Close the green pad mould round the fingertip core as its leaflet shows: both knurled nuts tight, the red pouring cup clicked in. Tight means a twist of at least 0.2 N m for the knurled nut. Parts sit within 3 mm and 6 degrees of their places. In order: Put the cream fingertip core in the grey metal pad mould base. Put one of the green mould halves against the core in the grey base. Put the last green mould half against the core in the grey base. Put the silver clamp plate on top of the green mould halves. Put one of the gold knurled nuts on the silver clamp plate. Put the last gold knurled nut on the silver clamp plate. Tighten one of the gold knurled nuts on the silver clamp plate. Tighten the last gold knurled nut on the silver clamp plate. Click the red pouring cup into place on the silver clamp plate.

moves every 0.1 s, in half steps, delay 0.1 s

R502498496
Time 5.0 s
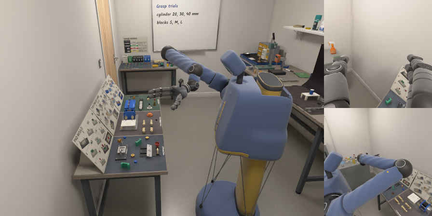C526 R502622522427507432432488572152t500408677i515590678m485590678e516591677

R502496496
R504492496e498502506
R504486498e496494506
R502478498e496488506
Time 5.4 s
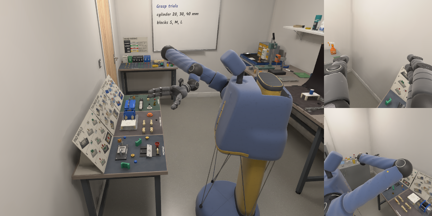C526 R502621522427507432432488572152t500408677i515590678m485590678e516590677

R502472496e496482506
R502466496e498476506
R504460496e498470508
R504454498e498468508
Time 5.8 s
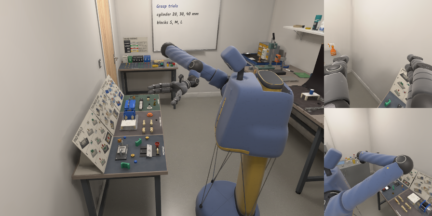C526 R501614522427507432432488572152t500408677i515590678m485590678e516584677

R502450498e500464508
R502450496e500464508
R502456496e498468508
R502460496e496470506
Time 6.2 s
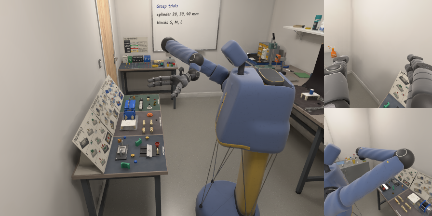C526 R502604522427507432432488572152t500408677i515590678m485590678e517574678

R502458496e496468506
R504456496e496468506
R504456498e498468508
R504460498e496470508
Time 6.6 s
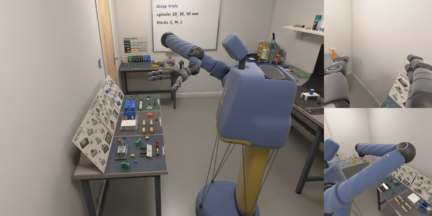C526 R502595522427507432432488572152t500408677i515590678m485590678e517565677

R502458496e496468506
R502456496e496466506
R502454496e498466508
R504456496e498468508
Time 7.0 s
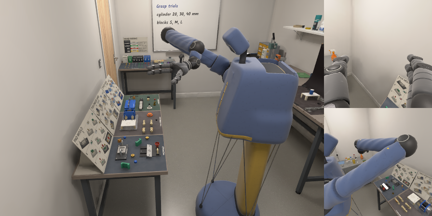C526 R501585522427507432432488572152t500408677i515590678m485590678e517556677

R504462496e496472506
R504460496e496470508
R502458496e496470508
R502458498e496470508
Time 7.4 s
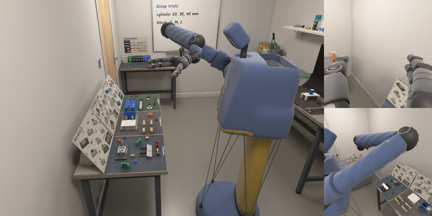C526 R502577522427507432432488572152t500408677i515590678m485590678e517547677

R504460498e496470508
R504456496e498468508
R502460496e496472506
R502458496e496470508
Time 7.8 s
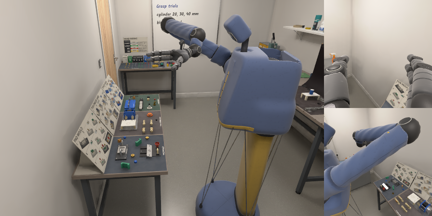C526 R502568522427507432432488572152t500408677i515590678m485590678e517538678

R502460496e496470508
R504456496e498468508
R504462496e496472508
R504460496e496472508
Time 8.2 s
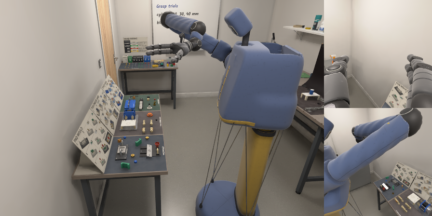C526 R501559522427507432432488572152t500408677i515590678m485590678e517529678

R502456496e496470508
R502456496e496468508
R504458496e496468508
R504460496e496470508
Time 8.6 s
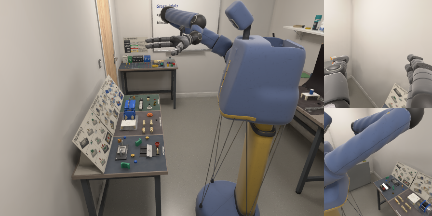C526 R501550522427507432432488572152t500408677i515590678m485590678e517520677

R504456496e496468508
R504456496e496468508
R504454496e496468508
R502456496e496468508
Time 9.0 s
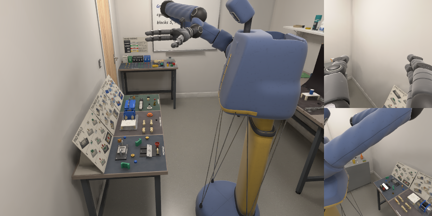C526 R502541522427507432432488572152t500408677i515590678m485590678e517511677

R502456496e496468508
R504456496e496468508
R504458496e496470508
R504464496e494474508
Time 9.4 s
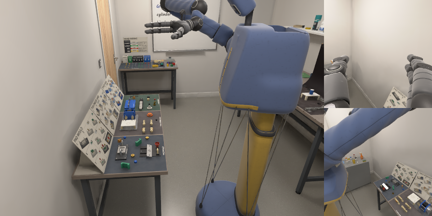C526 R501531522427507432432488572152t500408677i515590678m485590678e516502677

R504472496e492480506
R502478496e494486508
R502484496e496496508
R504490496
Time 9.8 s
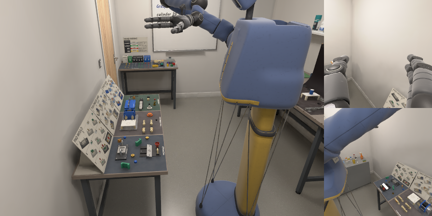C526 R501526522427507432432488572152t500408677i515590678m485590678e516495677

hold
hold
hold
hold
B499501501
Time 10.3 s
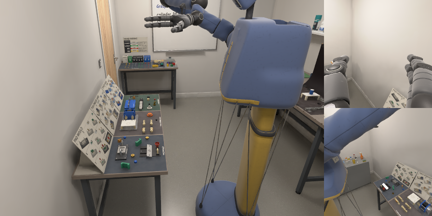C526 R501525522427507432432488572152t500408677i515590678m485590678e516494677

B496506510
B489515526
B482523542
B476530555
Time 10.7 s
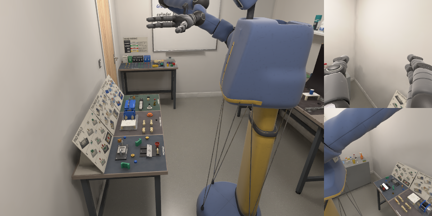C526 R507525511431507428428488568152t500408677i515590678m485590678e514494668

B472535563
B470537565
B471535563
B475531556
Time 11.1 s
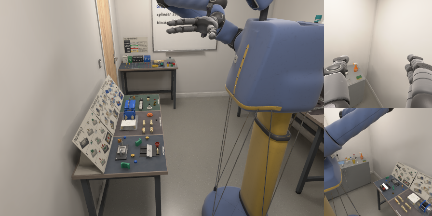C526 R535526467446508416416487553152t500408677i515590678m485590678e511493627

B481525545
B488516528
B495507512
hold
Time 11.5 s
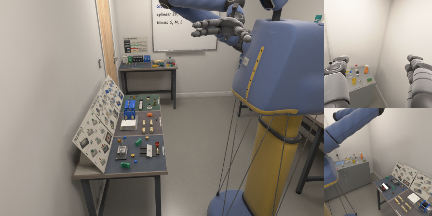C526 R554526446455507411411487544152t500408677i515590678m485590678e513494599

hold
hold
hold
hold
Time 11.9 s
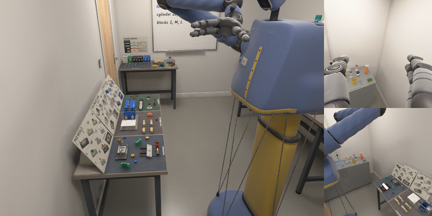C526 R553525448455507411411488544152t500408677i515590678m485590678e513494598

hold
hold
hold
hold
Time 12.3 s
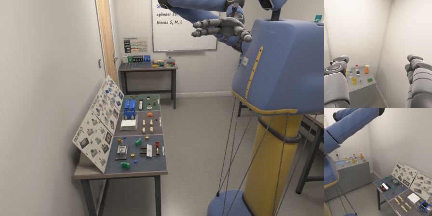C526 R554525447455507411411488544152t500408677i515590678m485590678e513494597

hold
R504500495501500498500
R498502495500502496500
R492504499498502495500
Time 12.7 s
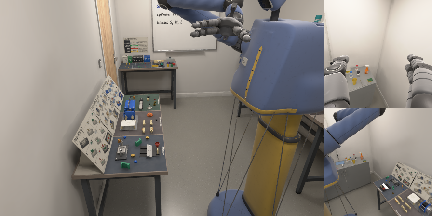C526 R553526447455508411411489544152t500408677i515590678m485590678e513494598

R486506503497504492500
R478508507495504490500
R476508508496504488500e477544521
R471512508494506487500
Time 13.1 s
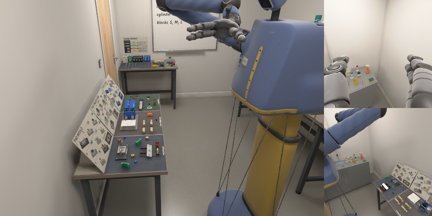C526 R549528448453508412412496546152t500408677i515590678m485590678e511497600

R467516507495506485500
R465520508494506483500
R462520511493508480500e477554526
R458524514493510480500e477558526
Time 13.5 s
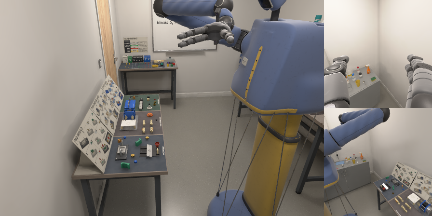C526 R540531451450510414414509550152t500408677i515590678m485590678e507505604

R456530515493510478500e478560530
R450534517492510477500e478566534
R447536520490512475500e479566539
R445544522490512475500e480572535
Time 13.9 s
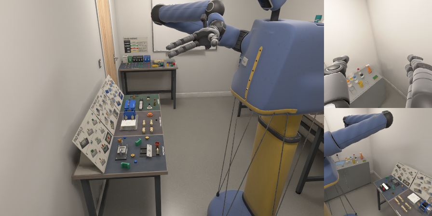C526 R528539455446514417421527556152t500408677i515590678m485590678e503517609

R444548523491514473500e480578540
R442554527489514472500e483580538
R442558529489516472500e486580542
R440562533490516470500e488582542
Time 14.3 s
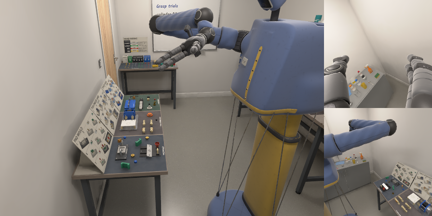C526 R515550461441520422435547560152t500408677i515590678m485590678e499531616

R444568534490516470500e492584548
R443574538490518470500e496584550
R444576540490520470500e498586549
R445584543489520468500e503588553
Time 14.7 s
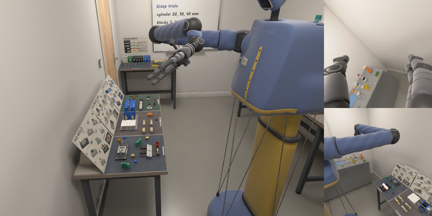C526 R501566470437528427456564563152t500408677i515590678m485590678e497548625

R450590547488520470500e509588555
R453594550490522470500e511590549
R455592551490522470500e514582553
R461598551491522469500e521580551
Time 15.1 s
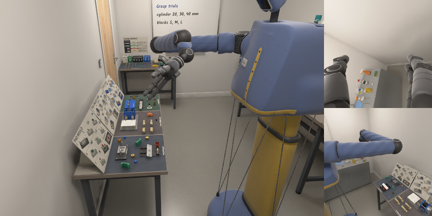C526 R489586481434537435483577561152t500408677i515590678m485590678e498566635

R465608557493524469500e521586551
R469602559492524471500e525578552
R473610560492524471500e530580555
R478606562493524474500e531574553
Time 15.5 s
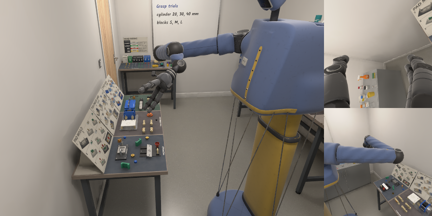C526 R480611494434549443512582556152t500408677i515590678m485590678e502583646

R484608564493526474500e533572553
R490608565495526474500e533566549
R495606564495524474500e537562549
R499604564496524477500e537556549
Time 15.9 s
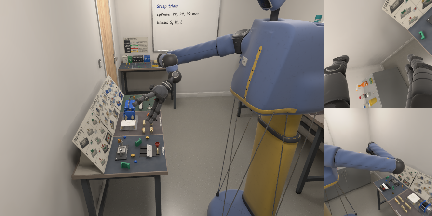C526 R476635509435559452538580547152t500408677i515590678m485590678e509598656

R505602566496524477500e540552547
R507596565497524480500e540552546
R512596564497522480500e543550544
R514590563497522480500e541542544
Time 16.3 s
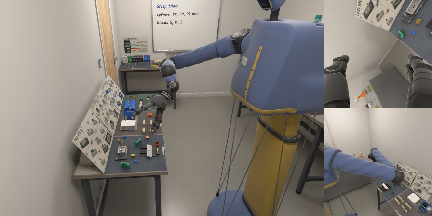C526 R477658524438569462559573535152t500408677i515590678m485590678e517610666

R519586563498522482500e540538541
R521582562500522483500e539536539
R523578558500520483500
R522572555499518485500
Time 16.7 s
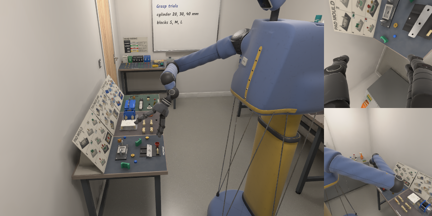C526 R480678538443576470573564523152t500408677i515590678m485590678e526619674

R525566552501518487500
R526560551500516489500
R526556544500516489500e534524528
R523548541502514490500e530522522
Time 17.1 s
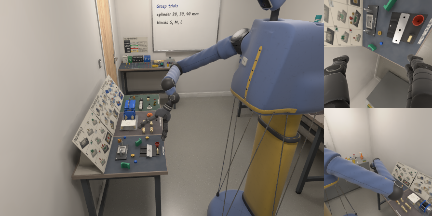C526 R485693550447581477581557513152t500408677i515590678m485590678e533624681

R522542538502512490500
R519538533501510492500
R520532527500510494500
R517524524502508494500
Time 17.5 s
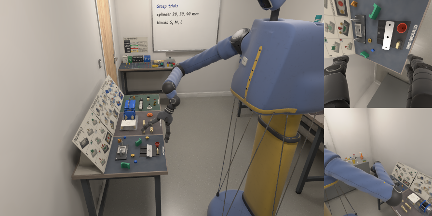C526 R489703559451585481586551506152t500408677i515590678m485590678e539628685

R514520518501506496500
R512514513501504498500
R510508508501504498500
R505502504
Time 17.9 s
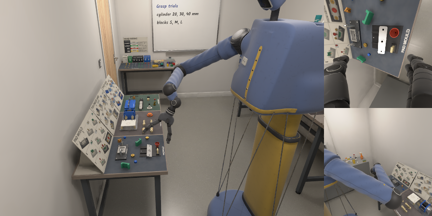C526 R492707563452586484587549502152t500408677i515590678m485590678e542629688

hold
hold
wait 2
R504496495
R505494493
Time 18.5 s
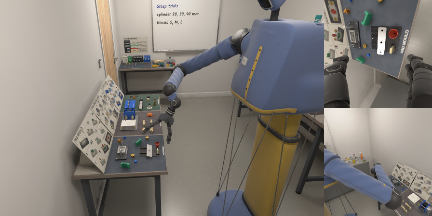C526 R492708563452587484588548502152t500408677i515590678m485590678e542629688

R504494495
hold
hold
R503512499504500489500t500507500i500494500m500494500
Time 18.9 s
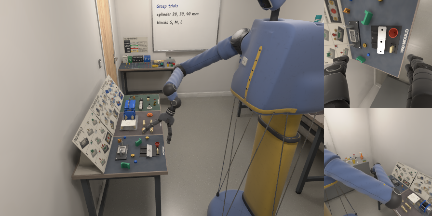C526 R492707563452587484587548502152t500408677i515590678m485590678e541629687

R501532498507500477500t500512500i500488500m500488500
R498548495510500468500t500511500i500489500m500489500e453482454
R498556495513500462500t500509499i500490499m500490499e435460445
R497546497512500468500t500507500i500489500m500489500e440454451
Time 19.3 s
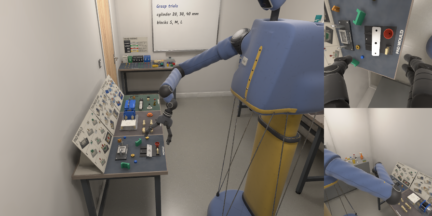C526 R493714563466593488594535504137t500419677i515579679m485579679e536628681

R501532498509500476500t500506500i500489500m500489500e456462464
R504514501506500485500t500506500i500488500m500488500e476478480
R504502501t500507500i500489500m500489500
Rt500507500i500489500m500489500
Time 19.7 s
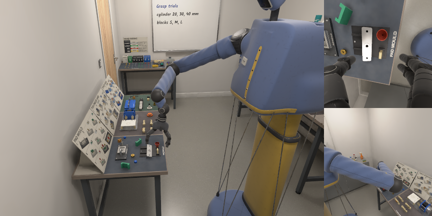C526 R492723563483598494598517505116t500428677i515566678m485566678e526621673

Rt500508500i500488500m500488500
Rt500508500i500488500m500488500
Rt500509500i500488500m500488500
Rt500509500i500488500m500488500
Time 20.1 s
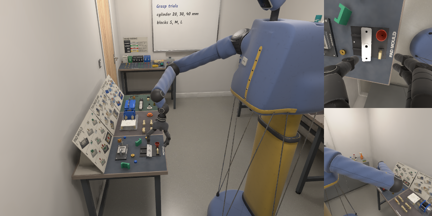C526 R492723563484599495598517506092t500437677i515552678m485552678e526621672

Rt500509500i500488500m500488500
Rt500509500i500488500m500488500
Rt500511500i500488500m500488500
Rt500511500i500494500m500494500
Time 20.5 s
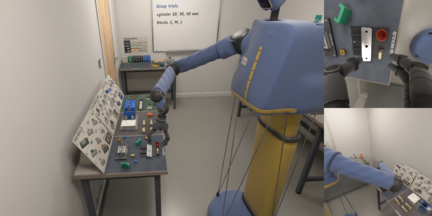C526 R492723563484599495598516506064t500449677i515536678m485536678e526621672

Rt500512500i500495500m500495500
Rt500512500i500497500m500497500
Rt500505500i500499500m500499500
Rt500506498i500494498m500494498
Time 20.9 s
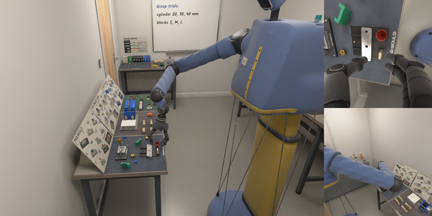C526 R492723563484599495598516506045t500462677i515530678m485530678e526621672

Rt500504500i500499500m500499500
Rt500506499i500497499m500497499
Rt500511497i500493498m500493498
R501498498t500501500i500500501m500500501
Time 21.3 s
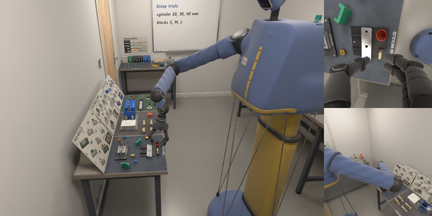C526 R492723563484599495598516506036t500468676i515527678m485527678e526621672

Ri500503501m500503501
R503498499t500496502
hold
hold
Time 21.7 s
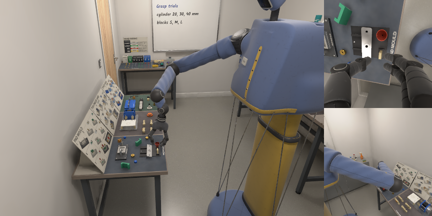C526 R492723563484599495598516506034t500470676i515527678m485527678e526621672

Ri500501500m500501500
R501502498501500496500
R500510496504500491500e485490483
R498520493506500485500e474482468
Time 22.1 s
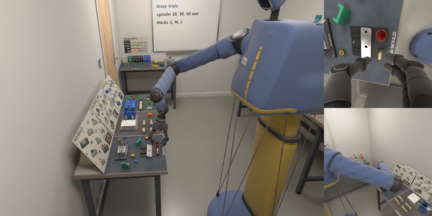C526 R492724563486599495599514506036t500470677i515528678m485528678e525621671

R497528490505500481500e466474459
R498532493505500482500e469474462
R500530496504500489500e475476469
R501526498502500494500e482480480
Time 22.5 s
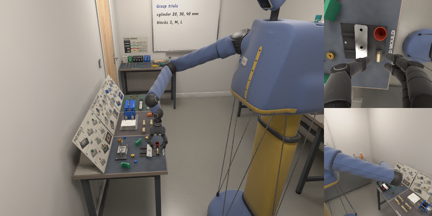C526 R492731562498600499600502506036t500470677i515529678m485529678e519616664

R501518498e487484489
R502512501e493490495
hold
hold
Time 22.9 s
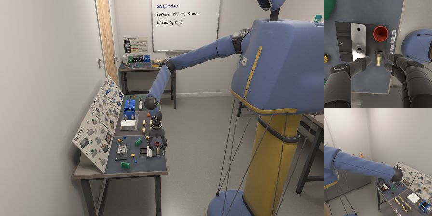C526 R491735562500600500600500506036t500470677i515529678m485529678e516612660

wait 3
Rt500505500i500495500m500495500
hold
Rt500505500i500495500m500495500
Rt500505500i500495500m500495500
Rt500505500i500495500m500495500
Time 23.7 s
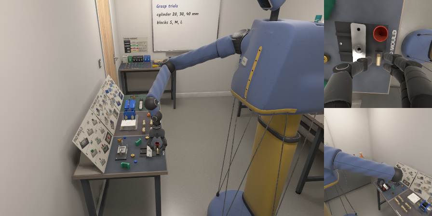C526 R491735562500600500600500506027t500475677i515524678m485524678e516612660

Rt500505500i500495500m500495500
Rt500505500i500495500m500495500
Rt500505500i500495500m500495500
Rt500505500i500495500m500495500
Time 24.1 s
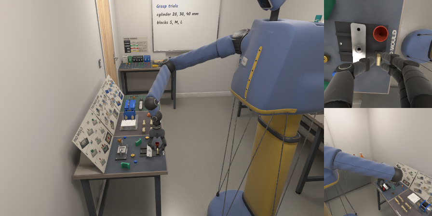C526 R491735562500600500600500506015t500481677i515518678m485518678e516612661

Rt500505500i500495500m500495500
Rt500505500i500495500m500495500
Rt500501500i500499500m500499500
Rt500505497i500496498m500496498
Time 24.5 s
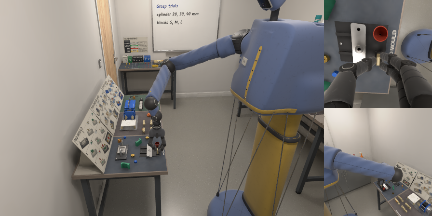C526 R491735562500600500600500506006t500485677i515514679m485514679e516612661

Rt500509495i500493496m500493496
Rt500512494i500491496m500491496
hold
Rt500511496
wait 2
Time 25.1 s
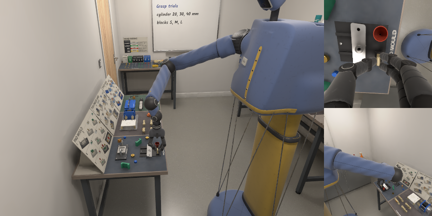C526 R491735562500600500600500506004t500487676i515513678m485513678e516612660

R503492497
R503488497
R503482499e494486500
R500476500e489472500
R496462499499500502500e486460503
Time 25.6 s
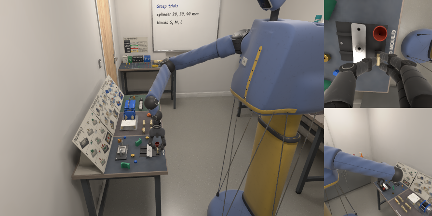C526 R492733562500600500600500506004t500487676i515513678m485513678e515611661

R489450500499500508500e489456513
R463446503495500524500
R431448506490500537500
R407452509486500548500
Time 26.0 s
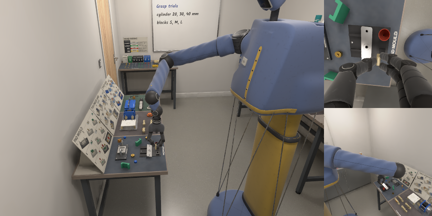C526 R487724562491600498599509506004t500487676i515513678m485513678e513602664

R393458510487500551500
R382464512491500535500e515486538
R376474510
R378486506502500488500
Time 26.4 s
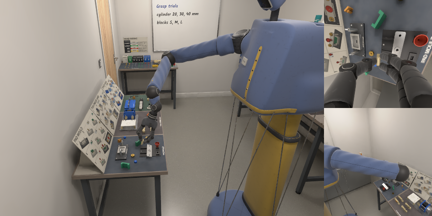C526 R463715564462592490592539504004t500487676i515513678m485513678e517598674

R387496504509500467500e452476413
R405504502511500461500e441456387
R424514503509500465500e441452374
R438520504510502468500e450462363
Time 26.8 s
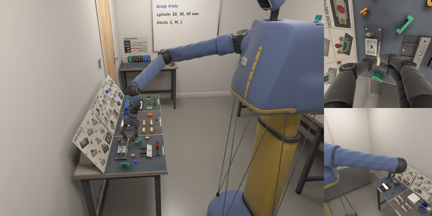C526 R439715565480598494598521506004t500487676i515513678m485513678e508592658

R452528503507502475500e462480370
R468540500506500485500e479508393
R484546502505500493500
R498538499
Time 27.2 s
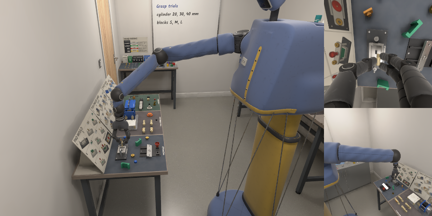C526 R428723567499600499600501506004t500487676i515513678m485513678e501587634

R504524500
hold
R503498499
hold
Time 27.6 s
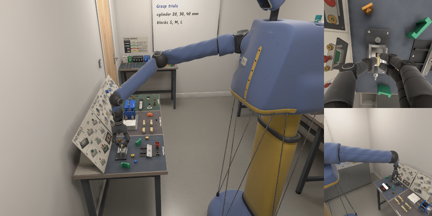C526 R427729567500600500600500506004t500487676i515513678m485513678e501590629

hold
hold
R501500498
R498502499499502497500
R497504501
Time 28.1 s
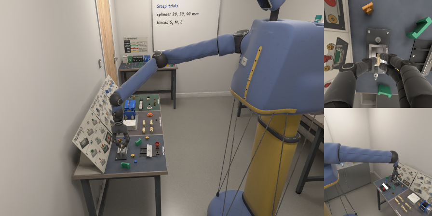C526 R427729566500600500600500506004t500487676i515513678m485513678e501591629

R497506501
R500508500
R501508498
R503506499
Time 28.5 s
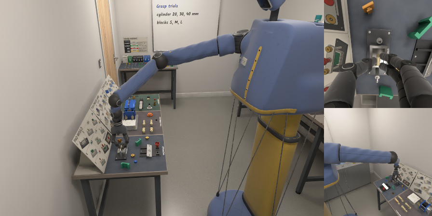C526 R426731567501600500600499505004t500487676i515513678m485513678e501592627

R503504497500502500500
R503502499
R503500499
R503500499
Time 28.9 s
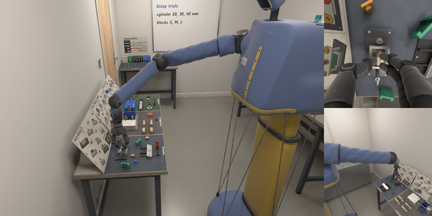C526 R426733567502600500600498504004t500487676i515513678m485513678e501594626

R503500499
R503502499
hold
hold
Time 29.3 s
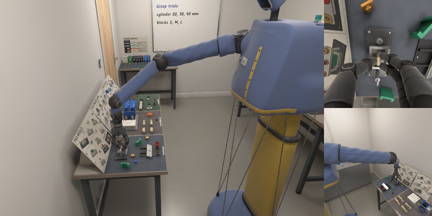C526 R426733567501600500600499504004t500487676i515513678m485513678e501594626

R503496499
hold
R503498499
hold
hold
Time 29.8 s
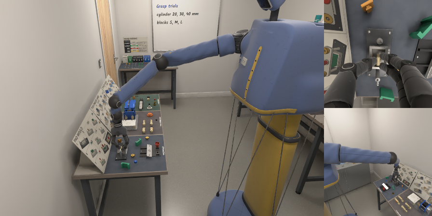C526 R426733567501600500600499504004t500487676i515513678m485513678e501594626

R503496499
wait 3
Rt500506497i500495498m500495498
Rt500501500i500499500m500499500
Rt500499500i500501500m500501500
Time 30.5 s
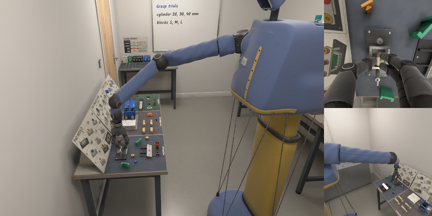C526 R426733567501600500600499504004t500487676i515513678m485513678e501594626

Rt500498500i500503500m500503500
Rt500497500i500504500m500504500
Rt500493500i500506500m500506500
Rt500489500i500509500m500509500
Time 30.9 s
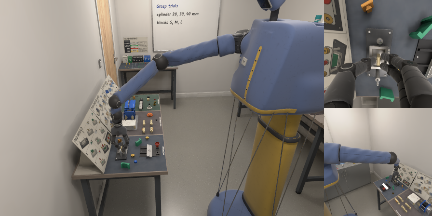C526 R426733567501600500600499504011t500483677i515517678m485517678e501594626

hold
Ri500505500
hold
Rm500501500
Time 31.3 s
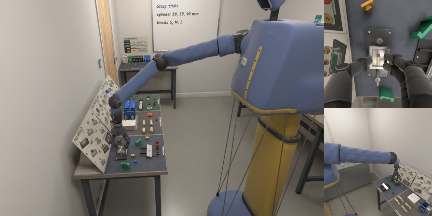C526 R426733567501600500600499504029t500473677i515525678m485525678e501594626

R503494497
R503490497
R503484497
R503474499
R505460498
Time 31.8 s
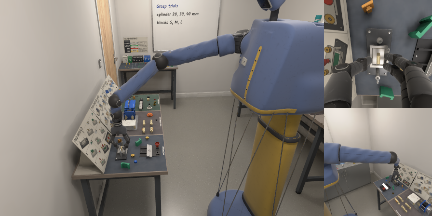C526 R426731567501600500600499504030t500473677i515525678m485525678e501593627

R507448494499506504500
R510440485494522515500
R515446472491538524500
R520464460483552532500
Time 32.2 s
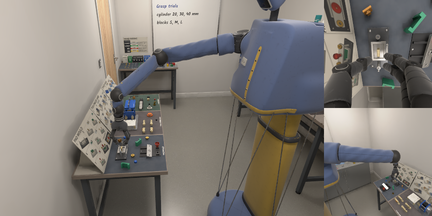C526 R427720564493600497600507493030t500473677i515525678m485525678e501587635

R521482450475560537500
R522490448469564537500
R523494445464566531500e531554553
R522498442462566520500
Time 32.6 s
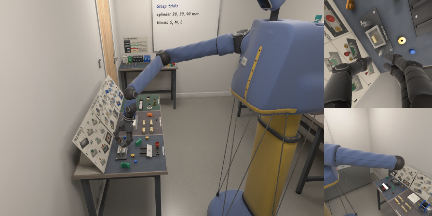C526 R430716554465593489581524447030t500473677i515525678m485525678e507593653

R522502438461570506500
R522510438464570488500
R519514441469568475500
R514516441475566465500
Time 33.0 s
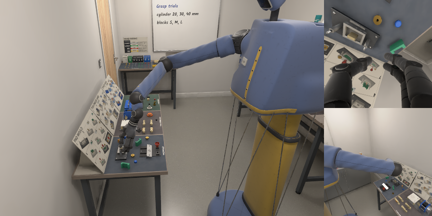C526 R434717541459590485542504409030t500473677i515525678m485525678e510606653

R514516447484558459500e486530402
R514514454492552460500
R509512459497546464500
R510514468498538471500
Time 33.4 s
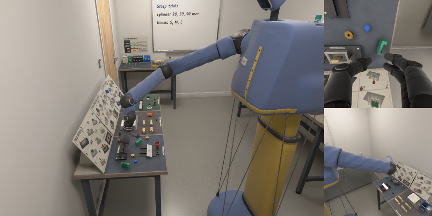C526 R437722530481597488498488401030t500473677i515525678m485525678e509613635

R509514478500528478500
R506520485501516487500
R503518493501508496500
R503510499
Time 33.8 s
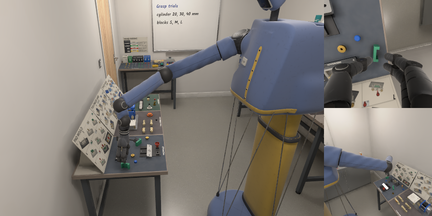C526 R438726526492599490479489403030t500473677i515525678m485525678e508616621

R503500499
hold
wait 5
R502496501
hold
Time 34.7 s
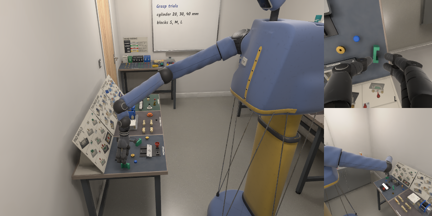C526 R438727526492599490478489403030t500473677i515525678m485525678e508617620

hold
hold
R504504501503500493500t500499500i500501500m500501500
R505514504505502487500
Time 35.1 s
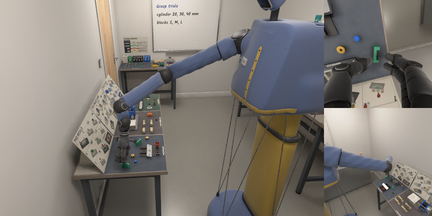C526 R438727526493599491478489403030t500473677i515525678m485525678e508617620

R504522501504502491500
R504528501
R504526501
R502518501
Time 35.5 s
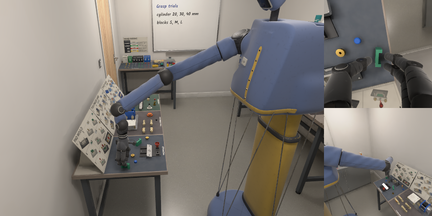C526 R439733527499600493477492403031t500472677i515526678m485526678e509618613

R502506501502500501500
hold
R503496499500500500500
hold
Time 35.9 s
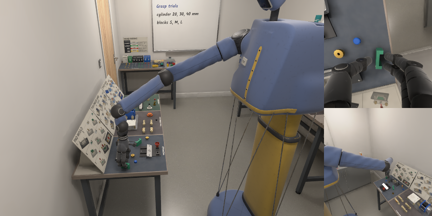C526 R439735527498600493477493403031t500472677i515526678m485526678e509619612

hold
Rt500505500i500495500m500495500
hold
Rt500505500i500495500m500495500
Rt500505500i500495500m500495500
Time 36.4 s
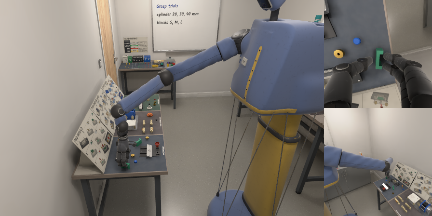C526 R439735527499600493477493403025t500476677i515523678m485523678e509619612

Rt500505500i500495500m500495500
Rt500505500i500495500m500495500
Rt500505500i500495500m500495500
Rt500503499i500498499m500498499
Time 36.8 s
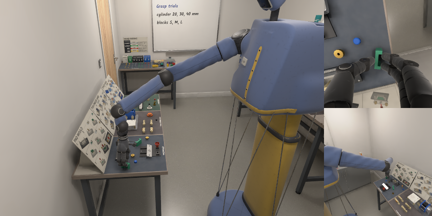C526 R439735527499600493477493403015t500481677i515518678m485518679e509619612

Rt500508496i500494497m500493497
Rt500514493i500490495m500489495
Rt500515493i500489495m500488495
Ri500489496
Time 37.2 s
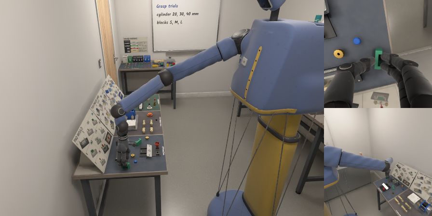C526 R439735528499600493477493403012t500482676i515516677m485517678e509619612

hold
Ri500490497
hold
hold
R503494499
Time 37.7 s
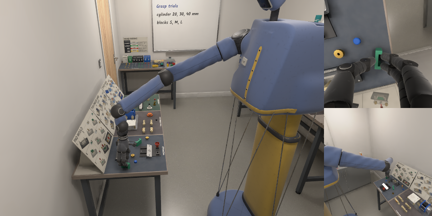C526 R439735527499600493477493403012t500482676i515516678m485517678e509619612

R503490497
R503486499
R502474501
R502458501501496503500
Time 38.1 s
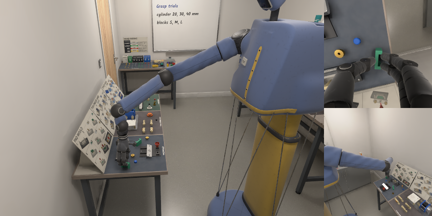C526 R439734527499600493477493403012t500482676i515516678m485517678e509618613

R499446508500486511500
R496442522498468523500
R492442538499452536500
R491442546502442546500e507466627
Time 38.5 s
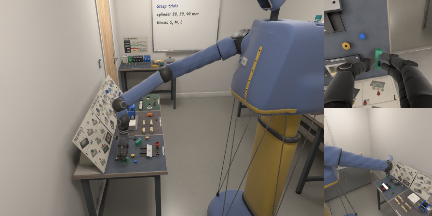C526 R438724530490599492490491401012t500483676i515516678m485517678e508614624

R490446550507436548500e509458621
R489450551514434546500
R486460553522432536500
R483474556529428524500
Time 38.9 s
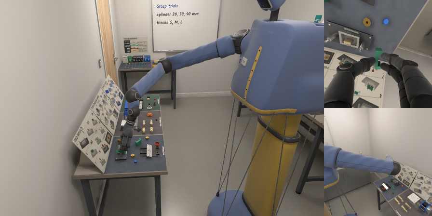C526 R434712541462592486538502407012t500483676i515516678m485517678e509606650

R478488556534428507500e491440524
R479504554537430488500
R477514549535432475500
R478524545531436465500
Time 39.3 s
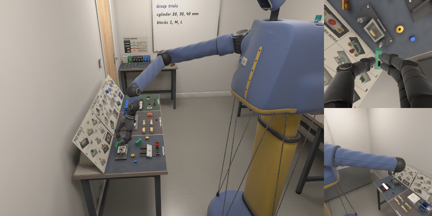C526 R429710553463592487579524444012t500483676i515516678m485517678e508593656

R479524543526440461500
R484522537519448462500
R489526530515458467500
R492534521509468476500
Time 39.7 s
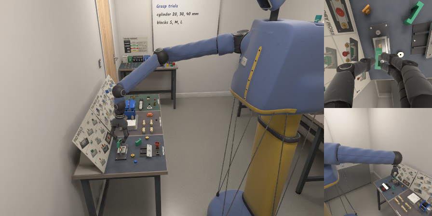C526 R425716563493600495599507489012t500483676i515516678m485518678e502588639

R498538512506480485500
R500534504505492493500
R503520499503498499500
hold
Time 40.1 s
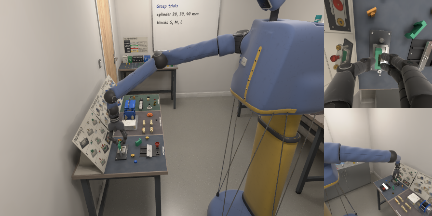C526 R423724567506600499600494505012t500483676i515516678m485518678e500591624

hold
hold
R503498499
hold
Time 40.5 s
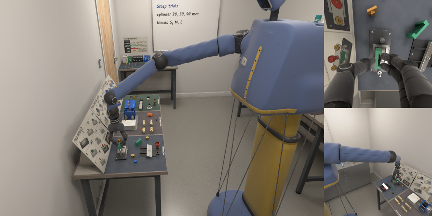C526 R423726567506600500600494506012t500483676i515516678m485518678e500592623

hold
hold
R504496500499500502500
R505498498500500504500
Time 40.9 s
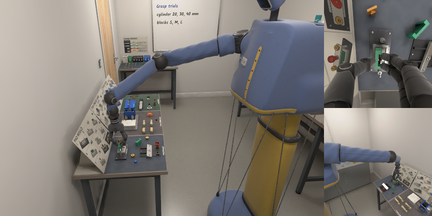C526 R423726567506600500600494506012t500483676i515516678m485518678e500592623

R507500498502500507500t500514495m500487495
R507502498502500507500
R504506500500502506500
R503508497
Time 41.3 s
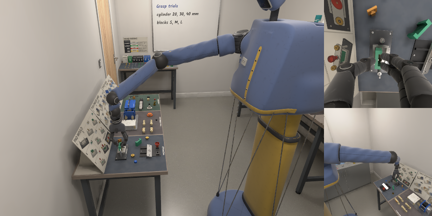C526 R424727567501600500600499505012t500482676i515516678m485517678e501592626

R501506498
R499504497
R499504497
R501502498
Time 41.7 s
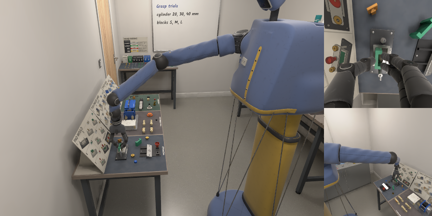C526 R423729566501600500600499505012t500483676i515516678m485517678e501593626

R503500499
R503500499
R503502499
R503502499
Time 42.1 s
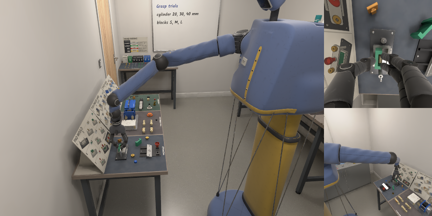C526 R423730566501600500600499505012t500482676i515516678m485517678e501594626

hold
R503502499
hold
R503496499
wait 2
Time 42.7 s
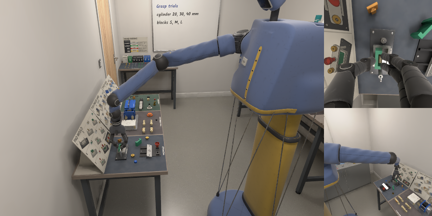C526 R423730566501600500600499505012t500482676i515516678m485517678e501594625

hold
hold
hold
Rt500511496i500493498m500490497
Rt500504499i500497499m500497499
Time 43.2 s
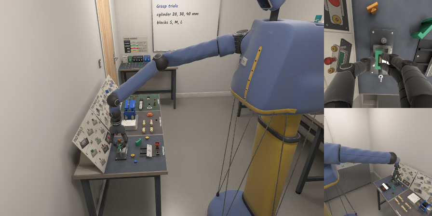C526 R423730566501600500600499505012t500482676i515516678m485517678e501594626

Rt500499500i500501500m500501500
Rt500498500i500502500m500502500
Rt500497500i500503500m500503500
Ri500503500
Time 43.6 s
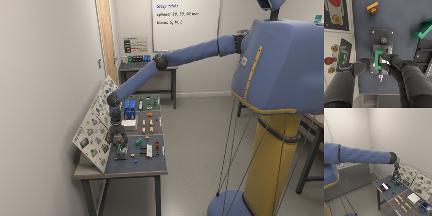C526 R423730566501600500600499505016t500480677i515518678m485520678e501594626

hold
hold
Ri500501500
R503494499
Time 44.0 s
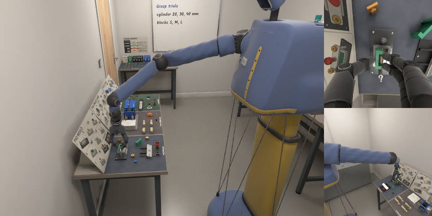C526 R423730566501600500600499505020t500478677i515520678m485521678e501594626

R503488499
R503480499t500499500
R504474500
R506464500501500503500i500501500
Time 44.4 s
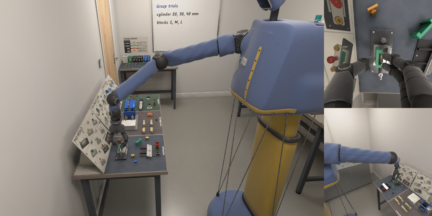C526 R423728566500600500600500505020t500478677i515521678m485521678e501593627

R509458504500502506500t500499500
R521464512497508518500
R531472520494514528500
R537476525491516535500
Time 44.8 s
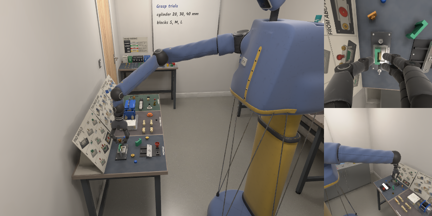C526 R426721568490600499600510501022t500477677i515521678m485521678e502588638

R543480527489518541500
R549486529485520544500
R555492534484526537500
R571502549483534517500e553522596
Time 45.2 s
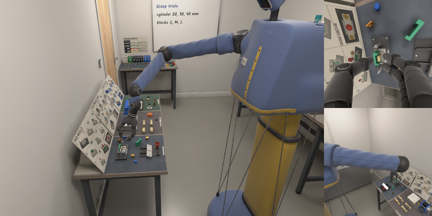C526 R434717575461592494591537484022t500477677i515522678m485521678e510589666

R575512555484538496500e541516567
R567522549490534475500
R551524539497528463500
R540526530500522461500
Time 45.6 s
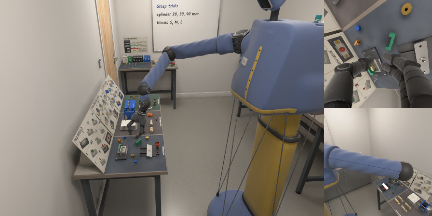C526 R449720586466594496586529458022t500477677i515522678m485521678e519592680

R529526520501516468500
R517524511503510482500
R509520505
R504510500501500496500
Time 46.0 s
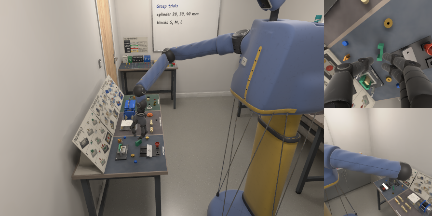C526 R454726590483599499585514449022t500477677i515522678m485521678e518594678

R503500499501500498500
hold
hold
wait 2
R503504499502500490500
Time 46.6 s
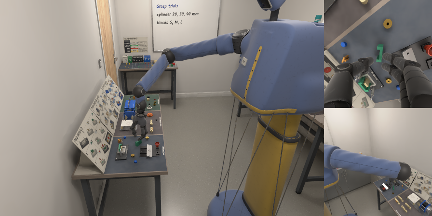C526 R454727590484599499585513449022t500477677i515522678m485521678e517595677

R504512500503502480500
R503524499503502480500
R503532497501502485500
R504530500501502492500
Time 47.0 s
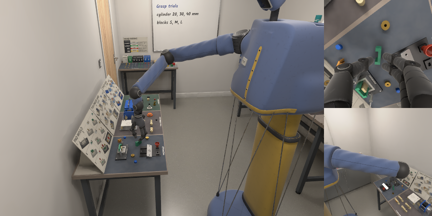C526 R455730591495600501586505448022t500477677i515522678m485521678e515597671

R504520500
R502508501
hold
hold
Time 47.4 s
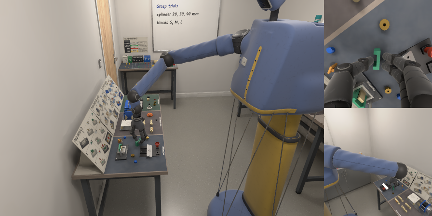C526 R455736591499600501585501448022t500477677i515522678m485521678e514600667

hold
hold
Rt500506500i500496500m500495500
hold
Rt500506500i500496500m500495500
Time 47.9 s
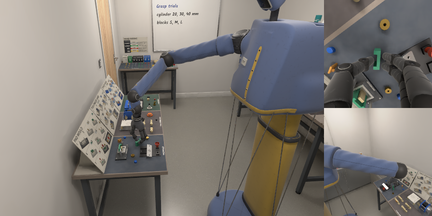C526 R455736591499600501585502448017t500480677i515520678m485519678e514600667

Rt500506500i500496500m500494500
Rt500506500i500496500m500495500
Rt500506500i500496501m500494500
Rt500502499i500499500m500498499
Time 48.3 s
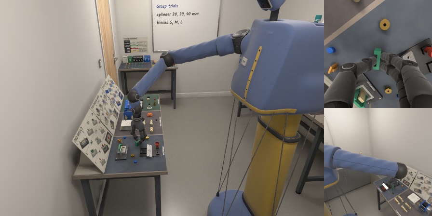C526 R455736591499600501585502448006t500486677i515516678m485514679e514600667

Rt500506497i500496498m500495498
Rt500511494i500492496m500491496
Rt500514493i500490495m500489495
Rt500513494i500491496
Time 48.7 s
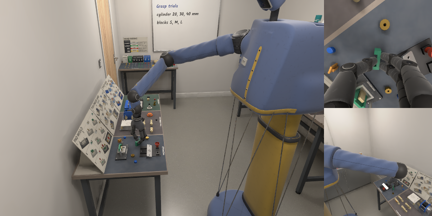C526 R455736591499600501585502448004t500487676i515515678m485513678e514600667

Ri500490496m500488495
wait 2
R503494499
R501490498
R501488498
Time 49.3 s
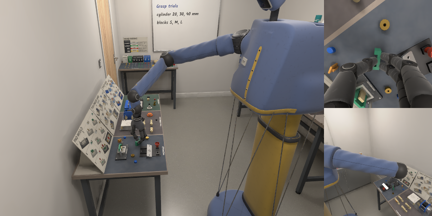C526 R455735591499600501585502448004t500488676i515515677m485513678e514600668

R503482499
R503468497499498502500e495482502
R498454493500496506500
R491444484498490521500
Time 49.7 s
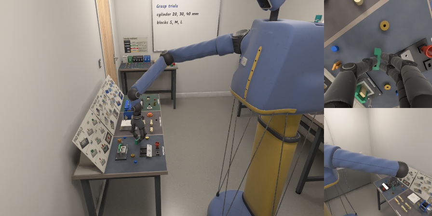C526 R454730590497600501586503449004t500488676i515515677m485513678e514597669

R482440474496482537500
R471438463496472554500
R464442454499466559500
R452458441507460537500
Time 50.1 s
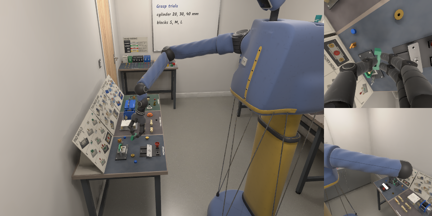C526 R449718584467594496588529463004t500488676i515515677m485513678e517591678

R438478433516454508500e459482433
R435500434520458482500e441478391
R451516449519468467500
R469528464514478469500
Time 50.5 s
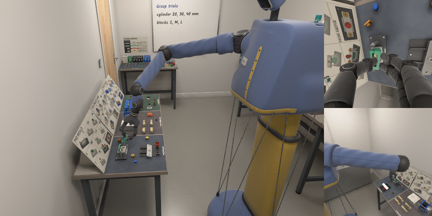C526 R435715571468595496595531495004t500488676i515515677m485513678e510588666

R482534480509486478500
R495530492504494489500
R500522496501498496500
R503512499
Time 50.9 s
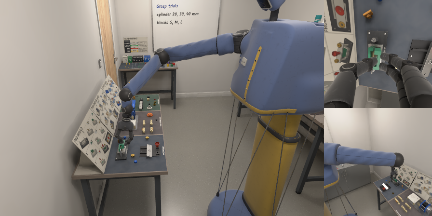C526 R432723568483599499598517505004t500488676i515515677m485513678e504589649

hold
hold
hold
hold
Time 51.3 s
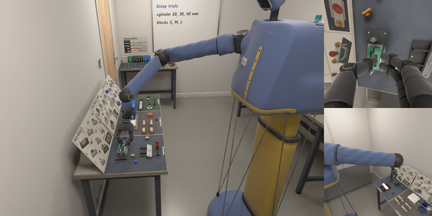C526 R432724567483599499598517506004t500488676i515515677m485513678e504591647

hold
R503498499
R501498498501498498500
R499500497500496494500
R497502497500494494500
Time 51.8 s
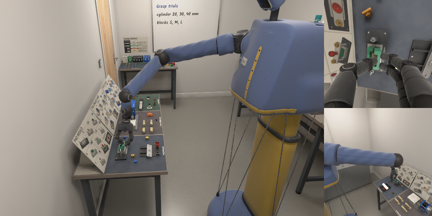C526 R432725567484599499599516507004t500488676i515515677m485513678e504591647

R497506497500494494500
R498506499502496494500
R501506498501498496500
R501508498
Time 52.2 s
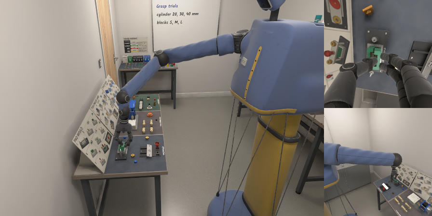C526 R431727567489599499599511510004t500488676i515515677m485513678e503591643

R503508499
R503506499
R503502499
R503502499
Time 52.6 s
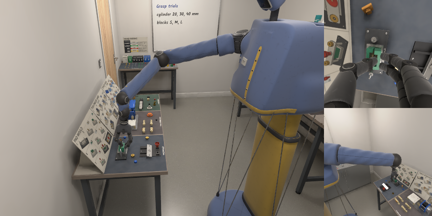C526 R431729567489599499599511510003t500488676i515515677m485513678e503593642

hold
R503502499
hold
R503500499
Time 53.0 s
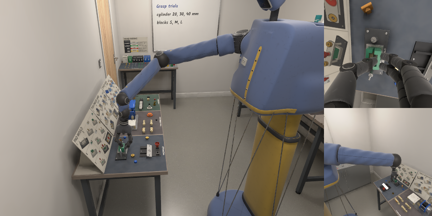C526 R431730567489599499599511510003t500488676i515515677m485513678e503593641

hold
hold
Rt500510496i500491497m500490496
Rt500504499i500496499m500496499
Rt500499500i500501500m500501500
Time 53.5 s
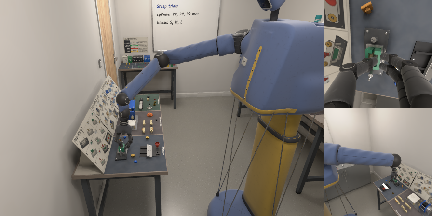C526 R431730567489599499599511510003t500488676i515515677m485513678e503594641

Rt500498500i500502500m500502500
Rt500497500i500503500m500503500
Rt500496500
Ri500502499m500502499
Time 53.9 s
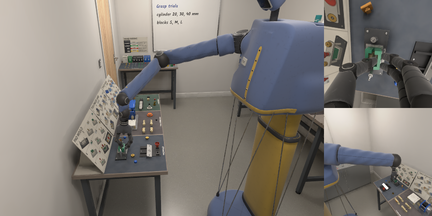C526 R431730567489599499599511510007t500487676i515518678m485516679e504594641

Rt500495501
Ri500499500
R501494498t500495501i500497500
R501490498t500495501
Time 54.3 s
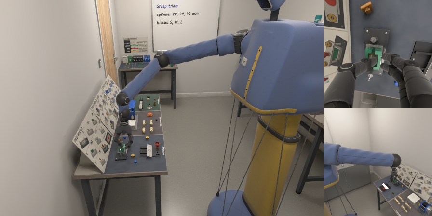C526 R431730567489599499599511510010t500486675i515519677m485518678e504594641

R501482498t500495502
R503476499t500496502
R504464500500502500500t500498501i500500501
R507454498497508501500i500501501
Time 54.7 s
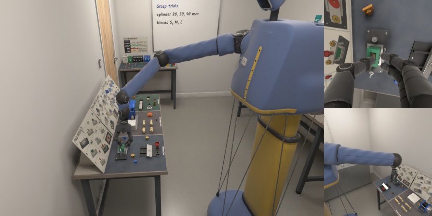C526 R431726567489599499599511510014t500480677i515516677m485518678e503592642

R516458498495526509500t500500499
R527472502491546513500i500501500e518506554
R537484504483562517500e525518568
R540488502478572519500e535534576
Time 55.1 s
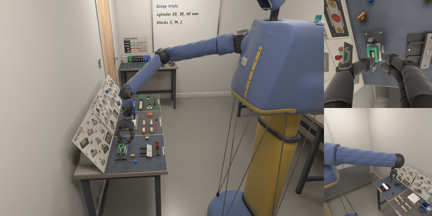C526 R434719567481598497597518484015t500480676i515517678m485518678e505590651

R542490501473574520500e540544573
R542490501469576520500e545546573
R542490501468574517500e545546567
R542492501465572514500e546548558
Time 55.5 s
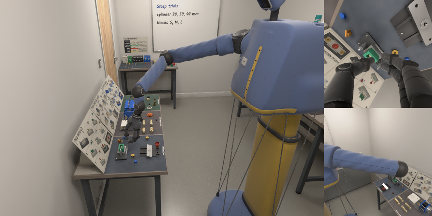C526 R443717568464593492569521431015t500480676i515518678m485518678e513597668

R542494501462572511500e546546554
R542496501458572508500e546546548
R542496503458572503500
R542498501458572499500
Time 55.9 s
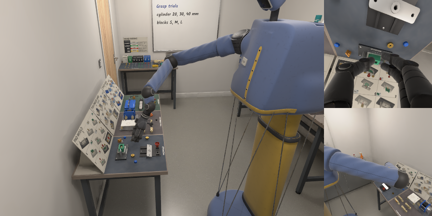C526 R452716569452587489513495401015t500480676i515518678m485518678e525609681

R542502501459572495500
R543502499459572490500e534542517
R540504501460572487500e529536513
R538504502463572486500e527538508
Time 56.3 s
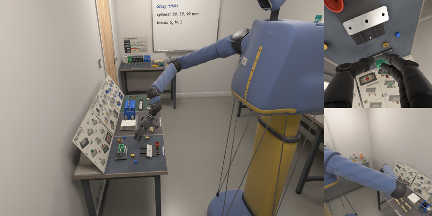C526 R460716569452587488465469412015t500480676i515518678m485518678e531617685

R538506502466570483500e523538500
R539506500467570481500e519534496
R536504501470564482500
R532504500476558484500
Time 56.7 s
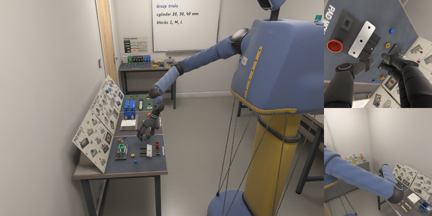C526 R468718570458590489423458452015t500480676i515518678m485518678e536624685

R526504499482550486500
R522502500485542490500
R517500500488532491500
R513500499491522495500
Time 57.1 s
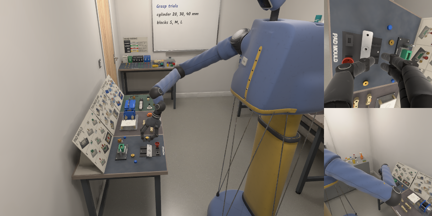C526 R473719571463592490408462488015t500480676i515518678m485518678e539630684

R507498498497512497500
hold
hold
R503498499500500500500
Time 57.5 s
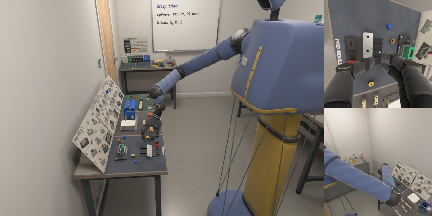C526 R474720571464593491407464497015t500480676i515518678m485518678e539631683

Rt500493504i500508503m500507503
Rt500477506i500528506m500526506
Rt500449506i500552505m500552505
Rt500439498i500554500m500558499
Rt500452494i500541495m500542495
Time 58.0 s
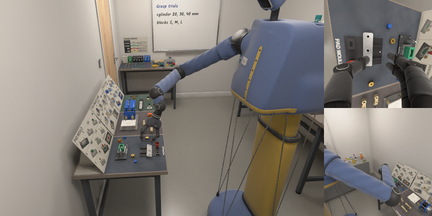C526 R474720571464593490407464497066t500456683i515545685m485544684e540631683

Ri500526493m500525493
Rt500491496m500512496
hold
Rt500502499i500499499m500498499
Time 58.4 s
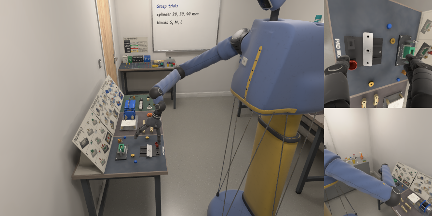C526 R474720571464593490407464497152t500409677i515588679m485588679e540631683

R503498499t500510500i500489500m500488500
R505502498501500498500t500512500i500488500m500488500
R505506498503500497500t500511500i500489500m500489500
R505508498503500497500t500508500i500489500m500489500
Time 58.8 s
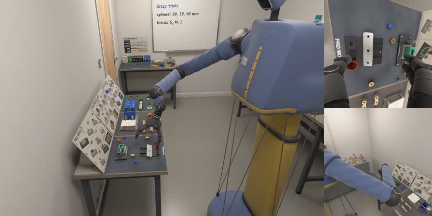C526 R475720571465593491407464497139t500418677i515580678m485579678e539631683

R506510496504500495500t500506500i500489500m500489500
R508512497505500493500t500506500i500489500m500489500
R510514497505502491500t500507500i500489500m500489500e486500482
R509516499505502491500t500507500i500489500m500488500e486498482
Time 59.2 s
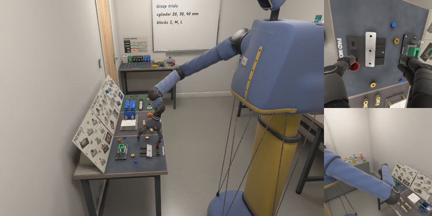C526 R476723571468595493405468495117t500427677i515567678m485566678e538632680

R507514498505500493500t500508500i500489500m500488500e487496484
R507514498505500493500t500508500i500488500m500488500e484490485
R508510497504500495500t500509499i500488497m500488495e482486486
R505506498504500495500t500509499i500488492m500488490e482484491
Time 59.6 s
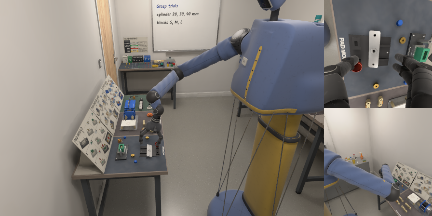C526 R477727571474596497404474495094t500436677i515553678m485552678e535631676

R504506500t500510500i500488486m500487484e490490494
R504502500501500496500t500509500i500492488m500495492
Rt500512494m500496493
R503498499t500512489i500498495m500499496
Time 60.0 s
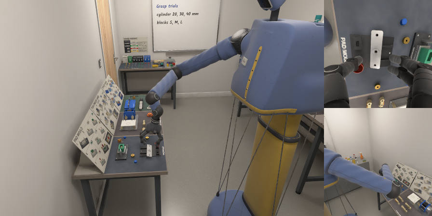C526 R478729571476597498403476495066t500448677i515537665m485536664e532629674

Rt500512485
Rt500510492i500497497m500498498
Rt500498500i500500499m500500499
Rt500499499
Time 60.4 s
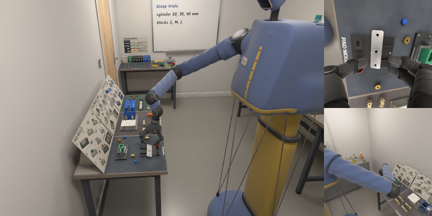C526 R478729571477597498403477495048t500464662i515534660m485534660e532629674

Rt500502498i500498500m500498500
Rt500508498i500494499m500494499
Rt500501498i500501500m500501500
R501504496t500498497i500502500
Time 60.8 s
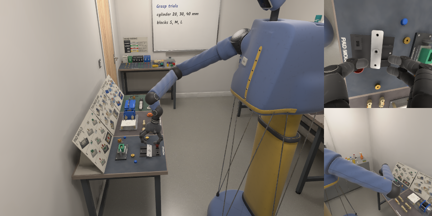C526 R478729571477597498403477495044t500466662i515532660m485532660e532629674

R501512496502502501500t500497497
R504524495
R502534494500502500500
R500536496500502500500
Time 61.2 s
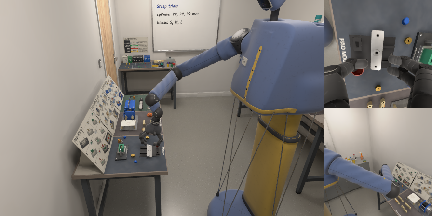C526 R478732570477597499403477495047t500464659i515534660m485535660e532631673

R499534497
R498526499
R499518497
R501508498
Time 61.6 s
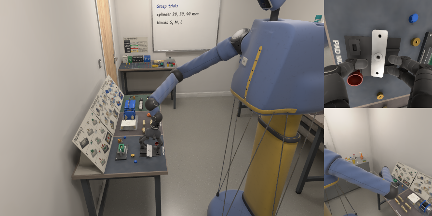C526 R477740570477597500403477496048t500464658i515534660m485535660e534634671

hold
hold
hold
R500498500
R500502500
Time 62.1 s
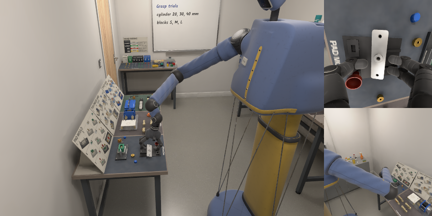C526 R477742570477597500403477496048t500464658i515534660m485535660e534635671

R501504498
R501502498
R503502499
R503502499
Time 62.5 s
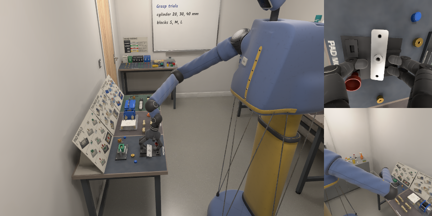C526 R476743570477597500403477496048t500464658i515534660m485535660e534635671

R501502498
R501502498
R503498499
hold
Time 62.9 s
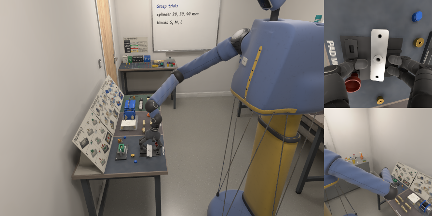C526 R476743570477597500403477496047t500464658i515534660m485535660e534636670

hold
Rt500499501
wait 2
Rt500500501m500499500
Rt500504500i500495500m500495500
hold
Rm500495500
Rt500506500i500495500m500496500
Rm500496500
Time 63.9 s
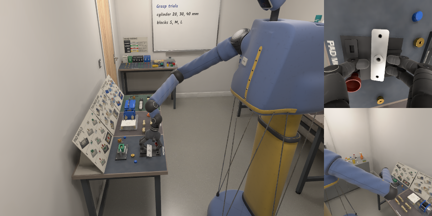C526 R476743570477597500403477496040t500467658i515530660m485530660e534636671

Ri500495500m500496500
Rt500503500i500495500m500496500
Rt500498500i500500501m500500501
Rt500501499i500499499m500499499
hold
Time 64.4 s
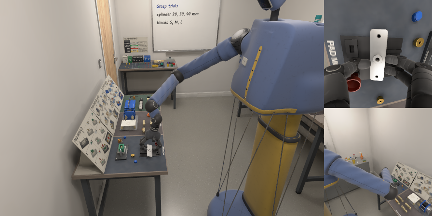C526 R476743570477597500403477496032t500471659i515526660m485526660e534636671

Rt500503499i500497499m500497499
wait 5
R501494498
R501490498
R503486499
R503482499t500504499i500497499m500498500
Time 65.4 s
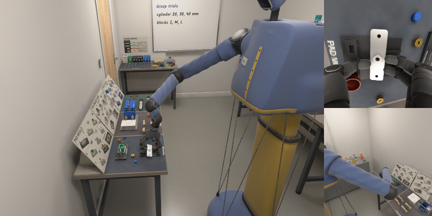C526 R476743570477597499403477496030t500472658i515525660m485525660e534635671

R501474498t500505499i500497499m500497499
R499464497499500502500i500496499m500496499
R494458500500500506500t500505498i500496499m500494498
R487452499498500510500t500505498
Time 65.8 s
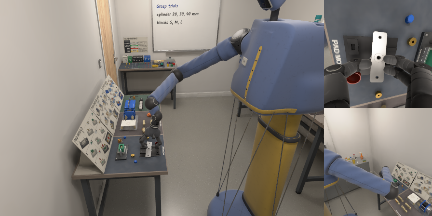C526 R476737570476597499403476496027t500473659i515521659m485525660e534634672

R475448499494500515500t500506497i500497499m500492497
R464448499492498521500t500506498i500497499
R452448501492498527500t500505498i500496499m500496499e515478544
R504498500500500500500t500500502i500499502m500500502
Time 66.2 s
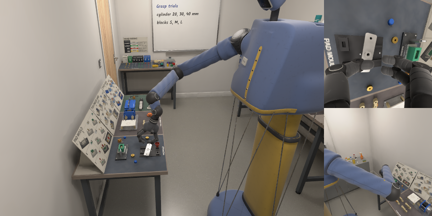C526 R469726570464593495407463497015t500480656i515518658m485518658e535630677

Rt500501502i500498502m500498502
R515512495t500502503i500497502m500497502
Rt500504501i500496501m500496501
Rt500504500i500495500m500495500
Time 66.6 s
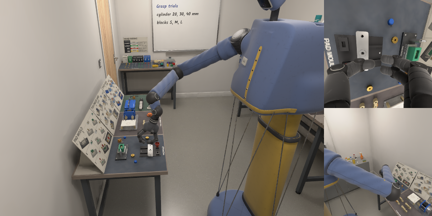C526 R470728570466594496406466497011t500482658i515515660m485516660e535630677

Rt500504500i500495500m500495500
Rt500504500i500495500m500495500
Rt500501500i500498500m500499500
R505500498501500498500t500490500i500513500m500512500
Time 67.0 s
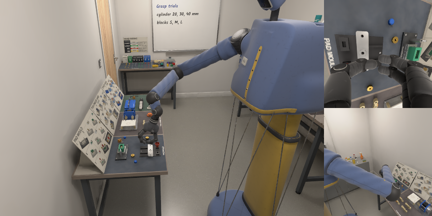C526 R470728570466594496406466497000t500487658i515509660m485510660e535630677

R508500497501500496500t500481502i500517500m500521500
R510504497503500493500t500479501i500523500m500521500
R514506497502500490500m500514500
R518510498503500486500
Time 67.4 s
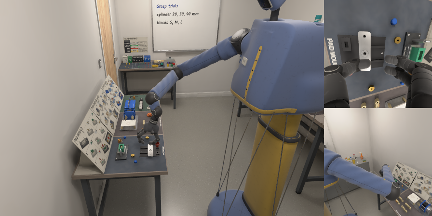C526 R472729570470595497405470496039t500468660i515528660m485530660e534630676

R522512500502500484500
R522512498502500484500
R522512498504498484500t500500499e484492481
R519510496503498486500e479484483
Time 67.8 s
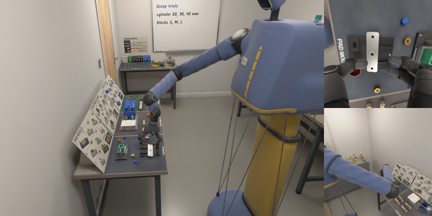C526 R476732570481598498402481496048t500463659i515534660m485534660e532631673

R514506497502500488500e480482486
R513504499502500490500e483484489
R509502499501500492500e486482492
R506500500501500496500e491488496
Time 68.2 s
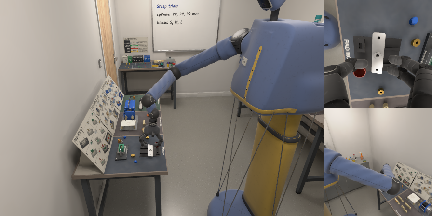C526 R479734570489599499401489495048t500464658i515535660m485534660e528628669

hold
hold
hold
R503498499
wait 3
R501506498
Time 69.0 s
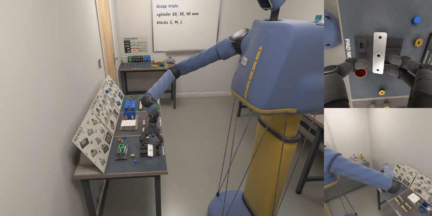C526 R480735570490599500401490495048t500464658i515535660m485534660e527626669

R499516497
R498524499
R496526499
R499524497
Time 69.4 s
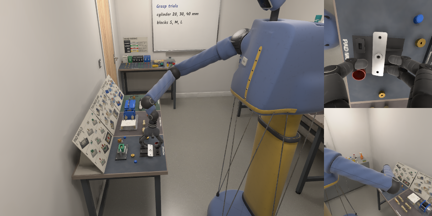C526 R479738570490599500401490495048t500464658i515535660m485534660e527628668

R501516498
R501508498
hold
hold
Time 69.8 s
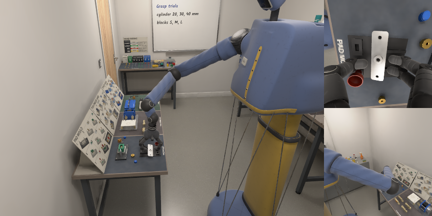C526 R478743570490599500401490495048t500464658i515535660m485534660e528630667

hold
R503498499
R503500499
R503502499
R501504498
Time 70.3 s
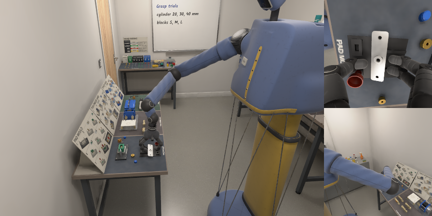C526 R478743570490599500401490495048t500464658i515535660m485534660e528630667

R501504498
hold
R503500499
R503502499
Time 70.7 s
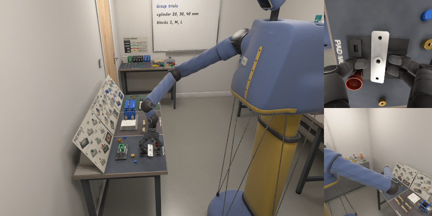C526 R478744570490599500401490495048t500464658i515535660m485534660e528630667

R501502498
R503496499t500500501
hold
hold
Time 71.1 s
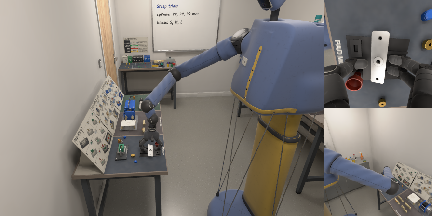C526 R478745570490600500401490495048t500464658i515535660m485534660e529630667

R501498498
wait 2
Rt500504500i500496500m500496500
Rt500505500i500495500m500495500
Rt500504500i500495500m500495500
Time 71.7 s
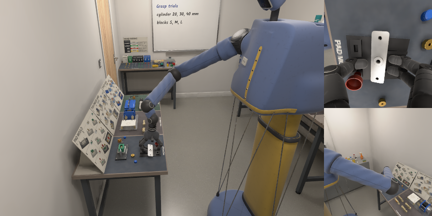C526 R478745570490599500401490495044t500466659i515533660m485532660e529630667

Rt500506500i500495500m500495500
Ri500495500m500495500
Rt500504500i500495500m500495500
Rt500498500i500499500m500499500
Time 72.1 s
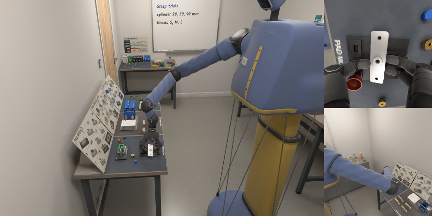C526 R478745570490599500401490495034t500471659i515528660m485528660e529630667

Rt500502498i500497498m500497498
Rt500506497i500494497m500494497
Rt500509496i500493497m500493497
hold
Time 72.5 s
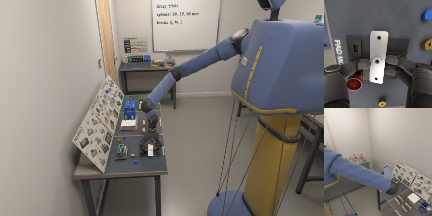C526 R478745570490599500401490495032t500471658i515526660m485526660e529630667

Rt500509497i500492498m500492498
hold
Rt500510497
Ri500493497
hold
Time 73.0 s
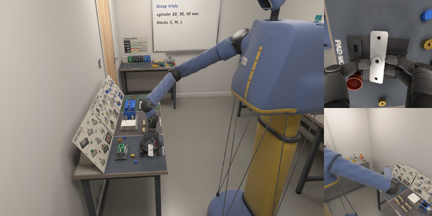C526 R478744570490599500401490495031t500472658i515525660m485525660e529630667

R502496501
R502494501
R501488498
R501482498
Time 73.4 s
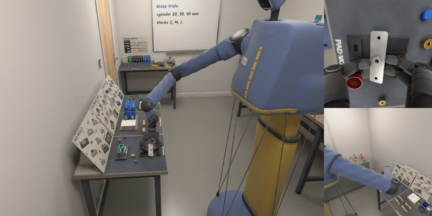C526 R478744570490599500401490495030t500472659i515525659m485525660e529630667

R503472499
R501464498499500502500
R494456498497500507500
R485452499498500512500
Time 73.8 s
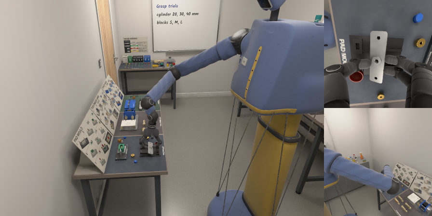C526 R478738570488599499401488495030t500472660i515524659m485524660e528628668

R473446498496500522500
R460444498493500529500
R453444499491498535500e522482554
R445442498488498536500e524480554
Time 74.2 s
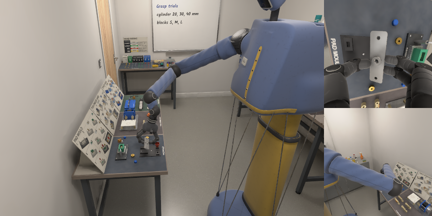C526 R470727570471596495404471496030t500472660i515524659m485524660e530625675

R432446498491498522500t500510494i500495499e507480531
R424456497497498503500e481478493
R420474495502500477500e451474444
R423490494506500457500e430468404
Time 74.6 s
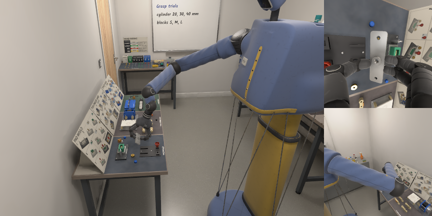C526 R454717569463592491408462496030t500472660i515524660m485524660e529620679

R436496493509500450500e420450385
R451498494508500452500e419436377
R462502498508500458500e430438376
R467510498508498462500e440446366
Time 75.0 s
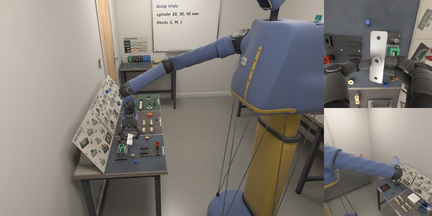C526 R441718569497600495400497494030t500472660i515524660m485524660e514610657

R473516498506500472500e452458374
R484520498505500482500e471474403
R494522500503500493500e484488436
R501518498e493500463
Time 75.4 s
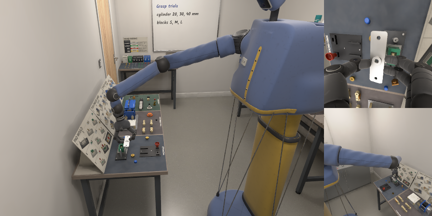C526 R436723569516599499401516494030t500472660i515524660m485524660e504601634

R502510501e496500477
hold
hold
hold
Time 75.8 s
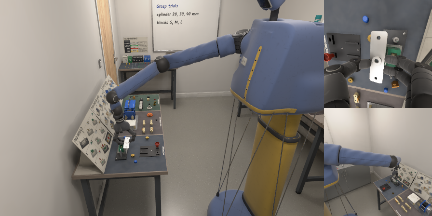C526 R436726569516599499401516494030t500472660i515524660m485524660e503599631

Rt500511493m500494498
hold
hold
R496496499501500498500
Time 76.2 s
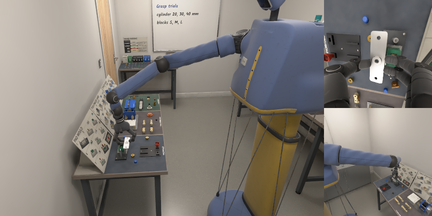C526 R436726569516599499401516494030t500472659i515525660m485524660e503600631

R487496499500500496500e491494451
R477496498500500494500e489484427
R470494499500500494500e490488410
R470494499500500494500e495494397
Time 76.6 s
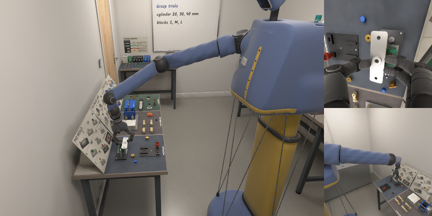C526 R432726569520598499402519494030t500472659i515525660m485524660e502597623

R474496501501500496500e499504397
R481498499501500498500e504510407
R490500498e505514425
Re506514451
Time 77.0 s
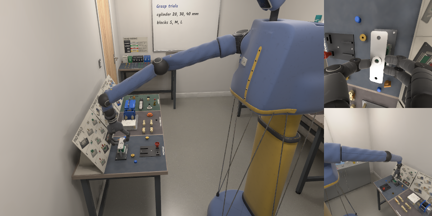C526 R426726569523597499403523494030t500472659i515525660m485524660e501596606

R504496500
hold
hold
hold
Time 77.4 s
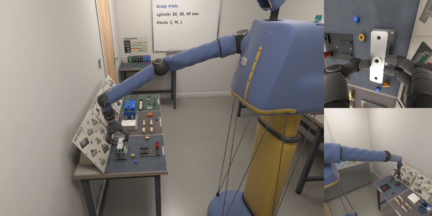C526 R425726569523597499403522494030t500472659i515525660m485524660e501597603

hold
R507500503
R507502505e503508475
R507506503499498502500e500506477
R506504502e501510475
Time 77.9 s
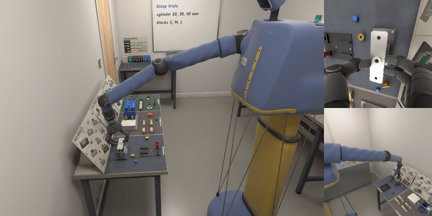C526 R425727569522597499403522493030t500472659i515525660m485524659e501596603

R506494500500500500500t500511493i500495499m500495499e506514474
R504492500
hold
hold
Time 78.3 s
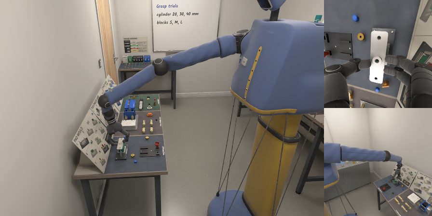C526 R425727569522597499403522493030t500472659i515525661m485525660e501596603

hold
hold
R510496502
R512496502
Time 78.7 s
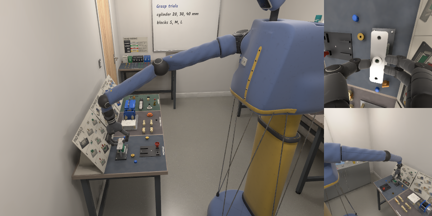C526 R425727569522597499403522493030t500472658i515525661m485525660e501596603

R512498502
R510502502499500502500
R508506501
R507508503
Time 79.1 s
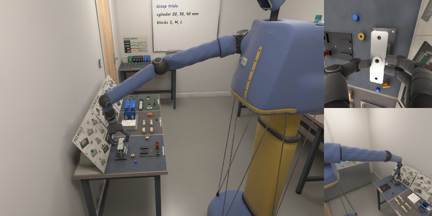C526 R426727569522598499403522493031t500472658i515526661m485525660e501596606

R507510503
R506508502
R506508502
R507506503
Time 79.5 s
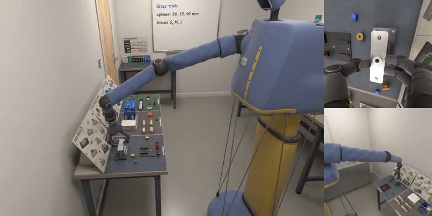C526 R426730569522598499403522493031t500472658i515526661m485525660e501597605

R507502503
R507504503
R507506503
R504494500
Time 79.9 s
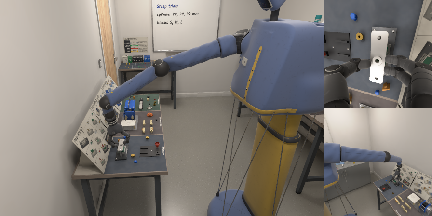C526 R426730569522598499403521493031t500472658i515526661m485525660e502598603

R506492500
Ri500493497
hold
hold
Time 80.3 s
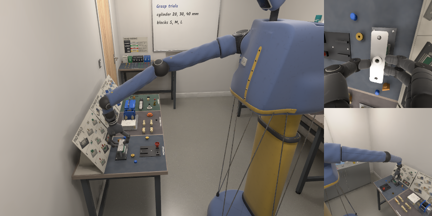C526 R426730569522598499403522493031t500472658i515526661m485525660e501598604

hold
R507488503
R507480503
R507476503503500499500
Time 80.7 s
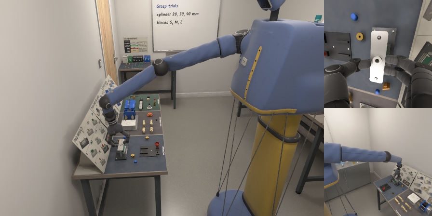C526 R426729569522598499403521493031t500472658i515525661m485525660e501598605

R507478503
R506484502
hold
hold
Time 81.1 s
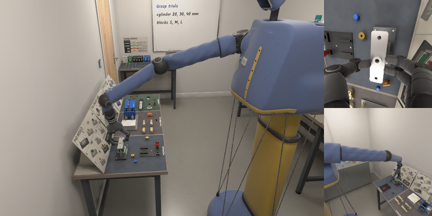C526 R426726570522598500403522494031t500472658i515525661m485525660e501595606

hold
hold
hold
hold
R511494500
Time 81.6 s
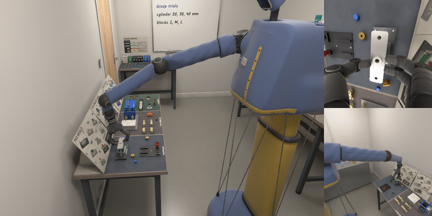C526 R426726570522598500403522493031t500472658i515525661m485525660e501595606

hold
hold
hold
R509496499
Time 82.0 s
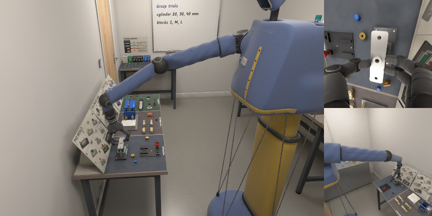C526 R426726570522598500403522493031t500472658i515525661m485525660e501595607

R509498499499498504500
R509500499497498507500
R506502500497500507500e501498526
R506506500498502506500
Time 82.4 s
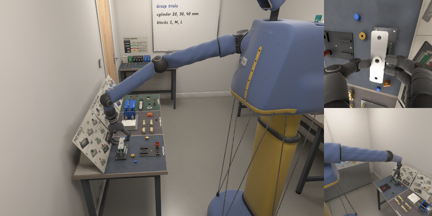C526 R427727570520598499402519492031t500472658i515525661m485525660e500594613

R505506498
R503496497500500500500
hold
R504496500
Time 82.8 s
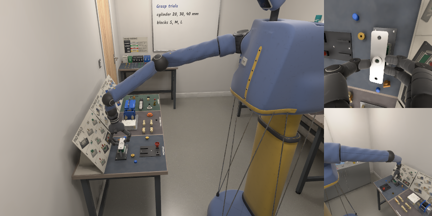C526 R427727570517598498402517493031t500472658i515525660m485525660e500593616

hold
hold
hold
hold
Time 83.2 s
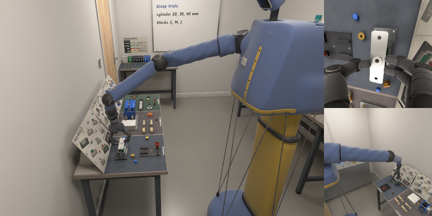C526 R427727570517598498402517493031t500472658i515525660m485525660e500593617

R503498497497500501500
R501500496
R501504498
R501508496
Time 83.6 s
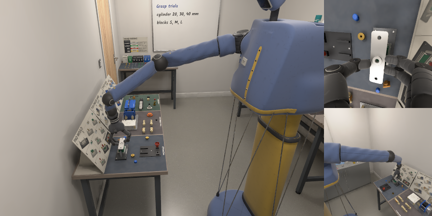C526 R427727570517598497402517493031t500472658i515525660m485525660e500593617

R503496499
hold
hold
R505496498
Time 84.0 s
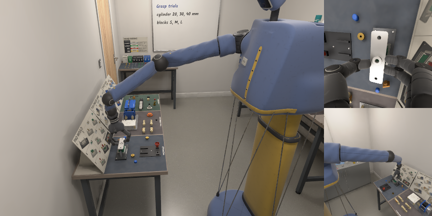C526 R426727570517598497402517493031t500472658i515525660m485525660e500593617

R505496498
hold
hold
R503492497
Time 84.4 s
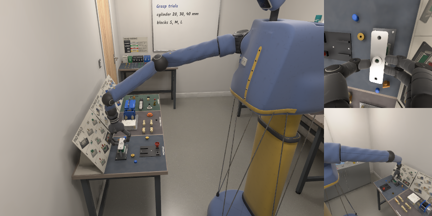C526 R426727569517598497402517493031t500472658i515525660m485525660e500593617

R503488497
R503488497
hold
hold
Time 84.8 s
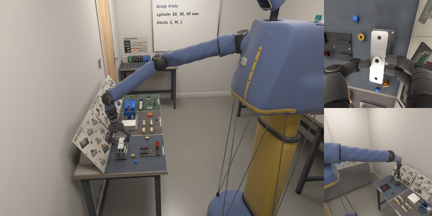C526 R426726569517598497402517493031t500472658i515525660m485525660e500592617

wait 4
R503496499
hold
R503496499
hold
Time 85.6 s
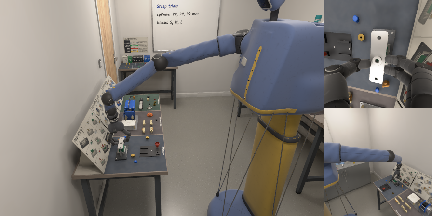C526 R426726569517598497402517493031t500472658i515525660m485525660e500592617

hold
hold
R502498501
R502502501499500502500
R502506501
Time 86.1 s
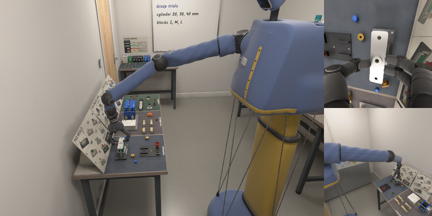C526 R426726569517599497402517493031t500472658i515525660m485525660e500593617

R502506501
R503506499498502499500
R503508499
R503508499
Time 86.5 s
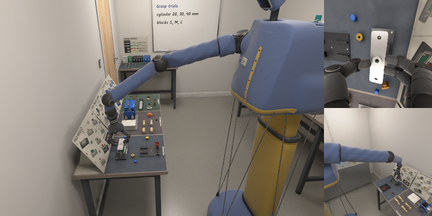C526 R426729569517598496402517493031t500472658i515525660m485525660e500594616

R503506499
R503504499
R503504499
R504494500
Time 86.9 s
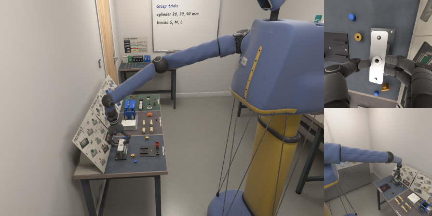C526 R425730569517598496402517493031t500472658i515525660m485525660e501596615

hold
hold
R503496499
hold
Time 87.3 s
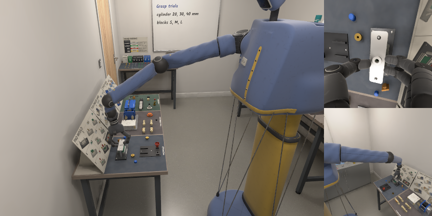C526 R425730569517598496402517493031t500472658i515525660m485525660e501596615

hold
hold
R504496500499498502500
R506498500
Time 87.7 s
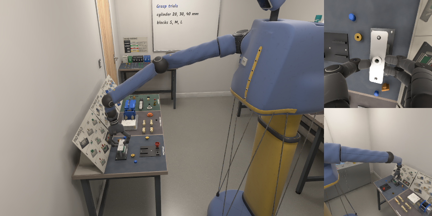C526 R426730569517598496402516493031t500472658i515525660m485525660e501596615

R506500502
R504500501
R504500500
R504500500
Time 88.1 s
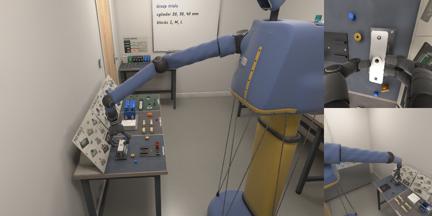C526 R426731569516599495402516492031t500472658i515525660m485525660e501596616

R504500500
R504502500
hold
hold
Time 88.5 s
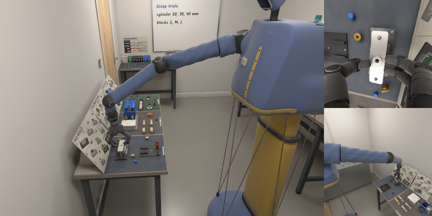C526 R426731569516599495402516492031t500472658i515525660m485525660e501597615

R503496499
hold
hold
R504496500
R504494500
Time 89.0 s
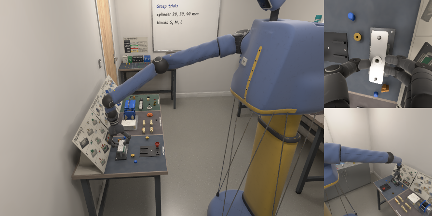C526 R426731569516599496402516493031t500472658i515525660m485525660e501597615

hold
hold
hold
Rt500509496i500494498
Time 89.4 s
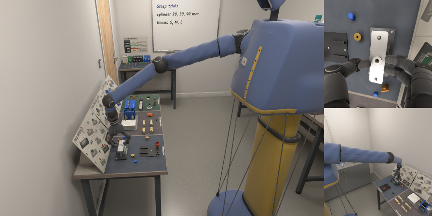C526 R426731569516599495402516492031t500472658i515525660m485525660e501596616

Rt500504498i500497499m500498499
Rt500499500i500501500m500501500
Rt500498500i500502500m500502500
Rt500497500i500503500m500503500
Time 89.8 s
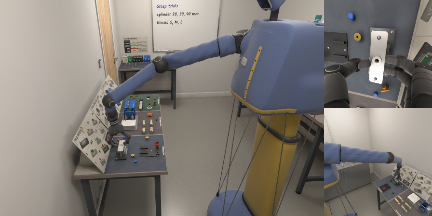C526 R426731569516599495402516492032t500471658i515526660m485526660e501596616

Rt500496500i500504500m500504500
Rt500497500m500504500
Rt500499500
hold
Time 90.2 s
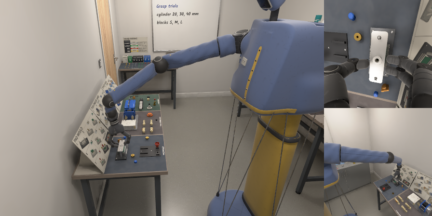C526 R426731569516599495402516492040t500467658i515530661m485530660e501596616

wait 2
R504488500
R506476500501500503500
R515470501502500511500
R525472501501500520500e506494595
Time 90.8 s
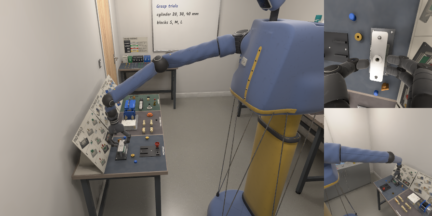C526 R426729569515599496401515492040t500468658i515530661m485531660e501595619

R527472502500500523500e516506603
R528474500498500527500e523516601
R530476499498500533500e533518609
R535480498497500535500
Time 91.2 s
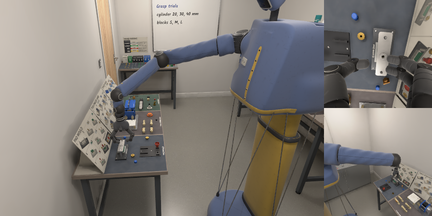C526 R430724570498600496400498492040t500468658i515530661m485531660e504593642

R533484498499500532500
R524490499498500523500
R513496499498500512500
hold
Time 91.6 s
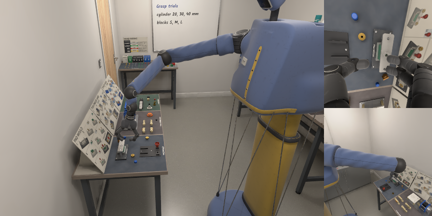C526 R436721570475597495403475493040t500468658i515530661m485531660e510595660

hold
hold
Rt500500501i500501500
Rt500492508i500509507m500508507
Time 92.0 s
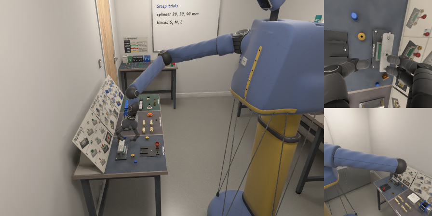C526 R436721570474596495404474493040t500468658i515530661m485531660e510595661

Rt500473518i500528517m500528517
Rt500453518i500541518m500542518
Rt500454509i500544510m500544510
Rt500472501
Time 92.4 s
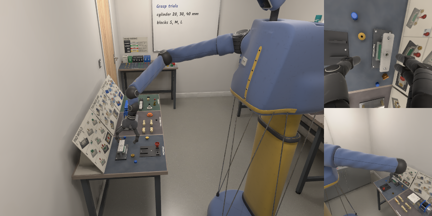C526 R436721570474596495404474493112t500431679i515565679m485566679e510595661

Rt500485497i500514499m500513499
Ri500508498m500508498
Rt500496499m500506499
R503496497t500502500i500499499m500499499
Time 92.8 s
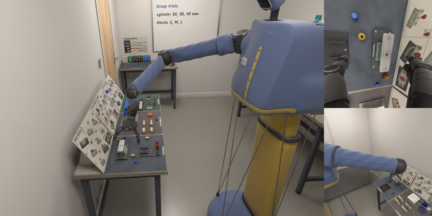C526 R436721570474596495404474493152t500409676i515588679m485588678e510595661

R504496495503494499500t500514500i500489500m500488500
R507494492504484500500t500513500i500488500
R509492487507472498500t500511500i500489500m500489500
R514490482510462497500t500507500i500489500m500489500
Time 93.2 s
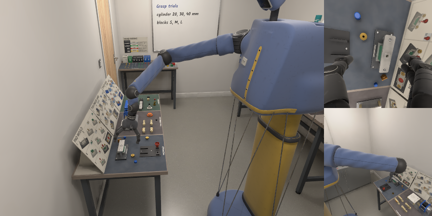C526 R437721569475597495405475484134t500421677i515578678m485578678e510594661

R516488476512450496500t500506500i500489500m500489500e483476472
R519488473514440497500t500505500i500489500m500489500e481470467
R522486470515432495500t500506500i500489500m500489500e481468465
R523486468515428495500t500507500i500489500m500489500e482472463
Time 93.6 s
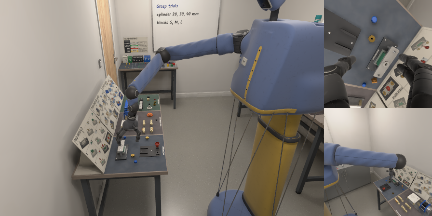C526 R440719564479598494419480445113t500429677i515564678m485564678e507589656

R523492468513426494500t500508500i500489500m500489500e483474461
R522500470511430494500t500509500i500489500m500489500e484476459
R519520473510440495500t500509500i500488500m500488500
R517544479508452497500t500509500i500488500m500488500
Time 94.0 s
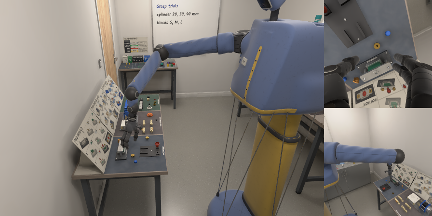C526 R445719558486599494459489410090t500439677i515551678m485551678e503582648

R512554485503470499500t500509500i500488500m500488500
R507552494500488500500t500509500i500488500m500488500
R503542499500496500500t500511500i500488500m500488500
R503530499t500511500i500488500m500488500
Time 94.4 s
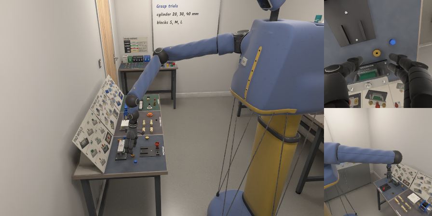C526 R447730555489599494477492403064t500450677i515537678m485536678e502587642

R503516499t500512500i500494500m500494500
Rt500512500i500495500m500496500
Rt500513500
R503496499t500503499i500496499m500496499
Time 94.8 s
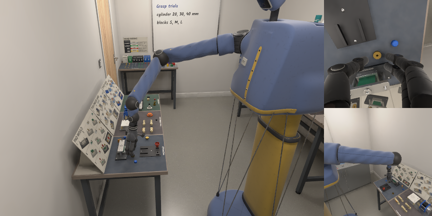C526 R447734555489599494477492403041t500464677i515527678m485528678e503590640

Rt500503500i500499500m500499500
Rt500503500
Ri500501500
hold
hold
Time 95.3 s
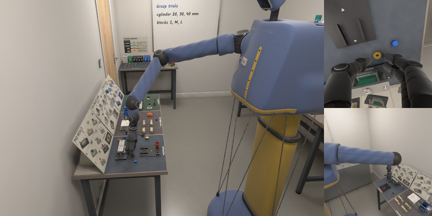C526 R447734555489599494477492403033t500471677i515526678m485526678e503590641

hold
hold
R501498498
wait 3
R504500501503500493500
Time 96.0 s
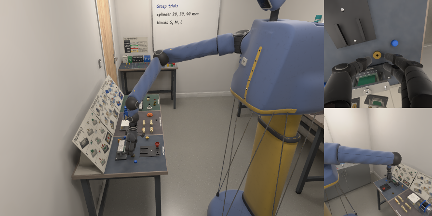C526 R446734555489599494477492403032t500472677i515526678m485526678e503590640

R503504503505500487500
R504512501504500484500e493508457
R504516501502500488500
R504514500502500494500
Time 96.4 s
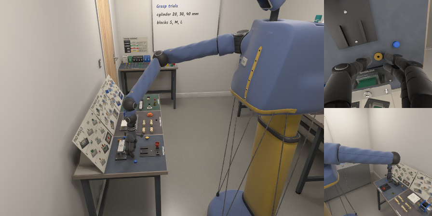C526 R447736556496600496477496403032t500472677i515526678m485526678e502591635

R504510500
R502504501
hold
hold
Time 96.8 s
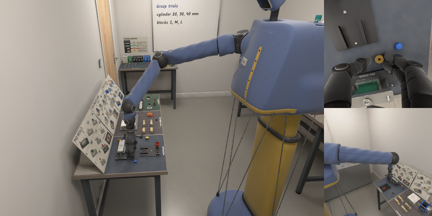C526 R447739556499600497476497403032t500472677i515526678m485526678e502592633

R503498497
hold
hold
R503498499
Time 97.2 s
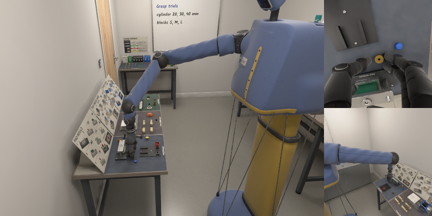C526 R447739556499600497476497403032t500472677i515526678m485526678e502593633

R503500499
R503502499
R503504499
R503504499
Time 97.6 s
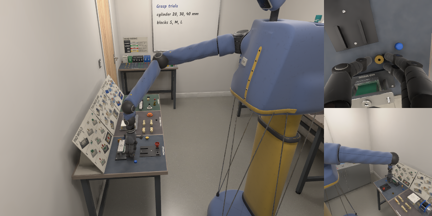C526 R447740556499600497476497403032t500472677i515526678m485526678e502593633

hold
R501500498
R501500498
R503502499
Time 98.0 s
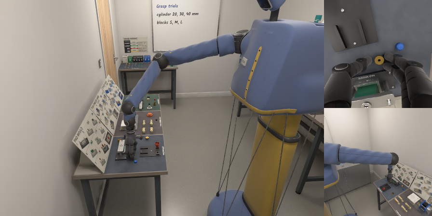C526 R447741556499600497476497403032t500472677i515526678m485526678e502594632

R503496499
hold
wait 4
Rt500505500i500496500m500495500
Rt500506500i500495500
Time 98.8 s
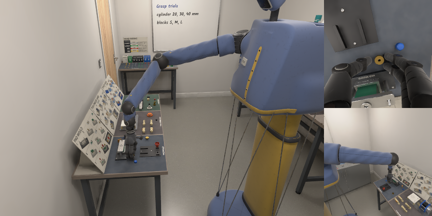C526 R447741556499600497476497403032t500472677i515526678m485526678e502594632

R503498499t500506500i500495500m500494500
Rt500506500i500495500m500494500
Rt500506500i500495500m500494500
Rt500501500i500499500m500494500
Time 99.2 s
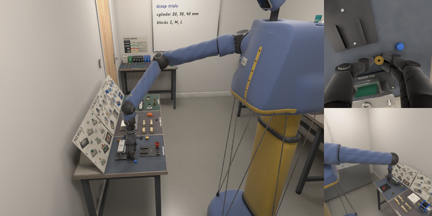C526 R447741556499600497476497403020t500478677i515521678m485520678e502594632

Rm500494500
Rt500505498i500496499m500498499
Rt500508497i500494498m500497498
Rt500509497
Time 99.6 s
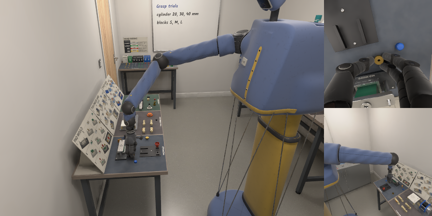C526 R447741556499600497476497403017t500479677i515521678m485516679e502594632

hold
R503496499t500507498
R503494499m500496498
R503492499
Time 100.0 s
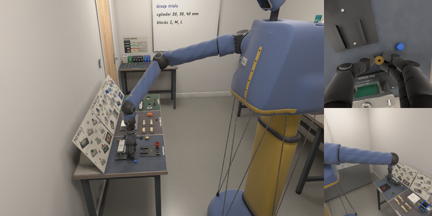C526 R447741556499600497476497403015t500481677i515520678m485517678e502594632

R501488498i500494498m500495498
R501482498
R503468499
R503452499i500493498
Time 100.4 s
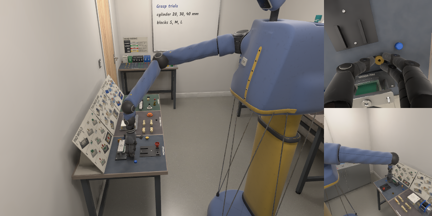C526 R447739556499600497476497403015t500481677i515520678m485517678e502593633

R498432499500498500500t500508497
R488416498500496500500e492452505
R467410496500490500500e488446491
R445414494503482499500t500509497i500492497m500494498e488450470
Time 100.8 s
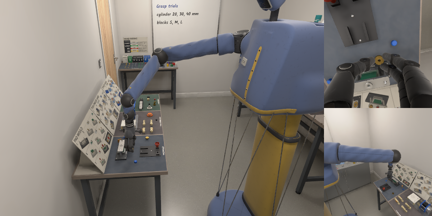C526 R446726556498600497478497403015t500481677i515520678m485517678e501585637

R432434493501478498500e488464454
R428460492500478500500e490480447
R448500497502484501500e496508449
R473530498502490501500e498528454
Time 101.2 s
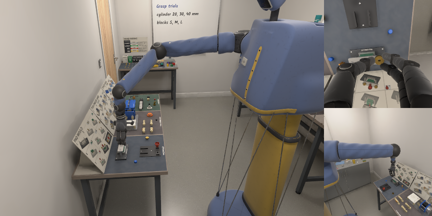C526 R431712555499600497493497400015t500481677i515520678m485517678e498575630

R489538500e503530469
R499528497
R503512499
R504502500499500502500
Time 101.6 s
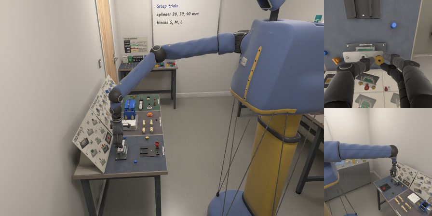C526 R427719555500600497497497400015t500481677i515520678m485517678e498580624

hold
hold
hold
hold
R501500496
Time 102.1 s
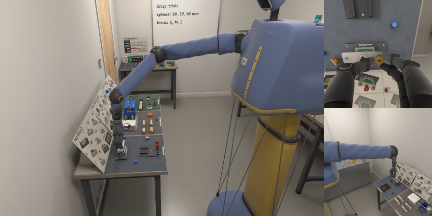C526 R427720555499600497497497400015t500481677i515520678m485517678e498580624

R501502498
R501504498
R501506498
R501506498
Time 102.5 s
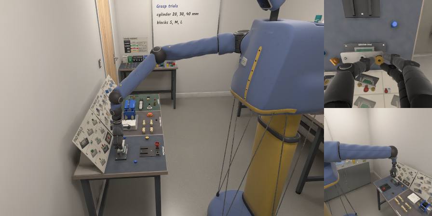C526 R427721555499600497497497400015t500481677i515520678m485517678e498581623

R501506498
R503504497
hold
R503500499
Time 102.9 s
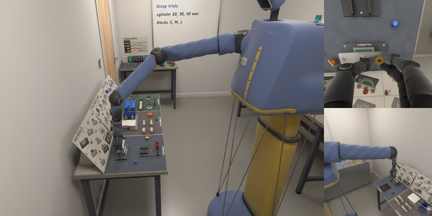C526 R427723555499600497497497400015t500481677i515520678m485517678e498583622

R503502499
R503502499
R504500500
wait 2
R504502500502522501500
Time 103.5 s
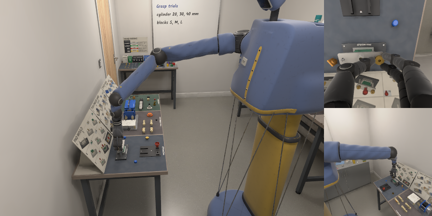C526 R426724555499600497497497400014t500481677i515520678m485517678e498583622

R506502500502548501500
R509502499500574500500
R509502499500592500500e507538503
R509502499500600500500e507538498
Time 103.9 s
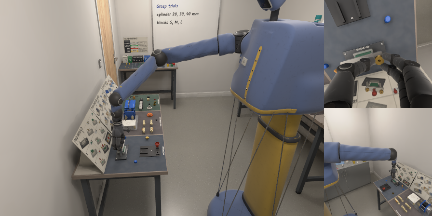C526 R427724555498600498457497410014t500481677i515520678m485517678e500589625

R508502497500600500500e508540495
R508500497500588500500
R508500497500570500500
R506502496500540500500
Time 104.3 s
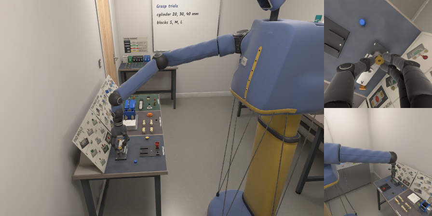C526 R428724554497600499412497452014t500482677i515520678m485517678e501594626

hold
R505500498
hold
R503496499
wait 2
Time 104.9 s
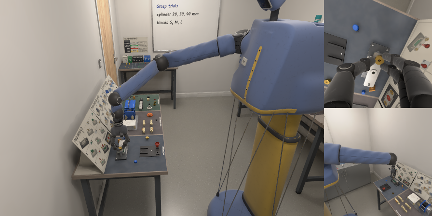C526 R428724554497600500405497468014t500481677i515520678m485517678e501596626

hold
Rt500507498i500493499m500495499
Rt500503499i500497499m500498499
Rt500499500i500501500m500501500
Rt500498500i500502500m500502500
Rt500497500i500503500m500503500
Rt500496500i500504500m500504500
Rt500493500i500507500m500508500
Ri500505500
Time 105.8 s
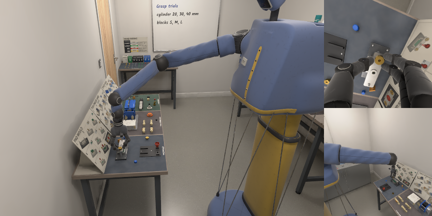C526 R428724554497600500405497468023t500477677i515525678m485521678e501596626

Ri500501500
hold
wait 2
R503496497
R503490497
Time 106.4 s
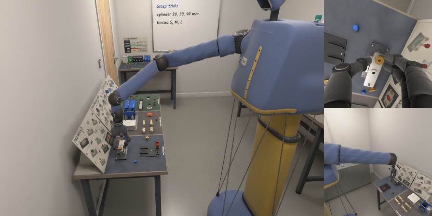C526 R428724554497600500405497468032t500472677i515527678m485527678e501596626

R505482498
R506468502502498501500
R509458505501494503500
R518460520499480513500
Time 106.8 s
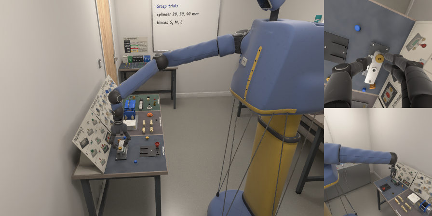C526 R428719554496600500406496467032t500472677i515527678m485527678e501594627

R531472542501462524500
R546486558504446534500e526476628
R555496564506436539500e536474636
R558500565511434538500e541478627
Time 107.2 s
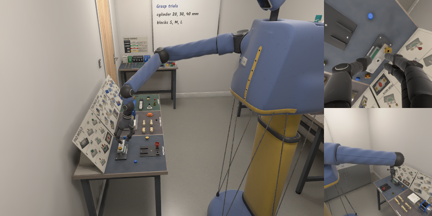C526 R435715564476597498423480439032t500472677i515527678m485527678e504588649

R561502571517432539500e545482616
R562508573525430531500e543478600
R561512575529430520500e537472581
R560518579532428506500e531468564
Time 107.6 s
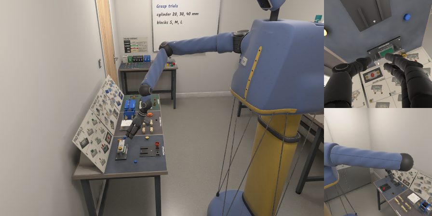C526 R447716580455589494471479407032t500472677i515527678m485527678e513582674

R560524579534428494500e523468545
R553524574534430483500e513466528
R548526570531436475500e514488525
R545524562526440471500e514504520
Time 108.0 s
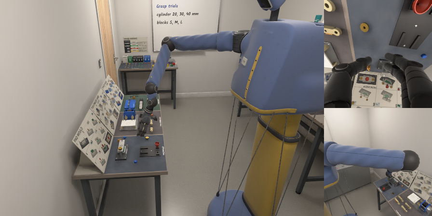C526 R459721597463593494523503403032t500472677i515527678m485527678e518574685

R539524554521448474500e504502506
R531528542515458478500e495500492
R522534528510470485500e498520493
R513536516505482491500e506542500
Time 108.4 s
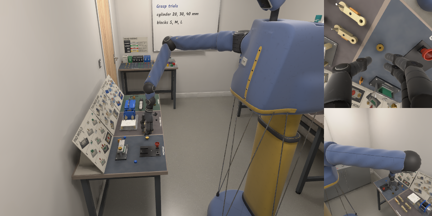C526 R467728608481598497557509418032t500472677i515527678m485527678e520573688

R508532507e506540500
R502516501
hold
hold
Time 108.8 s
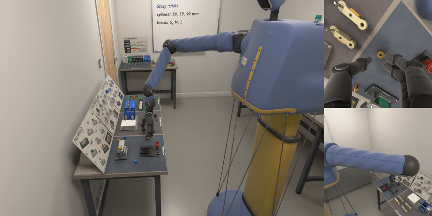C526 R468734610484599497562508422032t500472677i515527678m485527678e521580688

hold
hold
R503500499502500490500
R502504501502500479500
R503510499500500477500
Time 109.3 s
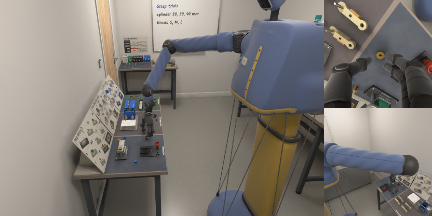C526 R468735610489599498562505422032t500472677i515527678m485527678e520580687

R503516499500500478500
R503516499501500485500
R504512500
hold
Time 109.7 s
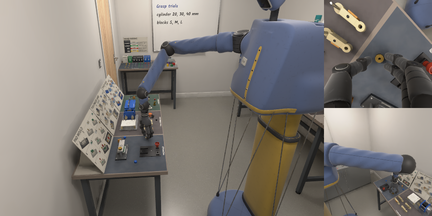C526 R468739610502600498562497422032t500472677i515527678m485527678e516582680

hold
R501496498
hold
hold
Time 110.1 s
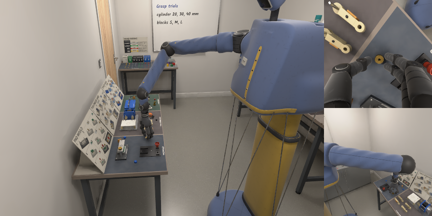C526 R469739610502600498562498422032t500472677i515527678m485527678e516583680

hold
R503498499
R503500499
R502502501
R503504499
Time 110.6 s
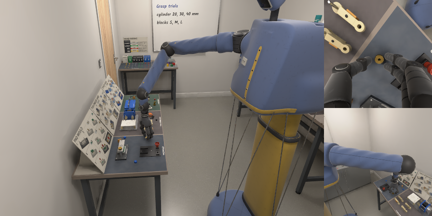C526 R469740610502600498562498422032t500472677i515527678m485527678e516583680

R503504499
hold
R503500499
R503502499
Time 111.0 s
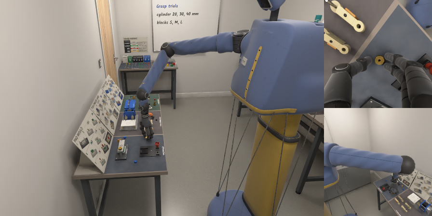C526 R469741610502600498562498422032t500472677i515527678m485527678e516584679

R503502499
R503496499
hold
hold
hold
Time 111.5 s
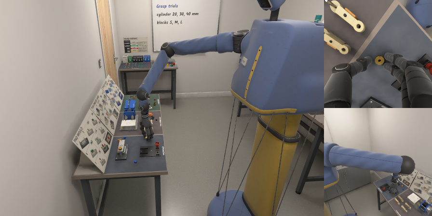C526 R469741610502600498562498422032t500472677i515527678m485527678e516584679

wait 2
Rt500506500i500495500m500495500
hold
Rt500506500i500495500m500495500
Rt500506500i500495500m500495500
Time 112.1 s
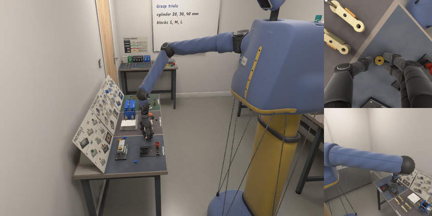C526 R469741610502600498562498422023t500477677i515523678m485523678e516584679

Rt500506500i500495500m500495500
Rt500501500i500499500m500495500
Rt500502499i500498499m500499499
Rt500505498i500496499m500498499
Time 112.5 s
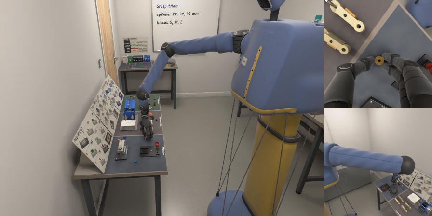C526 R469741610502600498562498422018t500480677i515521679m485519679e516584679

Rt500509497i500494498m500496498
Rt500510496i500492497m500494498
Rt500509497
hold
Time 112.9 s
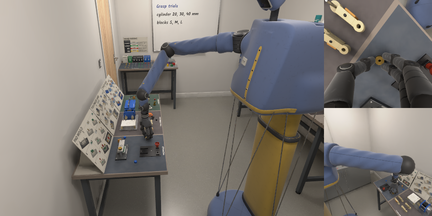C526 R469741610502600498562498422015t500482677i515521678m485519678e516584679

R503494499
R503490499
R501486498
R501478498
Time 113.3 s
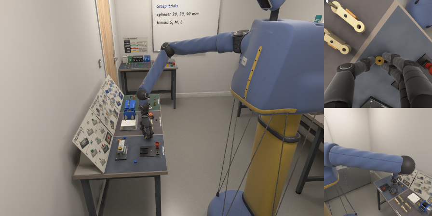C526 R469740610502600498562498422015t500482677i515521678m485519678e516584680

R500460496500500504500
R488444487499500513500
R468434473499500532500
R447432460498500549500e514476529
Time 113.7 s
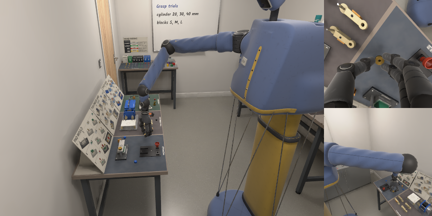C526 R466731609494600498562502422015t500482677i515521678m485519678e517580683

R428430447497500559500e510484519
R415436437498500551500e495492496
R403446435498500523500e472496455
R399460433499500491500e455498423
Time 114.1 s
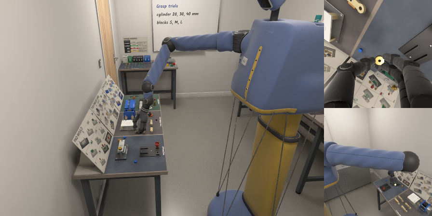C526 R446716595460592496558522422015t500482677i515521678m485519678e516575682

R412476445501500468500e448506401
R428486453502500456500e442506377
R442498462502500456500
R451508466502500460500
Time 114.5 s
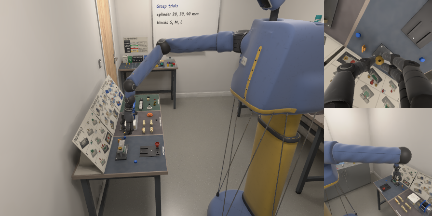C526 R430714586484599496562507422015t500482677i515521678m485519678e508575665

R468522477502500473500
R488526487
R501520498503500499500
hold
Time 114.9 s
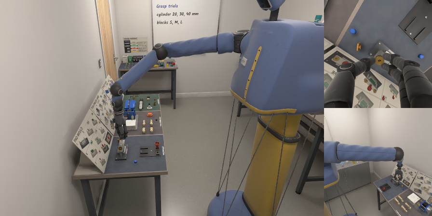C526 R425720582500600497562498422015t500482677i515521678m485519678e502580644

hold
hold
hold
hold
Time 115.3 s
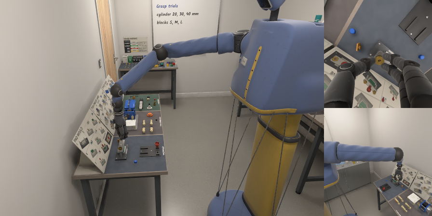C526 R425720582500600498563498422015t500482677i515521678m485519678e501580643

hold
hold
R503498499
R501500496498500499500
R500504496
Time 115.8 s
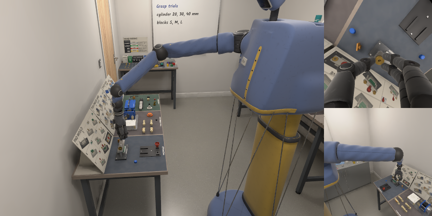C526 R425720582500600498563498422015t500482677i515521678m485519678e501581642

R500506496
R503506497
R503506499
R503504499
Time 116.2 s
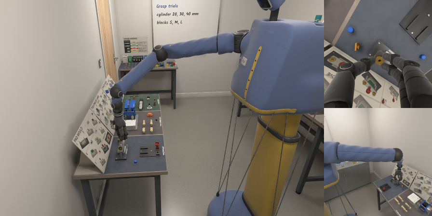C526 R424722581501600497562497422015t500482677i515521678m485519678e501582641

R503502499
R503502499
hold
R503502499
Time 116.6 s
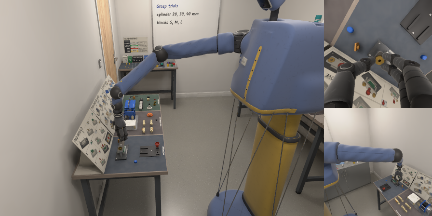C526 R424723581500600497562497422015t500482677i515521678m485518678e501583641

R503504499
R503496499
hold
hold
hold
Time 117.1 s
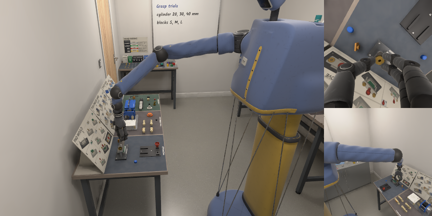C526 R424724581501600497562497422015t500482677i515521678m485518678e501583641

hold
hold
R503498499500524500500
R504498500500550500500
R504498501500574500500
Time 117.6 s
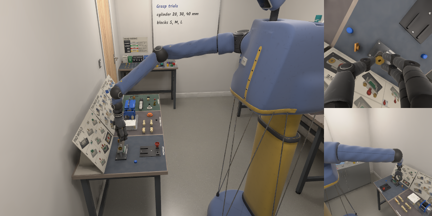C526 R424723581500600497557497418015t500482677i515521678m485518678e502584641

R506498502502592501500
R506498500502600501500e510536506
R504498500500600500500
R504498500500584500500
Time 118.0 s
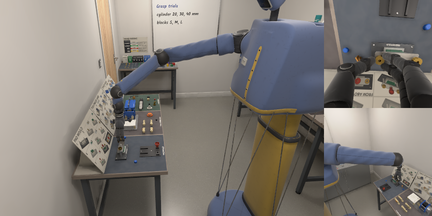C526 R425724582499600498495498400015t500482677i515521678m485518678e504590645

R504498500500566500500
R503498499500538500500
hold
R500498500502502501500
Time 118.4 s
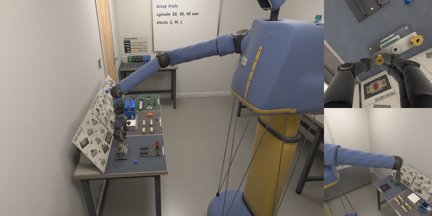C526 R426724582498600498449498414015t500482677i515521678m485518678e505596647

hold
hold
R503496499500500500500
hold
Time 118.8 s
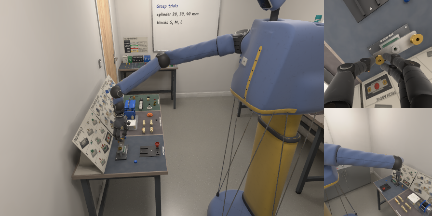C526 R426724582498600499447498415015t500482677i515521678m485518678e505596646

hold
hold
R503496499
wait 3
Rt500507497m500496499
Rt500503499i500496499m500498500
Rt500499500i500501500m500501500
Rt500498500i500502500m500502500
Rt500497500i500503500m500503500
Rt500497500i500504500m500504500
Rt500492500i500507500m500507500
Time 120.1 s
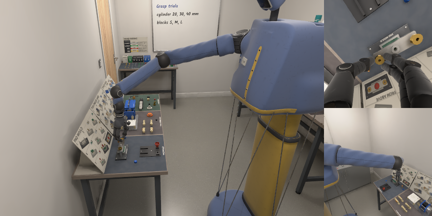C526 R426723582498600499447498415019t500480677i515523678m485520678e505596647

Ri500505500m500505500
Ri500501500
Ri500498500
hold
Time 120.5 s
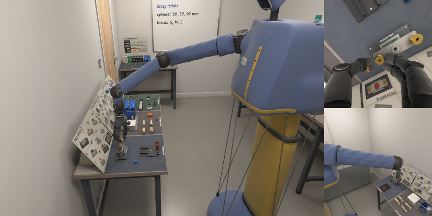C526 R426724582498600499447498415032t500472677i515528678m485526678e505596647

R503488499
R503478499
R510466502
R522460500
R526464499
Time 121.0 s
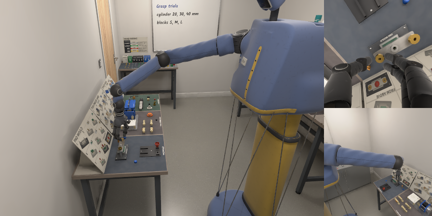C526 R426720582498600499447498415032t500472677i515527678m485526678e506594649

R526476499
R518486498
hold
hold
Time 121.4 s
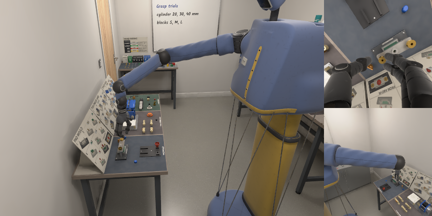C526 R431715582498600499447498415032t500472677i515527678m485526678e507591654

hold
R504498500
Rt500496501i500504501m500505501
Rt500480505i500520505m500521505
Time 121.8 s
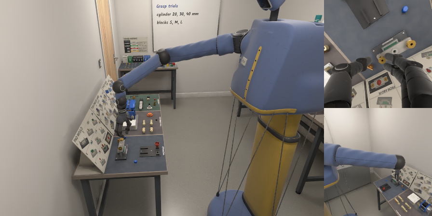C526 R431715582498600499447498415032t500472677i515527678m485526678e507591654

Rt500460506i500537505m500537505
Rt500449500i500553500m500553500
Rt500460495i500540496m500540496
Rt500475494i500528494m500527494
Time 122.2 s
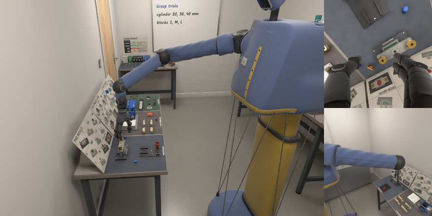C526 R431715582498600499447498415106t500434683i515563684m485563684e507591654

Rm500512496
Rt500494498
Ri500501499m500501499
R501496498499494502500t500508500i500491500m500490500
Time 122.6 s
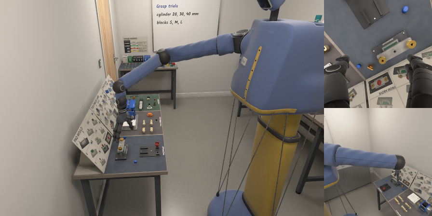C526 R431715582498600499447498415152t500409677i515590678m485589678e507591654

R501498498500484500500t500512500i500488500m500488500
R501500498502472501500t500511500i500489500m500488500
R498502495502460501500t500509499i500490499m500489499
R496504494500448500500t500506500i500489500m500488500e491488479
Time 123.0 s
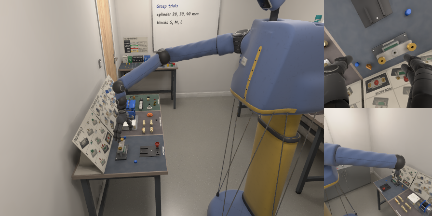C526 R431715582498600499458498409135t500420677i515578679m485577678e506591653

R496506494500436500500t500506500i500489500m500488500
R495506496502428501500t500506500i500488500m500487500
R495508496502426501500t500507500i500489500m500488500
R493506495502426501500t500508500i500489500m500488500
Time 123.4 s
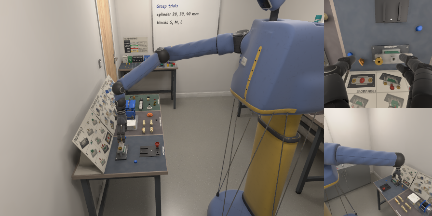C526 R429717581499600499504499400113t500428677i515565678m485562678e504588650

R493506495501426503500t500509500i500488500m500488500e486482469
R496506494501430503500t500509500i500488500m500488495
R495504496502436501500t500509499i500488494m500488489
R497504497500446500500t500510499i500488488m500487483
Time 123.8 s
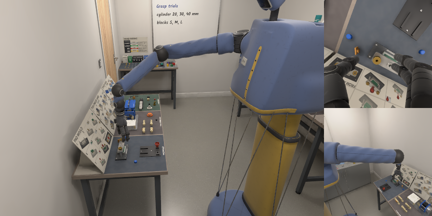C526 R427719581498600499556500417088t500438677i515550678m485547677e502583645

R497504497500458500500t500510500i500488483m500489487
R499502497502468501500t500511496i500489488m500496493
R500500496500476500500t500512489i500497493m500497498
R501498498500484500500t500512485i500497498m500497500
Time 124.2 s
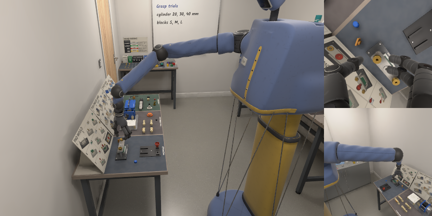C526 R426721580499600499581500441060t500451676i515534662m485532660e501581642

Rt500512487i500497500m500497500
Rt500509494i500499500m500499500
Rt500501503i500496499m500496499
Rt500495503i500499500m500499500
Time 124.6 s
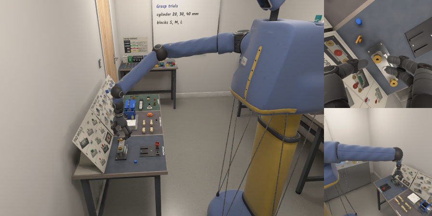C526 R426721580499600499585500447041t500467660i515531660m485530660e501581641

Rt500500497
Rt500503495
Rt500504497m500501500
Rt500503499
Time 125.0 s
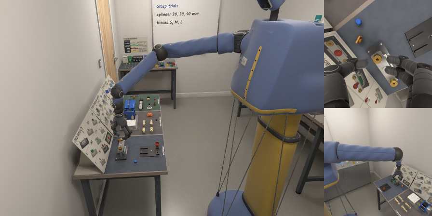C526 R426721580499600499585500447040t500466659i515530660m485529660e501581641

R504504500
R505518498
R508526495499498502500
R516526491
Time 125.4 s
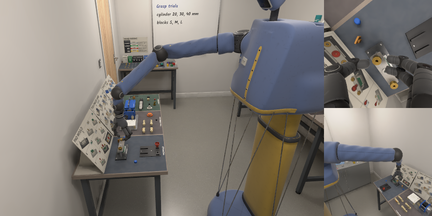C526 R426724580499600499585500447038t500469658i515530660m485529660e501582641

R525518497
R531506510
R538502513
R542502503t500504500e505500519
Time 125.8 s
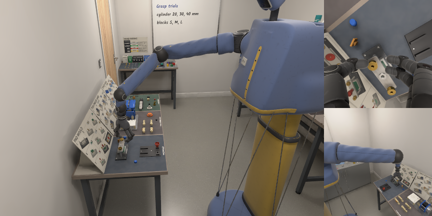C526 R430727581498600499585501447041t500466659i515530660m485529660e502584644

R535496486500500500500t500505500
R530492473t500505499
R519494462
R504496456t500503499
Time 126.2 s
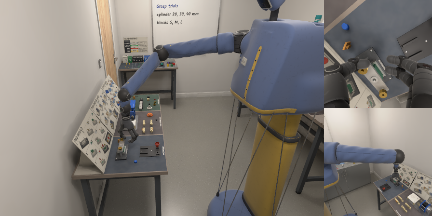C526 R437727579498600499585501447038t500469659i515530660m485529660e503583648

R486498454
R470504461
R466506478t500497502
R467506498t500496503
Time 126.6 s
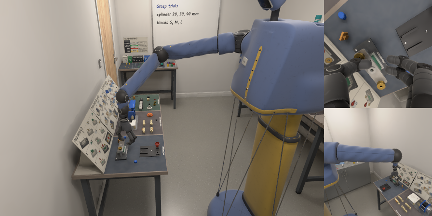C526 R433727571498600499585502447033t500474656i515530660m485529660e501584640

R472506513t500495503
R480502524t500494503
R492498531
R506498539t500495503
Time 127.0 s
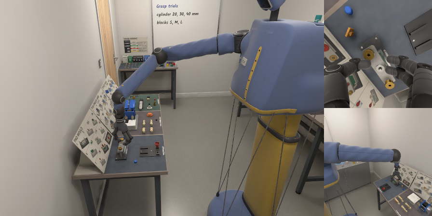C526 R427728574498600499585501448037t500470658i515530660m485529660e501585636

R524500539
R533500532
R537498516t500503499
R538496502t500504498e501498513
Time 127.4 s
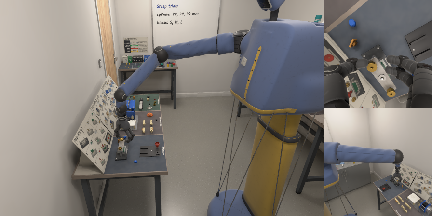C526 R431728581498600499585501447042t500464661i515530660m485529660e502585644

R534494485t500504498
R527494474t500505498
R517494466t500505498
R503494458t500505498
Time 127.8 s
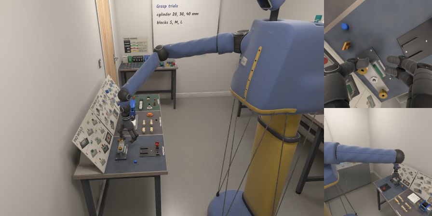C526 R437728579498600499584501447040t500467659i515530660m485529660e503583647

R486496454
R468500456
R464506477
R465508497t500498502
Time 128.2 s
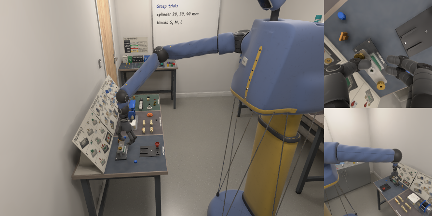C526 R433727571498600499585501447034t500473656i515530660m485529660e501584640

R471506514t500496503
R480500524
R494498532t500495503
R506498539t500495503
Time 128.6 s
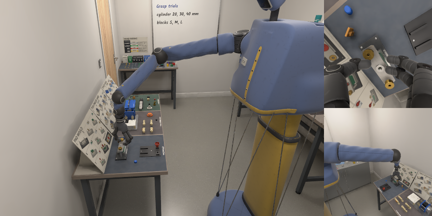C526 R427728573498600499585501448035t500472658i515530660m485529660e501585636

R522500543t500496502
R534504539
R538500519t500503499
R540498502t500505499
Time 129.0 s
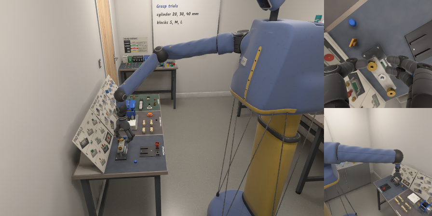C526 R431728581498600499585501448043t500464661i515530660m485529660e502584644

R534496485t500505499e501498503
R527494474t500505498
R516494465
R502496460t500503499
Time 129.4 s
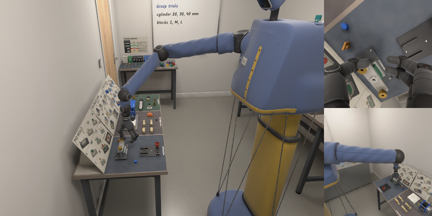C526 R437728579498600499585501447038t500468659i515530660m485529660e503583647

R494500461t500502500
hold
hold
R502504501t500498502
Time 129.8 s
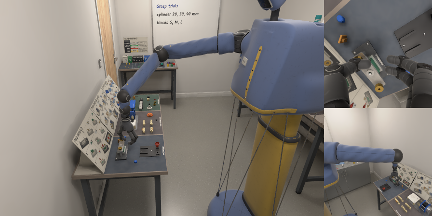C526 R436727573498600499585502447035t500472657i515530660m485529660e502584643

Rt500497503
R497504497t500496503
R483504489
R469504486t500495503
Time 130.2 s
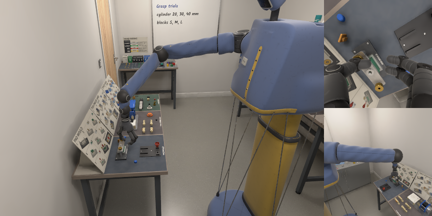C526 R436727573497600499585502447035t500472657i515530660m485529660e502584642

R463508496t500494503
R467508509
R476506523t500494503
R490500532
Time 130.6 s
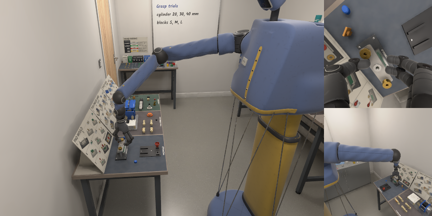C526 R428728572498600499585501448038t500469659i515530660m485529660e501585636

R503496537
R518498537
R528498532t500502500
R535496520t500504499
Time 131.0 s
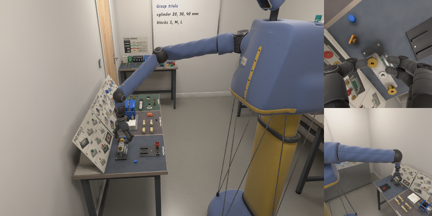C526 R429728579498600499585501448044t500463661i515530660m485529660e502585641

R536496505t500506498
R534496490t500506498
R530494477t500507497e497498492
R521492467t500507497
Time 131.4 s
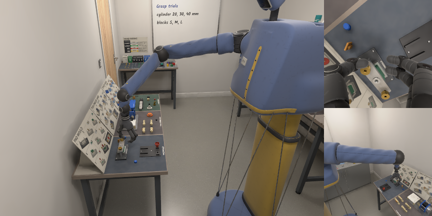C526 R436728581498600499585501447041t500466660i515530660m485529660e503584647

R504494461
R489498457
R474502467
R466504478
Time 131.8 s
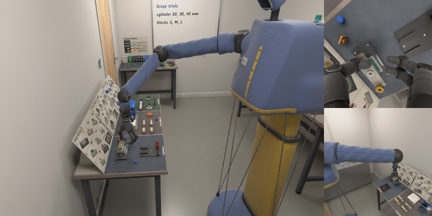C526 R436727573498600499585501447034t500473656i515530660m485529660e502584643

R461506496t500497502
R463506512t500496503
R471502525t500495503
R485498533t500495503
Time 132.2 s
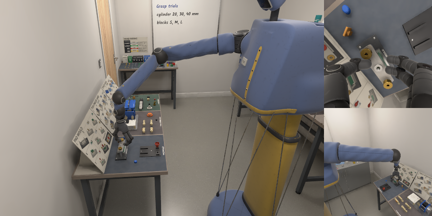C526 R428728572499600499585501448034t500472658i515530660m485529660e501585635

R506498534t500495502
R523498535
R533498530
R538498519t500503499
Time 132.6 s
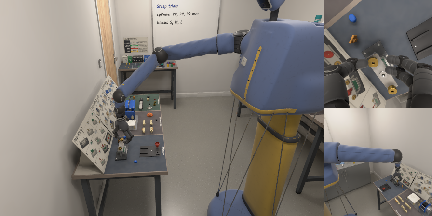C526 R429728579498600499585501448043t500464660i515530660m485529660e501585640

R538496506
R536496490t500506498
R532494478t500506498
R521494467t500506498
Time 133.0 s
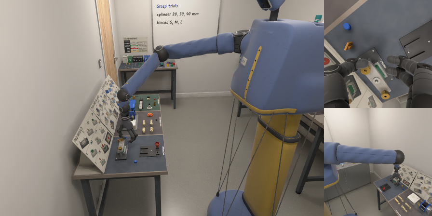C526 R436728581498600499585501447041t500466660i515530660m485529660e503584647

R502496460t500504499e491504462
R487498456t500503499
R474502462
R467504479t500499501
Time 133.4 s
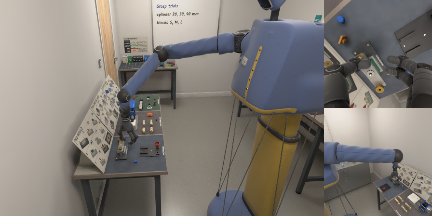C526 R436727573498600499585501447034t500473656i515530660m485529660e502584643

R463504496
R463504512t500496503
R469502525t500495503
R483500534t500495503
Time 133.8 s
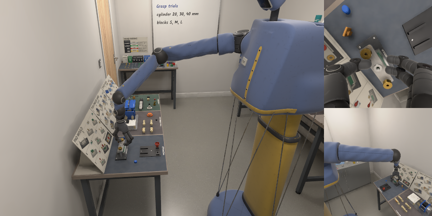C526 R428728572499600499585501448034t500473657i515530660m485529660e501585636

R499498540t500495503
R505498536
R497500525t500499500
R492500510t500501499
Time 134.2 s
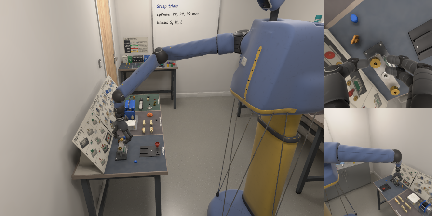C526 R426729580498600499585501447040t500467660i515530660m485529660e501586640

Rt500502498
hold
hold
R502496501
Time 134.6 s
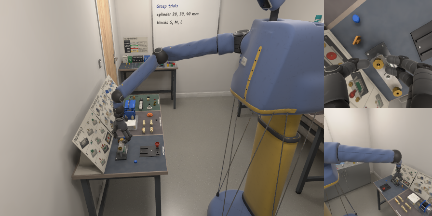C526 R425729581499600499585501447038t500469658i515530660m485529660e501586639

hold
hold
Rt500505500i500495500m500495500
hold
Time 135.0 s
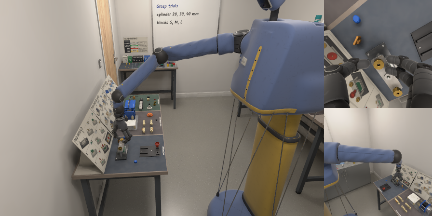C526 R425729581498600499585501447038t500469658i515529660m485529660e501586639

Ri500495500m500495500
Rt500503500i500495500m500495500
Ri500495500m500495500
Rt500503500i500495500m500495500
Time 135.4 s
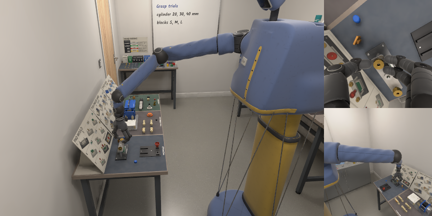C526 R425729581498600499585501447026t500474659i515523660m485523660e501586639

Rt500503500i500495500m500495500
Rt500504500i500495500m500495500
Rt500504500i500495500m500500501
Rt500501499i500498499m500499499
Rt500506496i500495497m500494497
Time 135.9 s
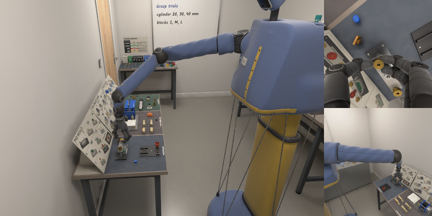C526 R425729581498600499585501447017t500478659i515517661m485519661e501586639

Rt500510494i500492495m500490495
hold
Rt500510495i500491496m500490496
hold
Ri500492497
hold
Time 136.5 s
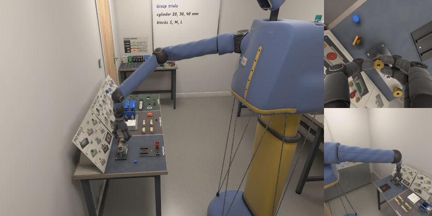C526 R425729581498600499585501447014t500479658i515515659m485517660e501586639

R501496498500504500500
R501496498502512501500
R501494498503518499500t500510495i500491496
R501496498501526498500t500512494i500490495m500489494
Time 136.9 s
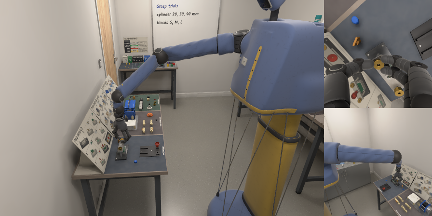C526 R425729581498600500582501443014t500479658i515515660m485517660e502587639

R501496498500532500500t500513493i500489494m500487494
R501496498499536502500t500514493i500488494
R501496498500538500500
R501494498500538500500m500487493e502514490
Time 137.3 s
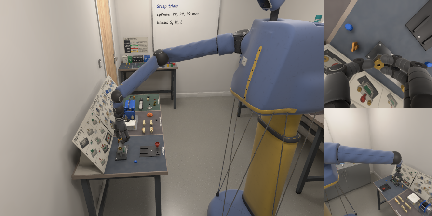C526 R425730581499600500566501425013t500480658i515515660m485517660e502589640

R501494498500540500500
R501496498500540500500
R501496498500538500500
R501494498500538500500
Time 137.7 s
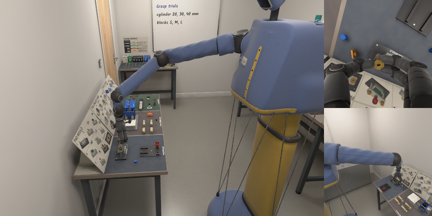C526 R425730581499600500542500409013t500480658i515515660m485517660e503592640

R501494498500540500500
R501496498500540500500
R501494498498540499500
R500494500500540500500
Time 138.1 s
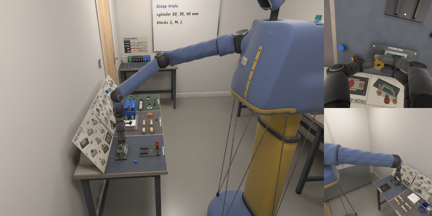C526 R425730581499600500515500401013t500480658i515515660m485517660e504595641

R500496500500534500500
R498494499500524500500
R498494499500518500500
R498496499500516500500e500502489
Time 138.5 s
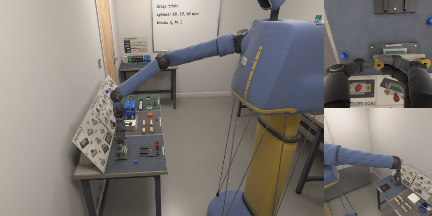C526 R426729581499600500494500400013t500480658i515514660m485517660e505597642

R498494499500516500500
R498494499500516500500
R503496499500496500500
hold
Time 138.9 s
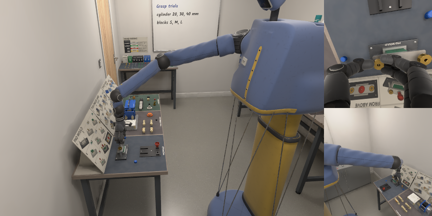C526 R426730581499600500486500401013t500480658i515514659m485517660e505597642

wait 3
Rt500508496i500495497m500492496
Rt500501500i500499500m500499500
Rt500499500i500501500m500501500
Rt500497500i500502500m500502500
Rt500497499i500504499m500503499
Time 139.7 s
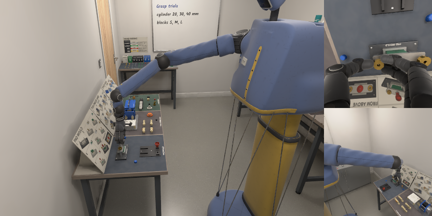C526 R426729581499600500490500400016t500478659i515515660m485519660e505597642

Rt500493501i500510500m500506500
Rt500491500i500515500m500511500
Rt500494500i500513500m500508500
Ri500506500
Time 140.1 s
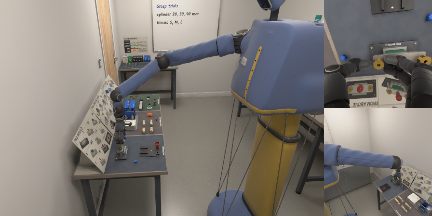C526 R426729581499600500490500401034t500470659i515527660m485527660e505597642

Ri500501500m500501500
Ri500499500
Ri500499500
R503498499
hold
R503490499
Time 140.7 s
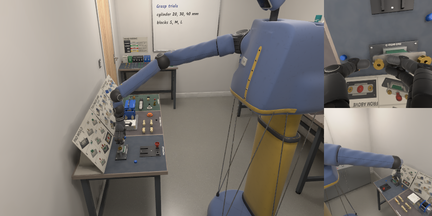C526 R426730581499600500490500401038t500469658i515530660m485530660e505597642

R503476497500498500500
R504468491500490500500
R505468476500474500500
R504474461500458500500
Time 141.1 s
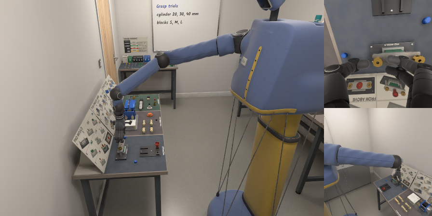C526 R426725580499600499495499400038t500469658i515530660m485530660e504595643

R506484446502442501500
R506494440502434501500
R506496436500430500500
R505498442500432500500e487484439
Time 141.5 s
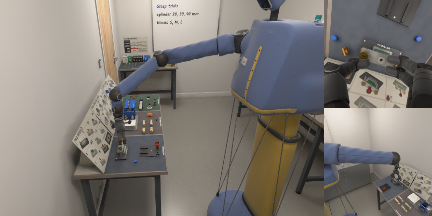C526 R426723568499600500539500408038t500469658i515530660m485530660e502591636

R507498447499440502500e489484446
R505494455499448502500
R505496464502458501500
R506498468502466501500
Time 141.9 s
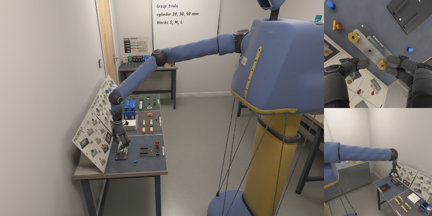C526 R427723558499600499575500434038t500469658i515530660m485530660e500586626

R502496477499476502500
R501496485499486502500
R503496493500494500500
hold
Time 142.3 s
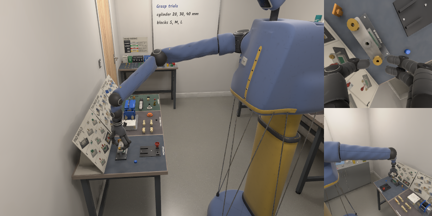C526 R427723553498600499584501446038t500469658i515530660m485530660e499585621

hold
R504498500500500500500
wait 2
R503496499
hold
R503500499
R504510500
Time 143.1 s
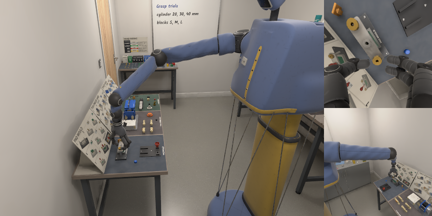C526 R427723553499600499585501447038t500469658i515530660m485530660e499585621

R508518497
R514516491
R524510494
R531504508
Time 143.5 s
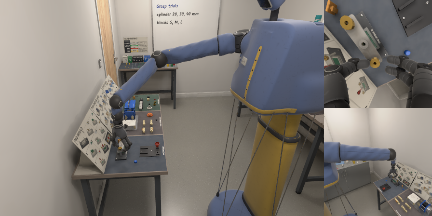C526 R429727552499600499585501447039t500468658i515530660m485530660e499588620

R535502514
R539500504t500504500
R538498489
R531496475t500504499
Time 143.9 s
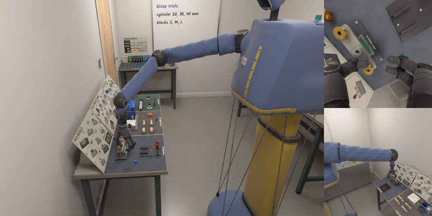C526 R436727555498600499585501447039t500468659i515530660m485530660e500587627

R519496467
R504496461
R489498457
R474502462t500500501
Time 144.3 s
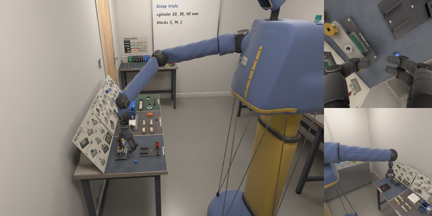C526 R439726549498600499584501446035t500472657i515530660m485530660e500588626

R467506479t500497502
R465506495t500496503
R470506510t500495503
R478504524t500494503e499504485
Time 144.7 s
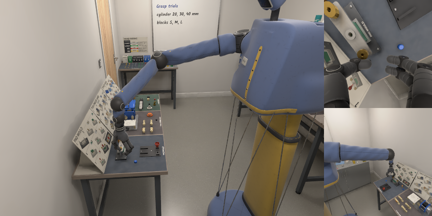C526 R431727544499600499585501447034t500473657i515530660m485530660e499589616

R490502532t500494503
R503500542t500493504
R519502544
R533504543
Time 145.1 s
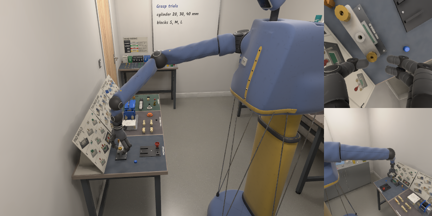C526 R429727550499600500585501447042t500465660i515530660m485530660e499588617

R536500523t500502500
R537498504t500504499
R532496489t500504498
R526494476
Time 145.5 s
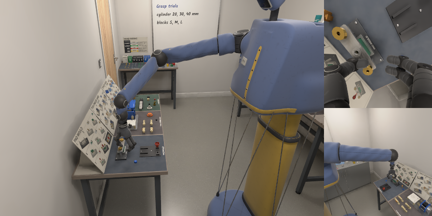C526 R436728555498600499585501447041t500466661i515530660m485530660e500587627

R519494469t500503498
R504496461
R489498455t500503499
R472498455
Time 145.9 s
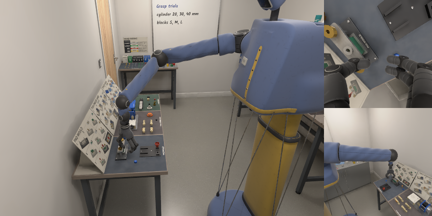C526 R439727550498600499583501445036t500471657i515530660m485530660e500588626

R465506474
R464508495t500498502
R469506514t500497502
R477502526t500496503
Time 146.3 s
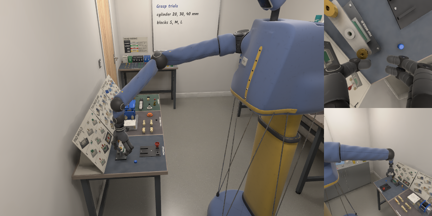C526 R431728544499600500584501447035t500472657i515530660m485530660e499589615

R490498532t500495503
R504498540
R519502544t500496502
R534504541e502500539
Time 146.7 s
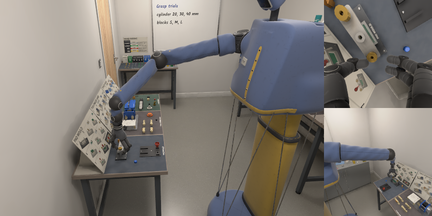C526 R429728552498600500585501447042t500465660i515530660m485530660e499588620

R539500521t500503499
R537498504t500504499
R533496491t500505499
R528494477t500504499
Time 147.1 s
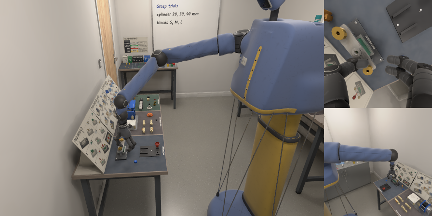C526 R436728555498600499585501447040t500467660i515530660m485530660e500587627

R519494469
R502496460t500503498
R494498461
R494502470
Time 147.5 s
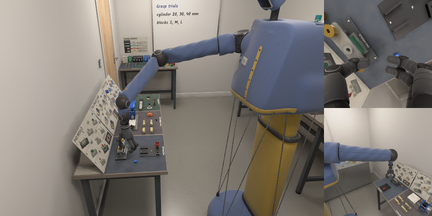C526 R439727549498600499584501445036t500471657i515530660m485530660e500588626

Rt500499501
Rt500498502
Rt500498503
R496502499t500497503
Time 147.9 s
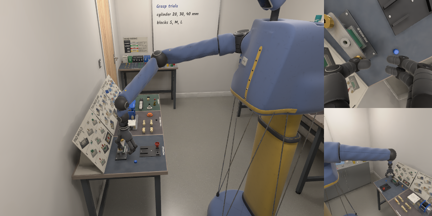C526 R438727546498600500584502446035t500472657i515530660m485530660e499588622

R482504491t500497503
R468504488t500496503
R463508496t500495503
R467508509t500494504
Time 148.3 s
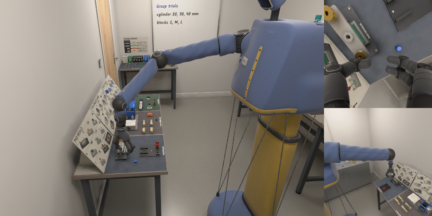C526 R433727544498600499585501447035t500472657i515530660m485530660e499588617

R476506523t500493504
R489500534
R504498540
R518498541
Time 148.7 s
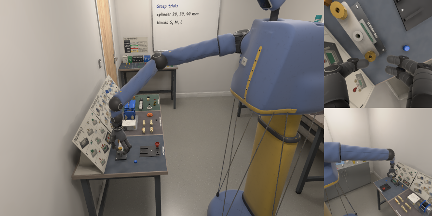C526 R428728548499600499585501447042t500465661i515530660m485530660e499589615

R530498533t500501499
R535496520t500503498e499496525
R536496505t500505497
R531494491t500505498
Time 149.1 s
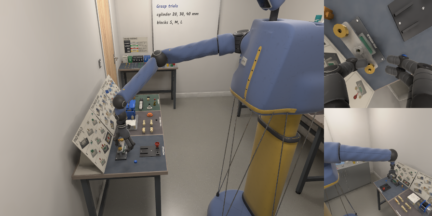C526 R435728555499600499585501447043t500464660i515530660m485530660e500587626

R530494477t500506498
R520494469
R504496463t500504498
R488498459t500503499
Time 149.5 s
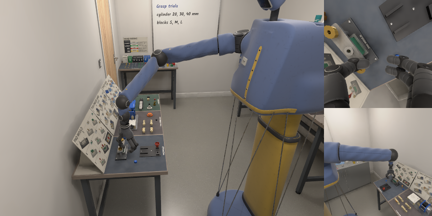C526 R439727551498600499584501446038t500469658i515530660m485530660e500587627

R474502462
R466504478t500499502
R461506496t500497503
R463506512t500496503
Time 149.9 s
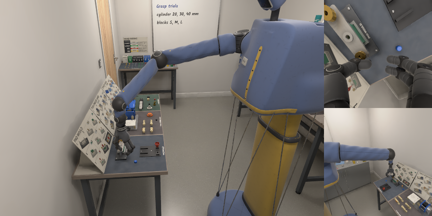C526 R433727544499600499584501446034t500473656i515530660m485530660e499588617

R470504527t500495503
R484500535t500494503
R507500537
R525498535
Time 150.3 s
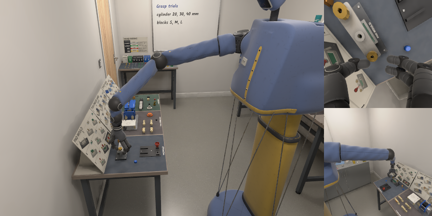C526 R428728549499600499585501447039t500468659i515530660m485530660e499589615

R533498530
R538500519
R537498504t500504499
R533496491t500505498
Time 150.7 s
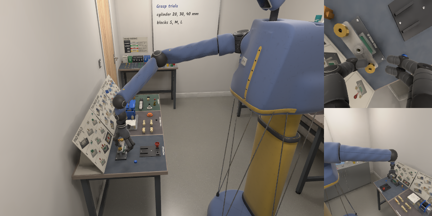C526 R434728555498600499585501447043t500464661i515530660m485530660e500588625

R530494477t500505498
R520494469t500504498e497500475
R506496462t500504498
R489498457t500503499
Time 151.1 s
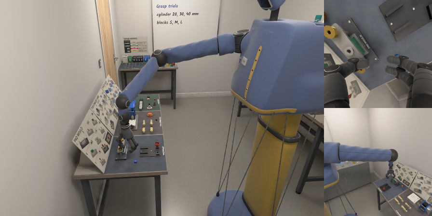C526 R439727551498600499584501446038t500469658i515530660m485530660e500587627

R475502465
R465504480t500499502
R462504498t500498502
R463504512t500496503
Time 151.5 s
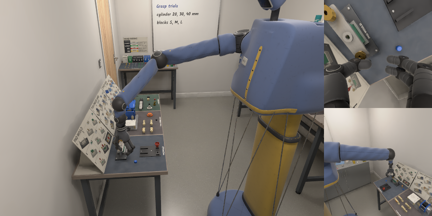C526 R433727544499600499584501446034t500473656i515530660m485530660e499588617

R469504525t500495503
R482502536
R499500542t500495503
R506500539t500497502
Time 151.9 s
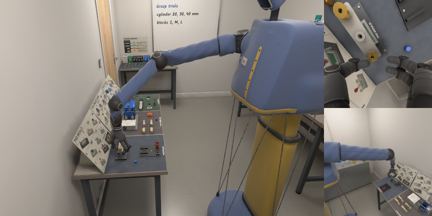C526 R427728549499600499585501447038t500469659i515530660m485530660e499589615

R499500525
R492500510t500501499
hold
hold
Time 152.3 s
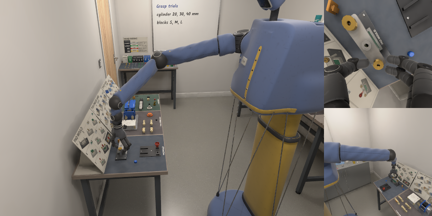C526 R427729554499600499585500447040t500467660i515530660m485530660e499589619

Rt500501499
hold
hold
hold
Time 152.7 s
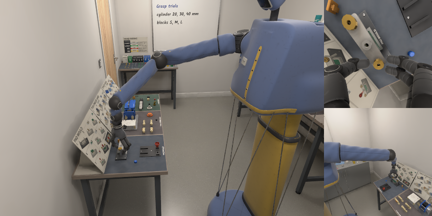C526 R427729554499600499585501447038t500469659i515530660m485530660e499589619

R503498499t500505500i500495500m500495500
hold
Ri500495500m500495500
Rt500503500i500495500m500495500
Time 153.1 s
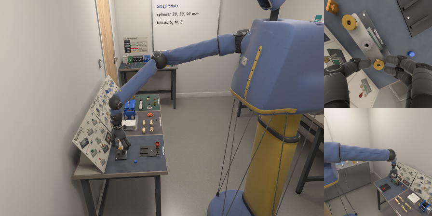C526 R427729554499600499585501447030t500473659i515526660m485526660e500590619

Ri500495500m500495500
Rt500503500i500495500m500495500
Rt500503500i500495500m500495500
Rt500504500i500495500m500495500
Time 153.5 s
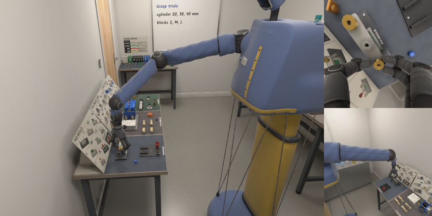C526 R427729554499600499585501447022t500476659i515520660m485520660e499590619

Rt500504500i500495500m500501500
Rt500499499i500495500
Rt500501499i500499500m500497499
Rt500506496i500496497m500492496
Rt500511495i500493496m500489496
Ri500493496m500490496
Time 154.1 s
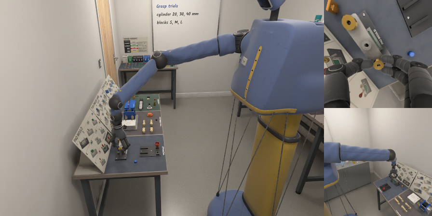C526 R427729554499600499585501447016t500479658i515516660m485518660e499590619

Rt500510495i500492496m500490496
R501494498500502500500
R501496498502510501500m500490496
R501496498502518501500t500510495i500492496m500489495
R501494498500526500500t500512494i500491495m500488494
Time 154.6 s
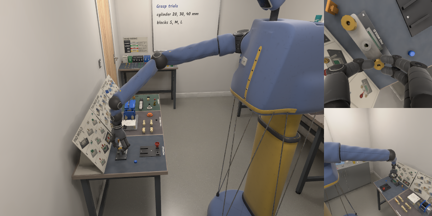C526 R427729554499600500583501444014t500480658i515515659m485518660e500590619

R501494498500532500500t500513493i500490495m500486494
R501496498500536500500t500514493i500489495
R501496498500538500500
R501494498500540500500t500513493
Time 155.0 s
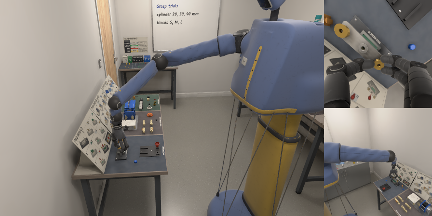C526 R427729554499600500568500427013t500480658i515515659m485518660e500592619

R501496498500540500500
R501496498500538500500
R501494498500538500500e501512487
R501496498500540500500
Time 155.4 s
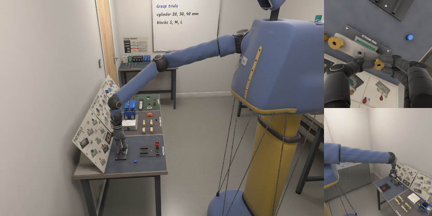C526 R427729554499600499545500411013t500481658i515514659m485518660e501596621

R501496498500540500500
R501494498500538500500
R499494497500538500500
R499496497500540500500
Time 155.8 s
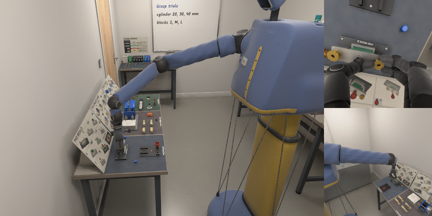C526 R427729554499600499518500402013t500480658i515514659m485518660e502598622

R500496500500538500500
R500494500500538500500
R498496499500536500500
R498494499500526500500
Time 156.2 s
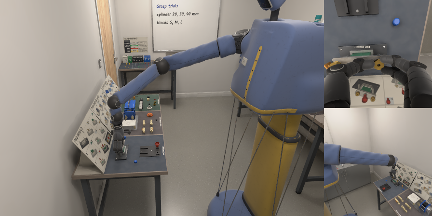C526 R427729554499600499490499400013t500480658i515514659m485518660e503601622

R498494499501518498500
R498496499501516498500i500490494m500485492
R498494499500514500500
R498494499500514500500
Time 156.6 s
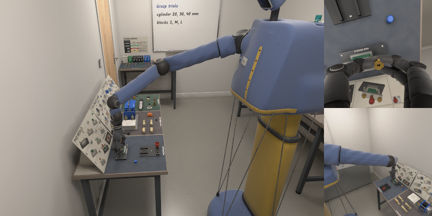C526 R427729554499600499476499403013t500480658i515513659m485518660e503602622

R497496501500516500500
R503496499500498500500
hold
R503496499500498500500
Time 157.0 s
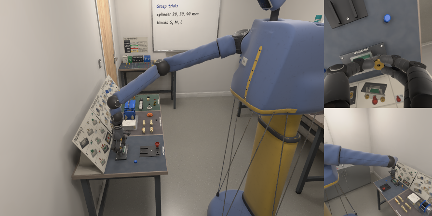C526 R428729554499600499472499404013t500480658i515513659m485518660e503603623

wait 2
Rt500509495i500493496m500489495
Rt500503499i500498499m500497499
Rt500499500i500501500m500501500
Rt500498500i500502500m500502500
Rt500497500i500503500m500503500
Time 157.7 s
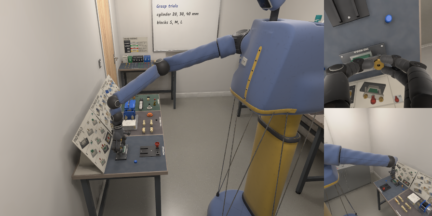C526 R428729554499600499473499404015t500479658i515514660m485519661e503603623

Rt500496500i500505500m500504500
Rt500488500i500515499m500513499
Rt500489501i500518499
Ri500515500m500508499
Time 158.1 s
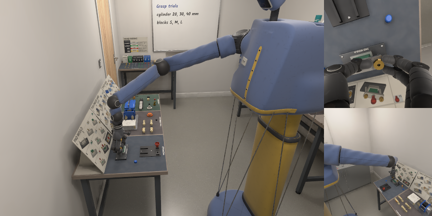C526 R427729554499600499473499404027t500473658i515521659m485525661e503603623

Ri500506501
hold
Rt500500499i500499501
R503496499
R503494499i500499500
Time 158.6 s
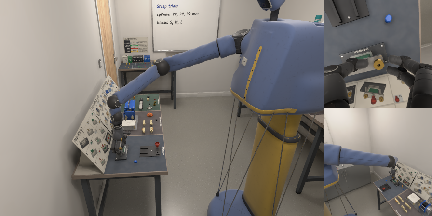C526 R427729554499600499473499404045t500465659i515533660m485533660e503603623

R503488499
R503482499
R504476500
R508464501499500502500
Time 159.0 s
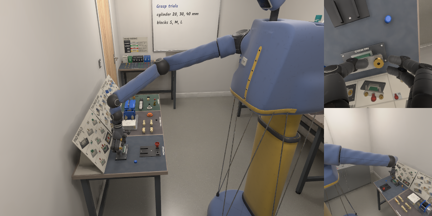C526 R427727554499600499473499404045t500466658i515533660m485533660e503602624

R518456505499500508500
R535462514496502516500e514500587
R552474520493504523500e531526615
R560480523491506529500e548546626
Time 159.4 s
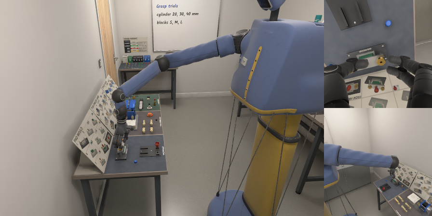C526 R432720556490599498472495404045t500466658i515533660m485533660e504599636

R572486525490506532500e564558630
R583488530490506537500
R594492534488508536500
R608500537489508528500
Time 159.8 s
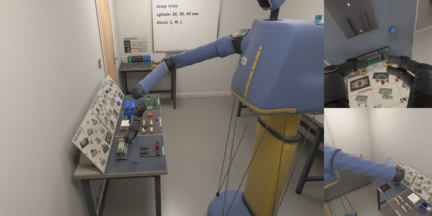C526 R448716562465593492471481406045t500466658i515533660m485533660e516608665

R618512543492508514500e566520596
R618524543496508494500e545512560
R609532540502508479500e525508531
R594534534505508470500e509506510
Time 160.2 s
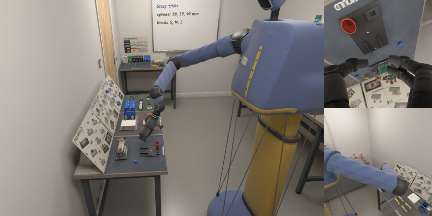C526 R472720572460591490466475409045t500466658i515533660m485533660e529612684

R579532528506508468500e494494498
R565530525506506472500e490492492
R550528519507504477500
R529526509504502484500
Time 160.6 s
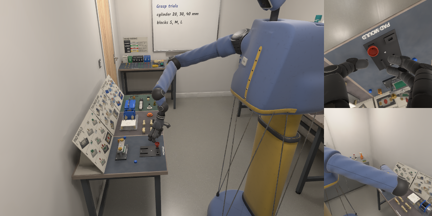C526 R488727579478597495457486411045t500466658i515533660m485533660e530612686

R514524503
hold
R503502499
hold
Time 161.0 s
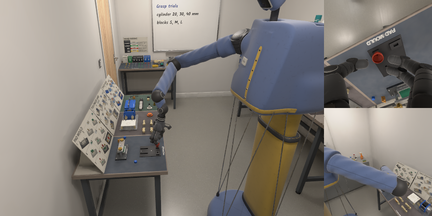C526 R491731580483598496456489411045t500466658i515533660m485533660e530614684

hold
R503498499
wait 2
R503500499502500490500
R501506498505500481500
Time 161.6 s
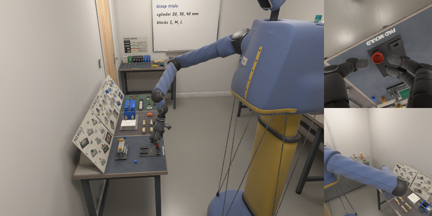C526 R491732580486599497456491411045t500466658i515533660m485533660e529614683

R499518497507500477500
R501528498504500478500
R501526498
R503520499501500496500
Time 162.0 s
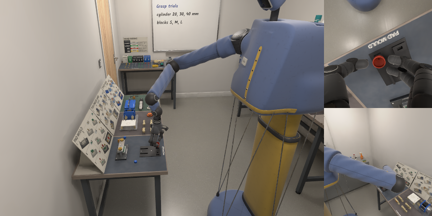C526 R491737580500600500455500411045t500466658i515533660m485533660e526616677

R504510500
hold
hold
hold
hold
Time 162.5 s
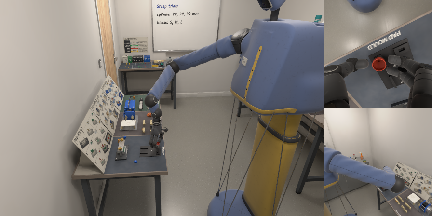C526 R491739580500600500455500411045t500466658i515533660m485533660e526617676

Rt500506500i500495500m500495500
hold
Rt500506500i500495500
Ri500495500m500496500
Rt500502500i500495500m500496500
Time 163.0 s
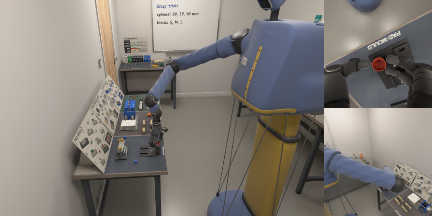C526 R491739580500600500455500411034t500471658i515528660m485528660e526617676

Rt500502500i500495500m500496500
Rt500503500i500495500m500496500
Rt500503500i500495500m500496500
Rt500498500i500495500m500496500
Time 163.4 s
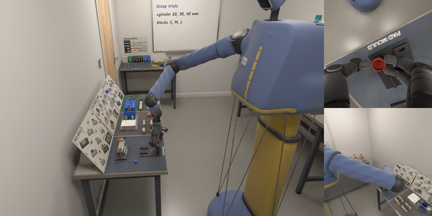C526 R491739580500600500455500411027t500474658i515523660m485524660e526617676

Rt500501499i500499499m500499500
Rt500505497i500497498m500497498
Rt500509496i500496497m500496498
hold
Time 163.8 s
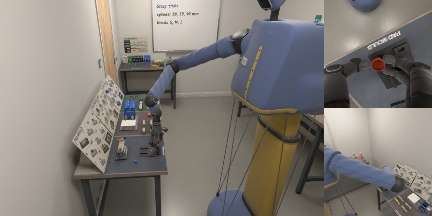C526 R491739580500600500455500411025t500474658i515521660m485522660e526617676

Rt500508497i500493498m500493498
hold
hold
hold
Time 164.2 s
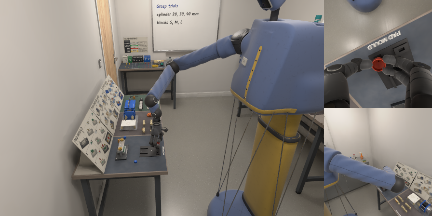C526 R491739580500600500455500411023t500476658i515520660m485522660e526617676

R503492499
R502486501
R502480501
R501474498e494482504
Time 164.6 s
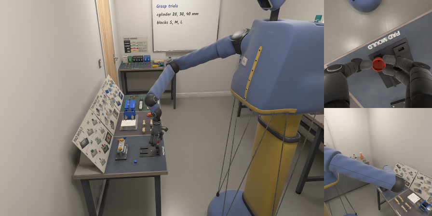C526 R491737580500600500455500411023t500476658i515520660m485522660e526617676

R497460497500500504500e485462505
R487450495499500508500e483450511
R465450491497500520500e494460521
R439452487493500536500e507474531
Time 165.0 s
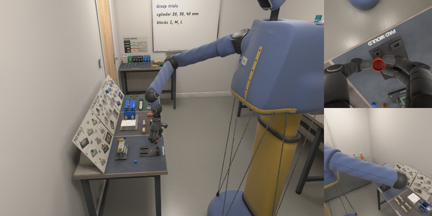C526 R488729579495600499455497411023t500476658i515520660m485522660e523609677

R415456482490500548500e519488539
R398456480489500551500e522496536
R390460479491502539500e509496516
R382464478e488494487
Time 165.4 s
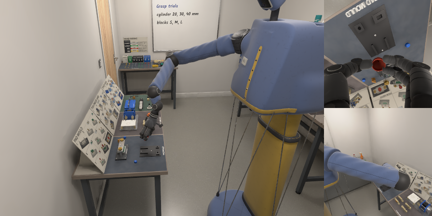C526 R468720576464593493459477412022t500476658i515520660m485522660e525605683

R377472474500500494500e458482443
R379478475506500474500e437476403
R397482477507500464500e431462385
R417486481507500460500e428446369
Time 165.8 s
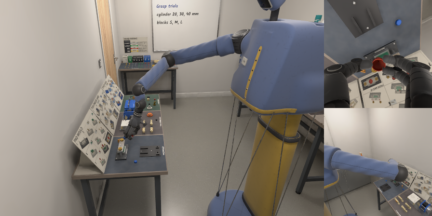C526 R442715571472596494457482411022t500476658i515520660m485522660e517602671

R432494487507500464500e435442363
R444508489506500472500e449470365
R462520492507502481500
R487526495
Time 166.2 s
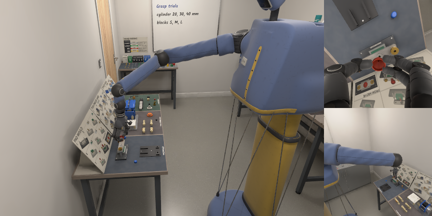C526 R428717568497600498455497411022t500476658i515520660m485522660e504591644

R499520497
R504508501500500500500
hold
hold
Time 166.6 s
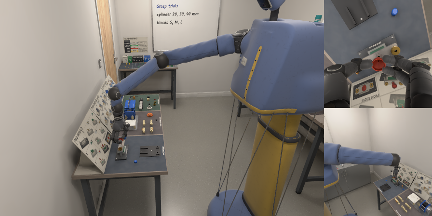C526 R427720568499600499454499411022t500476658i515520660m485522660e503594636

R503498497
hold
hold
hold
R503498499
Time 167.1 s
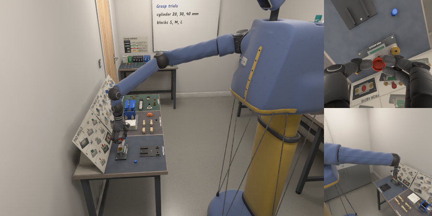C526 R427721568499600500454499411022t500476658i515520660m485522660e503594636

R501502496499500502500
R501506496
R503508497499500502500
R503508497
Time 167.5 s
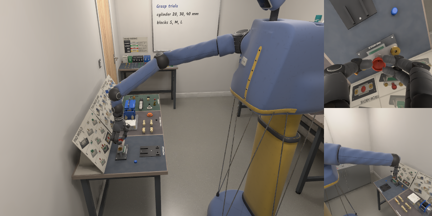C526 R426722567498600499454498411022t500476658i515520660m485522660e503594636

R503508499t500507498i500493497m500493497
R503506499
R503504499
hold
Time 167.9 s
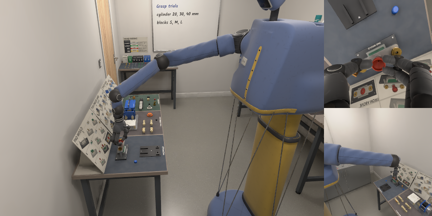C526 R427724567498600499454498411022t500476658i515520660m485521660e503596636

R503502499
R503504499
R503504499
R503504499
R503504499
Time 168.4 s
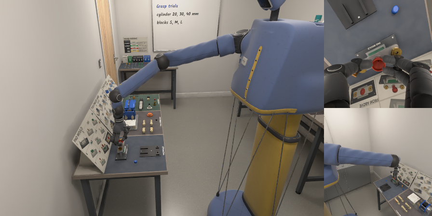C526 R426725567498600499454498411022t500476658i515519660m485521659e503596635

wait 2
R503500499
R503498499
R503494499
R503492499
R503492499
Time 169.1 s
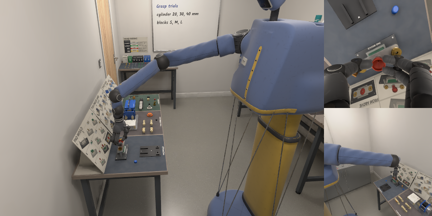C526 R426724567498600499454498411022t500476658i515520660m485521660e503596636

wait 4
R503496499t500504499i500496498m500496498
Rt500500499i500499500m500499500
Rt500498500i500501500m500502500
R503494499t500497500i500503500m500503500
R503484499t500496500i500504499m500504499
R506468502499500502500t500493500i500510499m500508499
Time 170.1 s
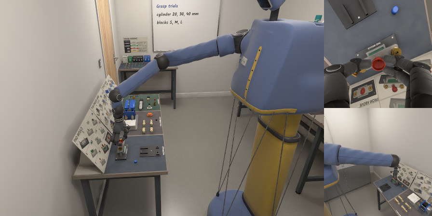C526 R427724567498600499454498411027t500473659i515522661m485524660e503596636

R520456514499500508500t500492500i500512500m500509500
R538454530501500515500i500509500e518478588
R556462545500500523500t500498500i500504500e529480614
R567470554498500527500e543488628
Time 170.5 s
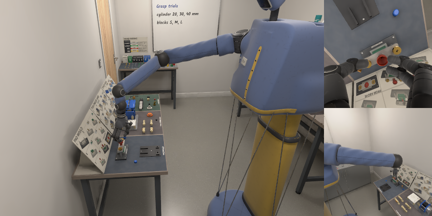C526 R431715572489599499455494411045t500465658i515533660m485533660e507590655

R576474559497500531500e555492635
R579474563497500535500
R581474563498500533500
R575476557499500532500
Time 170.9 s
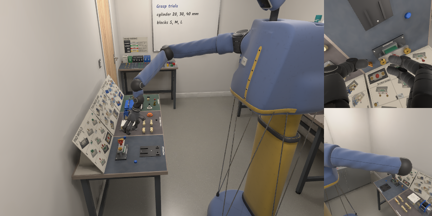C526 R445710584468595498457483411046t500465658i515534660m485533660e516588678

R565480549500498528500
R553484542500498523500e556498571
R541488533500500517500
R532490523499500513500
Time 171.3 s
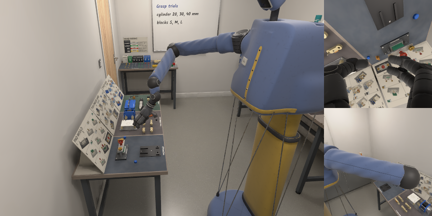C526 R458706595449586497462474411046t500465658i515534660m485533660e530588698

R521494512499500508500
R509496505
hold
hold
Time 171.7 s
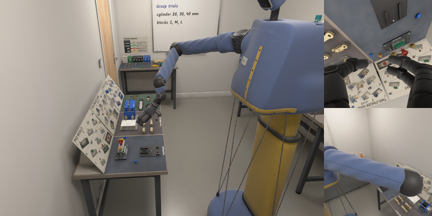C526 R462704599444582496463471412046t500465658i515534660m485533660e535588704

hold
hold
hold
hold
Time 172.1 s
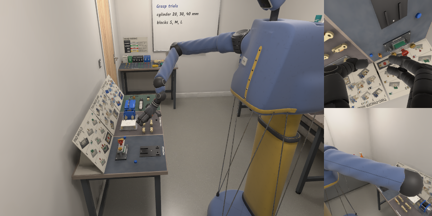C526 R462704599444583496463471412046t500465658i515534660m485533660e535588704

hold
hold
hold
hold
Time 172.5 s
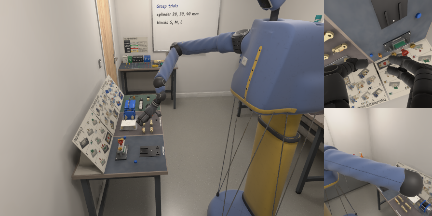C526 R462704599444583496463471412046t500465658i515534660m485533660e535588704

done
